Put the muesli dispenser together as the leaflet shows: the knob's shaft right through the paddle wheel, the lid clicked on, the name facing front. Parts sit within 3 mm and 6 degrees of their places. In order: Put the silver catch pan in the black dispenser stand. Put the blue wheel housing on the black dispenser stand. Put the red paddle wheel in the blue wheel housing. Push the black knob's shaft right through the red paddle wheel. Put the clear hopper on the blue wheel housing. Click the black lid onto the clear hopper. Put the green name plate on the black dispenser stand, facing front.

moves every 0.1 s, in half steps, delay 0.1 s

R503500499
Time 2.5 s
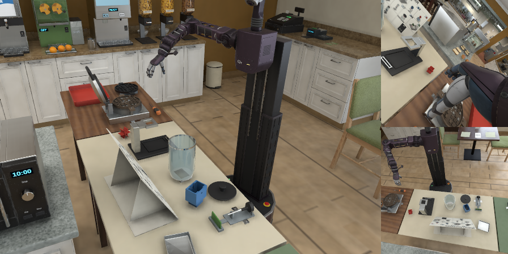C529 R454661701500600500424500435080t513490603i518589604m503589605r489590602l476588586e506603773

B501501501
B504505502
R501498496 B508510505
B512515508
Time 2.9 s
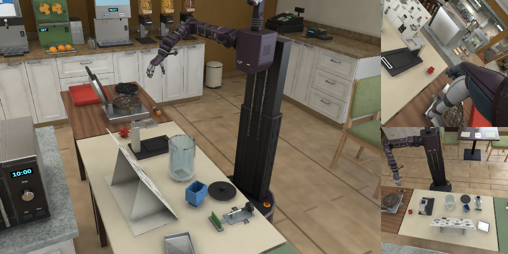C529 R454661700500600500424500434080t513490603i518589604m503589605r489590602l476588586e506603772

B517520511
B521524513
B524529515
B527534517
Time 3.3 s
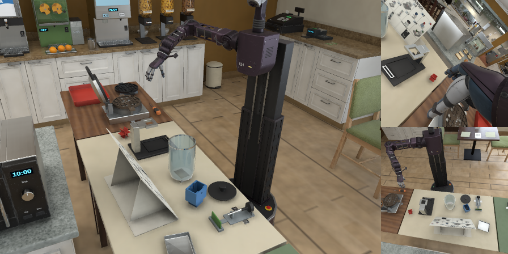C529 R455661683500600500427500432080t513490603i518589604m503589605r489590602l476588586e504603759

B531538519
B534541521
B537545524
B538548525
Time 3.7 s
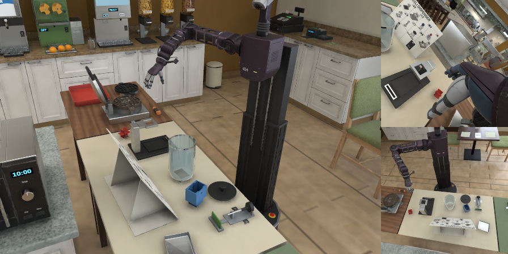C529 R457661654500600500431500428080t513490603i518589604m503589605r489590602l476588586e501603733

B541552527
B543554528
B545556529
R502500494 B546557530
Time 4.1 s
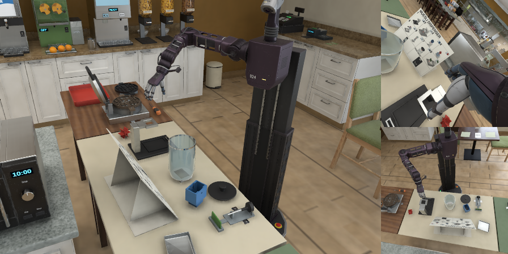C529 R463661614500600500437500423080t513490603i518589604m503589605r489590602l476588586e501603698

B547558530
B547559530
B548560531
B547559531
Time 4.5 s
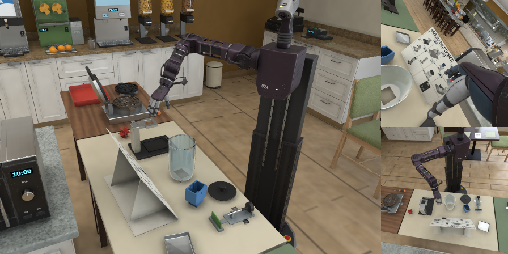C529 R472661570500600500444500417080t513490603i518589604m503589605r489590602l476588586e503603658

B547558530
B546558529
B545556529
B543554528
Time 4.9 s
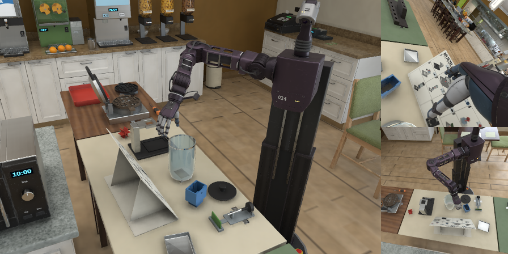C529 R486661528500600500451500413080t513490603i518589604m503589605r489590602l476588586e509603618

B542552527
B539549525
B537546524
B535542522
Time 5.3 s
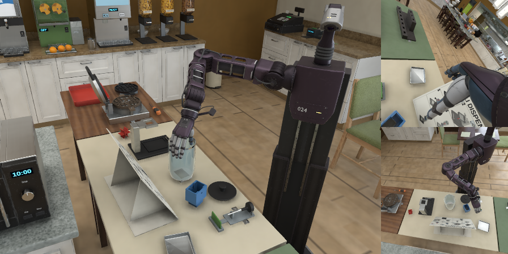C529 R501661492500600500458500409080t513490603i518589604m503589605r489590602l476588586e517603583

B532539520
B528535518
B525530516
B521525514
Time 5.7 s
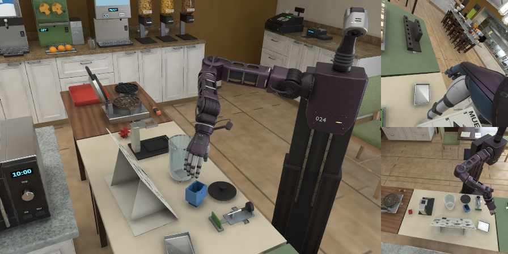C529 R514661466500600500464500407080t513490603i518589604m503589605r489590602l476588586e525603556

B517520511
B513516508
B509511505
B505506503
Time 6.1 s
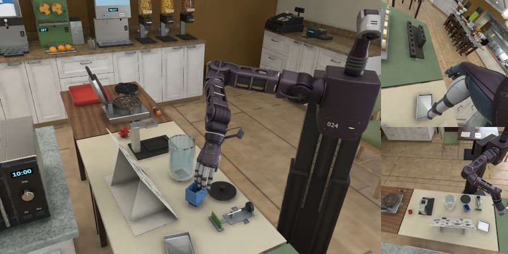C529 R521661453500600500466500406080t513490603i518589604m503589605r489590602l476588586e531603542

hold
hold
hold
hold
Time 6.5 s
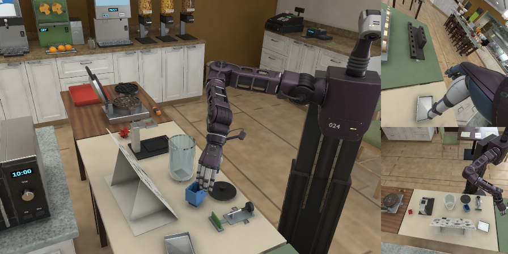C529 R522661452500600500467500406080t513490603i518589604m503589605r489590602l476588586e531603540

hold
hold
Rr500499500
Ri501500500m501500500r500483501l501493503
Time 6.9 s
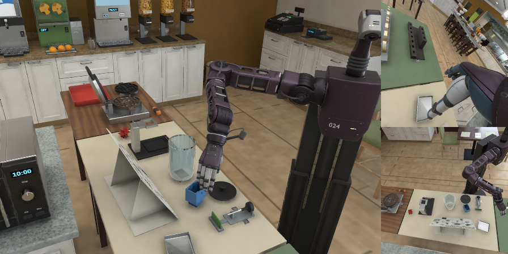C529 R522661452500600500467500406080t513490603i518589604m503589605r489590602l476588586e531603540

Ri502500500r501456489l503469505
Rm502500500r502447464l506449488
Rr502464455l505454464
Rr501488466l505478461
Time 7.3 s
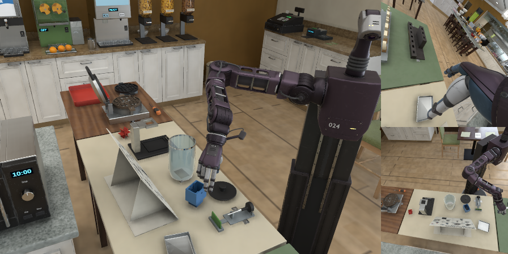C529 R522661452500600500467500406080t513490603i520589604m505589605r491538580l478543584e531603540

Rl501497477
Rr500500496l499502493
R501502503500502500500t500505501i500493501m500494500l500500497
R498520510497510501500t500512501i500485501m500488500r500500499
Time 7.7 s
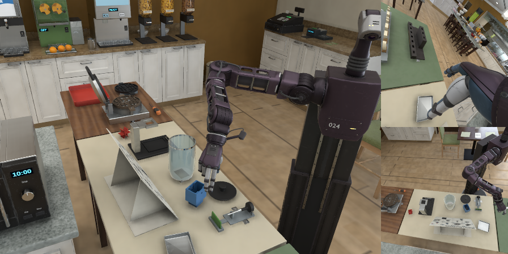C529 R522661452500600500467500406080t513489603i520589604m505589605r491534556l482533552e531603540

R497542518494518504500t500513501m500488500
R497562525493526506500t500512500i500489500m500488500
R493578531493532506500t500512500i500489500m500488500
R492578527493534508500t500513500i500488500m500488500
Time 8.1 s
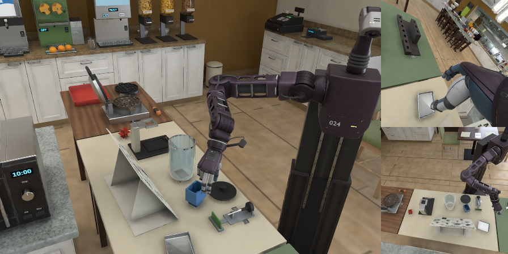C529 R521671456498600496453496412056t513504605i520572605m505574605r491534556l482533550e533618545

R492580522490534509500t500512500i500488500m500488500e477430475
R492580516490534509500t500511500i500489500m500488500e477448476
R494584511493534508500t500510500i500495500m500495500e490504471
R489580502491536507500t500503500i500496500m500495500
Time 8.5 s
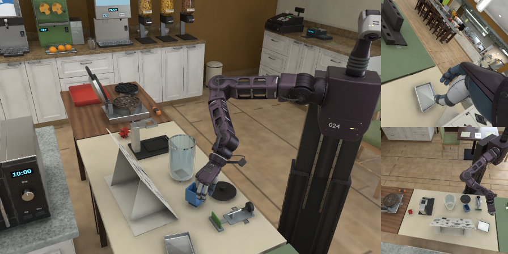C529 R519688461490599492434487426027t513519605i520557606m505559605r491534556l482533550e533619545

R486582503492536510500t500504500m500496500
R487586501493536508500t501507498i500494499m500495499r500500499
R486584497494536511500t500502500i500499500m500498500r501500500
R485584490494534511500r501500500
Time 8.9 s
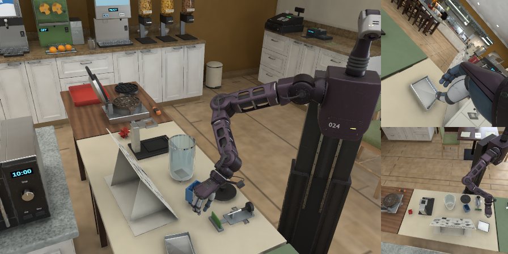C529 R515704460482598489418479446016t513525604i520553605m505554605r492534555l482533550e537638541

R483584483494534511500r500500501
R482586478495534509500r499500500
R485586477497532509500
R491578484498522506500
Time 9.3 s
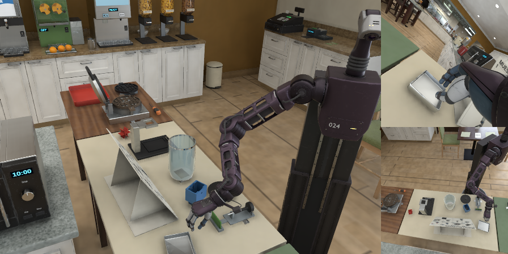C529 R510721456473596490410471468018t513524605i520554606m505555605r492534556l482533550e548659533

R498560495499512504500
R501536503e513514481
R501518503
hold
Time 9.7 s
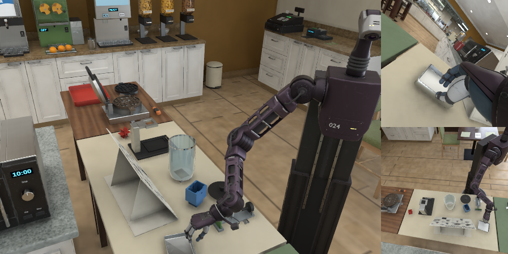C529 R509732454470595491408469475018t513524605i520555606m505555605r491534555l482533550e555667525

hold
hold
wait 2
R503498503
hold
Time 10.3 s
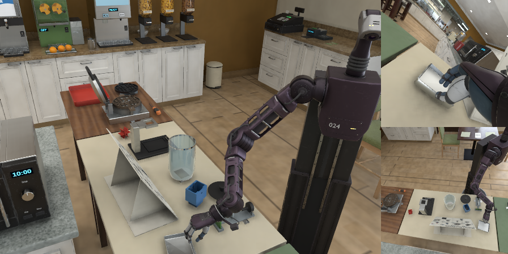C529 R509733455470595492408469475018t513524605i520555606m505555605r491534555l482533550e555667524

hold
hold
R499514502502500501500
R498530506
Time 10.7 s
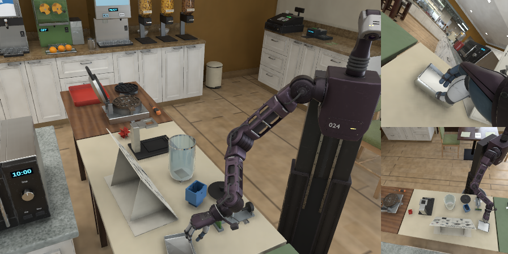C529 R509733455470595492408469475018t513524605i520555606m505555605r491534555l482533550e555667525

R499536504
R502530501500502500500
R502518501
hold
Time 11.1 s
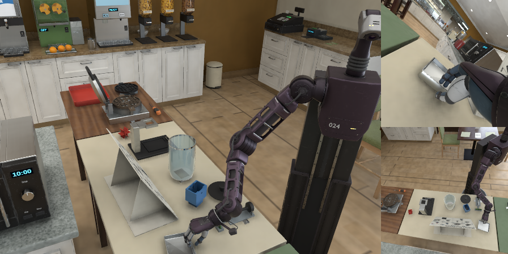C529 R509739456470595493408469476018t513524605i520554606m505555605r491534555l482533550e558670522

hold
Rt500506500i500494500m500495500
hold
Rt500506500i500494500m500494500
Rt500505500i500494500m500494500
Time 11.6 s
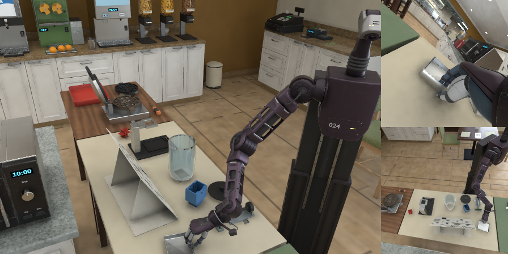C529 R509740456470595493408469476010t513528605i520550606m505551606r491534555l482533550e558670521

Rt500505500i500494500m500494500
Rt500505500i500494500m500494500
R501494498i500497499m500498499
R503474499t501515494i498491496m499493496r500500499l500500499
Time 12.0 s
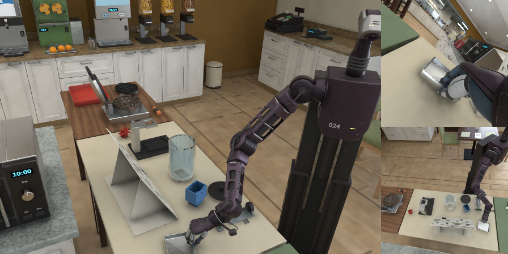C529 R508740456470595493408469476001t513532605i520546607m506546606r491534555l482533550e558670521

R503448499500498500500t504530484i496485493m498487492r500500497l500500498
R505420498501494498500t506539474i495482490m498484489l501500498
R510402495501490496500t508538475m497483489l501501498e453454540
R521402489500480494500t509539475i496484491m496480488r500500498l501501498e451444539
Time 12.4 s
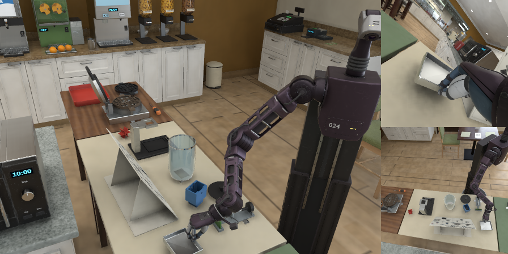C529 R509730456471595492408470474000t510533604i518540605m508544605r491534553l482533548e554667526

R530408483501470492500t510536478i495482491m496477486r500500498e453440536
R534414483501464492500m497476485r500500498l500500498e456438533
R534418483500464494500e460436528
R534420483500462496500t512536477i494483491r500500498l500500498e462434522
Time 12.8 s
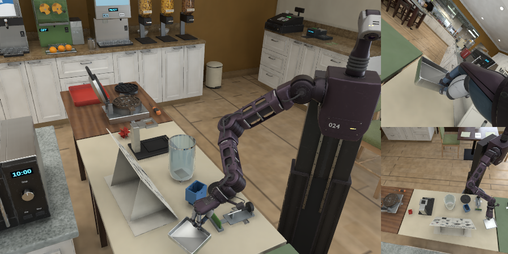C529 R514711453477597488413475458000t509535604i520541605m506546606r492534551l482534546e545655533

R532422482500462496500e465432519
R532424482499462497500e468432516
R530424483498462499500t513537476r500501498l500501499
R530426483498464499500
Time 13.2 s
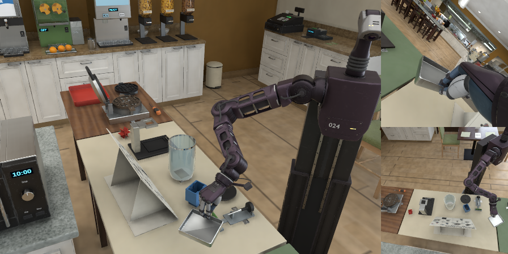C529 R521696449484597483427477436000t509535604i520541605m505546606r492533549l482534544e538641537

R530428483497464501500
R529430485497464501500
R529430485495462502500
R527434485495462502500
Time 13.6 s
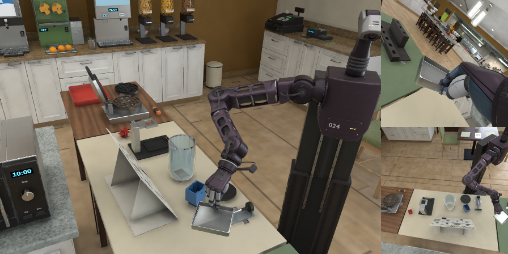C529 R527681446488597479446476420000t509535604i520541605m505546606r492534548l482535544e533628540

R527434485495462502500t513537476m498476484r500501499l500501499
R525436486497464503500
R524440488496466505500
R521450489494472504500t514537475i494482490r500501500
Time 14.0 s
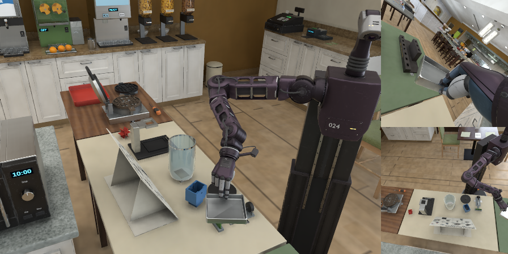C529 R532668443492596474469473409000t510535604i520541605m505546606r492535547l481535543e532617541

R518462492495478502500
R510480495497488501500
hold
R503498499
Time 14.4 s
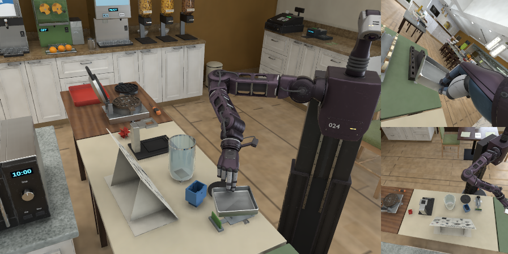C529 R535660442495595470485470406000t510535604i520542605m505545606r492536547l481536543e532612542

hold
hold
hold
hold
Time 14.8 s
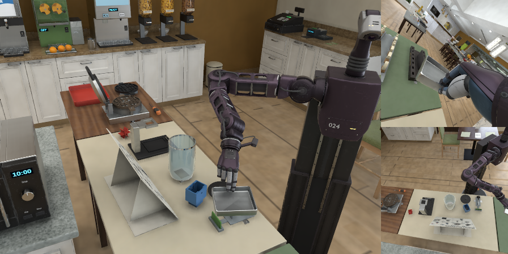C529 R535660442495595470485469406000t511535604i520542605m505545606r492536547l481536543e532612542

R503498497
Rt514537475m498476483
hold
hold
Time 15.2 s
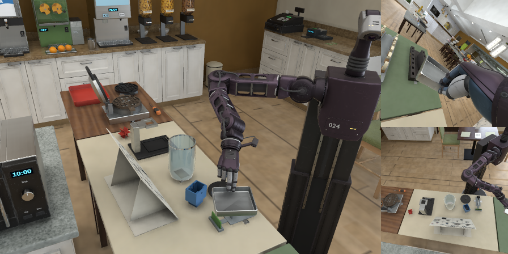C529 R535660441495595470485470406000t511535604i520542606m505545606r492536547l481536543e532613542

Ri493480489m498477483
B499498499
Ri493478488m498479484 B496493497
B493487494
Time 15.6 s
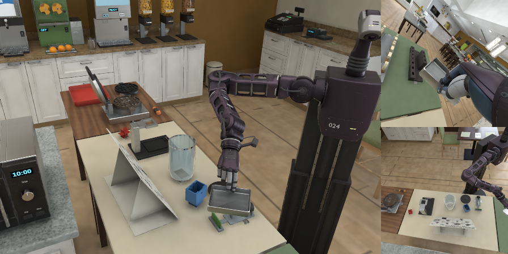C529 R535660441495595470485470406000t514534604i521544606m505543605r492536547l481536543e532613542

B491482491
B488477489
Rm498481486 B486473487
R504498501t509537475 B483468484
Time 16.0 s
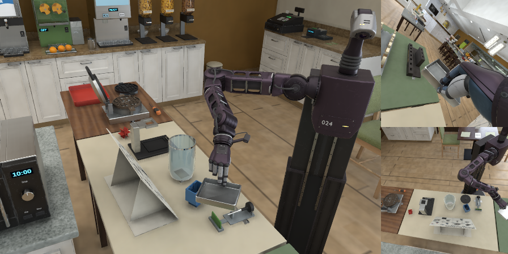C529 R528660450494595470483470406000t515534604i520544606m505542605r492536547l481536543e527613551

B481464482
Rt503536477i493475487m498486490 B478460480
Rt495533479i493474485m500497498 B476456478
Rt489523485i495482490m500502503 B474452477
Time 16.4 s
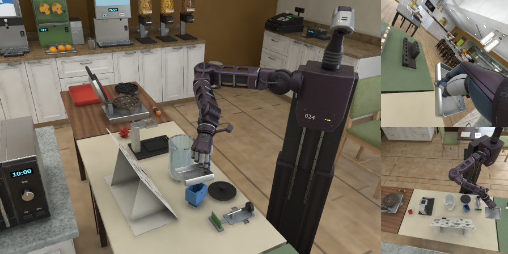C529 R513660468493595470478470407000t531547598i519541605m503526593r492536547l481536543e517613569

Rt489511493i497491494 B473449475
Ri498493496 B471446473
Rm500499500 B470445473
B469442472
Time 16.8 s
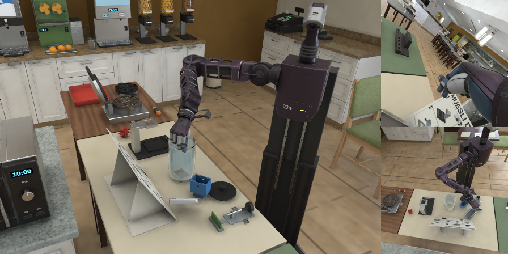C529 R493660497490595471471469409000t529555594i517532601m503528596r492536547l481536543e505613597

Ri497490494 B468441471
B467439470
B466439470
B466439470
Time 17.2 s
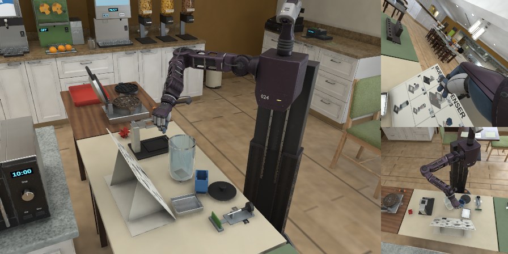C529 R473660531488595472464469412000t529555594i517534602m503527596r492536547l481536543e492613630

B466439470
B468440470
B468441471
B469443472
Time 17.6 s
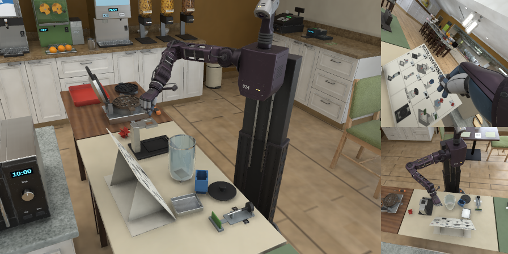C529 R455660570485595473456469416000t529555594i517534602m503527596r492536547l481536543e483613666

B469444473
B471447473
B473449475
R503500497 B474452476
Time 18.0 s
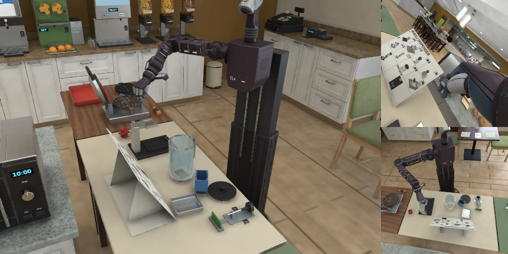C529 R442660605483595474449469419000t529555594i517534602m503527596r492536547l481536543e478613699

B476456478
B478460480
B481464483
B484468485
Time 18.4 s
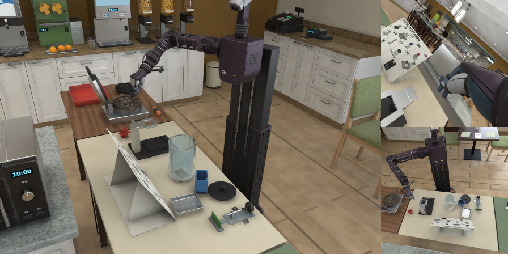C529 R433660635482595475444469423000t529555594i517534602m503527596r492536547l481536543e475613726

B486473487
B488478489
B491483491
B494487494
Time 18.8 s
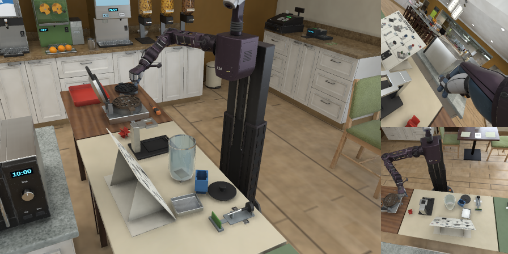C529 R428660654481595476441469425000t529555594i517534602m503527596r492536547l481536543e474613743

B496492496
hold
hold
hold
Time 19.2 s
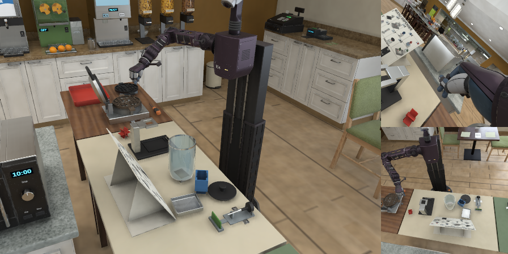C529 R427660660480595476440469426000t529555594i517534602m503527596r492536547l481536543e474613748

hold
hold
hold
B500502500
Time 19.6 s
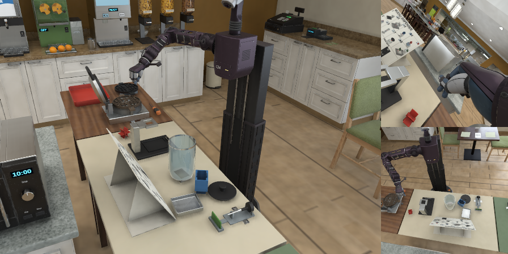C529 R427660659480595476440469426000t529555594i517534602m503527596r492536547l481536543e474613748

B501508500
B502515500
B503521500
B503527500
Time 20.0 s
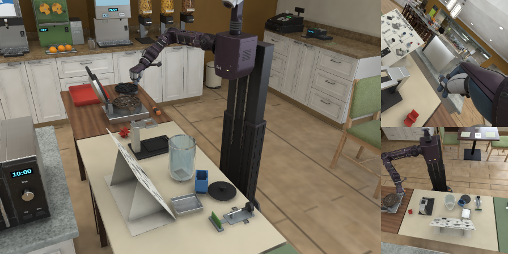C529 R429661657481595476440469426000t529555594i517534602m503527596r492536547l481536543e476613745

B504534500
B505541500
B506546500
B506551500
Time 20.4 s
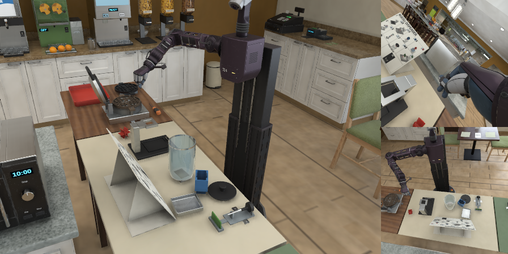C529 R436660646480595476440469426000t529555594i517534602m503527596r492536547l481536543e483613734

B507555500
B507560500
B508564500
B508567500
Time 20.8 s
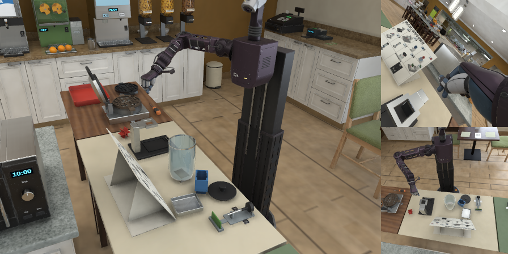C529 R449660626480595476440469426000t529555594i517534602m503527596r492536547l481536543e496613715

B509570500
B509573500
B509575500
B509574500
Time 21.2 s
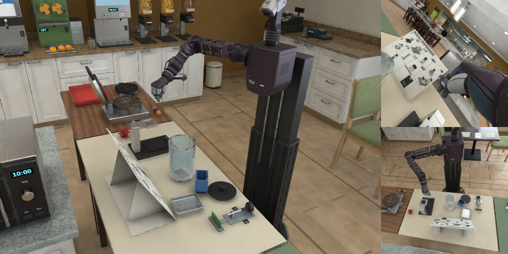C529 R466660602480595476440469426000t529555594i517534602m503527596r492536547l481536543e513613690

B510576500
B509575500
B509575500
B509573501
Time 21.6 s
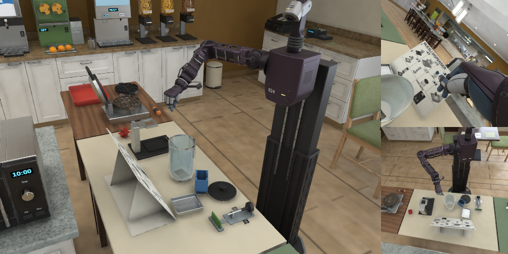C529 R483660575480595476440469426000t529555594i517534602m503527596r492536547l481536543e530613664

B509570500
B508568500
B508565500
B508561500
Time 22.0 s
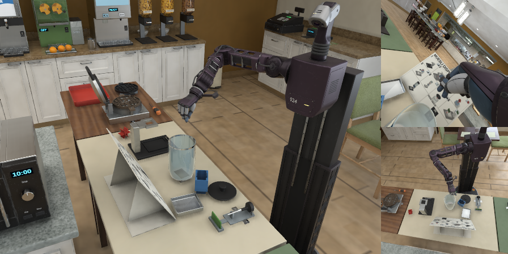C529 R500660550480595476440469426000t529555594i517534602m503527596r492536547l481536543e547613639

B507558500
B506552500
B506548500
B506543500
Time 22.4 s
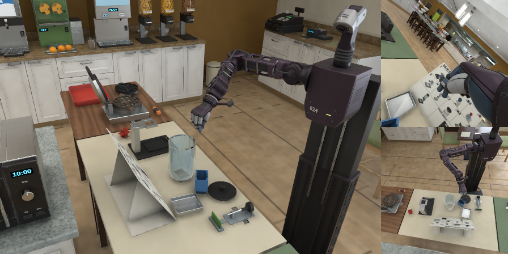C529 R514660529480595476440469426000t529555594i517534602m503527596r492536547l481536543e561613618

B504536500
B503530500
B503524500
B503517500
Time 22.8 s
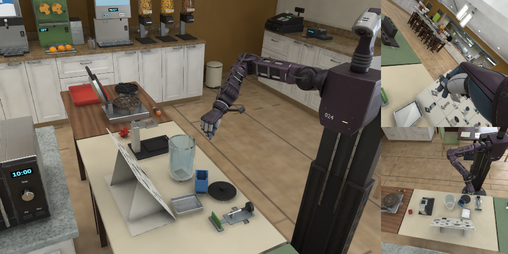C529 R523660516480595477440469426000t529555594i517534602m503527596r492536547l481536543e570612605

B502510500
hold
hold
hold
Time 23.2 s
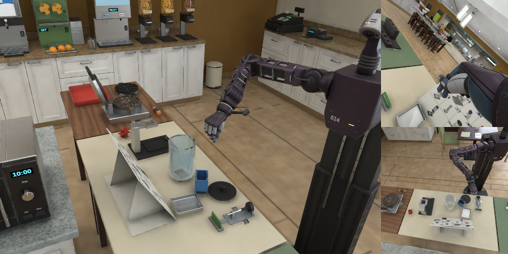C529 R525660512480595477440469426000t529555594i517534602m503527596r492536547l481536543e572612601

hold
hold
hold
hold
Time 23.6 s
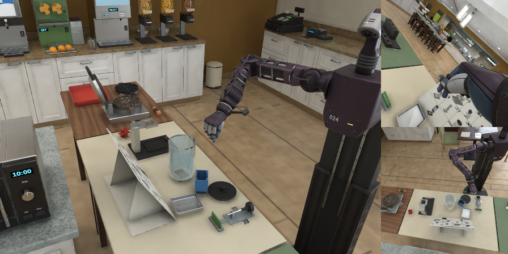C529 R525660512480595476440469426000t529555594i517534602m503527596r492536547l481536543e572613601

hold
R500504500t492511493
R496522500505508504500t491508496i498493496m500503502l500499501
R489546500510518508500t487492505i501506501m501514506r500499503l501499503
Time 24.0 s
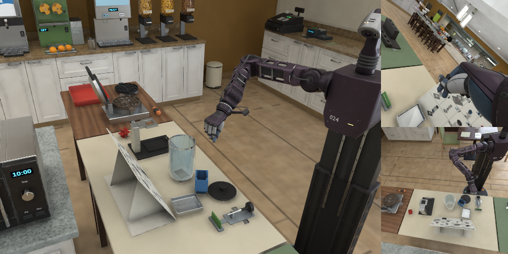C529 R525661512480595476440469426000t529555594i517534602m503527596r492536547l481536543e572613601

R482572502513526511500t487475510i503519504m502524508r500498507l501499504
R478592502515530512500t486470510i503519504l500499504
R480608503517532513500i503519504m500515503l500499502
R482614502517532513500t488480505i502515503m500507501r500500502l500500501
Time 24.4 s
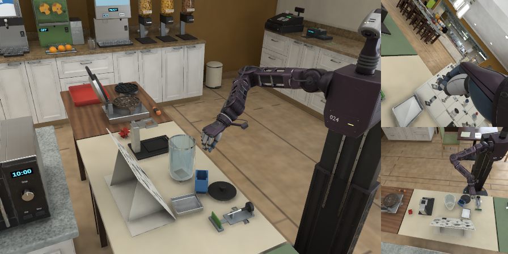C529 R521674513471595488431471434000t527543599i518540602m505548604r492534553l482534547e571628597

R487616501515528512500t492492502r500500502l500500501
R491616501515526512500t496497500
R494618500514524509500l500500501
R496618499514522507500l501499502e532580442
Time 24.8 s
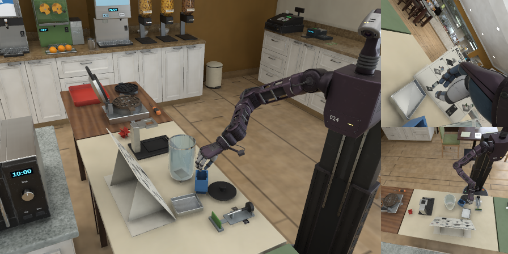C529 R517698514463593505421471446018t513524605i520555605m505555605r492534555l482534548e576651587

R499616497512518507500e531570439
R501612496509514505500e533562440
R503596497505510504500e528548448
R503572499503506503500
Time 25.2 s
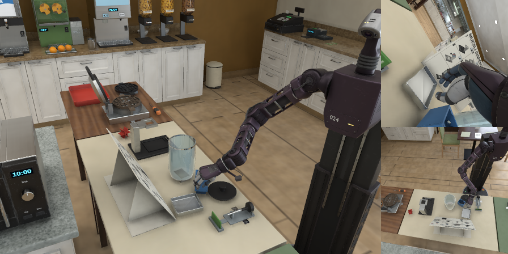C529 R517722515461590517415472455018t513524604i520555605m505555605r492534556l482533550e583666575

R502540501
R502516501
R502504501
hold
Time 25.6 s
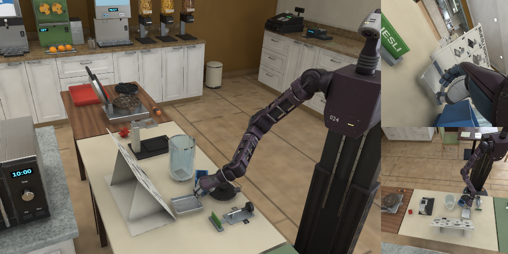C529 R517732515460590519414471457018t513524604i520555605m505555605r492534556l482533550e586671570

hold
R501514498
R500530500
R500536500502500501500
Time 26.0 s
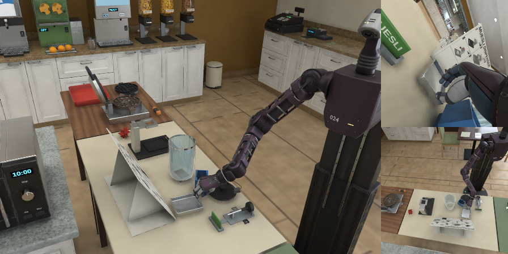C529 R517733515460590519415471457018t513524604i520555605m505555605r492534556l482533550e586671569

R500530500
R503518499
R503506499
R503500499
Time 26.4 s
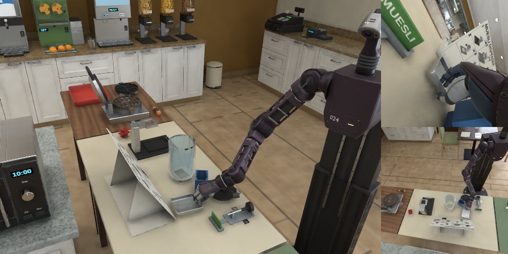C529 R516740515460589520415471457018t513524604i520555605m505555605r492534556l482533550e587673565

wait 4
R500498500
hold
hold
hold
Rt500505500i500495500m500496500
hold
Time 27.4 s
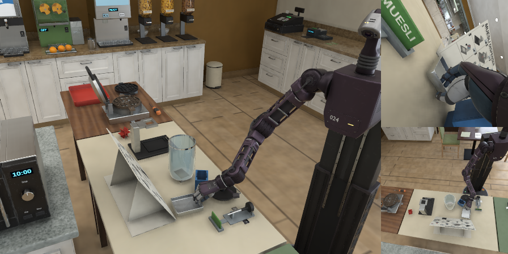C529 R516740515460589520415471457018t513524604i520555605m505555605r492534556l482533550e587673565

Ri500495500m500495500
Rt500504500i500495500m500495500
Rt500504500i500495500m500495500
Rt500504500i500495500m500495500
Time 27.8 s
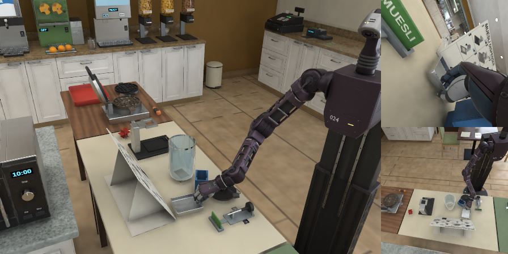C529 R516740515460589520415471457008t513529604i520549605m505549605r492534556l482533550e587673565

Rt500504500i500494500m500495500
Rt500504500i500496500m500495500
R505492493t501507498i499495498m500497498
R513480481t503521490i496489494m499491494r500500498l500500498
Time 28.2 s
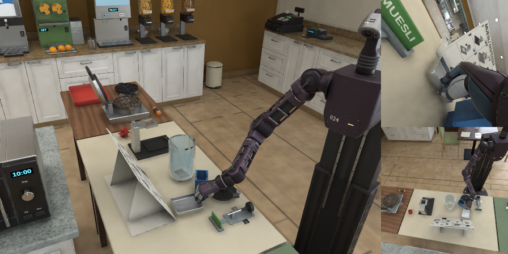C529 R516740515460589520415471457001t513532605i521545606m505545606r492534556l482533550e587673565

R517456478t505534480i495483491m498485490
R514426484t506535477i495482490m498483489r500500497
R511404493t506534479i495480490m498481488l500500498e478468543
R507390498t506532480m497480487r500500498
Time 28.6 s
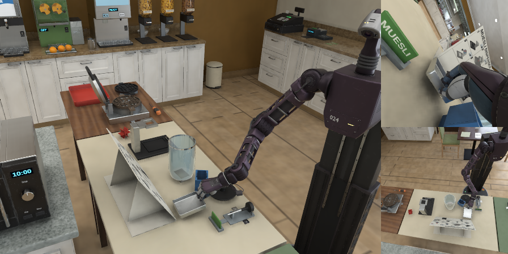C529 R519731512460589520415471457000t512535603i519544605m506546606r492534554l482533548e587672568

R500384500496494500500i495481490m497479486r500500498l501500498
R489384496492484499500r500500498l501501498
R476386489492480499500
R460390481496486500500t508533480i495483491r500500498l500500498
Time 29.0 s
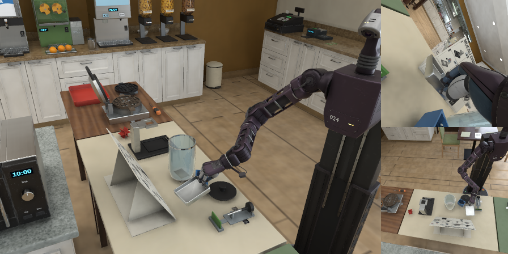C529 R519709511459590516417471453000t510535603i520542605m506546606r492534551l483533546e581663578

R452396474499496502500e451456488
R451398471504506501500t509533479m497478485r500500498l500500498
R457406473506514500500
R465424479506516500500
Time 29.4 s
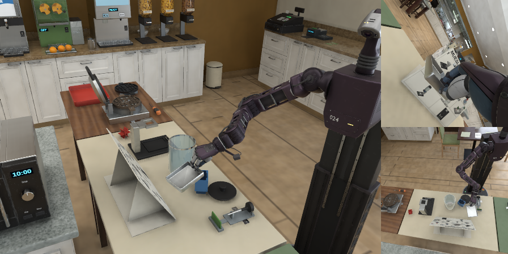C529 R509687507459590513419470450000t510535603i520542605m506546606r492534549l482533544e571654576

R478450485504514501500r499501499l500501500
R492474493
hold
hold
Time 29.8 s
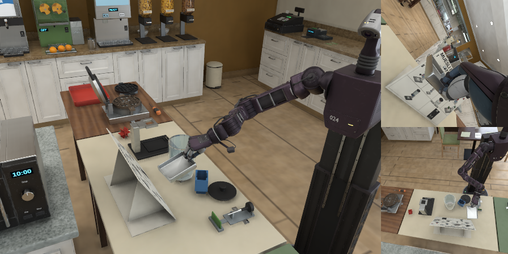C529 R504676504460590520414472457000t511535603i520542605m506546606r492534548l482534543e567652568

Rt510533479m497478484r500501499
R503498499
hold
B498496500
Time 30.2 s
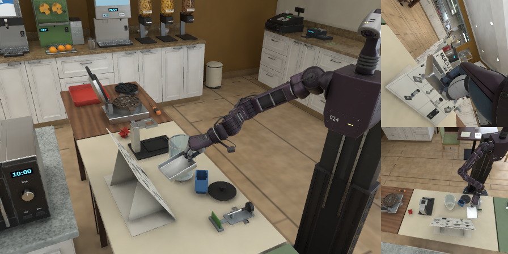C529 R504676504460590520415472457000t511535603i520542605m506546606r491535547l482535543e567653568

B495489501
B492481501
B489474502
B485467502
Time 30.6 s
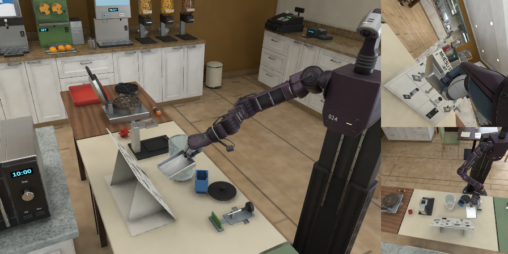C529 R503676507460589520415472456000t511535603i520542605m506546606r491535547l482535543e565652572

Rt511533479m497477483r500501500 B482460502
B480454503
B478450503
B475446503
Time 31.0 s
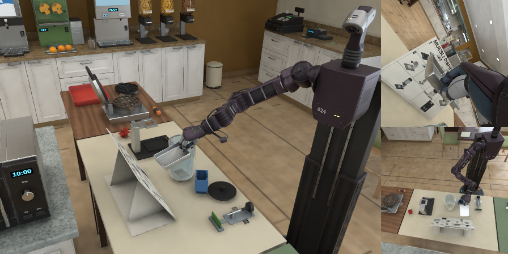C529 R498676523460590519415472456000t512535603i520543605m506546606r492536547l482535543e560652588

B474443503
B473440504
B474439504
B473439504
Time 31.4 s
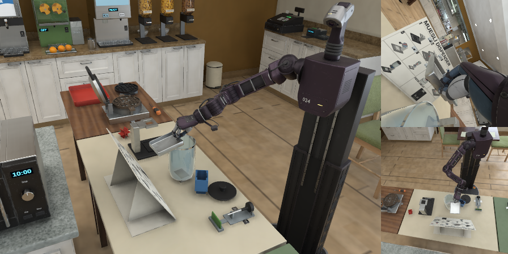C529 R490676547460590519415472455000t512535604i520543605m506546606r492536547l482535543e552652612

B473439504
B474442504
B476446503
B478450503
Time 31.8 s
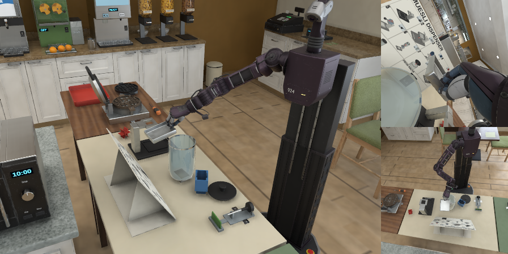C529 R482676571460590518416472454000t512535604i520543605m506546606r492536547l482535543e543653637

B480454503
B483460503
B486468502
B488475501
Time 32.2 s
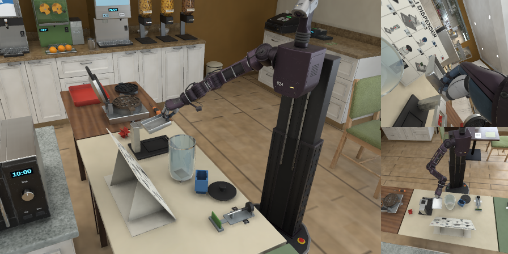C529 R475676590459590518416471453000t512535604i520543605m506546606r492536547l482535543e535653656

B491482501
B495489501
hold
hold
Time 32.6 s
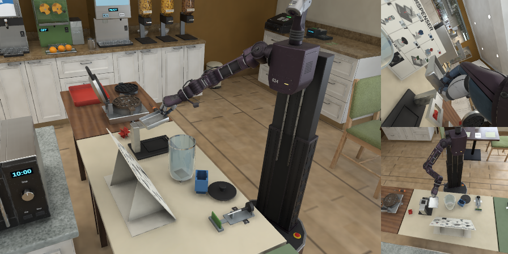C529 R473676598459590518417471453000t512535604i520543605m506546606r492536547l482535543e532653664

hold
hold
Rt511532479m498477482
hold
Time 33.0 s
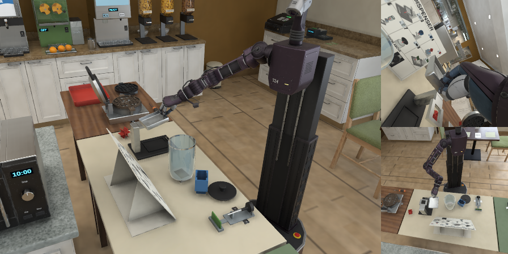C529 R473676597459590518417472453000t512535604i520543605m506546606r492536547l482535543e532653665

hold
hold
R513524505501494503500m498479484
R523554513501486503500
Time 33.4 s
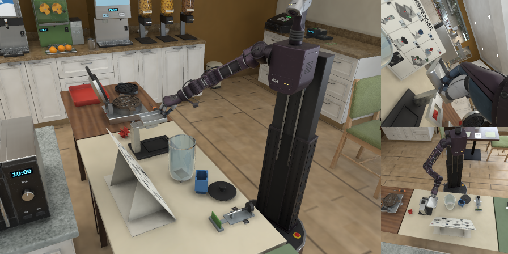C529 R472676598459590518416472453000t514534604i520544606m505544604r492536547l482535543e532653665

R528580523501478503500
R527592529503474503500t507533480i494481490m498480486
R532602529503478503500
R532600529501488503500
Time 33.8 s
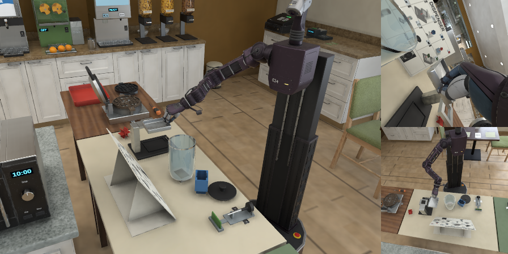C529 R477691602456589514424471441000t515534604i521544606m505543604r492536547l482535543e537655673

R520592544502502501500
R505580566502514501500
R488562583501520503500e523506525
R479554590499522502500e517500523
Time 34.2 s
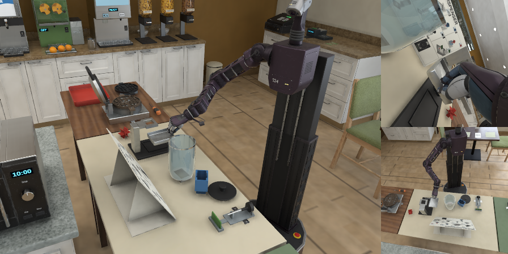C529 R480711612455588515425472440000t515534604i521544606m505543605r492536547l482535543e545660679

R469546593499520502500
R467540588502518501500
R470540563502512501500
R479540535500508500500t506533480
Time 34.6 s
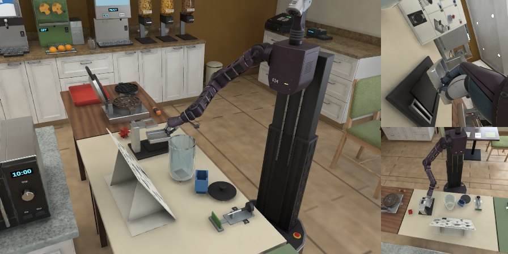C529 R474721631457588521417471451000t515534604i521544606m505543605r492536547l482535543e548660683

R488524508499504502500
R497508501
R500500500
hold
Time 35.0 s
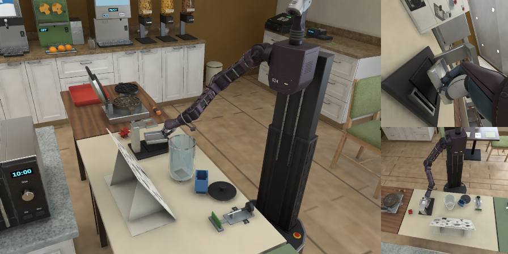C529 R471727636458588523416471455000t515534604i521544606m505543605r492536547l482535543e549662681

hold
Rt505533480m498481486
R503498497500498500500
R503498499500492500500
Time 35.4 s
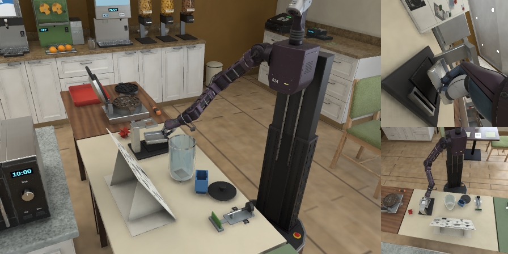C529 R471727636458588523416471455000t515534604i521544606m505543605r492536547l482535543e549662680

R500500500498484499500
R499500502496480499500
R497500501496478499500
R497500501496480499500
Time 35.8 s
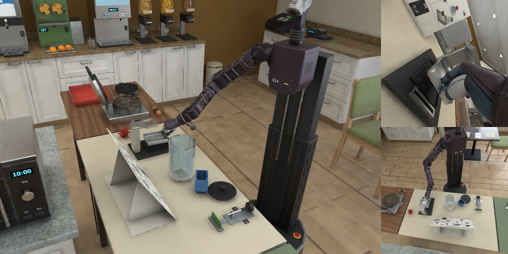C529 R470728636457589517420471447000t514534604i521544606m505543605r492536547l482535543e548661682

R497500501496482499500
R500500500496488499500t504532480
R503498499498494499500
hold
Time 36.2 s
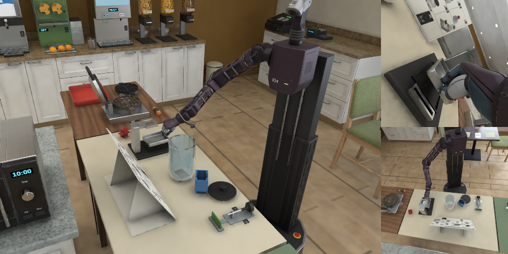C529 R470728636456589510427471438000t514534604i521544606m505543605r492536547l482535543e547659684

hold
hold
R503506499
R503514499499502502500
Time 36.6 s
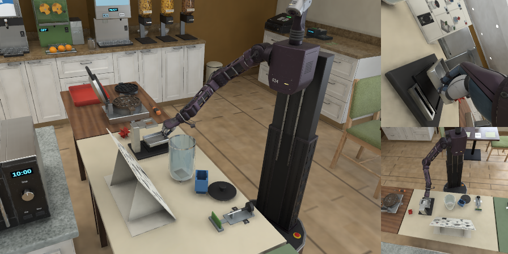C529 R470728636457590509427471438000t514534604i521544606m505543605r492536547l482535543e547658684

R503518499
R504518501499502502500
R504518500
R503518499
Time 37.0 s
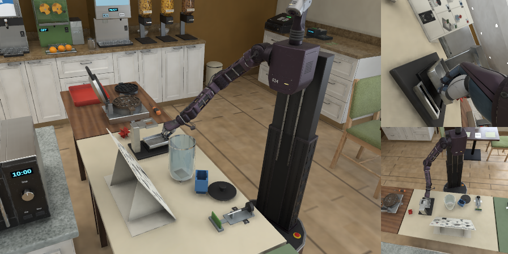C529 R470732636456589509427471438000t514534604i521544606m505543605r492536547l482535543e549662682

R503514499
R503508499
R503504499
Rt503532481m498482487
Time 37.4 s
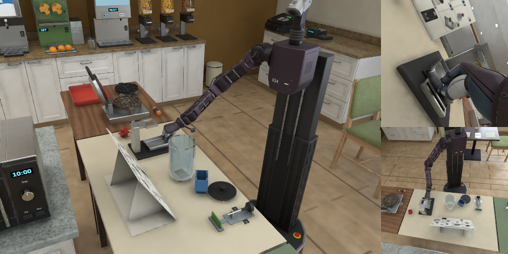C529 R470736636456589509427471439000t514534604i521544606m505543605r492536547l482535543e551665679

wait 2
Rt501518492i497490495m499490494
R501500498500500500500t501500500i500499500m500499500
Rt500498500i500502500m500502500
R503500499t500496500i500504500m500504500
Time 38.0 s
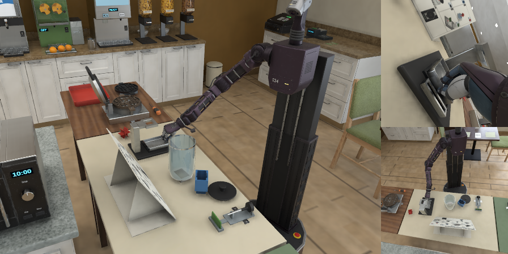C529 R470736636456589509427470439000t514534604i521545606m505544605r492536547l482535543e551665679

Rt500493500i500509500m500507499r500500501l500500501
Rt500491501i500508499m500507500r500499504l500499503
Rt499490501i499504499m500505500r500499503
Rt499493501m500502500r500498505l500499505
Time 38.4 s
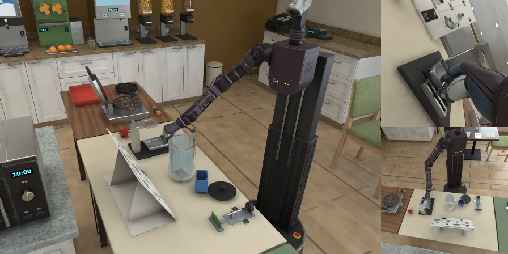C529 R470736636456589509427470439009t513530603i521553606m505551605r492536549l482534544e551665679

R502486501t499493501i499499500r500499504
R502464501t499493502r500499504
R518450509r500500502
R549450523t500501500e506452569
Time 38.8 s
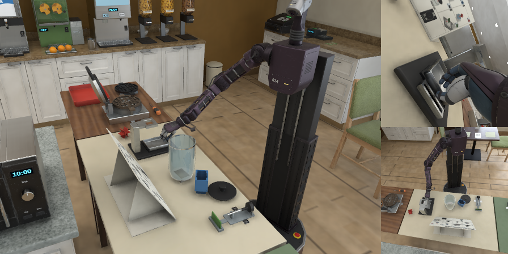C529 R470733636456589509427471439016t512524604i520553605m505553605r492534554l482533549e550663681

R574460536t501504499l501500501e524452579
R587470541e534458575
R589476542t500502500
R589478542
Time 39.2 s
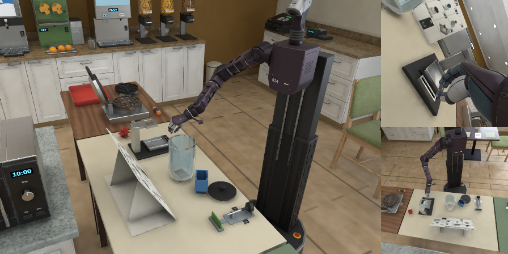C529 R483724643456589509427471439015t513525604i520553605m505553605r492534555l482533550e554653696

R580482538
R563486530t500501500
R540490519
R518496509
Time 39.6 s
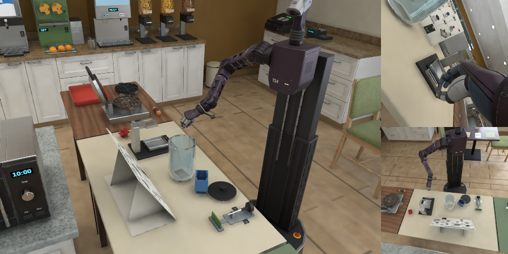C529 R499720651456589509427470439014t512526604i520553605m505553605r492534555l482533550e562646707

hold
hold
hold
hold
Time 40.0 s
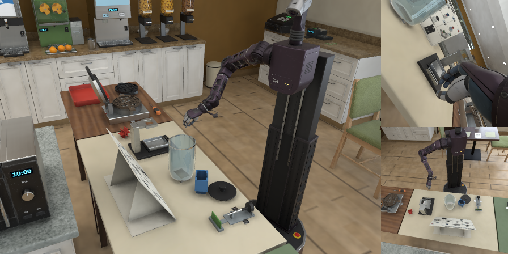C529 R501720652456589509427470439013t513526604i520553605m505553605r492534555l482533550e564645708

hold
B501505500
B503513500
B506522499
B509531499
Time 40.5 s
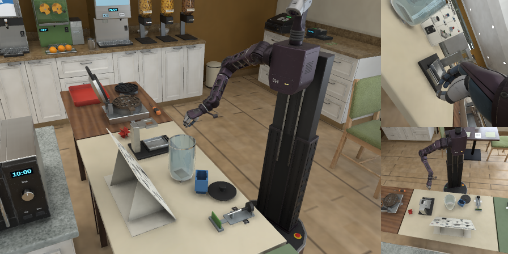C529 R502720651456590509427470439013t513526604i520553605m505553605r492534555l482533550e565645706

B512540499
B513548499
B515554498
B516560498
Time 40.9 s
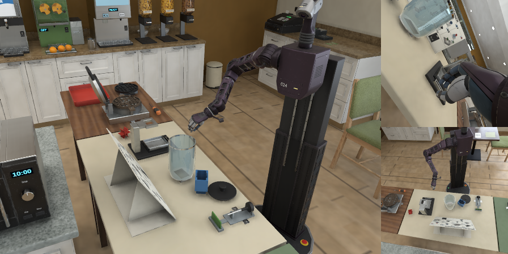C529 R510720636456589509426470439013t513526604i520553605m505553605r492534555l482533550e572645692

B518564498
B519568498
B519568498
B518568498
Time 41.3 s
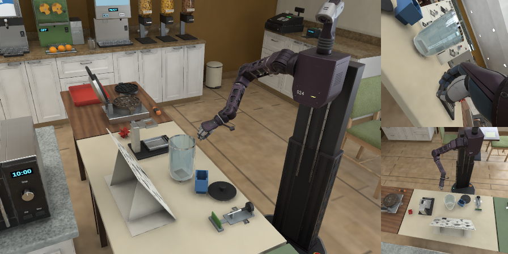C529 R523720612456589510426470439013t513526604i520553605m505553605r492534555l482533550e586645668

B518568498
B518566498
B518562498
B516557498
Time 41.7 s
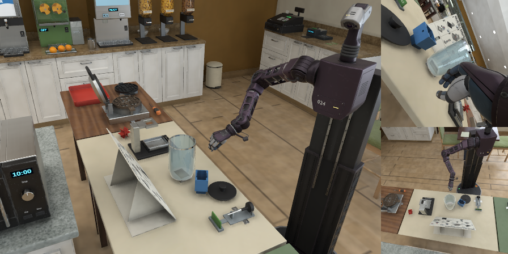C529 R537720587456589510426470440013t513526604i520553605m505553605r492534555l482533550e600645642

B514551498
B512544499
B510536499
B508529499
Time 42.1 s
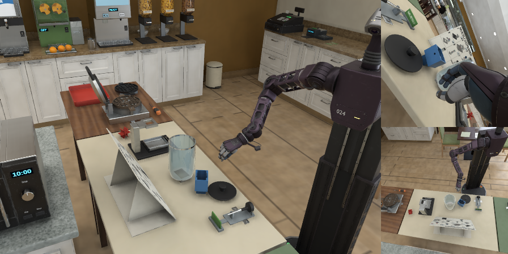C529 R547720567456589510425471440013t513526604i520553605m505553605r492534555l482533550e610645622

B505519499
B503509500
hold
hold
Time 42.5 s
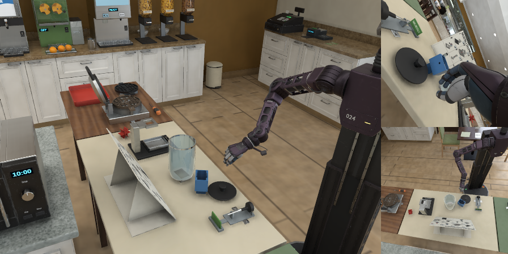C529 R552719559456589511425471440013t513526604i520553605m505553605r492534555l482533550e615645614

hold
hold
hold
hold
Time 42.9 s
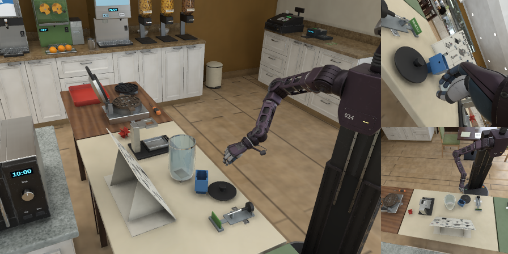C529 R551720559456589510425470440013t513526604i520553605m505553605r492534555l482533550e614645614

hold
hold
hold
hold
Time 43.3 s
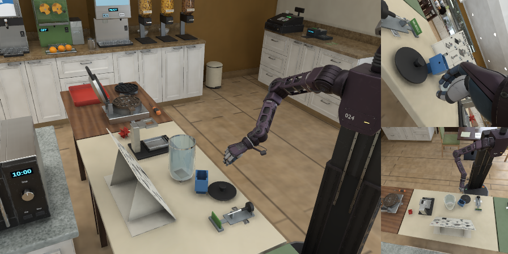C529 R551720559456589510425470440013t513526604i520553605m505553605r492534555l482533550e614645614

R487494489498508495500t500491500i500509500m500509500
R472490479495516490500t500479500i500521500m500521500
R456486469490522486500t500469500i500531500m500528501
R449482464489528483500t500474499i500525499m500525500
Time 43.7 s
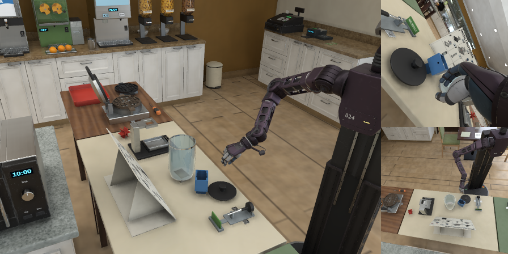C529 R549719557460591511421472445030t512518605i520561606m505561605r492534555l482533550e611645613

R446480461490530481500t500484499i500514499
R446480461490530481500
R446480463487530482500
R446480463487530482500
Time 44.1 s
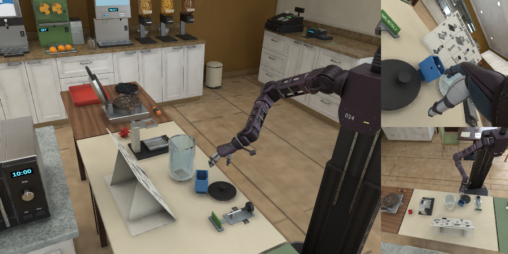C529 R538716550474596511409479465080t512492604i520587605m505586605r492534555l482533550e602647605

R446480463487530482500
R448482463490530481500
R448484463490530481500
R451490465489528483500
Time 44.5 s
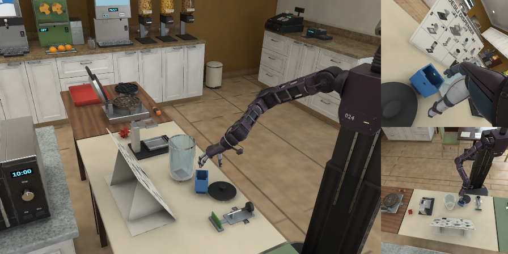C529 R527712543489599506401490487080t512492604i520587605m505586605r492534555l482533550e595652595

R464510471492522488500
R479526482495514492500
R490522492497506497500
R496510499
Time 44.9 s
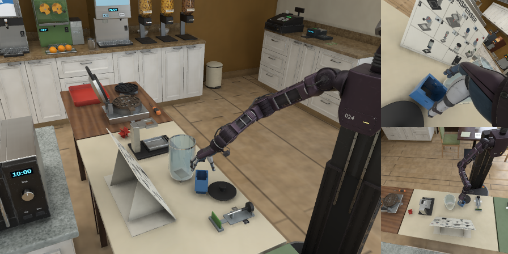C529 R519714537500600501400500503080t512492604i520587605m505586605r492534555l482533550e591657583

R500502500499502502500
R503500499
hold
hold
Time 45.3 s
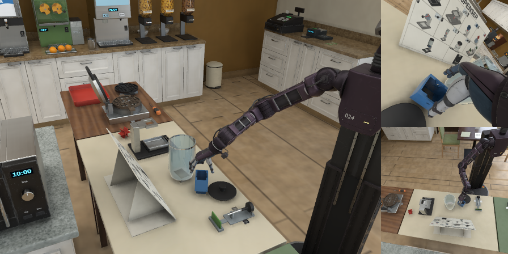C529 R518715536500600500400500505080t512492604i520587605m505586605r492534555l482533550e591658581

R502514501
R504530501
R504536500
R503530499
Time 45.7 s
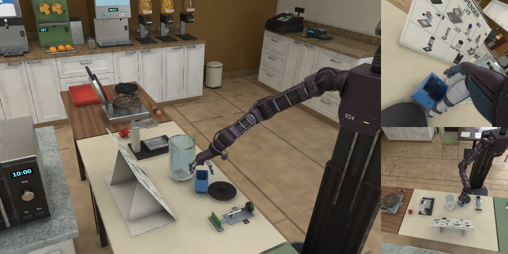C529 R519718537500600500400500505080t512492604i520587605m505586605r492534555l482533550e591659580

R501516498
R502506501
hold
hold
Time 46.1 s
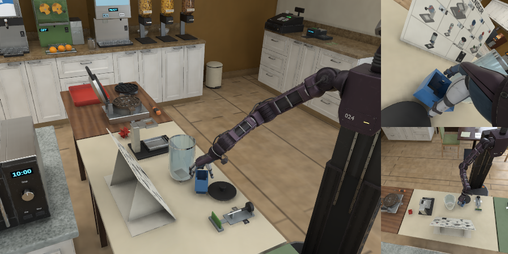C529 R519723537500600500400500505080t512492604i520587605m505586605r492534555l482533550e592661579

Rt500507500i500494500m500494500
Rt500513500i500488500m500488500
Rt500512500i500489500m500488500
Rt500510500i500490500m500489500
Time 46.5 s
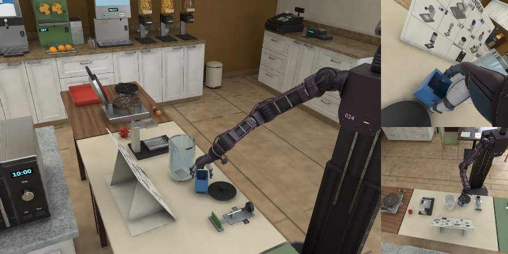C529 R519723537500600500400500505063t513501605i520577605m505578605r492534555l482533550e592661579

Rt500511500l500500499
Rt502526496i499488499m500488498r500500498l500500498
Rt503542489i498480498m499481496
Rt504543487i498479497m499479494r500500497l500500498
R501494498t503540489i499478497m499478495l500500498
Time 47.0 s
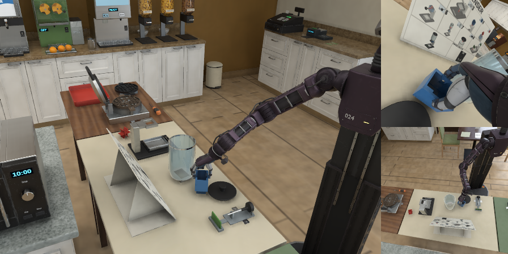C529 R519723537500600500400500505052t513508604i520573605m505573605r492534554l482533548e592661579

R501472498t502534492i499482498m500482496r500500498
R501444498t501526495i500486499m500486498r500500498l501500498e486472525
R502414501t501519497i500490499m500489498r500500498e483460534
R504396501t501514499i500492500m500492499r500500498l500500498
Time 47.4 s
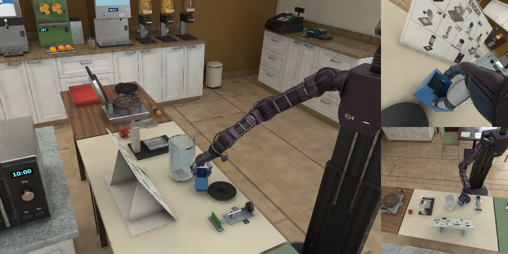C529 R518718536500600500400500505052t512508605i520572605m505572605r492534551l482533546e591658581

R504384500t501511499i500494500m500494499r500500498l500500498
R504386500t500509500i500496500m500495500r500501498
R508386501l500501499e478438530
R514386503t501517499i499493500m500492499e474416535
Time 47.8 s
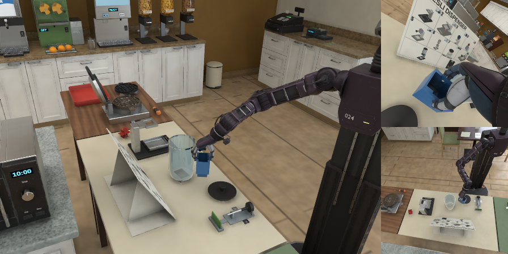C529 R519696537500600500400500505054t512506604i520572605m505572605r492534549l482533544e587649587

R522388508t502526496i499488499m500487497r499501500e478400541
R531390514t503536492i498482498m499482496e486394542
R544398521t503536491r500501499e501398548
R552408526t502534492i499483498r500501499
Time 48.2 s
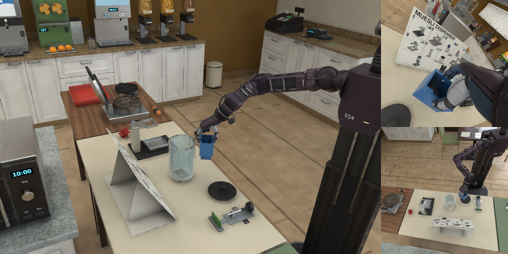C529 R523673538499600500400499505052t513507605i520572605m505572605r491535548l482534544e583630595

R555430525t502530494i499485499m500484497l500501499
R549452523t501524496i500488499m500487498
R532476512t501518498i500491500m500490499
Rt500514499i500493500m500492499
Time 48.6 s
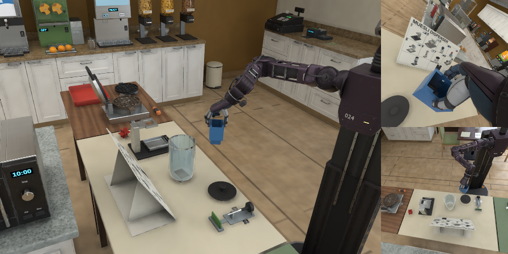C529 R533658544499600500400499505052t513507605i520572605m505572605r492536547l482535543e587612604

Rt500510499i500495500m500494499
Rt500509500m500495499
Rt501516499i499492500m500492499l500499501
R503498499t502525496i499488499m500487497r500500501
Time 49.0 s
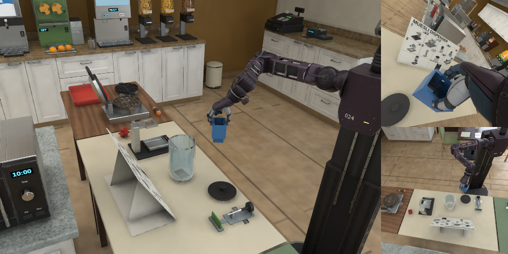C529 R534658544500600500400500505054t512506604i520572605m505572605r491536547l482535543e587609605

Rt503536492i498483498m500482496 B500499500
Rt503537491i499482498r500501500 B500494500
Rt502534492i499483498m499483496r500500499l501501499 B500488500
Rt502531494i499485499m499484497 B500482500
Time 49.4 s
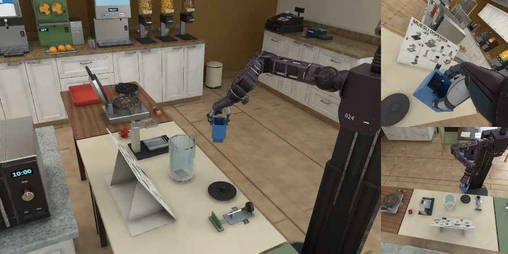C529 R534657545500600500400500505052t513507605i520572605m506572605r492536548l481534544e587609606

Rt502524496i499488499m499487498r500500499 B499476500
Rt501518498i499491500m500490499 B499469500
Rt501514499i499493500m500493499 B500464500
Rt500511499i500495500m500494499 B500459500
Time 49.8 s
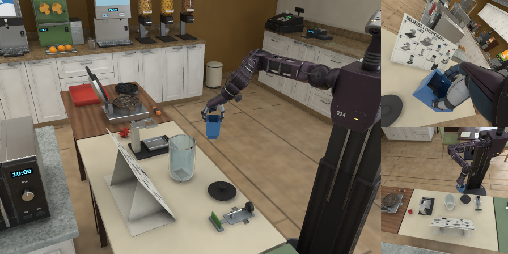C529 R527658552500600500400500505053t513507605i520572605m505572605r492536547l482535543e581609613

Rt500510499 B499455500
Rt501517498i500492499m500491498r500500501l500499501 B499450500
Rt502527496i499487499m500487497 B499448500
Rt502532494i499485499m499485497 B499444500
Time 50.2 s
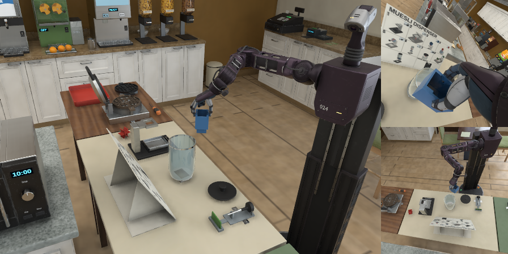C529 R515658566500600500400500505053t512506604i520572605m506572605r492536547l482535543e568609627

Rt502531494i499486499r500500499 B499442500
Rt502528495i499487499m499486497l500501499 B500440500
Rt502526496m500487498 B500440500
Rt501523497i499489499m500489498 B499441500
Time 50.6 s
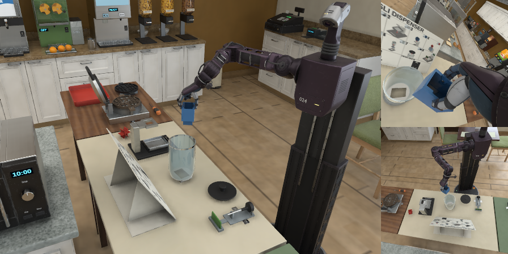C529 R499658585500600500400500505052t513507604i520572605m505572605r492536547l482535543e552609645

Rt501519498i499491500m500491499 B499441500
Rt501516499i499493500m500492499 B499442500
Rt501514499i500494500m500493499 B499444500
Rt501516499i500492500m500492499 B499447500
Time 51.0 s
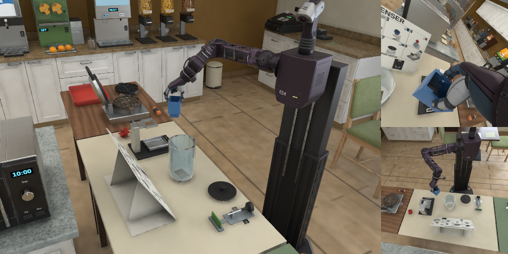C529 R483658603500600500400500505053t513506605i520572606m505572605r492536547l482535543e536609664

Rt501524496i499488499m500488498 B500451500
Rt502530494i499485498m500485497 B500454501
Rt502531494 B499458501
Rt502529495 B499463500
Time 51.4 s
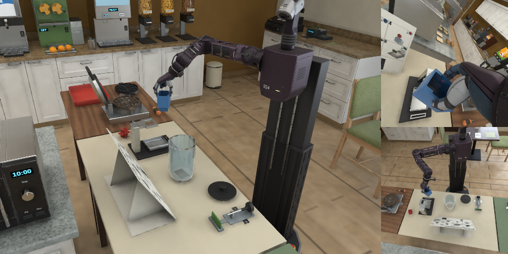C529 R469658619500600500400500505052t513507604i520572605m506572605r492536547l482535543e522609679

Rt501526495i499487499m499486497 B499468499
Rt501521497i499490500m499489498 B500474500
Rt501517499i499492500m499491499 B500480500
Rt501513499i499494500m500493499 B500487500
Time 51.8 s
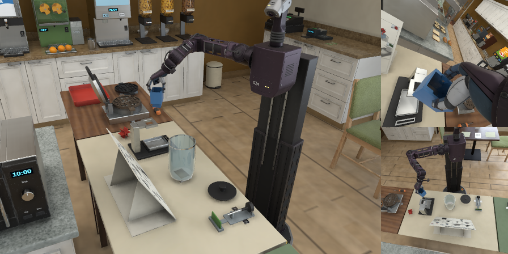C529 R460658630500600500400500505052t512507604i520572605m505572605r492536547l482535543e513609690

Rt501511499i500494500m500494499 B500493500
Rt501515499i500493500m500493499
Rt501523497i499489499m500489498r500500501l500500501
Rt501528495i499487499m500486497
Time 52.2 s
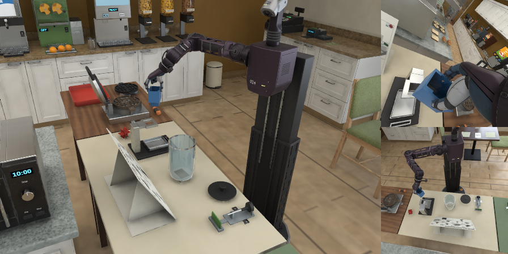C529 R457658632500600500400500505053t513506604i520572605m505572605r492536547l482535543e510610693

Rt501529495i499486499
Rt501528495i499487499r500500499l501500500
Rt502525496i499488499m499487497
Rt502523497i499489499m499488498
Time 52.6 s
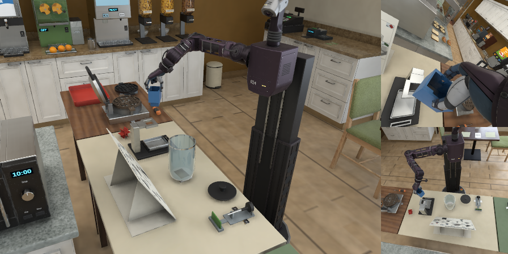C529 R457658632500600500400500505052t512507604i520572605m506572605r492536548l481535543e510609693

Rt501519498i499491500m499490499
Rt501517499i500492500m500492499
Rt501515499i500493500m500493499
R501492498500498500500t501514499i500493500
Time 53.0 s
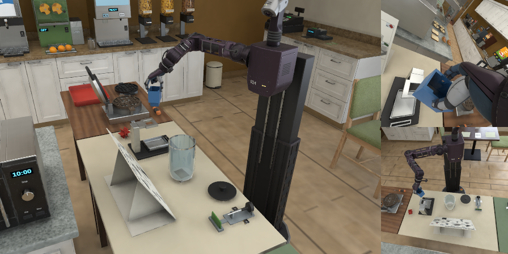C529 R457658632500600500400500505053t513507604i520572605m505572605r492536547l482535543e510609693

R501472496500492500500t501521497i499490499m500489498
R498456495500484500500t502529495i499486499m500486497
R493460489500474500500t502530494i499485498m500485496
R485478484500468500500i499486499m499485497
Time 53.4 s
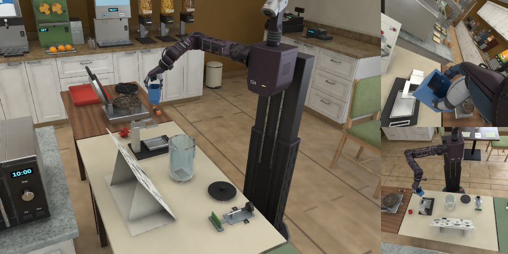C529 R457653632500600500400500499052t513507604i520572605m506572605r492536547l482535543e511607693

R480506480500466500500t501528495m499486497
R477532476499464502500t501525496i499488499m499487498
R477552476499464502500t501522497i499490499m500489498
R480566480500466500500t501517498i500492500m500491499
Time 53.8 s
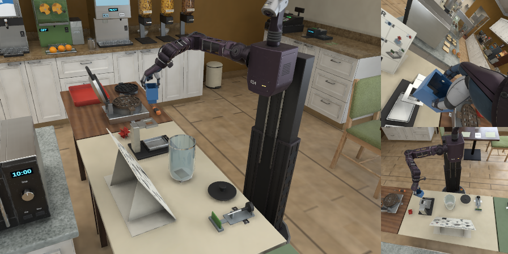C529 R453654628500600500403500475052t513507605i520572605m505572605r492536547l482535543e510609693

R489580485500470500500t500514499i500493500m500493499
R495588490499474502500t500512499i500494500m500494499
R500576496499484502500
R501554498t501519498i499491499m500491498
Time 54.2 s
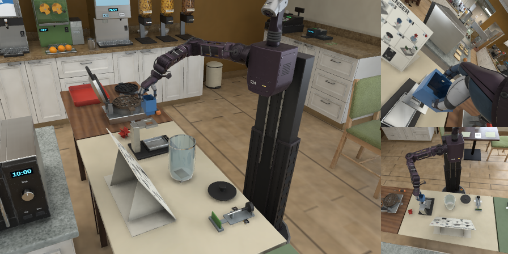C529 R449670625500600500411500454053t512506604i520572605m505572605r492536547l482535543e509617691

R503530499t501527496i499487499m500487497
R503512499t501528495i499486499m500486497
Ri499487499
Rt502526496i499488499m499487498
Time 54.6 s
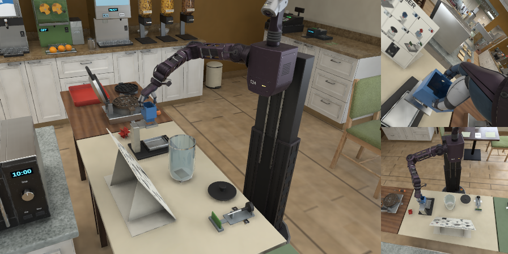C529 R449678625500600500412500452052t512507604i520572605m506572605r492536547l482535543e509620690

Rt502524497i499489499m499488498
Rt502522497i499490499m500489498
R503498497t501517499i500492500m500492499
R503502497t501515499i500493500m500493499
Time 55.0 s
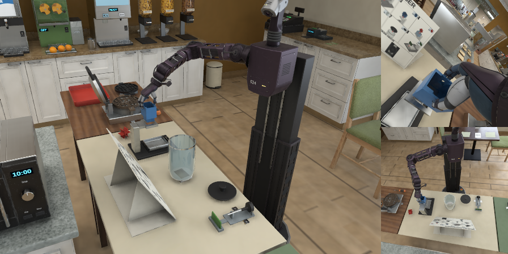C529 R449678625500600500412500452053t512507604i520572605m505572605r492536547l482535543e509620690

R503508497500502500500t501513499i500494500
R503512499t501520498i499491500m500490499
R503514499t501525496i499488499m500488498
R503520499t501527495i499487499m500487497
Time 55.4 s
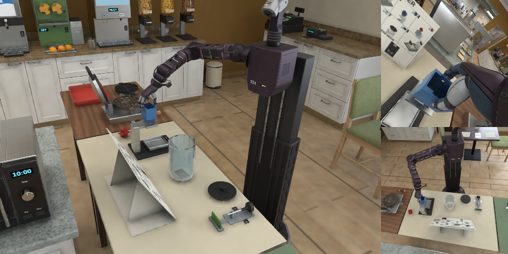C529 R449679625500600500412500453053t513506604i520572605m505572605r492536547l482535543e509621690

R503526499t502528495m499486497
R503528499t502526496m499487497
R503524499t502524496i499488499
R503516499t501521497i500490499m500489498
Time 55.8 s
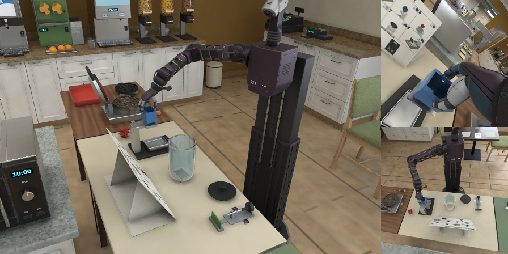C529 R449685625500600500412500453052t512507604i520572605m505572605r492536547l482535543e509624689

R503510499t501518498i500492500m500491499
Rt501516499i500493500m500493499
Rt501514499i499494500
R501500498t501512499m500494499
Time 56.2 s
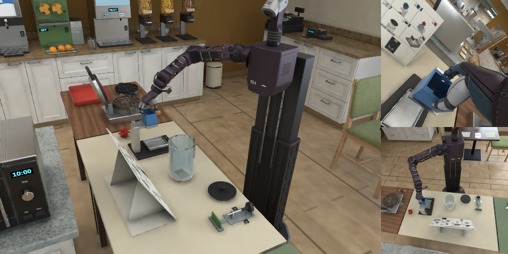C529 R449687625500600500412500453053t512506604i520572605m505572605r492536547l482535543e509626689

Rt501519498i499491499m500491498
Rt501516499i500493500m500492499
Rt500505500i500498500m500498500
Rt500499500i500502500m500502500
Rt500497500i500504500m500504500
Rt500494500i500506500m500506500
Rt500490500i500508500m500508500r500498502l500500502
Rt500493500r500498505l500498504
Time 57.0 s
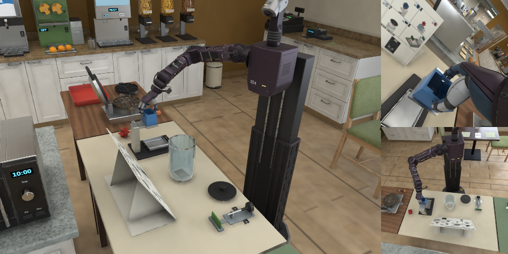C529 R449687625500600500412500453061t512503604i520576605m506576605r492536547l482535543e509626689

Rt500497500i500503500r500499504l501497504
R503494499t500501500r500500503l500498504
R503474499r500500502l500500502
R503450499l500500502
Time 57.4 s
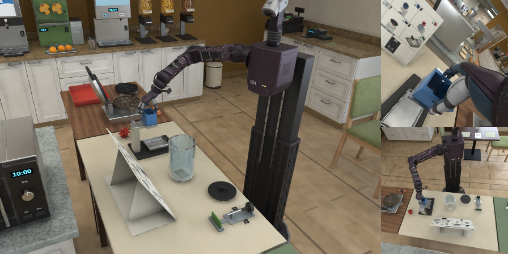C529 R449687625500600500412500453073t512496604i520582605m506582605r492534551l482533547e509626689

R503426499r500500502
R503420497
R503442497r500500502l500500501
R503474499
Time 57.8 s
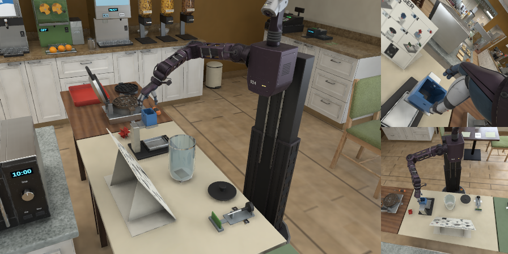C529 R449674625500600500412499453072t512497604i520582605m506582605r492534554l482533549e509619690

hold
hold
hold
B501497500
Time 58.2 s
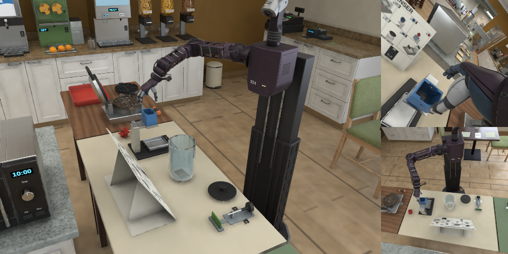C529 R449671625500600500412500453072t512497604i520582605m506582605r492534555l482533550e509617691

B502490500
B504480500
B506471500
B508462500
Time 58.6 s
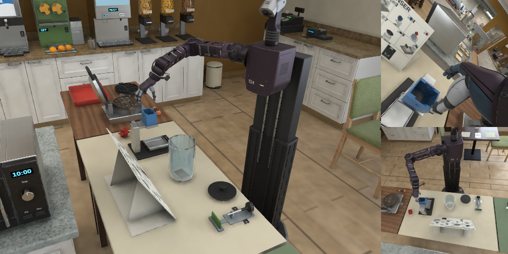C529 R446670628500600500412500453072t512497604i520582605m506582605r492534555l482533550e506617693

B509455500
R498500499 B510450500
B511447500
B511446500
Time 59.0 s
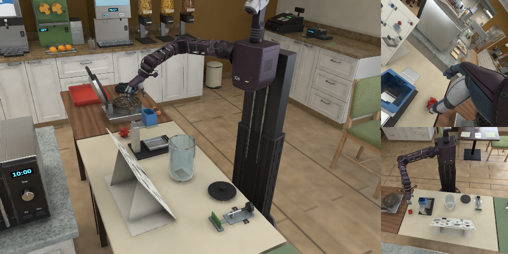C529 R429671640500600500412500453072t512497604i520582605m506582605r492534555l482533550e491617704

B511447500
B510450500
B510454500
B508461500
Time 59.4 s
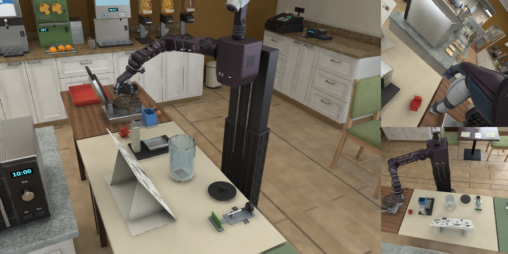C529 R411671653500600500412500453072t512497604i520582605m506582605r492534555l482533550e473617717

B506470500
B504479500
B502489499
hold
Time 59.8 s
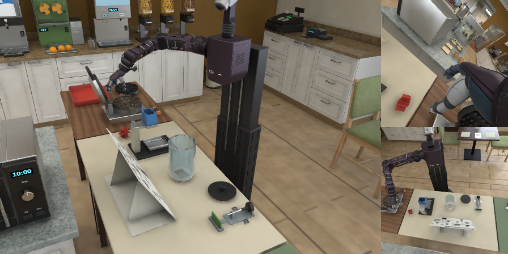C529 R401671660500600500412500453072t512497604i520582605m506582605r492534555l482533550e462617725

hold
hold
hold
hold
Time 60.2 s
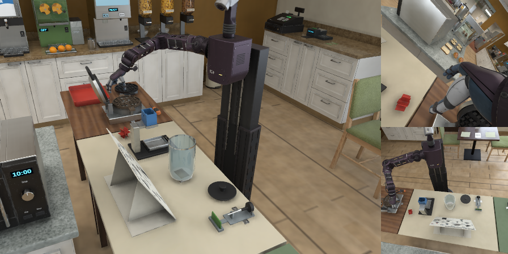C529 R402671660500600500412500453072t512497604i520582605m506582605r492534555l482533550e461617726

hold
hold
hold
R510520491500494500500t500505500i500495500m500495500
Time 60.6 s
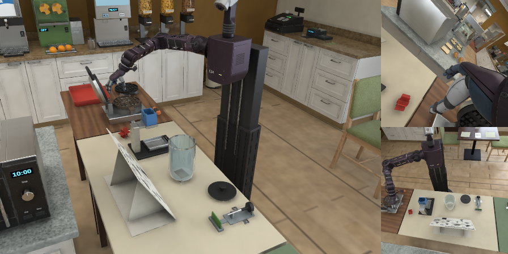C529 R401671661500600500412500453072t512497604i520582605m506582605r492534555l482533550e461617726

R518546485500488500500
R522572481500482500500t500505500i500495500m500495500
R522586481500480500500t500505500i500495500m500495500
R520594482500480500500t500511500i500495500m500494500l500500499
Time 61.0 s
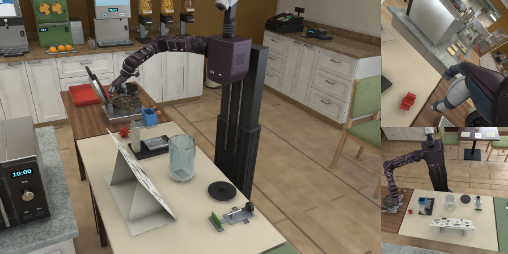C529 R405682658500600500417500445061t513502604i520576605m506577605r492534555l482533550e461621725

R518596487500482500500t500503500i500497500m500497500l501500500
R512598492502486501500t501515499i500492500m500492499r500500499l500500499
R509598493502488501500t500497500i500501500m500501500r500500501l500500501
R507596494499488502500i500502500
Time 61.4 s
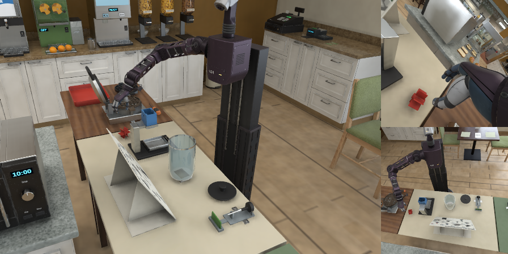C529 R407702656500600500424500435044t513513604i520569605m506569605r492534555l482533549e462633722

R503590497499492502500m500504501
R503576499500496500500i500501500
R503554499
R503528499
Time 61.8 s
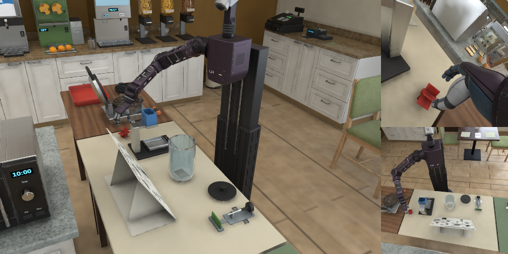C529 R408720655501600500427500431054t513506605i520573605m506573605r492534556l482533551e463645717

R503510499
hold
hold
hold
R502522501501498503500
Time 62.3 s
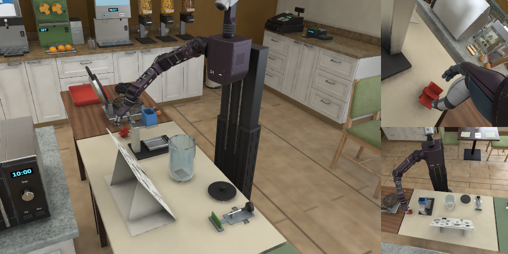C529 R408722655500600500427500431054t513506605i520573605m506573606r492534556l482533551e464647715

R501544503
R502550501
R501542498
R501526498
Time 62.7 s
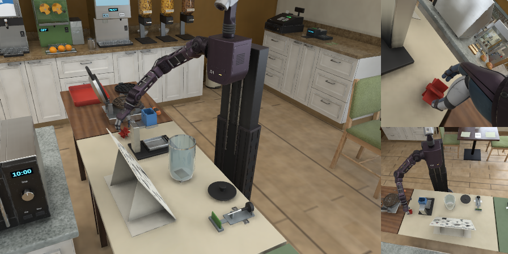C529 R408730656499600500428500431054t513506605i520573605m506573606r492534556l482533551e465651712

hold
hold
hold
Rt500512500i500488500m500488500
hold
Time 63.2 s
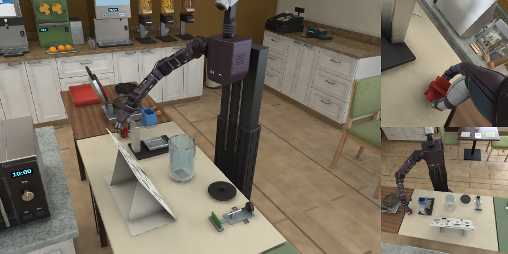C529 R408733656499600500428500431054t513506605i520573605m506573606r492534556l482533551e465653710

Rt500511500i500489500m500488500
Rt500510500i500488500m500488500
Rt500510500i500494500m500494500
Rt500504500i500494500m500494500
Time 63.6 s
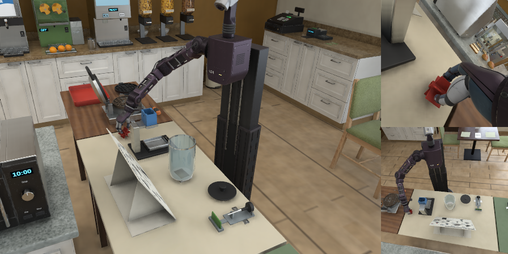C529 R407733656499600500428500431027t513519605i520559606m506559606r492534556l482533551e465653710

Rt500504500i500497500
Rt501511496i499492498m499493497r500500499l500500499
Rt503525490i498486495m499488494r500500497l501500498
Rt503526489i498486495m499488494
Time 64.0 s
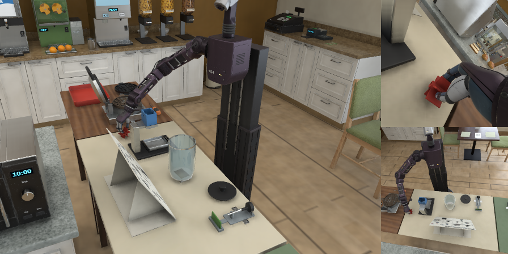C529 R407733656499600500428500431017t512524605i520554606m505553606r492534556l482533550e465653710

R503486499t503521492i498488496l501500498
R503462499t503522491i498487495m500488494r500500498l501500498
R503444499r500500498
R503438499t503521492m499489495r500500498l500500498
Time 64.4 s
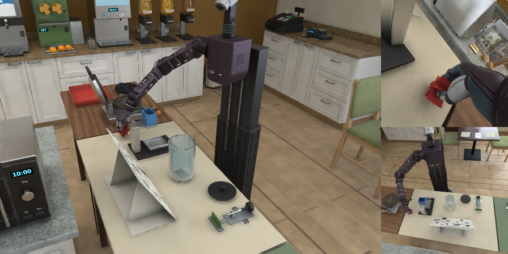C529 R407730656499600500428500431013t512527603i520552605m505552605r492534553l483533548e465651712

R503450499
Rt503520492i498488496m499489495r500500498l500500498
R503494497
Rt503519493r500500498l500500498
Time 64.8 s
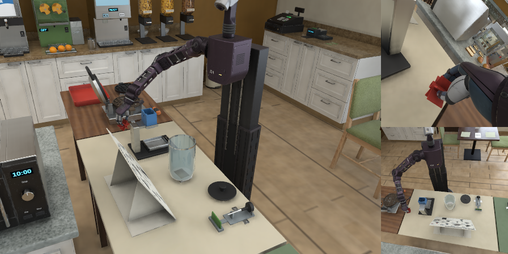C529 R408720656499600500428500431012t512527603i520552605m505552605r492534551l483533546e464646716

hold
hold
R503470499500494500500r499501499l500501499
R503436499500486500500
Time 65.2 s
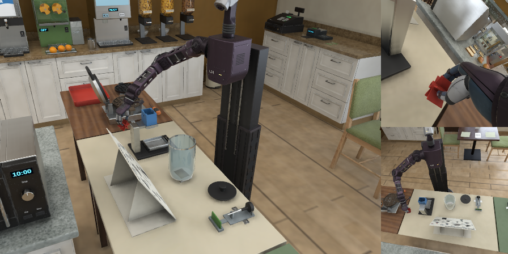C529 R408720656499600500428500430012t512527603i520552605m506552605r492534549l482533544e464646716

R503408497500478500500
R505394491501474498500
R507388486499472497500r500501499l500501500
R510386480499468497500
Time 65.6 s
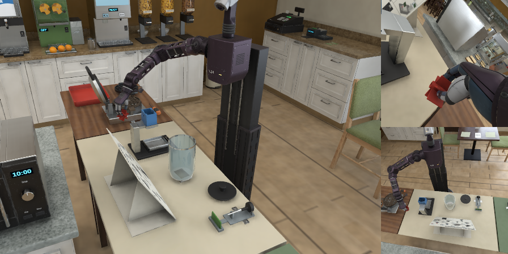C529 R408701655499600501440500420012t512527603i520552605m506552605r491535548l482534543e461634721

R512394473499464497500
R516402463498462499500
R521420455500462500500
R525440445501460498500
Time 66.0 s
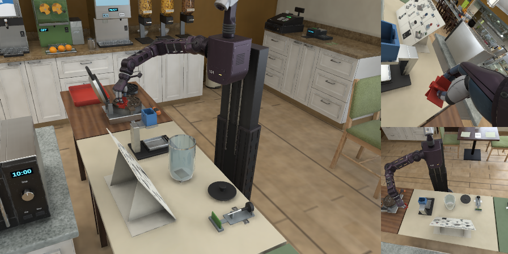C529 R411680649500600500462500408012t512527603i520552605m506552605r491535547l482535543e459625722

R531460439499460497500
R536472437499460497500
R546476440501462498500
R556474446501462498500
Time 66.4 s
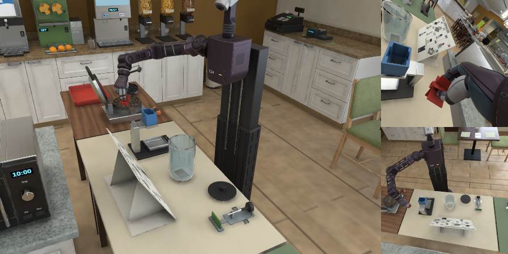C529 R417672637501600500490500401012t512527603i520552605m506552605r491535547l482535543e456630715

R568474455500462500500
R577474460498462499500
R588472469499462497500
R595474476501462498500e493492491
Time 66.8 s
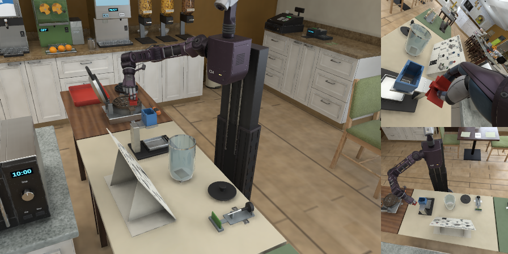C529 R431667628501600500517500401012t512527603i520552605m506552605r491535547l482535543e453633709

R590492482501462498500t504519493r500501499l500500499e493486495
R580516487501464498500
R550538493501478498500
R520550497501490498500
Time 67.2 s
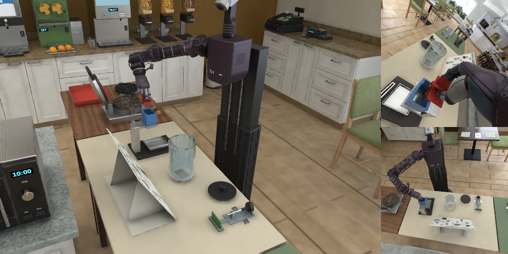C529 R448667625502600501542500409012t513527603i520552605m506552605r492536547l482535542e452632707

R503536499
R500516500
R503504499
hold
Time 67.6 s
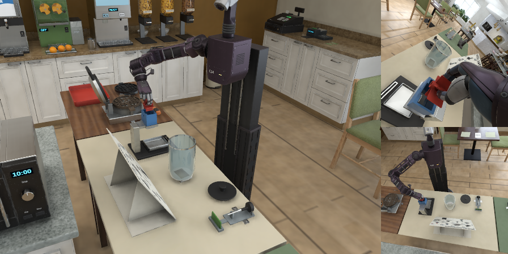C529 R449673625503600501544500410012t513527603i520552605m506552605r492536547l481535542e453635707

hold
hold
R502504501499498502500
R504510501
R504514500499498502500
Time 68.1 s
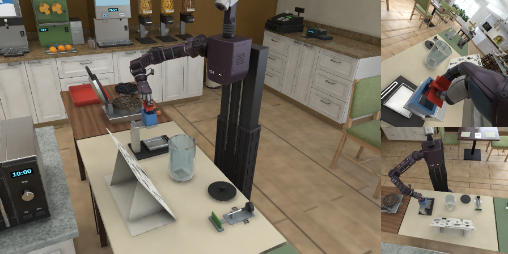C529 R449674625502600501544500410012t513527603i520552605m506552605r492536547l481535542e453635707

R504516500
R503520499
R503524499
R503528499
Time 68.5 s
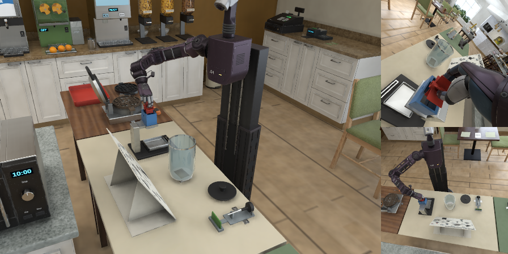C529 R449677625502600501545500411012t513527603i520552605m506552605r492536547l481535542e454636707

R503530499
R503530499
R503530499
R503524499
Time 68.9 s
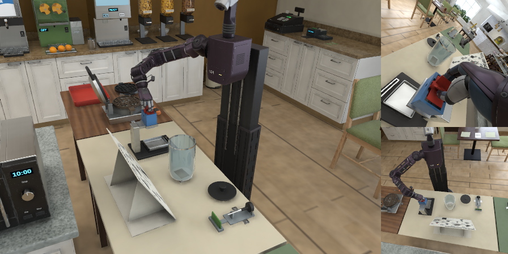C529 R449683625502600501545500411012t513527603i520552605m506552605r492536547l481535542e454638707

R503516499
R503508499
hold
hold
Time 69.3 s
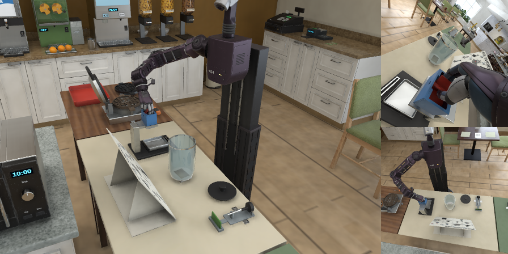C529 R450687625502600501545500411012t513527603i520552605m506552605r492536547l481535542e455640707

R503482499
R503464499
R503452499
R503452499
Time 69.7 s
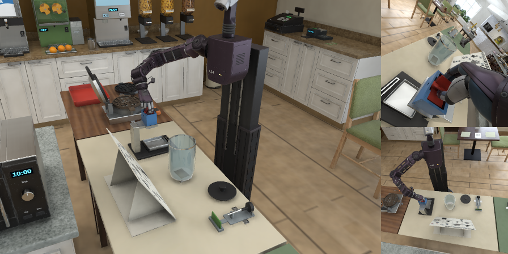C529 R450684625502600501545500411012t513527603i520552605m506552605r492536547l481535542e455639707

R500454500
R501462498
R503476499
R503488499
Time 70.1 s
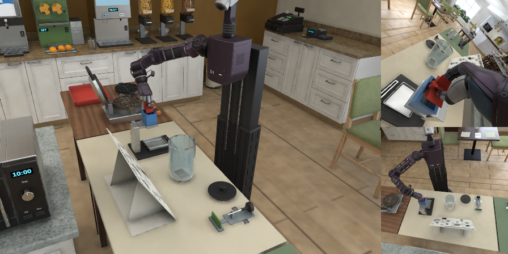C529 R449675625501600501545500411012t513527603i520552605m506552605r492536547l481535542e453635707

hold
R503498499
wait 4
Ri498487495
hold
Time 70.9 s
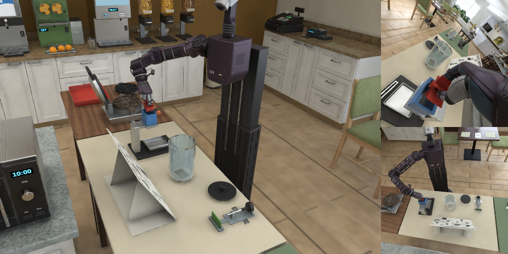C529 R449673625501600501545500411012t513527603i520552605m506552605r492536547l481535542e453635707

hold
R503504499
R503510499
R503514499
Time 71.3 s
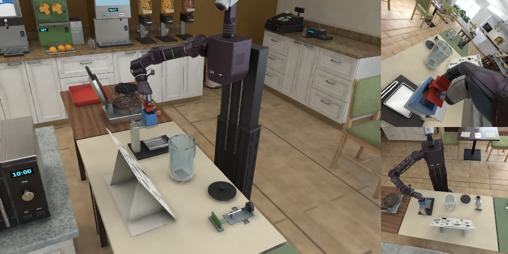C529 R449674625502600501545500411012t513527603i521552604m506552605r492536547l481535542e453635707

R503516499
R503520499
R503524499
R503528499
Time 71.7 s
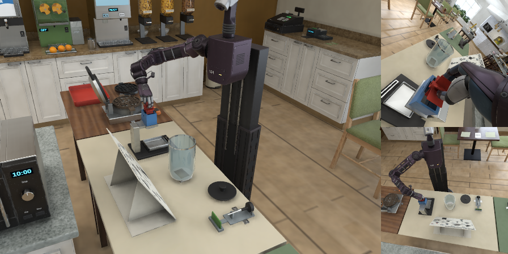C529 R450678625502600501545500411012t513527603i521552604m506552605r492536547l481535542e454636707

R503530499
R501530498
R503530499
R503524499
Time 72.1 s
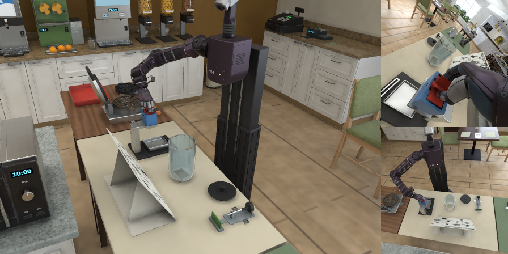C529 R449685625502600501545500411012t513527603i521552604m506552605r492536547l481535542e455639707

R503516499
R503510499
hold
hold
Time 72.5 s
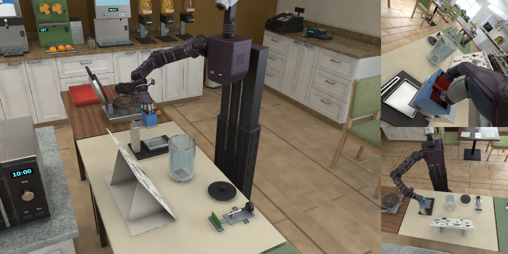C529 R449687625502600501545500411011t513527603i521551604m506551604r492536547l481535542e455640707

R503482499t502520493i497486495m499489495
R503464499
R503452499
R503452499
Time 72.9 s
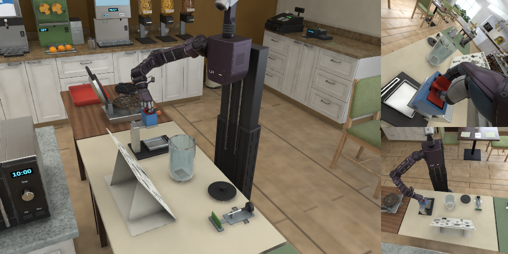C529 R450683625502600501545500411011t513527603i520552604m506551604r492536547l481535542e455639707

R501454498
R501462498
R503476499t503519493i497487495
R503488499
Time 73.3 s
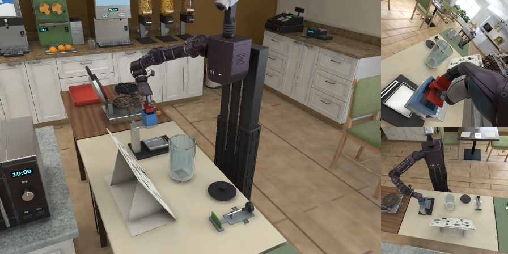C529 R449674625501600501545500411011t513527603i520552604m506551604r492536547l481535542e453636707

hold
hold
Rt503521492i498486494
hold
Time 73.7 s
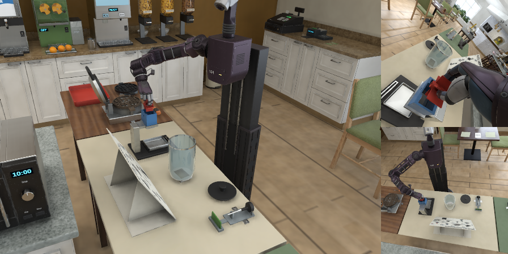C529 R449674625501600501545500411011t513527603i519552604m506551604r492536547l481535542e453635707

R503500499500498500500
R503502499501496498500t502522491i499485494m499488494
R503506499501494496500t502523491i499484494
R501512498m499487493
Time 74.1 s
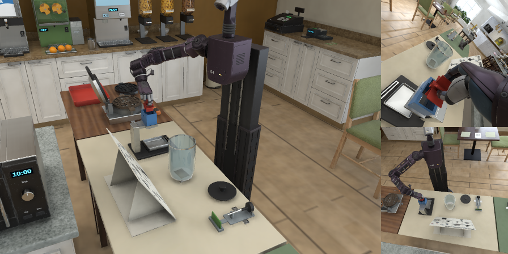C529 R450674625502600501546500411011t513528603i519552604m506551604r492536547l481535542e453636707

R501516498
R503520499
R503524499t502522492i498485495m498488494
R503530499
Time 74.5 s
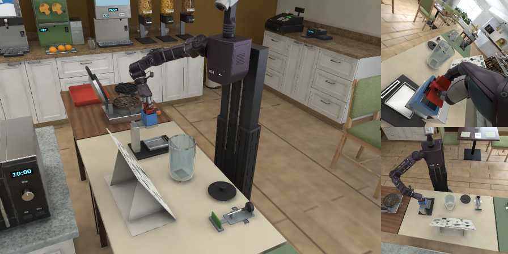C529 R449678625503600501547500412011t513528603i519552604m506551604r492536547l481535542e453637706

R503530499t502520492i498486494e503504503
R503530499
R502528501t502519494i499486495m500489495
R503524499t503522492i499485495m500488494
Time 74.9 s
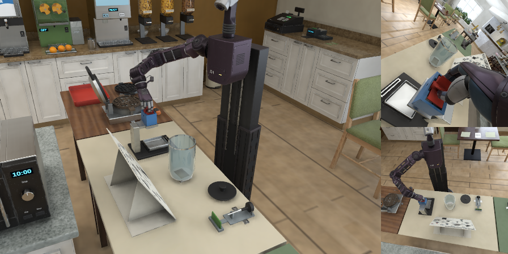C529 R449684625503600501548500412011t512527603i518552604m504551604r492536547l481535542e454639706

R503518499t503524490i499484494m500487493
hold
Rt502523491i498485494m500488494
hold
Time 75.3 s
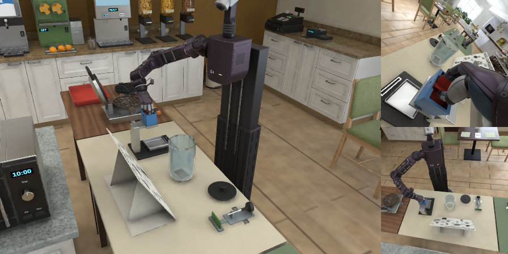C529 R450687625503600501547500412011t513527603i520551604m504551604r492536547l481535542e455640706

Rt502521492i497486494
Rt501516495i498490496m500491496
R501500498t500506499i499496499m500497499
Rt500499500i501501500m500501500
Rt500497500i501503500m500503500
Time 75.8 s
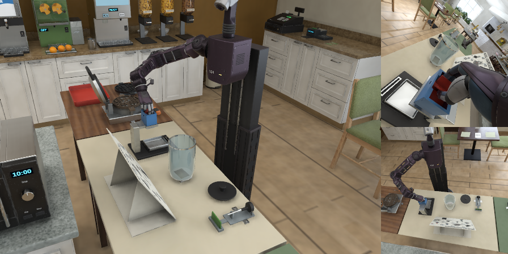C529 R449687625503600501547500412013t513527603i520552605m505552605r492536547l481535542e455640706

Rt500495500i501504500m500505500
R503500499t500487501i500512500m500513500r500499504l501498502
Rt500485501i499511501m500515500r500499503l501499504
Rt500487501m500516501r500498505l500499503
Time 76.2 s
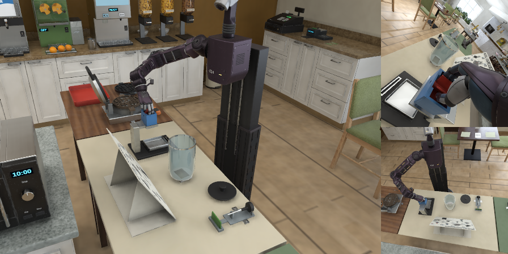C529 R449687625503600501547500412027t513519604i521560605m505557604r492536548l482534543e455640706

Rt500488501m500516501r500499502l500500505
Rt500487501m501517502r500500502
Rt500486501m501519502r500500502
Rt500485500m501520502
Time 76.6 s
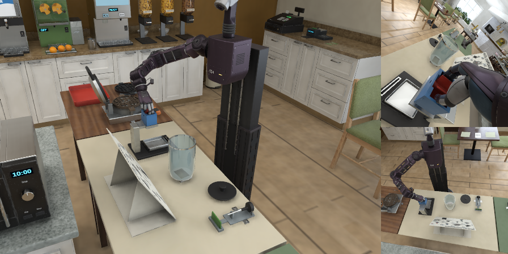C529 R449687625503600501547499412031t513518604i520565605m505558603r492535552l482533549e455640706

Rt500484500m501521502r500500502l500500501
Rt500483500m501523502r500500502
Rt500481500m501524502
Rt500480499m501525501
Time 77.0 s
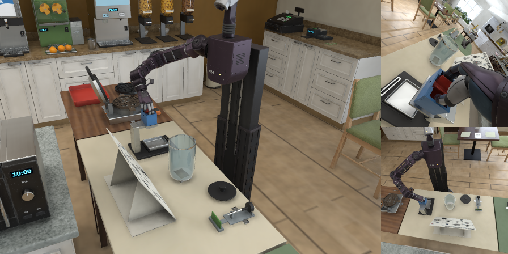C529 R449687625503600501547499412031t513518604i520565605m505559604r492534554l482533550e455640706

Rt500479499m501526501
Rt500478499m501528501
R504500495t499477499m501529501
R506478496t499485500m501520502
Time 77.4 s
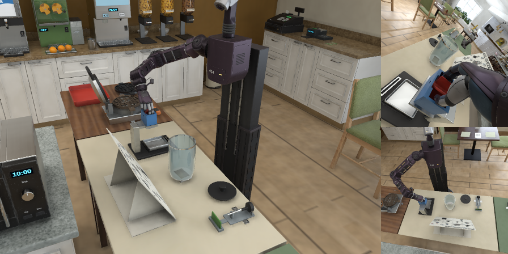C529 R449687625503600501547499412033t513517604i520565605m505559604r492534555l482533550e455640706

R511456500t500495500i500497500m500507501
R541460517t501510498i499493499m500493498r500500499l501500499
R571472533t502530494i499487497m499479495r500500498l501500498
R580486538t504539487i498482495m499478493
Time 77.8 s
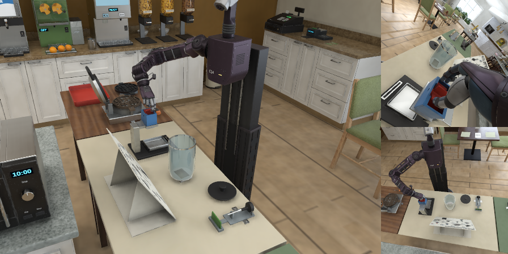C529 R454680627503600501547500412034t513516604i519561605m506564605r492534554l482533549e454637709

R565494531t499492501i501507501m500505501r500500501l500500501
R539498517
hold
hold
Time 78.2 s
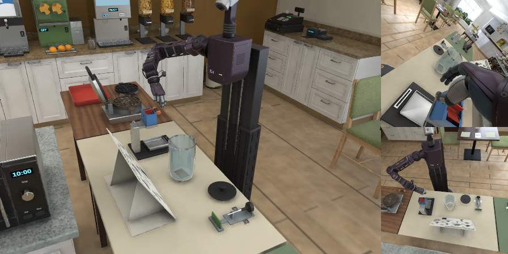C529 R465678633503600501547500412031t513519604i520563605m505563604r492534555l482533550e457631717

hold
hold
hold
B500501500
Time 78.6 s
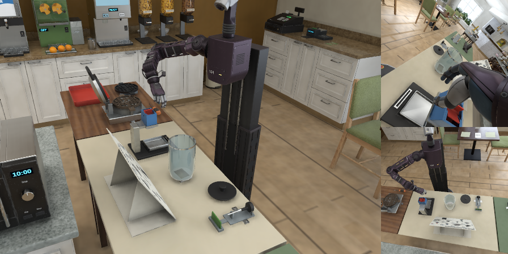C529 R465678633503600501547500412040t512513604i520565605m505566605r492534555l482533550e457631717

B499506500
B499512500
B498518500
B497524500
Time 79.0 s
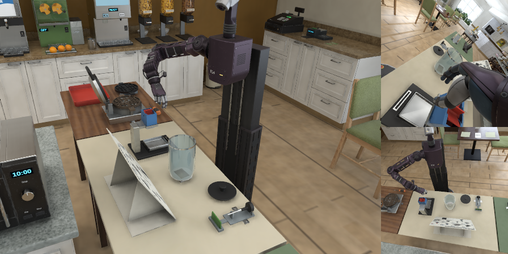C529 R467679631503600501547500412040t512513604i520565605m505566605r492534555l482533550e459631715

B497531500
B496537500
B496542499
B495548499
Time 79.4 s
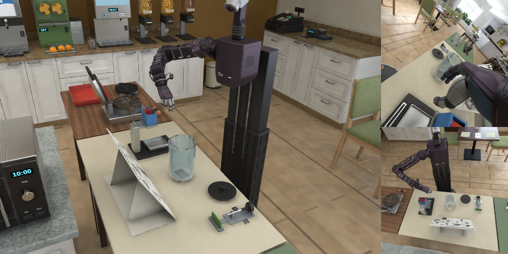C529 R477679622503600501547500412040t512513604i520565605m505566605r492534555l482533550e468631707

B494553500
B493557500
B494560500
B494565499
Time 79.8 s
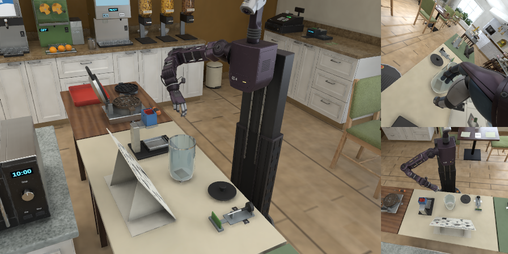C529 R494678607503600501547500412040t512513604i520565605m505566605r492534555l482533550e484631692

B493567499
B492571500
B492572500
B492574500
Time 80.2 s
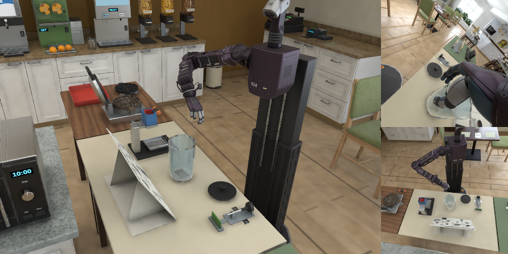C529 R516679587503600501547500412040t512513604i520565605m505566605r492534555l482533550e505631674

B492576499
B492577499
B492575499
B492574500
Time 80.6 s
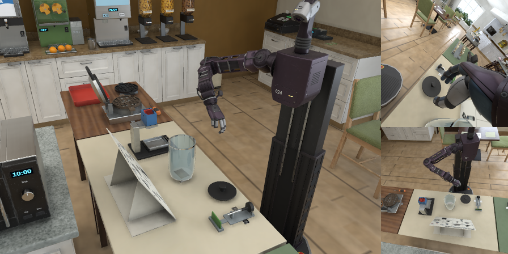C529 R540678566503600501547500412040t512513604i520565605m505566605r492534555l482533550e529631652

B492574500
B493571500
B493571499
B493568499
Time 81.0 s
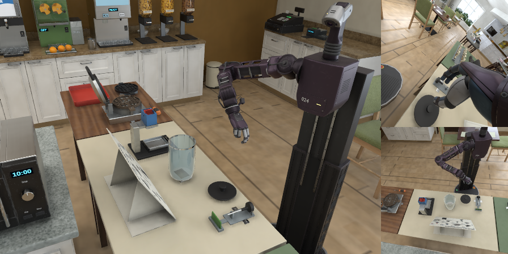C529 R562678545503600501547500412040t512513604i520565605m505566605r492534555l482533550e552631632

B493564500
B493560500
B494556500
B494552500
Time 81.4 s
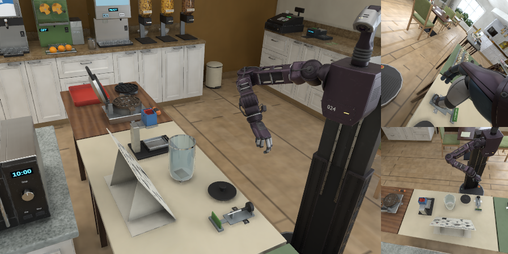C529 R582678527503600501547500412040t512513604i520565605m505566605r492534555l482533550e572631613

B495547500
B496542499
B497535499
B497530500
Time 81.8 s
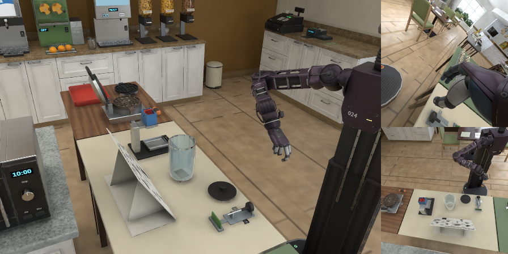C529 R596678514503600501547500412040t512513604i520565605m505566605r492534555l482533550e587631600

B497524500
B498518500
B498512500
hold
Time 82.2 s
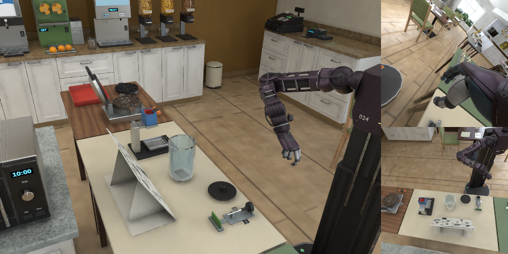C529 R603678508503600501547500412040t512513604i520565605m505566605r492534555l482533550e595631593

hold
hold
hold
hold
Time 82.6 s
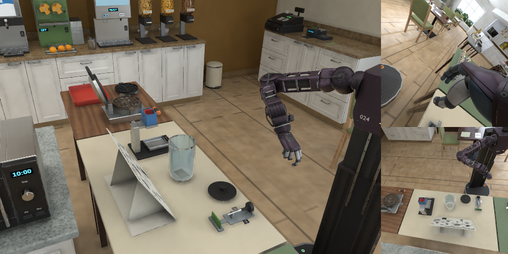C529 R603679508503600501547500412040t512513604i520565605m505566605r492534555l482533550e596631592

hold
hold
hold
hold
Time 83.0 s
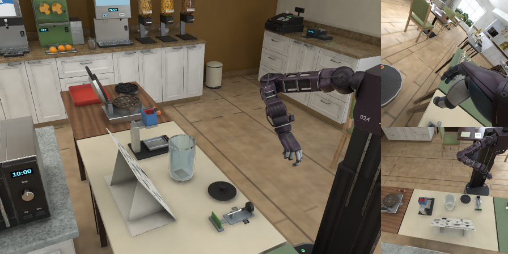C529 R604678508503600501547500412040t512513604i520565605m505566605r492534555l482533550e596631592

R494508498500510500500t500503500i500498500m500499500
R489516496499520502500t501510499i499495499m500496499r500500499l500500499
R482524496499528502500t500505500i500498500m500499500r500499500l500499500
R478528496497532501500t500499500i500501500r500499501
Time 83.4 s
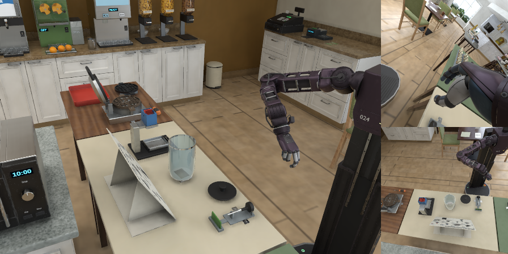C529 R602681507503600501538500408032t513518604i520562605m505563604r492534554l482533549e597631593

R474530495497536501500t500495501m500501501l500500501
R474530495499538502500
R474530495499538502500
R474532495497538503500
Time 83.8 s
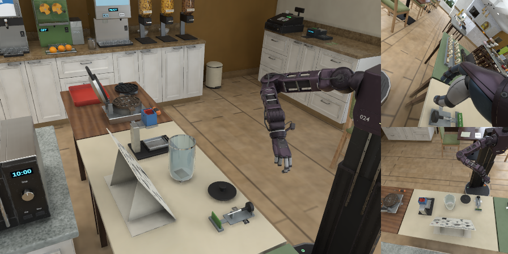C529 R596687507502600499513499401037t513515605i520564605m505564605r492533556l482533550e598632594

R476532495497536503500
R476530495499536504500
R474530495499536502500
R474530495499538502500
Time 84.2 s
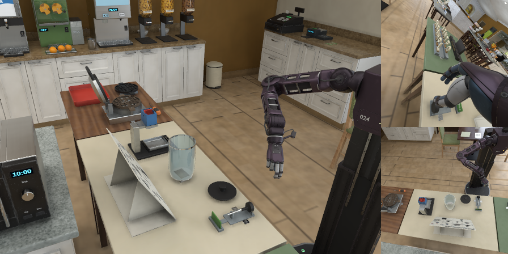C529 R590694506500600497487497401037t513514605i520564605m505564605r492533556l482533550e600635595

R474530495499538502500
R474530495499538504500
R474532495497538503500
R476532495497538503500
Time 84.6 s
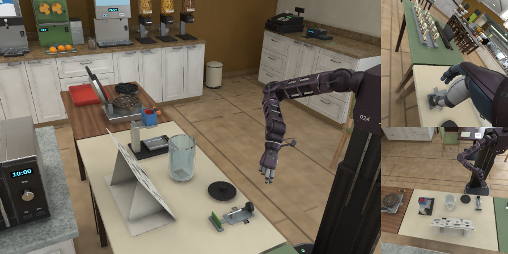C529 R584700505498600496461496408037t513514605i520564605m505564605r492533556l482533550e602642593

R476530495499536502500
R474530495499536502500
R474532495499536502500
R476532495499536504500
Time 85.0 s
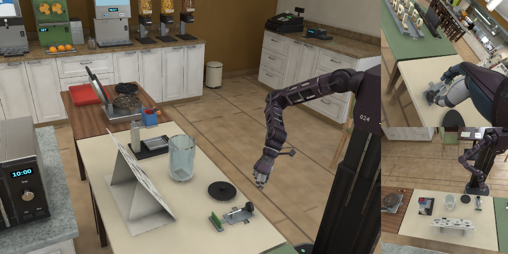C529 R579707504497600495438494422037t513514605i520564605m505564605r492533556l482533550e606651590

R476530495499538504500
R474532495499538502500
R475536493499536502500
R475542493499534502500
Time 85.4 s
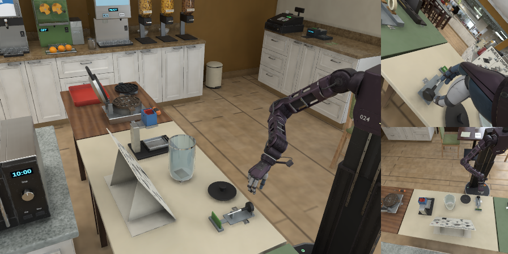C529 R573714504495600496420493441037t513514605i520564605m505564605r492533556l482533550e611661585

R483546494499526502500
R491546497499518502500
R496532499
R498514499501504503500
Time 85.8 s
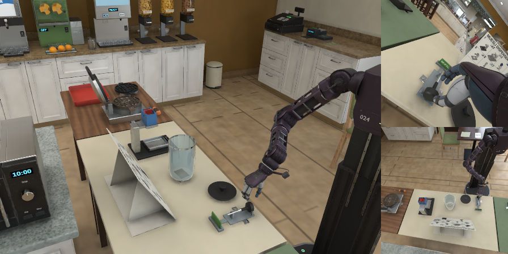C529 R570723503493600496411492455037t513514605i520564605m505564605r492533556l482533550e616669578

hold
R503500499500500500500
hold
hold
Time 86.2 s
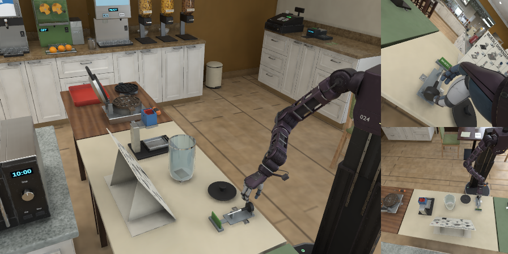C529 R569724503493600496410492456037t513514605i520564605m505564605r492533556l482533550e617670577

R503518499
R503534499
R503540499e505508491
R501534498
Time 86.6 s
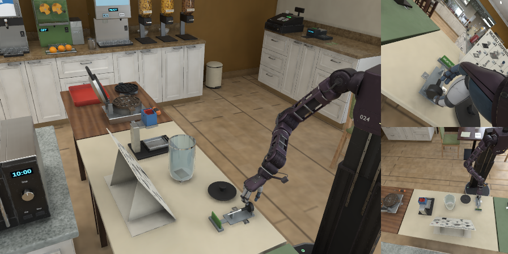C529 R570729503493600496411492456037t513514605i520564605m505564605r492533556l482533550e618671577

R501522498
hold
hold
hold
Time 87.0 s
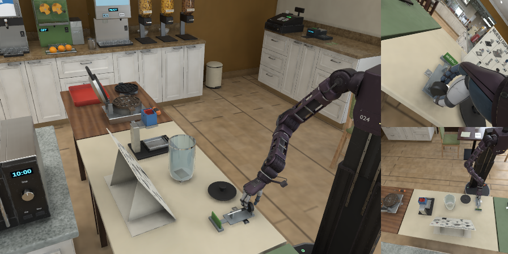C529 R570732503493600496411492456037t513514605i520564605m505564605r492533556l482533550e619672575

hold
hold
R500498500
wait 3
Rt501514500i498494501m498493501
Rt501514501m498494502
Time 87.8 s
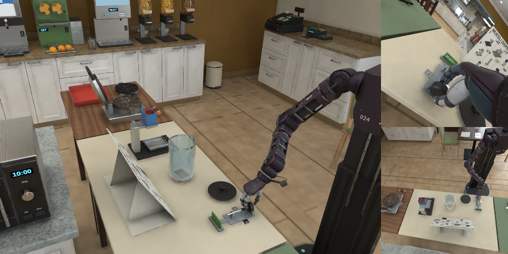C529 R569732503493600496411492456037t513515605i520564605m505564605r492533556l482533550e619672575

R501500498t501515500i499494501m498493501
Rt501509499i499493500m499491499
Rt500506499i500492499m500491498
Rt500510498i499491499m501490498
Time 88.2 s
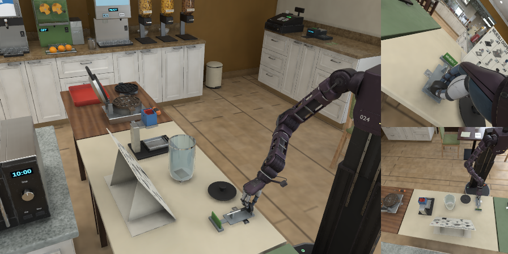C529 R569732503493600496411492456016t514528605i518557607m503556607r492533556l482533550e619672575

Rt501517496i500491499m501491498
Rt501522493i499491499
Rt500523492i499489497
Ri499489497m500491497
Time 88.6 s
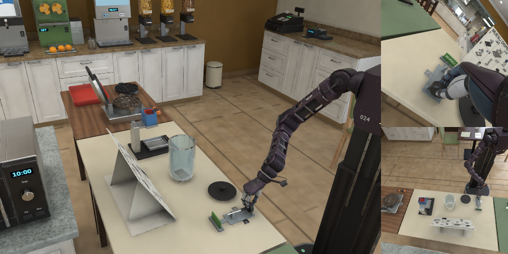C529 R569732503493600496411492456014t514528606i518555607m503555608r492533556l482533550e619672575

Rt499523492
hold
R500498500
R500476500
R501450498
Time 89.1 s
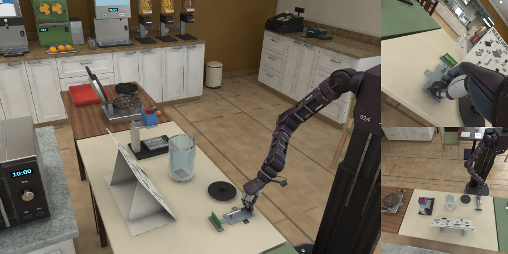C529 R569732503493600496411492456014t512529606i518555607m503555608r492533556l482533550e619672575

R501420498
R502402501
R498392506
R493394512e464452529
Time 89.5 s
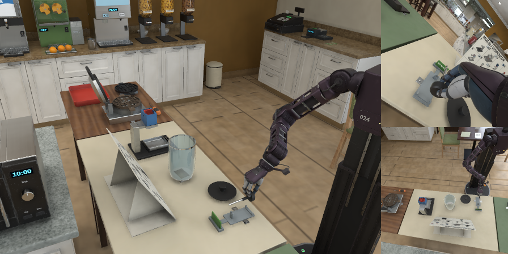C529 R569715503493600496411492456014t512529606i518555607m503556608r492533556l482533550e615668579

R486398525e463444535
R482402536e467436543
R477408549
R472414558
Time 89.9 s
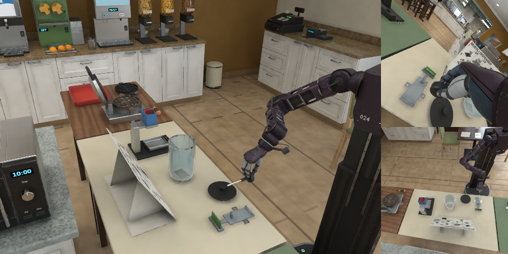C529 R566694509493600496411492456014t512529606i518555607m503556608r492533556l482533550e608657586

R468424567
R468432569
R472448558
R477462545
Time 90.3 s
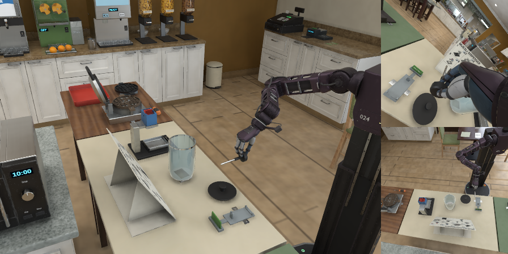C529 R559679523493600496411492456014t511529606i518555607m503556608r492533556l482533550e605638599

R482470536
R484472530e505444521
R481472534e524506522
R480474542e536538524
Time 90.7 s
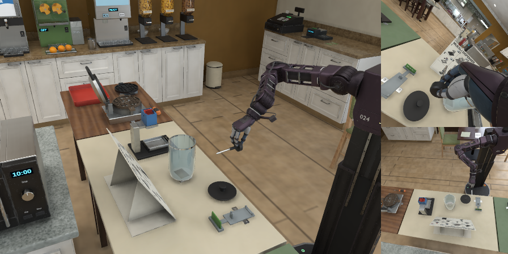C529 R555673531493600496411492456014t511529606i518555607m503556608r492533556l482533550e604621605

R486480533e526526516
R494490515
hold
hold
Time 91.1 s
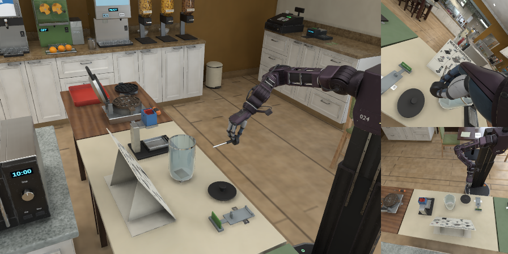C529 R552670537493600496411492456014t511529606i518555607m503556608r492533556l482533550e609626608

R501500496
hold
B500499500
B501495498
B502488495
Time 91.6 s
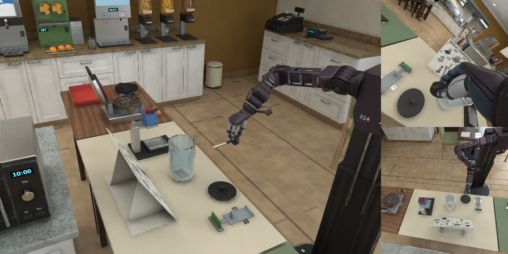C529 R552670537493600496411492456014t511529606i518555607m503556608r492533556l482533550e609626608

B503480492
B503472489
B504466486
B505460483
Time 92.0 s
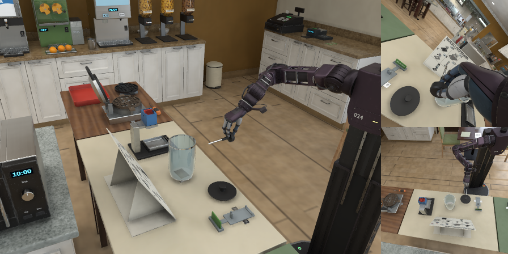C529 R547670544493600497410492458014t511529606i518555607m503556608r492533556l482533550e605626615

B506455481
B506450480
B507446479
B507443477
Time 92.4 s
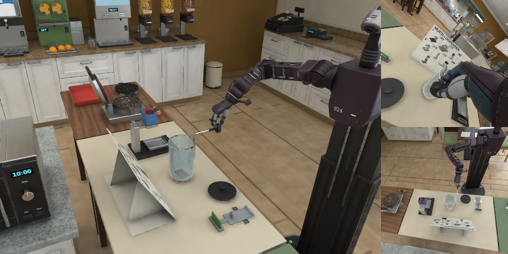C529 R534670565492600497408492463014t511529606i518555607m503556608r492533556l482533550e596626632

B507442476
B507441476
B507441476
B507443477
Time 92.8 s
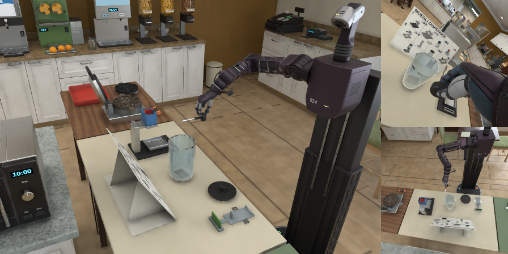C529 R518670593492600497405492469014t511529606i518555607m503556608r492533556l482533550e585626656

B507445477
B506448479
B506452481
B505456482
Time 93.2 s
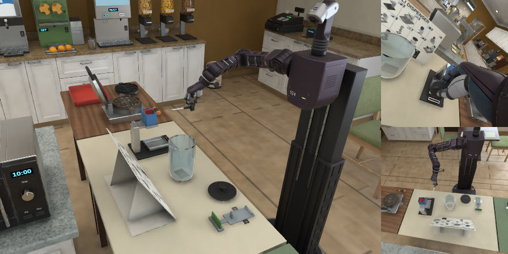C529 R505670621492600498403492476014t511529606i518555607m503556608r492533556l482533550e576626678

B505462484
B504468487
B503475490
B502484493
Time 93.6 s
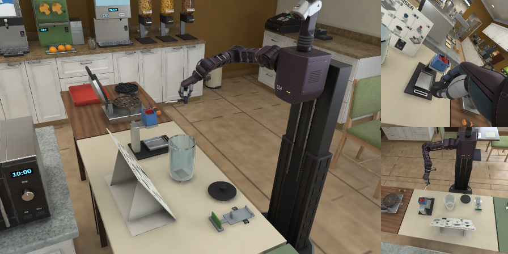C529 R497670641492600498402492480014t511529606i518555607m503556608r492533556l482533550e570626695

B502491496
hold
hold
hold
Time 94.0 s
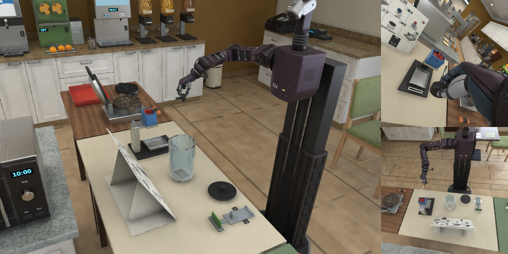C529 R495670646492600498402492482014t511529606i518555607m503556608r492533556l482533550e569626700

hold
R500500500
hold
hold
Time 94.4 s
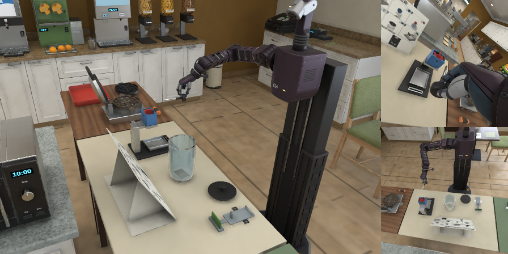C529 R495670646492600498402492481014t511529606i518555607m503556608r492533556l482533550e569626700

hold
R493520497499490502500
R482544497499478504500
R472562496498470506500
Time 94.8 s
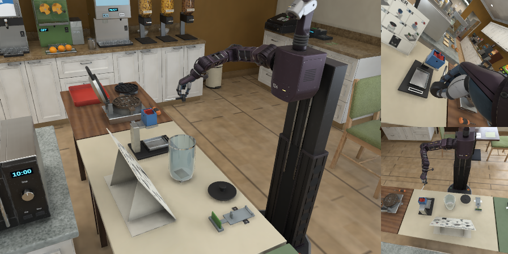C529 R495671646492600498403491479014t511529606i518555607m503556608r492533556l482533550e569626700

R468568494497468507500e472484490
R460556492498476506500e473518481
R455534483499484504500
R465516479
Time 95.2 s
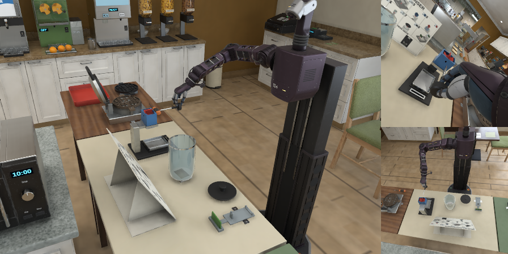C529 R488684646489599495409488460014t511529606i518555607m503556608r492533556l482533550e564625698

R484506486501496503500
R498500495
hold
hold
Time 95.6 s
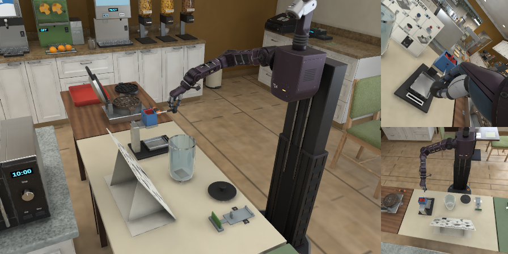C529 R483686643488599494411487457014t511529606i518555607m503556608r492533556l482533550e562632694

hold
R495498496497498501500
R491498497497496503500
R491498497
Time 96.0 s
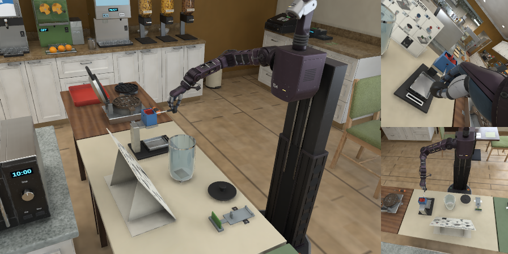C529 R483686643488599494411486456014t511529606i518555607m503556608r492533556l482533550e562632694

R493498495
R495498492
R495500492
R494500493
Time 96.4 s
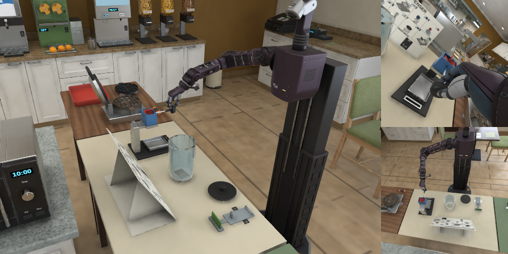C529 R481686642487599493412485455014t511529606i518555607m503556608r492533556l482533550e561634693

R493498495
R496498494
hold
hold
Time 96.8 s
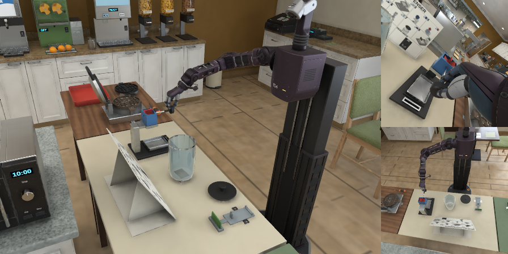C529 R479686641487599493412485455014t511529606i518555607m503556608r492533556l482533550e560636692

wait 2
R495498496
R489500494500498500500
R481500489
R476500485
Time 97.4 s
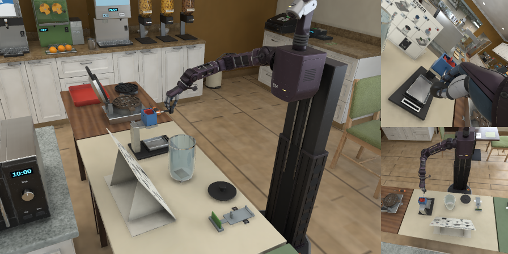C529 R478686641487599493412485455014t511529606i518555607m503556608r492533556l482533550e560637691

R473498481
R475498482
R476498485
R478498485
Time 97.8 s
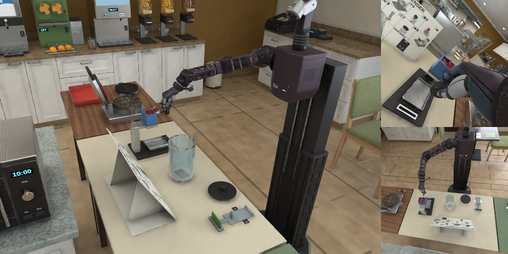C529 R473686638487599492412485455014t511529606i518555607m503556608r492533556l482533550e556641686

R481498487
R485498488
R488498491
R488498491
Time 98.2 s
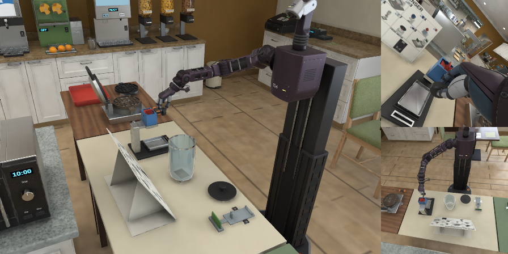C529 R468686635487599492412485455014t511529606i518555607m503556608r492533556l482533550e553644681

hold
hold
hold
hold
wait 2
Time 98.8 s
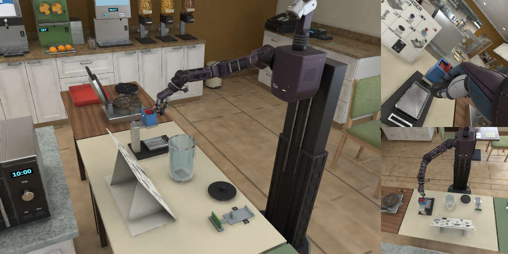C529 R466686634487599492412485455014t511529606i518555607m503556608r492533556l482533550e551644680

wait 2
Rt499502499i500494499m500495498
Rt500499500i500499500m500499500
Rt500498500i500502500m500502500
Rt500498500i499505500m500505500
Rt501491499i499509499m500510499
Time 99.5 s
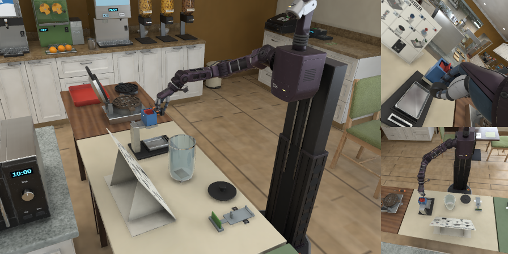C529 R466686634487599492412485455018t511526606i518556607m502557608r492533556l482533550e551644680

Rt501489498i501507498m501508498
Rt501493499i502503499m502501498
Ri502499499
Rt501501500m502497499
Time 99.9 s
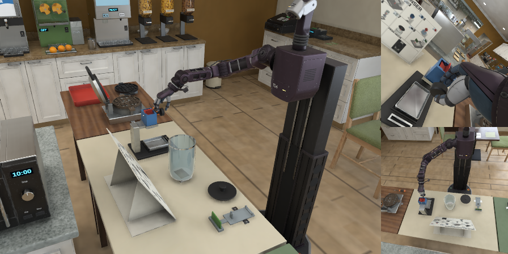C529 R466686634487599492412485455034t512517605i519563606m504564606r492533556l482533550e551644680

Ri500498500
R503488499i500499500m501499500
R503466499m500499500
R503450499
R503446497
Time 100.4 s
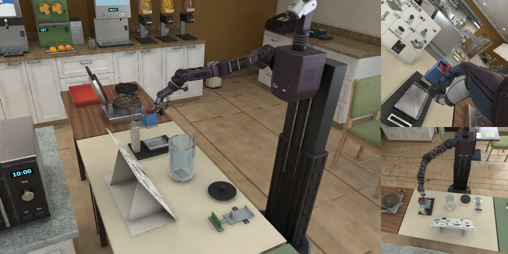C529 R466683634487599493412485455030t513518605i520561606m505561606r492533556l482533550e551643680

R503458497
hold
R501494498
hold
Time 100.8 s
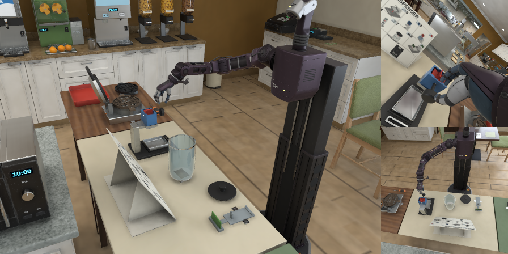C529 R467675634487599493412485455030t513518605i520561606m505561605r492533556l482533550e550640682

hold
R503478499t500489500i500511500m500511500
R503458499t500477500i500523500m500523500
R503448499
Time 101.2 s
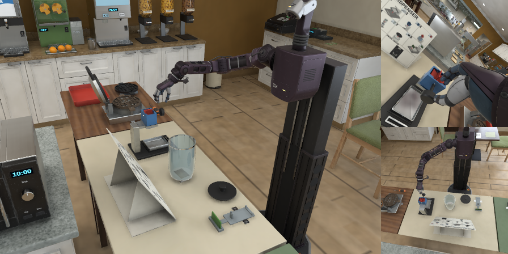C529 R466673634487599492412485455041t513513605i520567606m505566606r492533556l482533550e550639682

R503454497
R503472497
hold
hold
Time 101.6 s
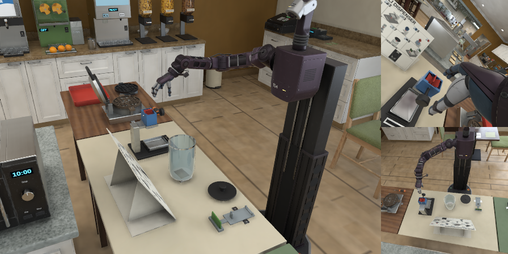C529 R467665634487599492412485455076t513495605i520583606m505583606r492533556l482533550e549636683

hold
R501500496
R503504486
R507512470498498495500e493504491
R511522448496498492500e487504484
R514530428495498492500e481506476
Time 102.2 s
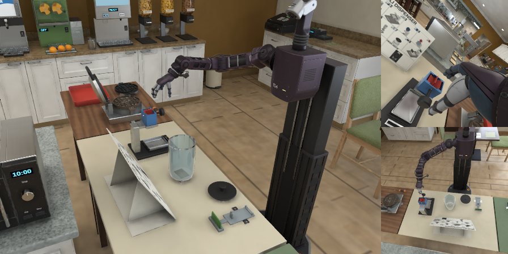C529 R467667632488599492412486454076t513495605i520584606m505584606r492533556l482533550e548637681

R522534408493498489500e476508467
R527536393494496487500e470506459
R534536380496494488500e466502453
R541534374497494490500e462498447
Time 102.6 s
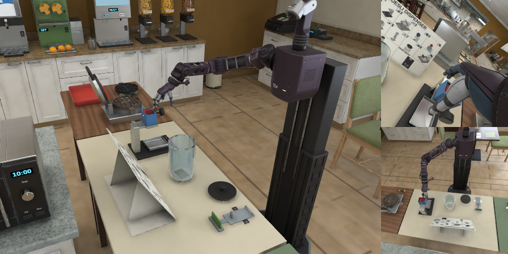C529 R471674614496599488412491453076t513495605i520584606m505584606r492533556l482533550e543638675

R548532371499492491500e462492443
R554528377501492492500e460484440
R557526387504492495500e463480439
R556524401507492498500e465474440
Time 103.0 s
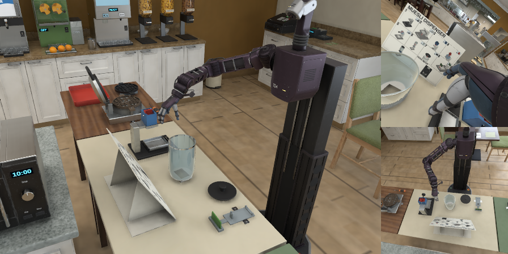C529 R481681588504599487414497449076t513495605i520584606m505584606r492533556l482533550e535637663

R553520415508492501500e468466443
R546516434507494503500e472462449
R540514451509496503500e477464453
R532512465509496503500e482466461
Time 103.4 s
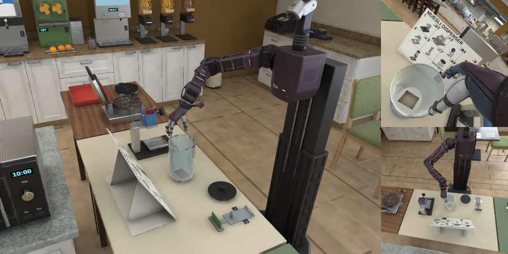C529 R491685570504600493417500444076t513495605i520584606m505584606r492533556l482533550e528630650

R524510477509496505500e487470467
R516508485507498505500e490474475
R510504491e494484483
R506500496501500503500e496490492
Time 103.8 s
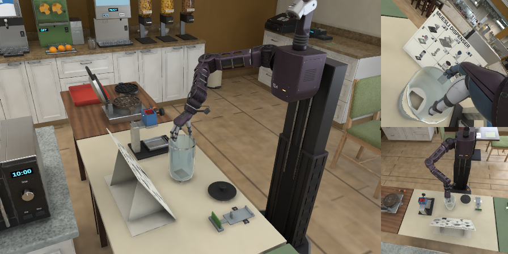C529 R495688565501600499418500443076t513495605i520584606m505584606r492533556l482533550e525624643

hold
hold
R504500500
hold
R503506499
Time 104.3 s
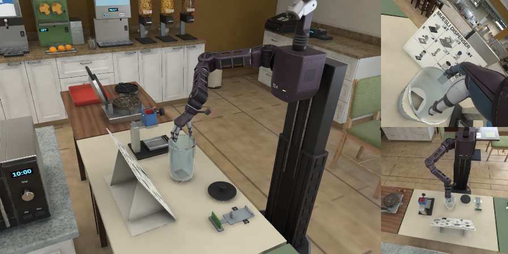C529 R496688565500600499418500443076t513495605i520584606m505584606r492533556l482533550e525623642

R503524499502498501500
R505540498
R504546500
R504546500
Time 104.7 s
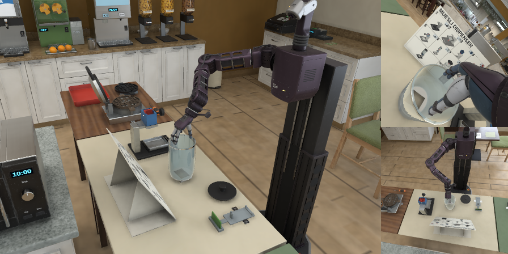C529 R496693565500600500419500442076t513495605i520584606m505584606r492533556l482533550e525626641

R503540499
R503530499500500500500
R504514500
hold
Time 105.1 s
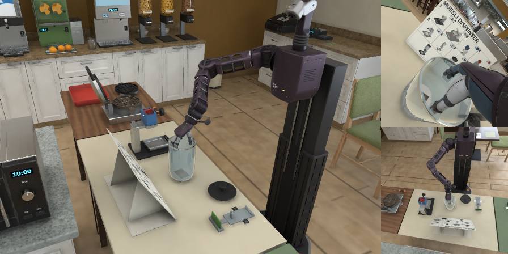C529 R496701565500600500419500442076t513495605i520584606m505584606r492533556l482533550e526631640

hold
hold
Rt499491497i499511497m498512499
Rt498483493i500516494m498518496
Rt498481492i501513495m499518495
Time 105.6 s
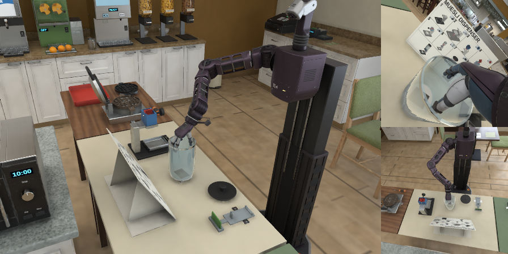C529 R496702565500600500419500442080t512493604i519586605m505586606r492533556l482533550e527631640

Rt498485492i501509495m500518493
Rt499485492i501507496m500518493
Rt499485492i501507496m499518492
Rt497484491i502507495m499518491
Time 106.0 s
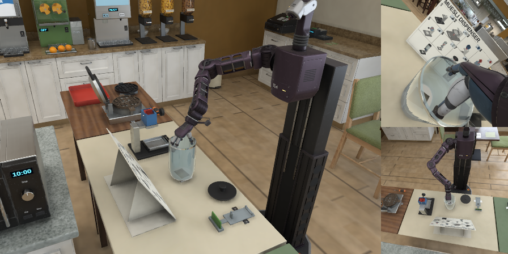C529 R497702565500600500419501442080t510488602i520599600m504597605r492533556l482533550e527631640

Rt495483490m498518491
Rt496482489m497518491
Ri503507495m497518490
hold
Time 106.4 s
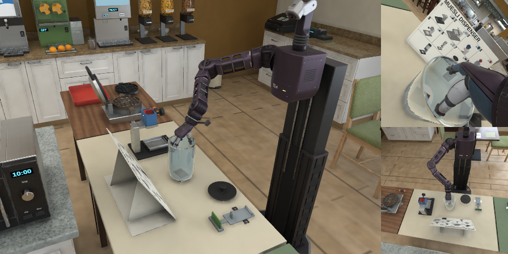C529 R496702565500600501419501442080t505490603i520600599m504602604r492533556l482533550e527631640

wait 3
R503496499
hold
hold
R503470499
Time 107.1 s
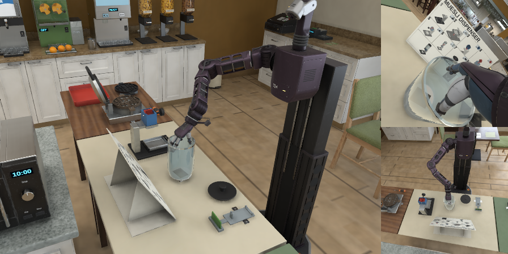C529 R496702565500600500419500442080t504491602i520600599m503602604r492533556l482533550e527631640

R503446499
R503434499e491458512
R505440498
R505458498
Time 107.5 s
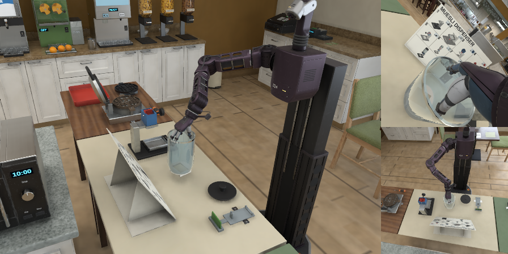C529 R496692565500600500419500442080t504491602i520600599m503602604r492533556l482533550e526626641

hold
hold
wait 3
R503498499
R503500499
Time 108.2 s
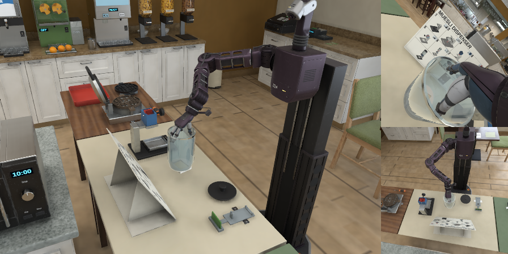C529 R496689565500600500419500442080t504491602i521600599m503602604r492533556l482533550e525623642

hold
hold
hold
R502468501
R501438503
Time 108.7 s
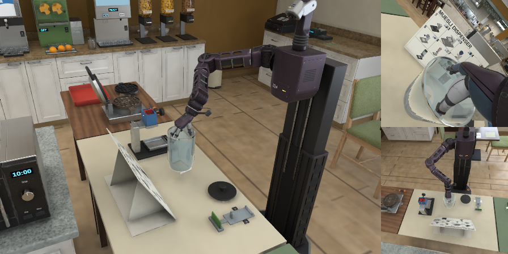C529 R496690565500600500419500442080t504491602i521600599m503602604r492533556l482533550e525624642

R497412509500502500500
R490400515500504500500e499446521
R482394525500504500500e501440526
R477398532500504500500
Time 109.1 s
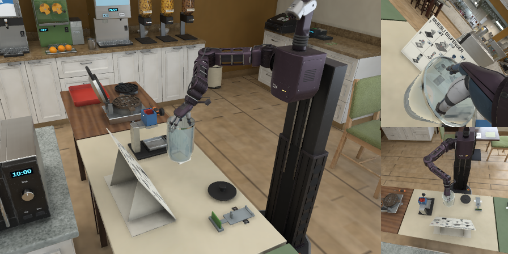C529 R495674567500600500418500443080t504491602i521600599m503602604r492533556l482533550e525615646

R471404543500504500500
R464410551500504500500
R457420559500506500500
R453424564500506500500
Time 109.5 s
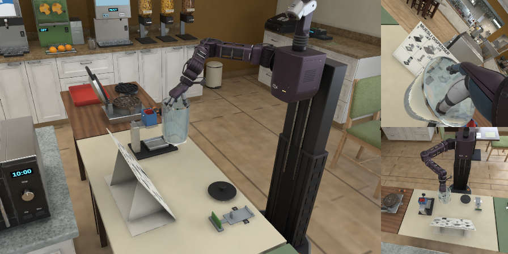C529 R488655575501600500416501445080t504491602i521600599m503602604r492533556l482533550e526606653

R451434569500504500500e515476535
R449442573500504500500e515478533
R446448576500506500500e515482529
R443454579500506500500
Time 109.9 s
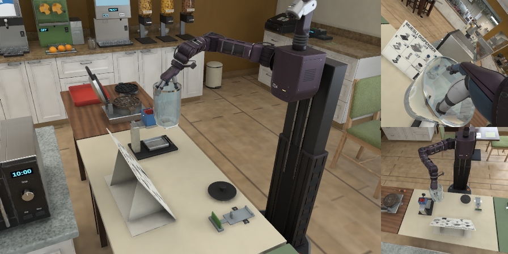C529 R477641589501600500414501448080t504491602i521600599m503602604r492533556l482533550e530601661

R443460579502506501500
R443464579502506501500
R441468583500506500500
R441474583500506500500
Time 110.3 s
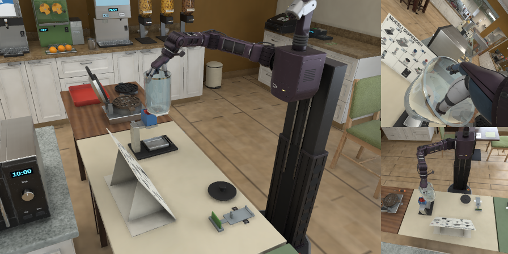C529 R465633606502600500412502452080t504491602i521600599m503603604r492533556l482533550e531599664

R445494578502506501500
R451512567
R472532541501504503500e495510496
R493542512
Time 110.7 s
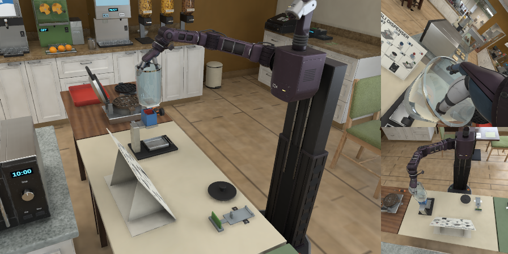C529 R452632623503600500411502455080t504491602i521601599m503603604r492533556l482533550e530600663

R504530500
hold
R505500498
R505498498
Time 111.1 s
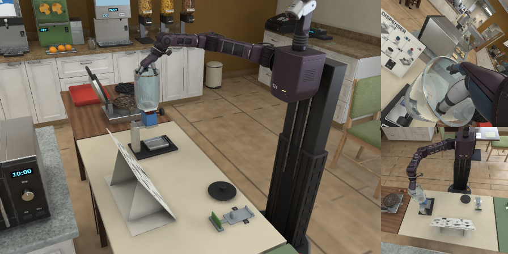C529 R451639625502600500410502456080t504492603i521601599m503603603r492533556l482533550e531602664

hold
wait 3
R505494498
hold
hold
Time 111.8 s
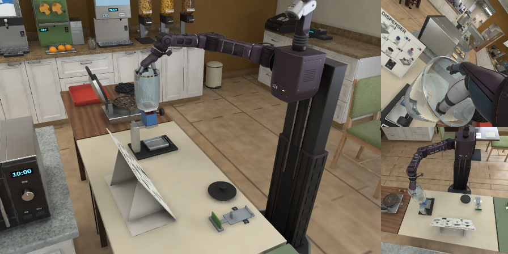C529 R451639625502600500410502456080t504492603i521601599m503603603r492533556l482533550e531602664

hold
R506506500498498499500
R507518503496496499500
R507522503496498499500
R504516500
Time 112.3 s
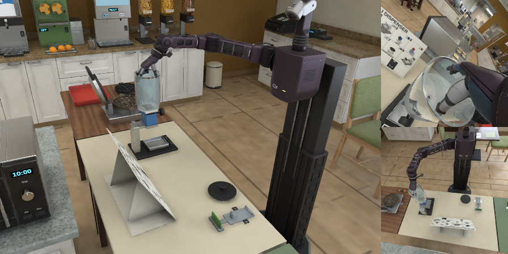C529 R451642625503600498411502455080t504492603i521601599m503603603r492533556l482533550e531604664

R504512500
R505510498
R505510498
R504512500
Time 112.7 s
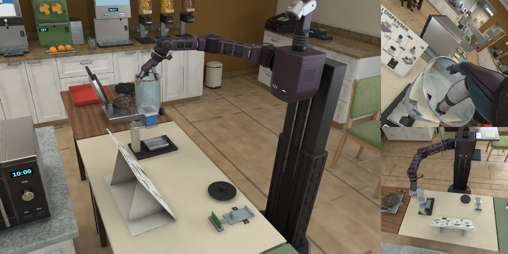C529 R452645625503600498411502455080t504492603i521601599m503603603r492533556l482533550e531605665

hold
R503500499
hold
hold
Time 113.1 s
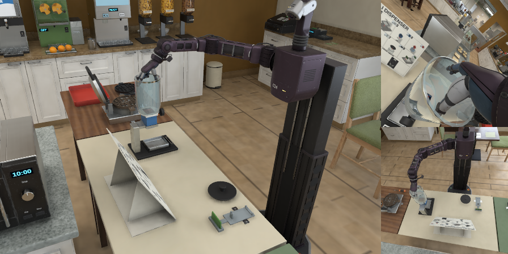C529 R451647625503600498411502455080t504492603i521601599m503603603r492533556l482533550e531606665

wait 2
Rt509504502i499484507m503482502
hold
R505484498
R505462498
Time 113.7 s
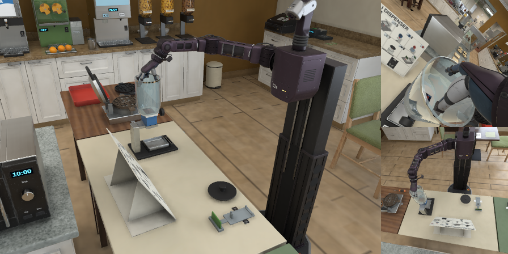C529 R451647625503600498411502455080t510492603i520590604m505591605r492533556l482533550e531606665

R505444498i500496500m500495500
R504436500t500501500
R504450500t500496499i500498499
R503474499t500507501i500498500m500496500
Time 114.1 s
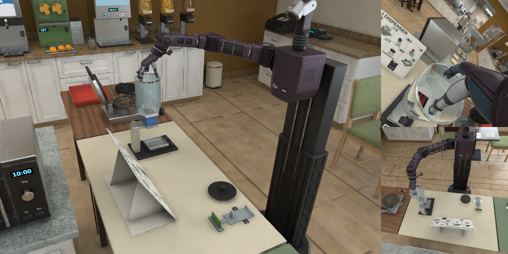C529 R452637625503600498411502455073t513497605i520582606m505582605r492533556l482533550e531603664

R503492499t501526501i499489502m500487500r500500498l501500498
Rt500507501i500496501m500497500r500501500l501500499
Rt500514499i500491500m500493499r500501498l500500498
R506484496500496500500t499496498i501496499m500498500r500500501l500500501
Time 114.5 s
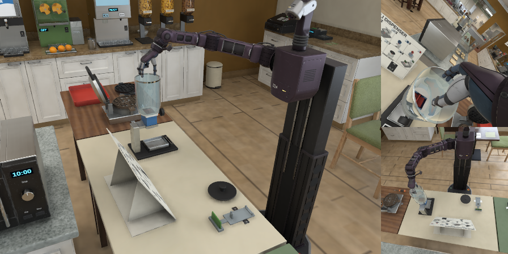C529 R451634625503600498411502455050t513511606i519575607m505573605r492533555l482533549e531601663

R509456493500490500500t500499499i500502499m500494499r499500500l500500501
R522444481500482500500t500494499i500501499m500499500r500500501e498472493
R543456460500472500500t500497499i500499499
R560486443502466501500
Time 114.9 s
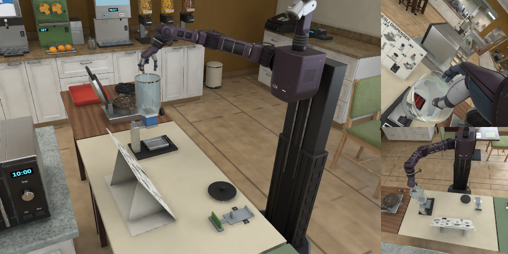C529 R453627623503600498414502449050t513509605i520574606m505570605r491534555l482533550e531598662

R566526437501468503500i500499500
R567556435500470500500
R567570435498470499500
R567572435498472499500
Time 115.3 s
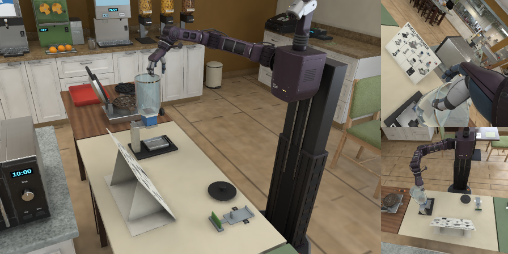C529 R465630611503600500428502431051t513507604i520571605m505571605r492534555l482533550e532601667

R566574437498474499500e503526510
R564572436500474500500e498520499
R566574437500472500500e497524497
R564572438498474499500e495526492
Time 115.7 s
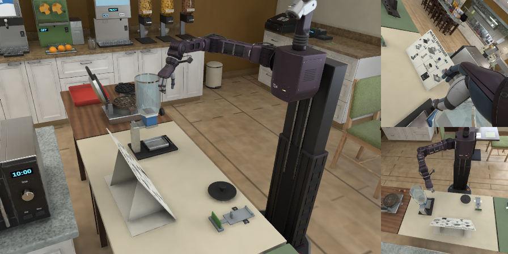C529 R478646598502600500443501418051t513507604i520571605m505571605r492534555l482533550e533606668

R564572436498474499500
R564572436500474500500
R565572439500472500500
R566572437499472502500
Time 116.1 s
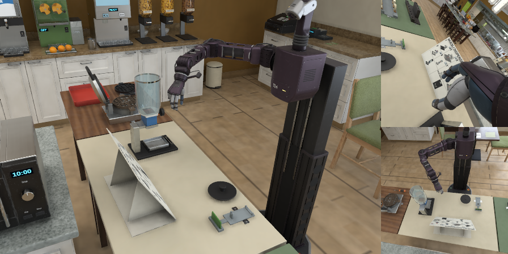C529 R491661586502600500459501409051t513507604i520571605m505571605r492534555l482533550e531611665

R564572438499474502500
R564572438500474500500
R564572438500474500500e488534453
R564572436497474501500e489534449
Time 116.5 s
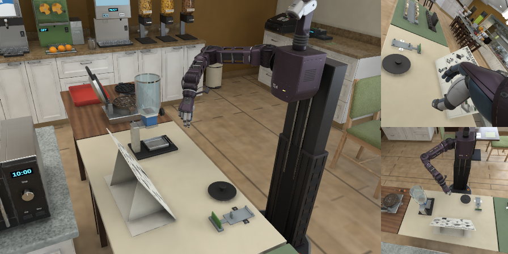C529 R504676573502600501478501402051t513507604i520571605m505571605r492534555l482533550e528619657

R564572436497474501500
R564570438500474500500
R565570439500472500500
R565572439499472502500
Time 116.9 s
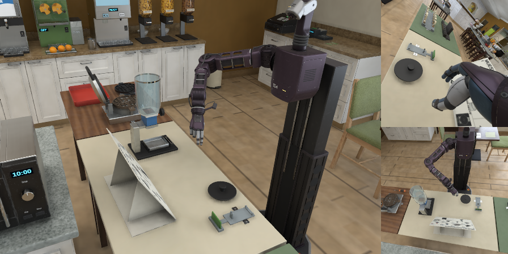C529 R517691560502600501497501400051t513507604i520571605m505571605r492534555l482533550e526627645

R565574439499474502500
R563572440499474502500
R564572438499474502500e518544423
R561570440499474502500
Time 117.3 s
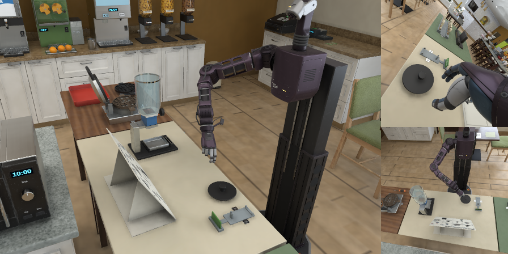C529 R530707548501600501517501401051t513507604i520571605m505571605r492534555l482533550e528637631

R560572441499476502500
R549570454500480500500
R531562473500488500500
R515546489
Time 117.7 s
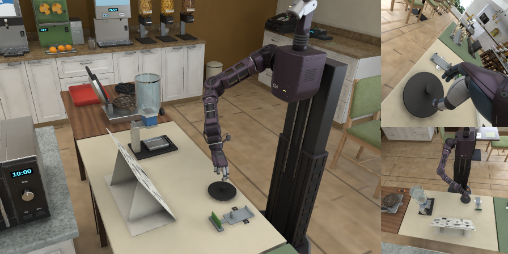C529 R542722536501600501533501406051t513507604i520571605m505571605r492534555l482533550e535647616

R506524496
R501508498499500502500
hold
hold
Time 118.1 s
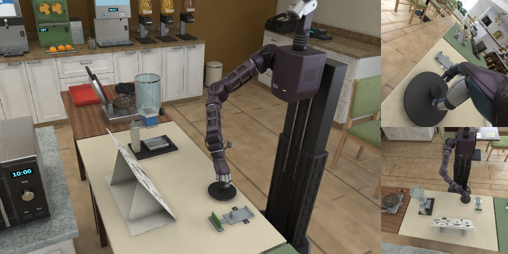C529 R543728535500600501536501407051t513507604i520571605m505571605r492534555l482533550e538652612

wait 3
R500500500
hold
R500500500
hold
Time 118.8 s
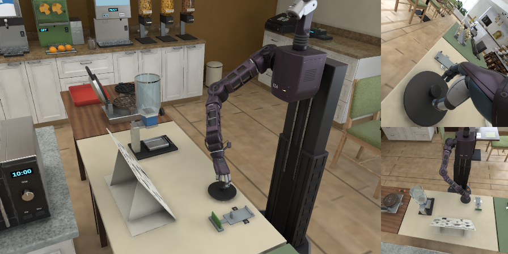C529 R543728535500600501536501407051t513507604i520571605m505571605r492534555l482533550e538652613

hold
R503520499
R504540500499500502500
R505548498
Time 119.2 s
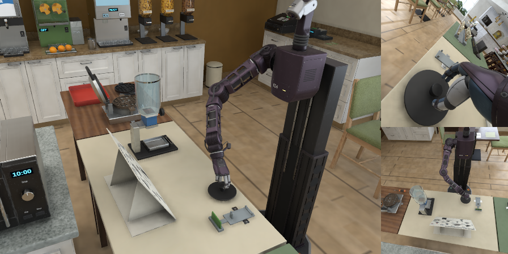C529 R543731535500600501535501407051t513507604i520571605m505571605r492534555l482533550e539653612

R503542499
R503524499
R502508501
hold
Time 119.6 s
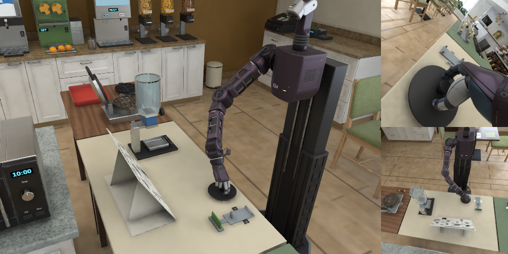C529 R543738535500600500536500407051t513507604i520571605m505571605r492534555l482533550e544658610

hold
Rt500513500i500488500m500488500
hold
Rt500512500i500488500m500488500
R503502499500500500500t500510500i500487500m500489500
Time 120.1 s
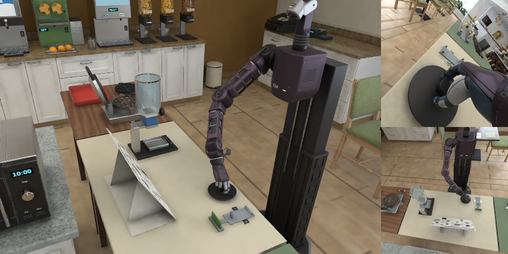C529 R543738535499600500536500407035t512516604i520564606m505562605r492534555l482533550e544658610

Rt500509500i500494500m500495500
R502502501t500497500i500493499m500495500
R502488501t501504499i499496499m500498499
R503464499t501512496i499493498m499493497r500500498l500500498e472472511
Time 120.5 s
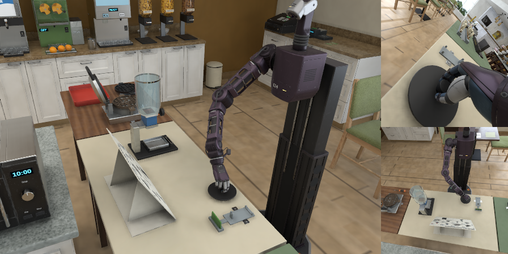C529 R543738535500600500535500406022t512521605i520556606m505555606r492534555l482533550e544658610

R501444498t502523493i499492497m499491496e463460514
R503440499t502523493i499490497r500500497l501500498e465458515
R503452499i498490497m500490496l501500498
R503476499r500500498
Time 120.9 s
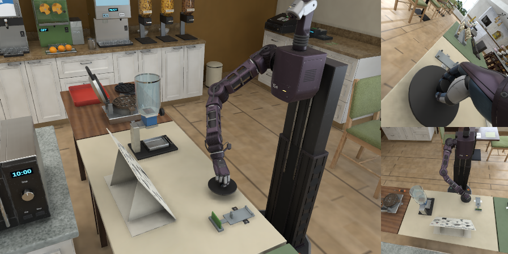C529 R543729535499600500535500406018t513523604i520554605m505553605r492534553l482533548e538652613

R503492499t501520493i498489497r500500498l500500498
Rr500500498l500500498
hold
Rm500489495r500500498l500500498
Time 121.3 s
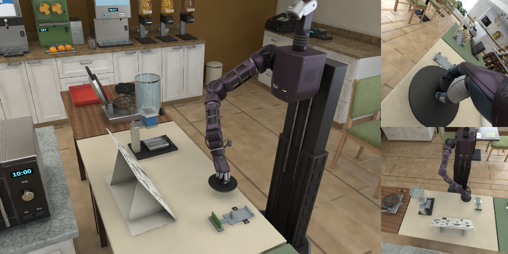C529 R543726535499600500535500407018t513523604i520554605m505553605r492534551l482533546e536650613

R503494499
R503468499500504500500
R500438500500508500500r500501498l500501499
R500410500500510500500
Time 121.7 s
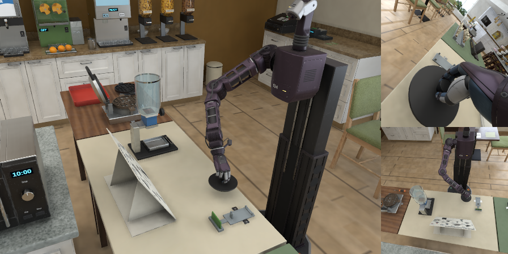C529 R543723535500600500535500406018t513523604i520554605m506553605r492534549l482533544e535648614

R501396503500512500500
R500386504500514500500e468432529
R498384506500514500500r499501499l500501500e472432524
R495382509500516500500e476430525
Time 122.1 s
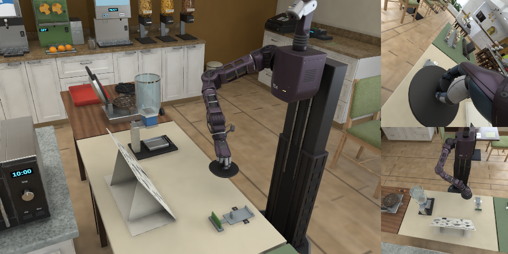C529 R542703535499600500526500404018t513523604i520554605m506553605r492535547l482534543e529636619

R496384511501518498500
R493382514501518498500
R491384518501518498500
R488384521501520498500
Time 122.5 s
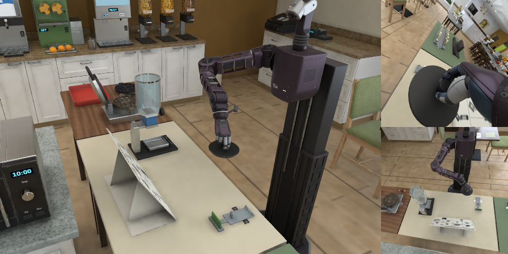C529 R541679538500600500514500401018t513523604i520554605m506553605r491535547l482535543e524623625

R484386526500522500500
R482388532500522500500
R477394538500524500500e502434546
R472400547501528498500e506436551
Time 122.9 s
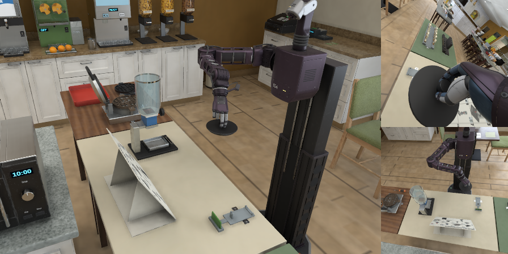C529 R537655543500600499499499400018t513523604i520554605m506553605r491535547l482535543e523610632

R466406556501530498500e511444557
R458418566501530498500
R452432576502532501500
R446448587502534501500
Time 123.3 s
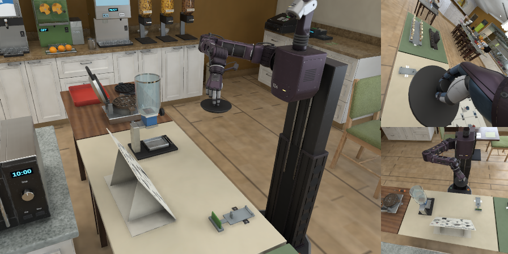C529 R529636555501600499478499402018t513523604i520554605m506553605r491535547l482535543e525599644

R442464592500534500500
R436480591500532500500
R431488587500532500500
R424492583501530498500e529506560
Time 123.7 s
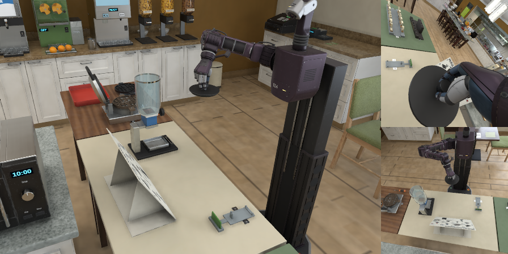C529 R517628574500600499455499410018t513523604i520553605m506553605r491535547l482535543e530597661

R419494579503528499500e525506548
R414494575502526501500t500520493i499491497r500501500e521504536
R413494572501524503500
R413492568499524502500
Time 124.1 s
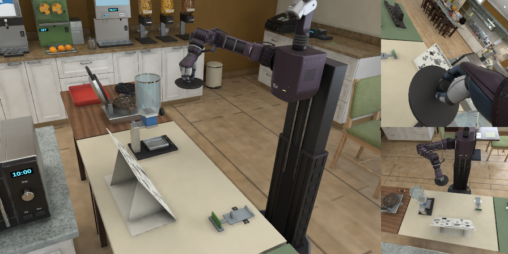C529 R500627591501600499438500422018t513523604i520553605m506553605r491536547l482535543e535599671

R408492568500524500500
R405492565500524500500
R406492563502522501500
R407492561501522503500
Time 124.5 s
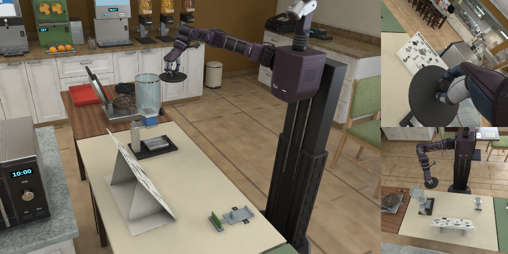C529 R480625606501600498426499433018t512523604i521553605m506553605r491536547l482535543e536600673

R405492561501522503500e486490474
R403494560501522503500
R407496555501520503500
R432514539501516503500
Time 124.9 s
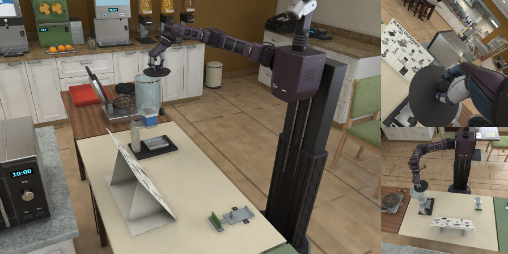C529 R460624619501600498416500445018t512523604i521553605m506553605r491536547l482535543e533598667

R460530521501510503500
R484526509
R497510501
R503500499
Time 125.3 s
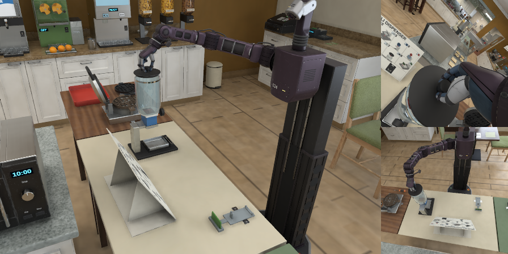C529 R449629625501600498412500452018t512523604i521553605m506553605r491536547l482535543e530600661

Rt502520494i498492498m499488495
hold
hold
hold
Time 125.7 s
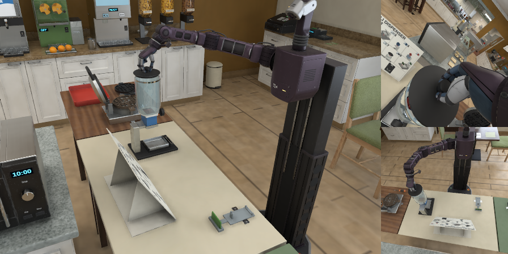C529 R449629625500600498412499452018t512523604i520553605m506553605r491536547l482535543e530600661

hold
R507496498
hold
hold
R505498498
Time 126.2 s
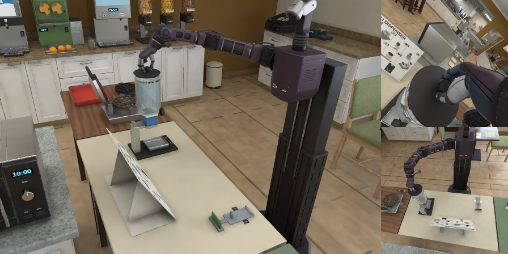C529 R449629625500600498412499452018t512523604i520553605m506553605r491536547l482535543e530600661

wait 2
R505506498500502500500
R507516498
R507518498
R504514500499500502500
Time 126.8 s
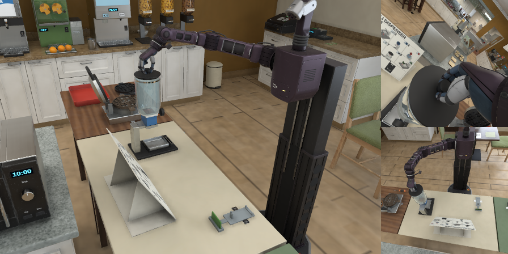C529 R450631625500600498412499453018t512523604i520553605m506553605r491536547l482535543e530601662

R504512500
R504512500
R503512497t503521493m499488494
R503514497
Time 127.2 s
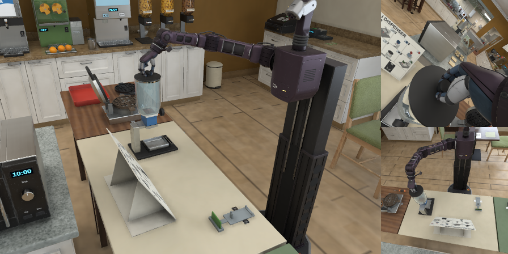C529 R450634625499600498412499453018t512523604i520553605m506553605r491536547l482535543e531602663

R503520497
R503526499
hold
Rt503520493i498489496m500489496
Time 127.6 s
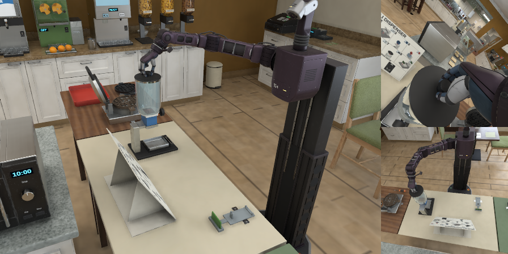C529 R450634625499600497412498453018t512524604i520554605m505554605r491536547l482535543e531603663

R499516497
R499506497
R500496496
R501488496
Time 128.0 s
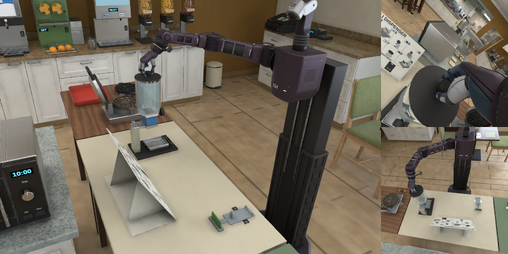C529 R450635625500600498412499453018t512523604i520554605m505554605r491536547l482535543e530603663

R503486497
R505486498
hold
hold
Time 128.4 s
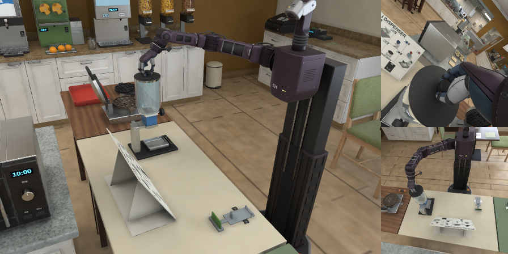C529 R450633625500600498412499453018t513523604i520554605m506553605r491536547l482535543e530602663

hold
hold
R505500498
R505504498
hold
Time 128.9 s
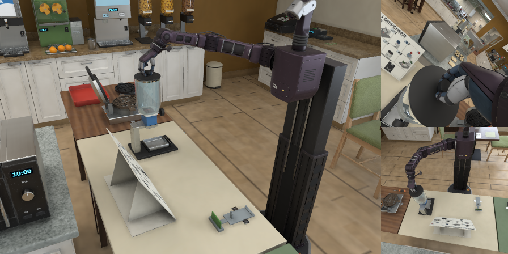C529 R450634625500600498412499453018t513523604i520554605m506553605r491536547l482535543e530602663

hold
Rt501520493m499490496
hold
Rt501515496i499492498m500492497
Rt500505499i500497499m500497499
Rt500499500i500501500m501501500
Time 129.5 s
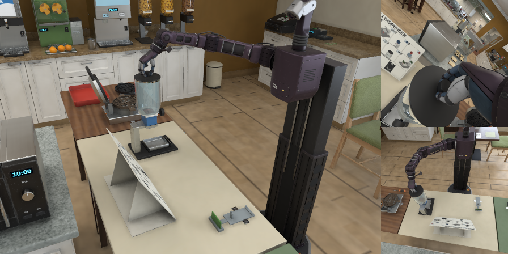C529 R450634625500600498412499453018t512523604i520554605m505553605r491536547l482535543e530603663

Rt500497500i500503500m500503500
Rt500495500i500505500m500505500
Rt500485500i500515500m500517500r500498502l500500501
R504498500t500488500i500517499m500518499r500498503l500498505
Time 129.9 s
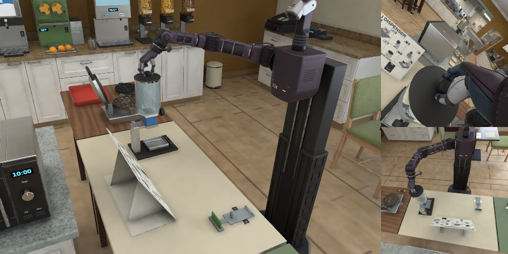C529 R450634625499600498412499453027t512519604i521559605m505558605r491536547l482535543e530603663

Rt500492500i499510499m500512499r500498506l500499503
Rt500498500i499502500m500502500
Rm500497500l501499502
R503494499r500500502l501499503
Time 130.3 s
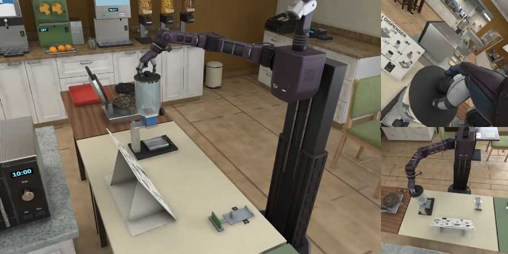C529 R450634625499600498412499453051t512508604i520571605m505572605r491534553l481534546e530603663

R505474498i500499500r500500502
R505452498
R504442500r500500501l500500501
R504446500e499472487
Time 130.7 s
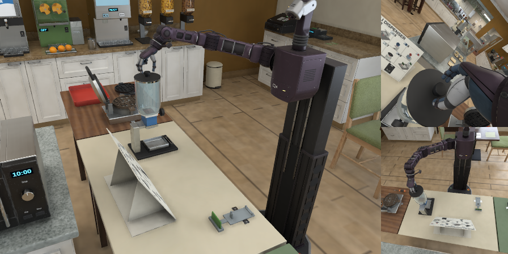C529 R450628625499600498412498453049t512508604i520570605m505570605r492534555l482533549e530601662

R503464497e498476489
hold
hold
hold
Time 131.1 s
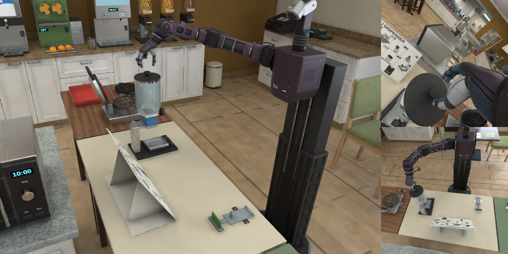C529 R450622625500600498412499453049t512508604i520570605m505570605r492534555l482533550e530597660

R504498500
hold
B500505500
B500513500
B500523501
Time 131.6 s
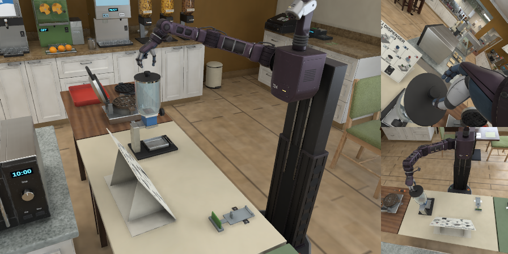C529 R450622624500600498412499453049t512508604i520570605m505570605r492534555l482533550e530597660

B500532501
B500541501
B500549501
B500556501
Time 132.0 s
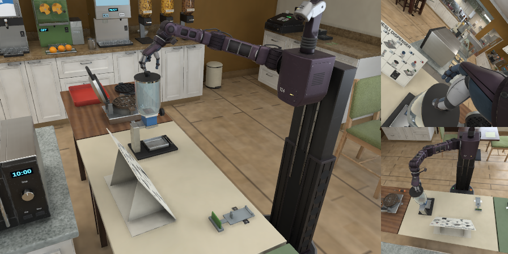C529 R457622610499600498412499453049t512508604i520570605m505570605r492534555l482533550e536596648

B500561501
B500565502
B500569502
B501572502
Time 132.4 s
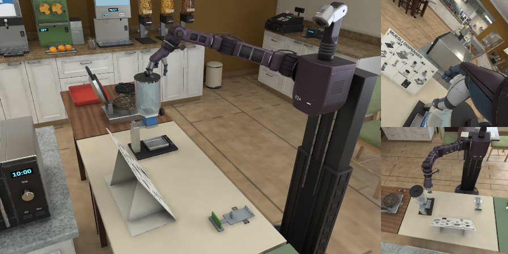C529 R468622586500600498412499452049t512508604i520570605m505570605r492534555l482533550e546596626

B501572501
B500571501
B500571502
B500567502
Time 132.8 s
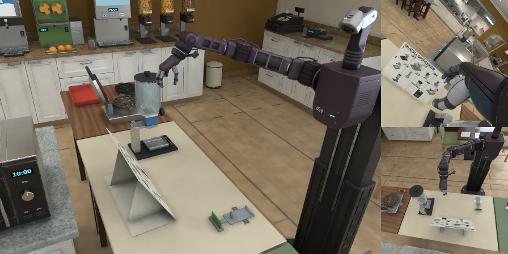C529 R481622558500600498412499452049t512508604i520570605m505570605r492534555l482533550e559597598

B500562502
B500556501
B500550501
B500542501
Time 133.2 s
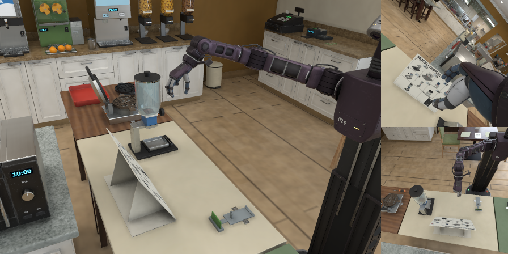C529 R493622534499600498413499451049t512508604i520570605m505570605r492534555l482533550e571597574

B500533501
B500523501
B500514500
hold
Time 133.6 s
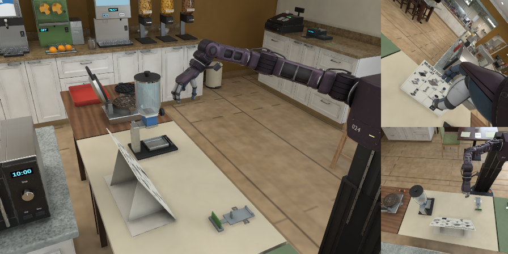C529 R499622522499600498413499451049t512508604i520570605m505570605r492534555l482533550e577597561

hold
hold
hold
hold
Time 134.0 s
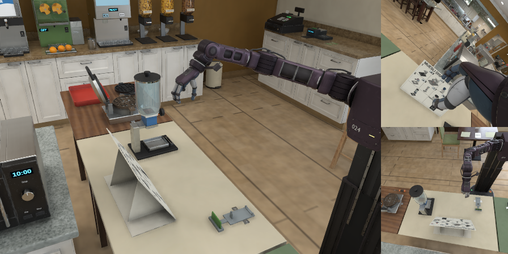C529 R498622523500600498413499451049t512508604i520570605m505570605r492534555l482533550e578597559

hold
hold
hold
R512524490t500503500i500497500m500498500
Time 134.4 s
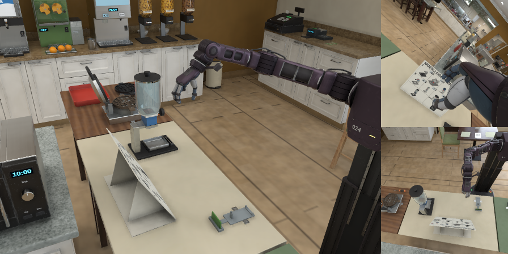C529 R499622522499600498413499451049t512508604i520570605m505570605r492534555l482533550e578597559

R524550475t500506500i500495500m500490500
R534574466499502502500i500495500
R540588462t500505500i500495500m500496500
R541596458499500502500t500504500i500495500m500498500
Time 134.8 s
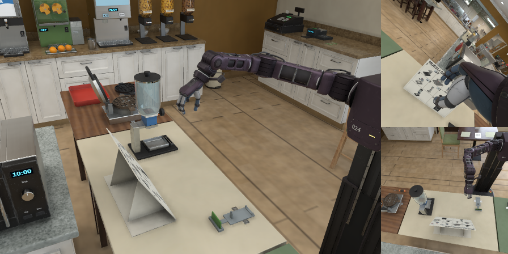C529 R503634517499600498412498452037t512513604i520565605m505561605r492534555l482533550e579601564

R542596456499500502500t500504500i500495500
R542596456499502504500t500504500e506528513
R542596456t500504500m500498500
R541594458t501515497i499493499m500492498r500500498l500500498
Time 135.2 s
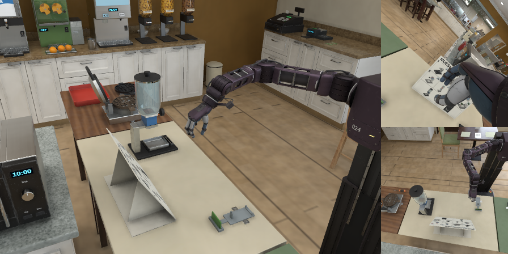C529 R511654508496600498412496453029t512518604i520560605m505560605r492534555l482533550e581608568

R539596457499500502500t501505499i500497499m500498499r500501500l501500500
R539594457t500497501i500501501m500502501r500500501l500500501
R542596456499502502500i501504501r500500501
R541594458499502502500
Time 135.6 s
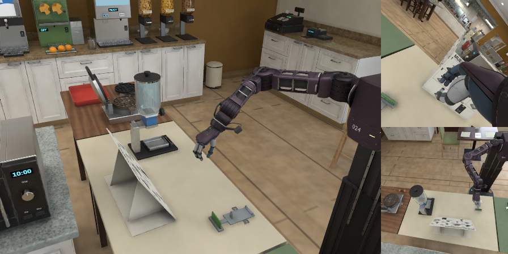C529 R519674500496600497412495453023t513522604i519558605m505558605r492534555l482533550e580616566

R539596457499502504500t500498500e495548473
R539596457e497552469
R539596457e498554465
R536598462499502502500e503560463
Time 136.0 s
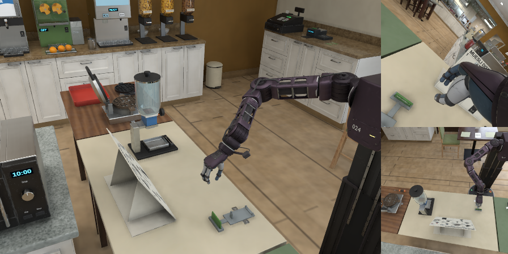C529 R527695491494600497411493454028t513519605i520559606m505560605r492534556l482533550e579626560

R532602467499502504500e508562462
R524604475
R517602483
R509588493
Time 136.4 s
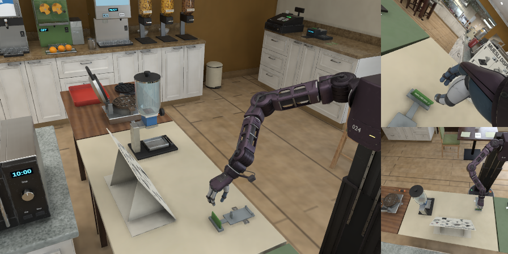C529 R532716485493600496411492455028t513519604i520559606m505560605r492534556l482533550e580639552

R505566498
R502534501
R502512501
hold
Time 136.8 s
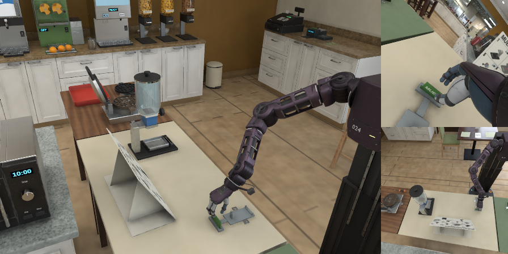C529 R533728484493600496411492455028t513519604i520559606m505560605r492534555l482533550e583648546

R503500499
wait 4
R500498500
hold
R500500500
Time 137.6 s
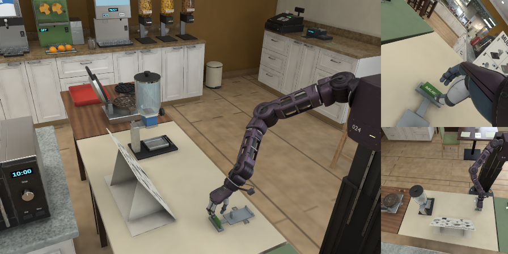C529 R533728485493600496411492455028t513519604i520559606m505560605r492534556l482533550e583648546

hold
hold
hold
R503512499
R503526499
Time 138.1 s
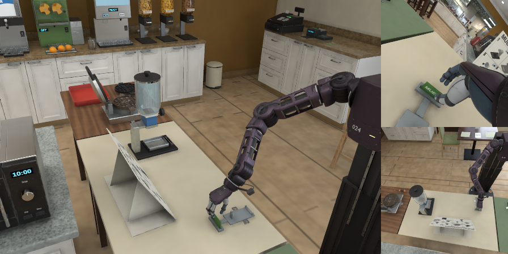C529 R532728485493600496411492455028t513519604i520559606m505560605r492534556l482533550e583648546

R503532497499500502500
R503528497
R504516500
hold
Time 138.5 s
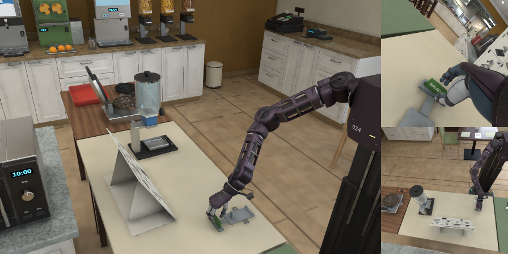C529 R533734484492600496411491455028t513519604i520559606m505560605r492534555l482533550e585652543

hold
hold
Rt500508501i498496501m498496501
Rt500509501
Rt501510500m498496501
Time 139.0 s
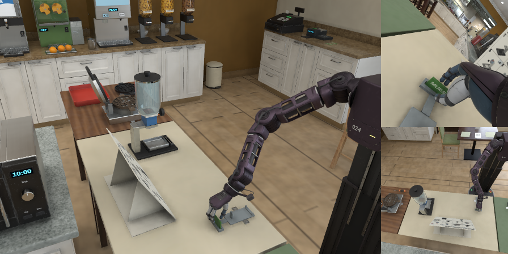C529 R533735485492600496411491455026t513520605i520559606m505559606r492534555l482533550e586653543

Rt502512498i500495500m499494500
Ri500495499m500494499
Ri500494499m500493498
Ri499494499m500493498
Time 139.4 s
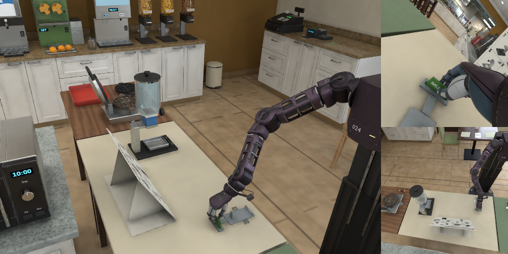C529 R533735485492600496411491455006t514534604i518553606m503552606r492534555l482533550e586653543

Rt500502500i499495499m500494498
Rt499504499i499494499m501494498
Rt499506498i500494498m501493498
Rt499509497
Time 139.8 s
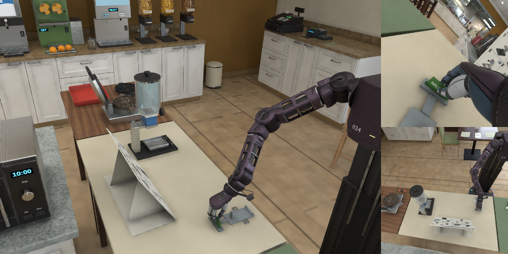C529 R533735485492600496411491455002t514533604i517548606m503548605r492534555l482533550e586653543

Rt499511496m501493497
R502496501t499514495m501492496
R502480501t499515494
R504458500e486470520
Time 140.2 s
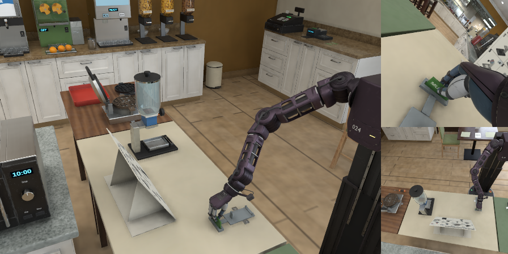C529 R533735485492600496411491455000t514534604i518547605m504546605r492534556l482533550e585653543

R518440504
R533430514
R552440526
R567454532
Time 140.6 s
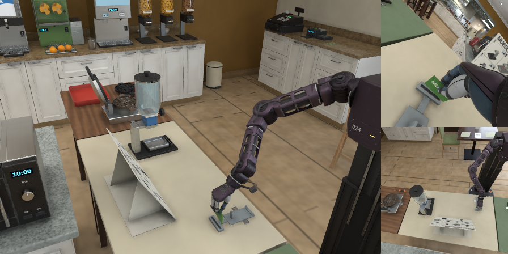C529 R536724486492600496411491455000t514535604i518548606m505546605r492534555l482533550e583646551

R562470528
R548478520
R526488512
hold
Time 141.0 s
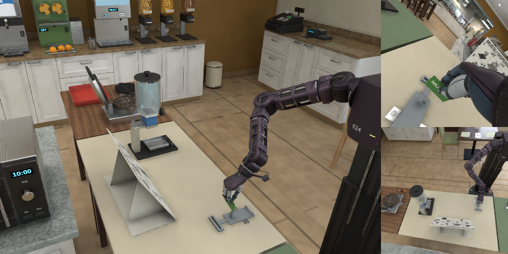C529 R547717492491600496411490455000t514535604i518548606m505546605r492534555l482533550e586643562

R503500499
hold
hold
hold
B500499500
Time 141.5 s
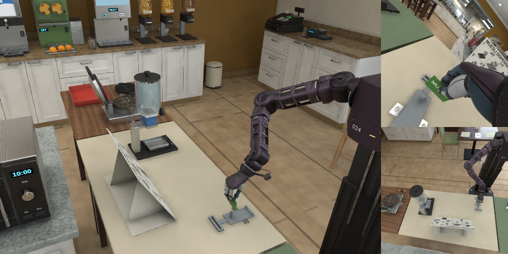C529 R548716493492600496411491455000t514535604i518548606m505546605r492534555l482533550e586642563

B500495500
B500488500
B500482500
B500476500
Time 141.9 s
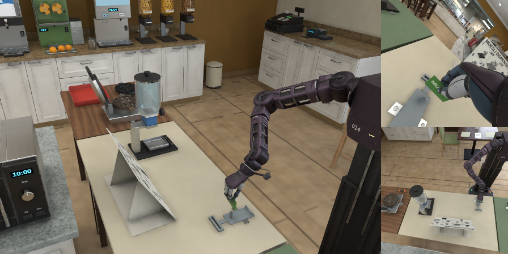C529 R548716494492600496411491455000t514535604i518548606m505546605r492534555l482533550e585642565

B500470499
B500465499
B500460500
B500455500
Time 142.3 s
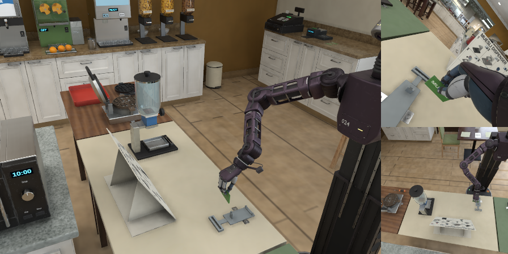C529 R542716505492600496411491456000t514535604i518548606m505546605r492534555l482533550e580642576

B500450499
B500447499
B500443499
B500441500
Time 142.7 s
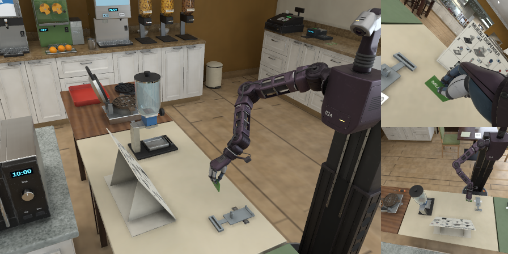C529 R533716524492600496411491456000t514535604i518548606m505546605r492534555l482533550e571642594

B500439500
B500437499
B500436499
B500436499
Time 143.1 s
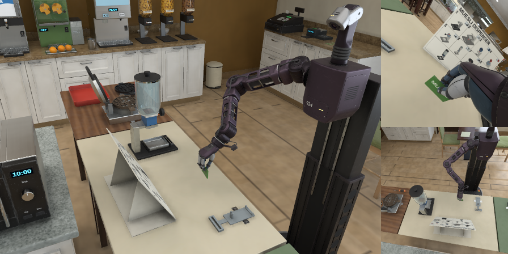C529 R521716546492600496411491456000t514535604i518548606m505546605r492534555l482533550e560642617

B500437499
B500437499
R503498497 B500439500
B500442500
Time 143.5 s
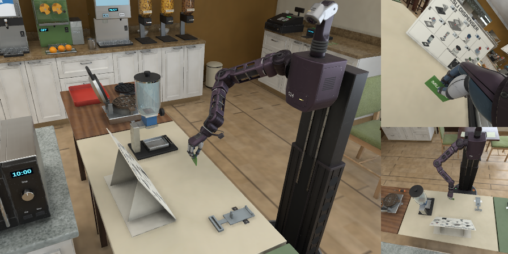C529 R509716571492600496411491456000t514535604i518548606m505546605r492534555l482533550e548642641

B500444499
B500447499
B500451499
B500455500
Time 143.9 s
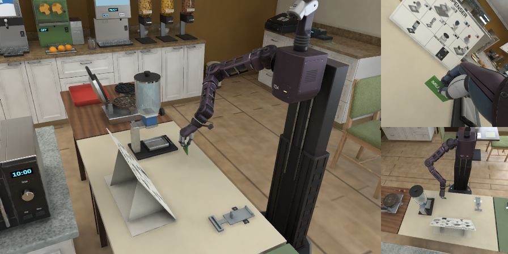C529 R498716592492600496411491456000t514535604i518548606m505546605r492534555l482533550e537642662

B500460500
B500465500
B500471499
B500476499
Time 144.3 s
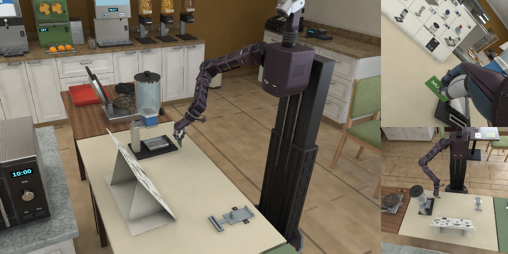C529 R491716608492600496411491456000t514535604i518548606m505546605r492534555l482533550e529642678

B500482500
B500488500
hold
hold
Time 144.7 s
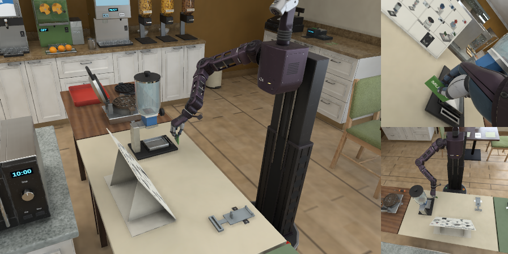C529 R487716615492600496411491456000t514535604i518548606m505546605r492534555l482533550e526643685

hold
R514502525504496501500
R520508555506492502500
R512514581507488503500
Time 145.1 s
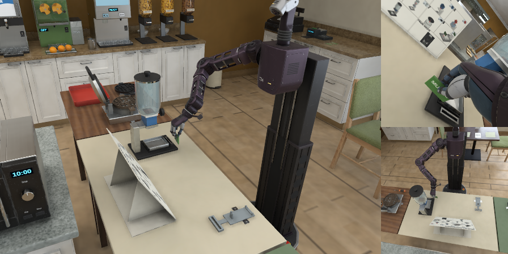C529 R488716617492600497411491455000t514535604i518548606m505546605r492534555l482533550e526642687

R495516592511484504500
R462516584511482506500
R436518564511484506500
R439528533507490503500
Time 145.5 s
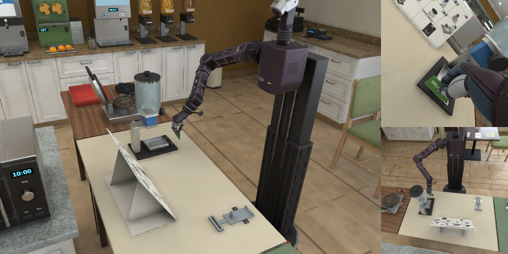C529 R486720635488599502416492446000t514535604i518548606m505546605r492534555l482533550e531638697

R459534506
R481526495
R495510496
R500502500
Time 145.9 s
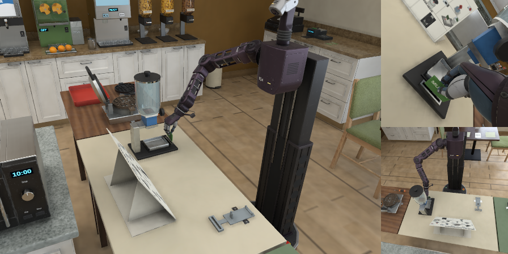C529 R476726639488599505419493442000t514535604i518548606m505546605r492534555l482533550e529640693

hold
hold
hold
R499500497500498500500
R499502497500496500500
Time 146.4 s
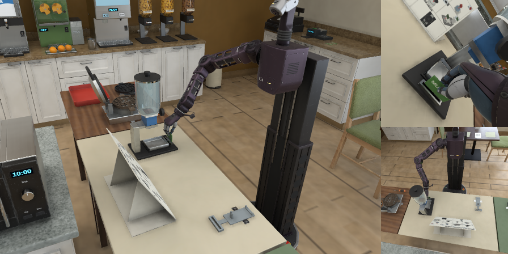C529 R476726639487599505419493442000t514535604i518548606m505546605r492534555l482533550e529641693

R499504497
R501506498
R503506499
R503506499
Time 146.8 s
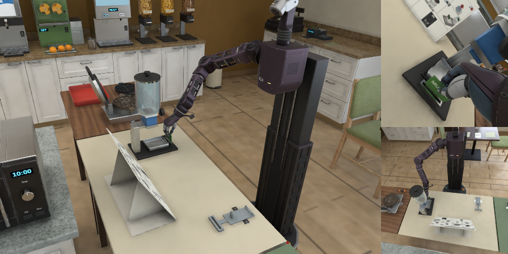C529 R476727639487599505420493440000t514535604i518548606m505546605r492534555l482533550e529641692

R503506497
R504506495
R503506499493500495500
R499508504484500492500
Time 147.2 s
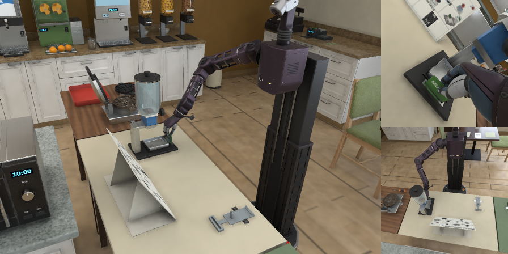C529 R476729638487599505420493440000t514535604i518548606m505546605r492534555l482533550e529642691

R497512507486500493500
R500512506493500495500
R502508501496500499500
hold
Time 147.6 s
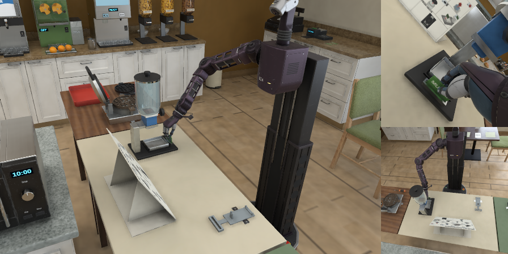C529 R476731639492600497420492441000t514535604i518548606m505546605r492534555l482533550e529643691

hold
hold
hold
hold
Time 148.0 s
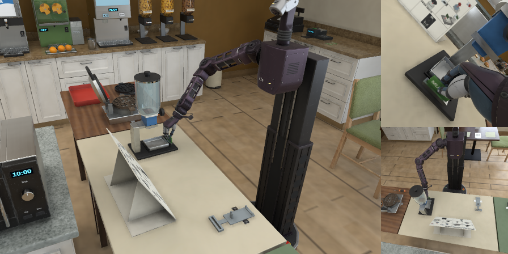C529 R476732639492600496420491441000t514535604i518548606m505546605r492534555l482533550e530644691

Rt499501499i500497499m499499499
Rt501500500i500499500m500499500
Rt500498500i500502500m500502500
Rt500497500i500505500m500504500
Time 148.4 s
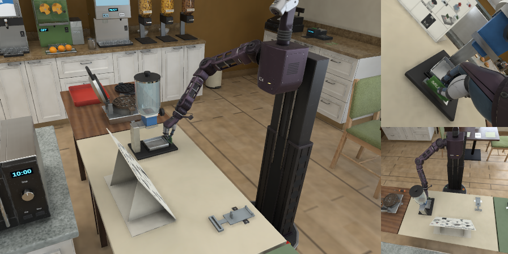C529 R476732639492600496420491441002t514533604i518548606m504547605r492534555l482533550e530644691

Rt499491500i500509500m500509500
Rt499491500i501507500
Ri501503500m501505500
hold
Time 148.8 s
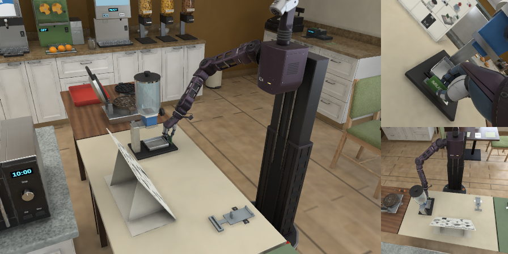C529 R476732639492600496420491441016t513526604i518556606m505554605r492534555l482533550e530644691

R502484501i501499500
R503460503
R514446525t499500500e501450539
R534452558
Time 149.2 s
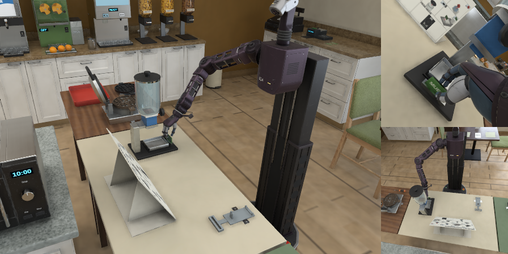C529 R476728639492600496420491441020t513523604i520556606m505556605r492534555l482533550e530641693

R550462585
R555468598
R552472590
R542480571
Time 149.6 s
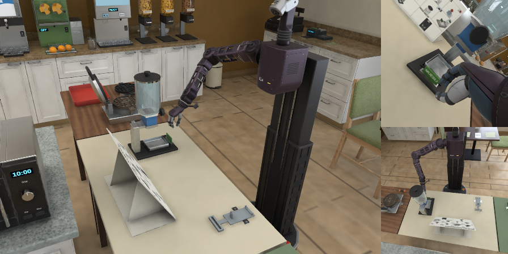C529 R484720655492600496420491441020t512523604i520556606m505556605r492534555l482533550e537631707

R527488547
R513494522
R503498503
hold
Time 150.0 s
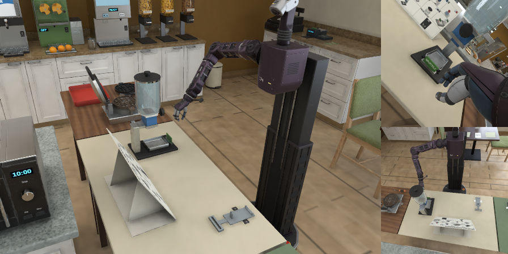C529 R490716666492600496420491441020t512523604i520556606m505556605r492534555l482533550e544626715

hold
hold
hold
R501500498
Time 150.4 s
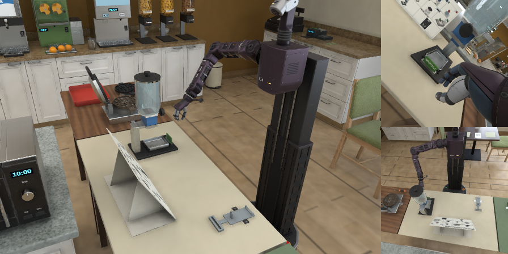C529 R490717666492600496420491441020t512523604i520556606m505556605r492534555l482533550e544626714

hold
hold
R501500498
hold
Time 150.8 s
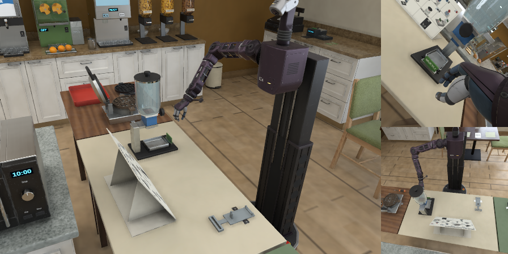C529 R490717666492600496420491441020t512523604i520556606m505556605r492534555l482533550e544626714

done
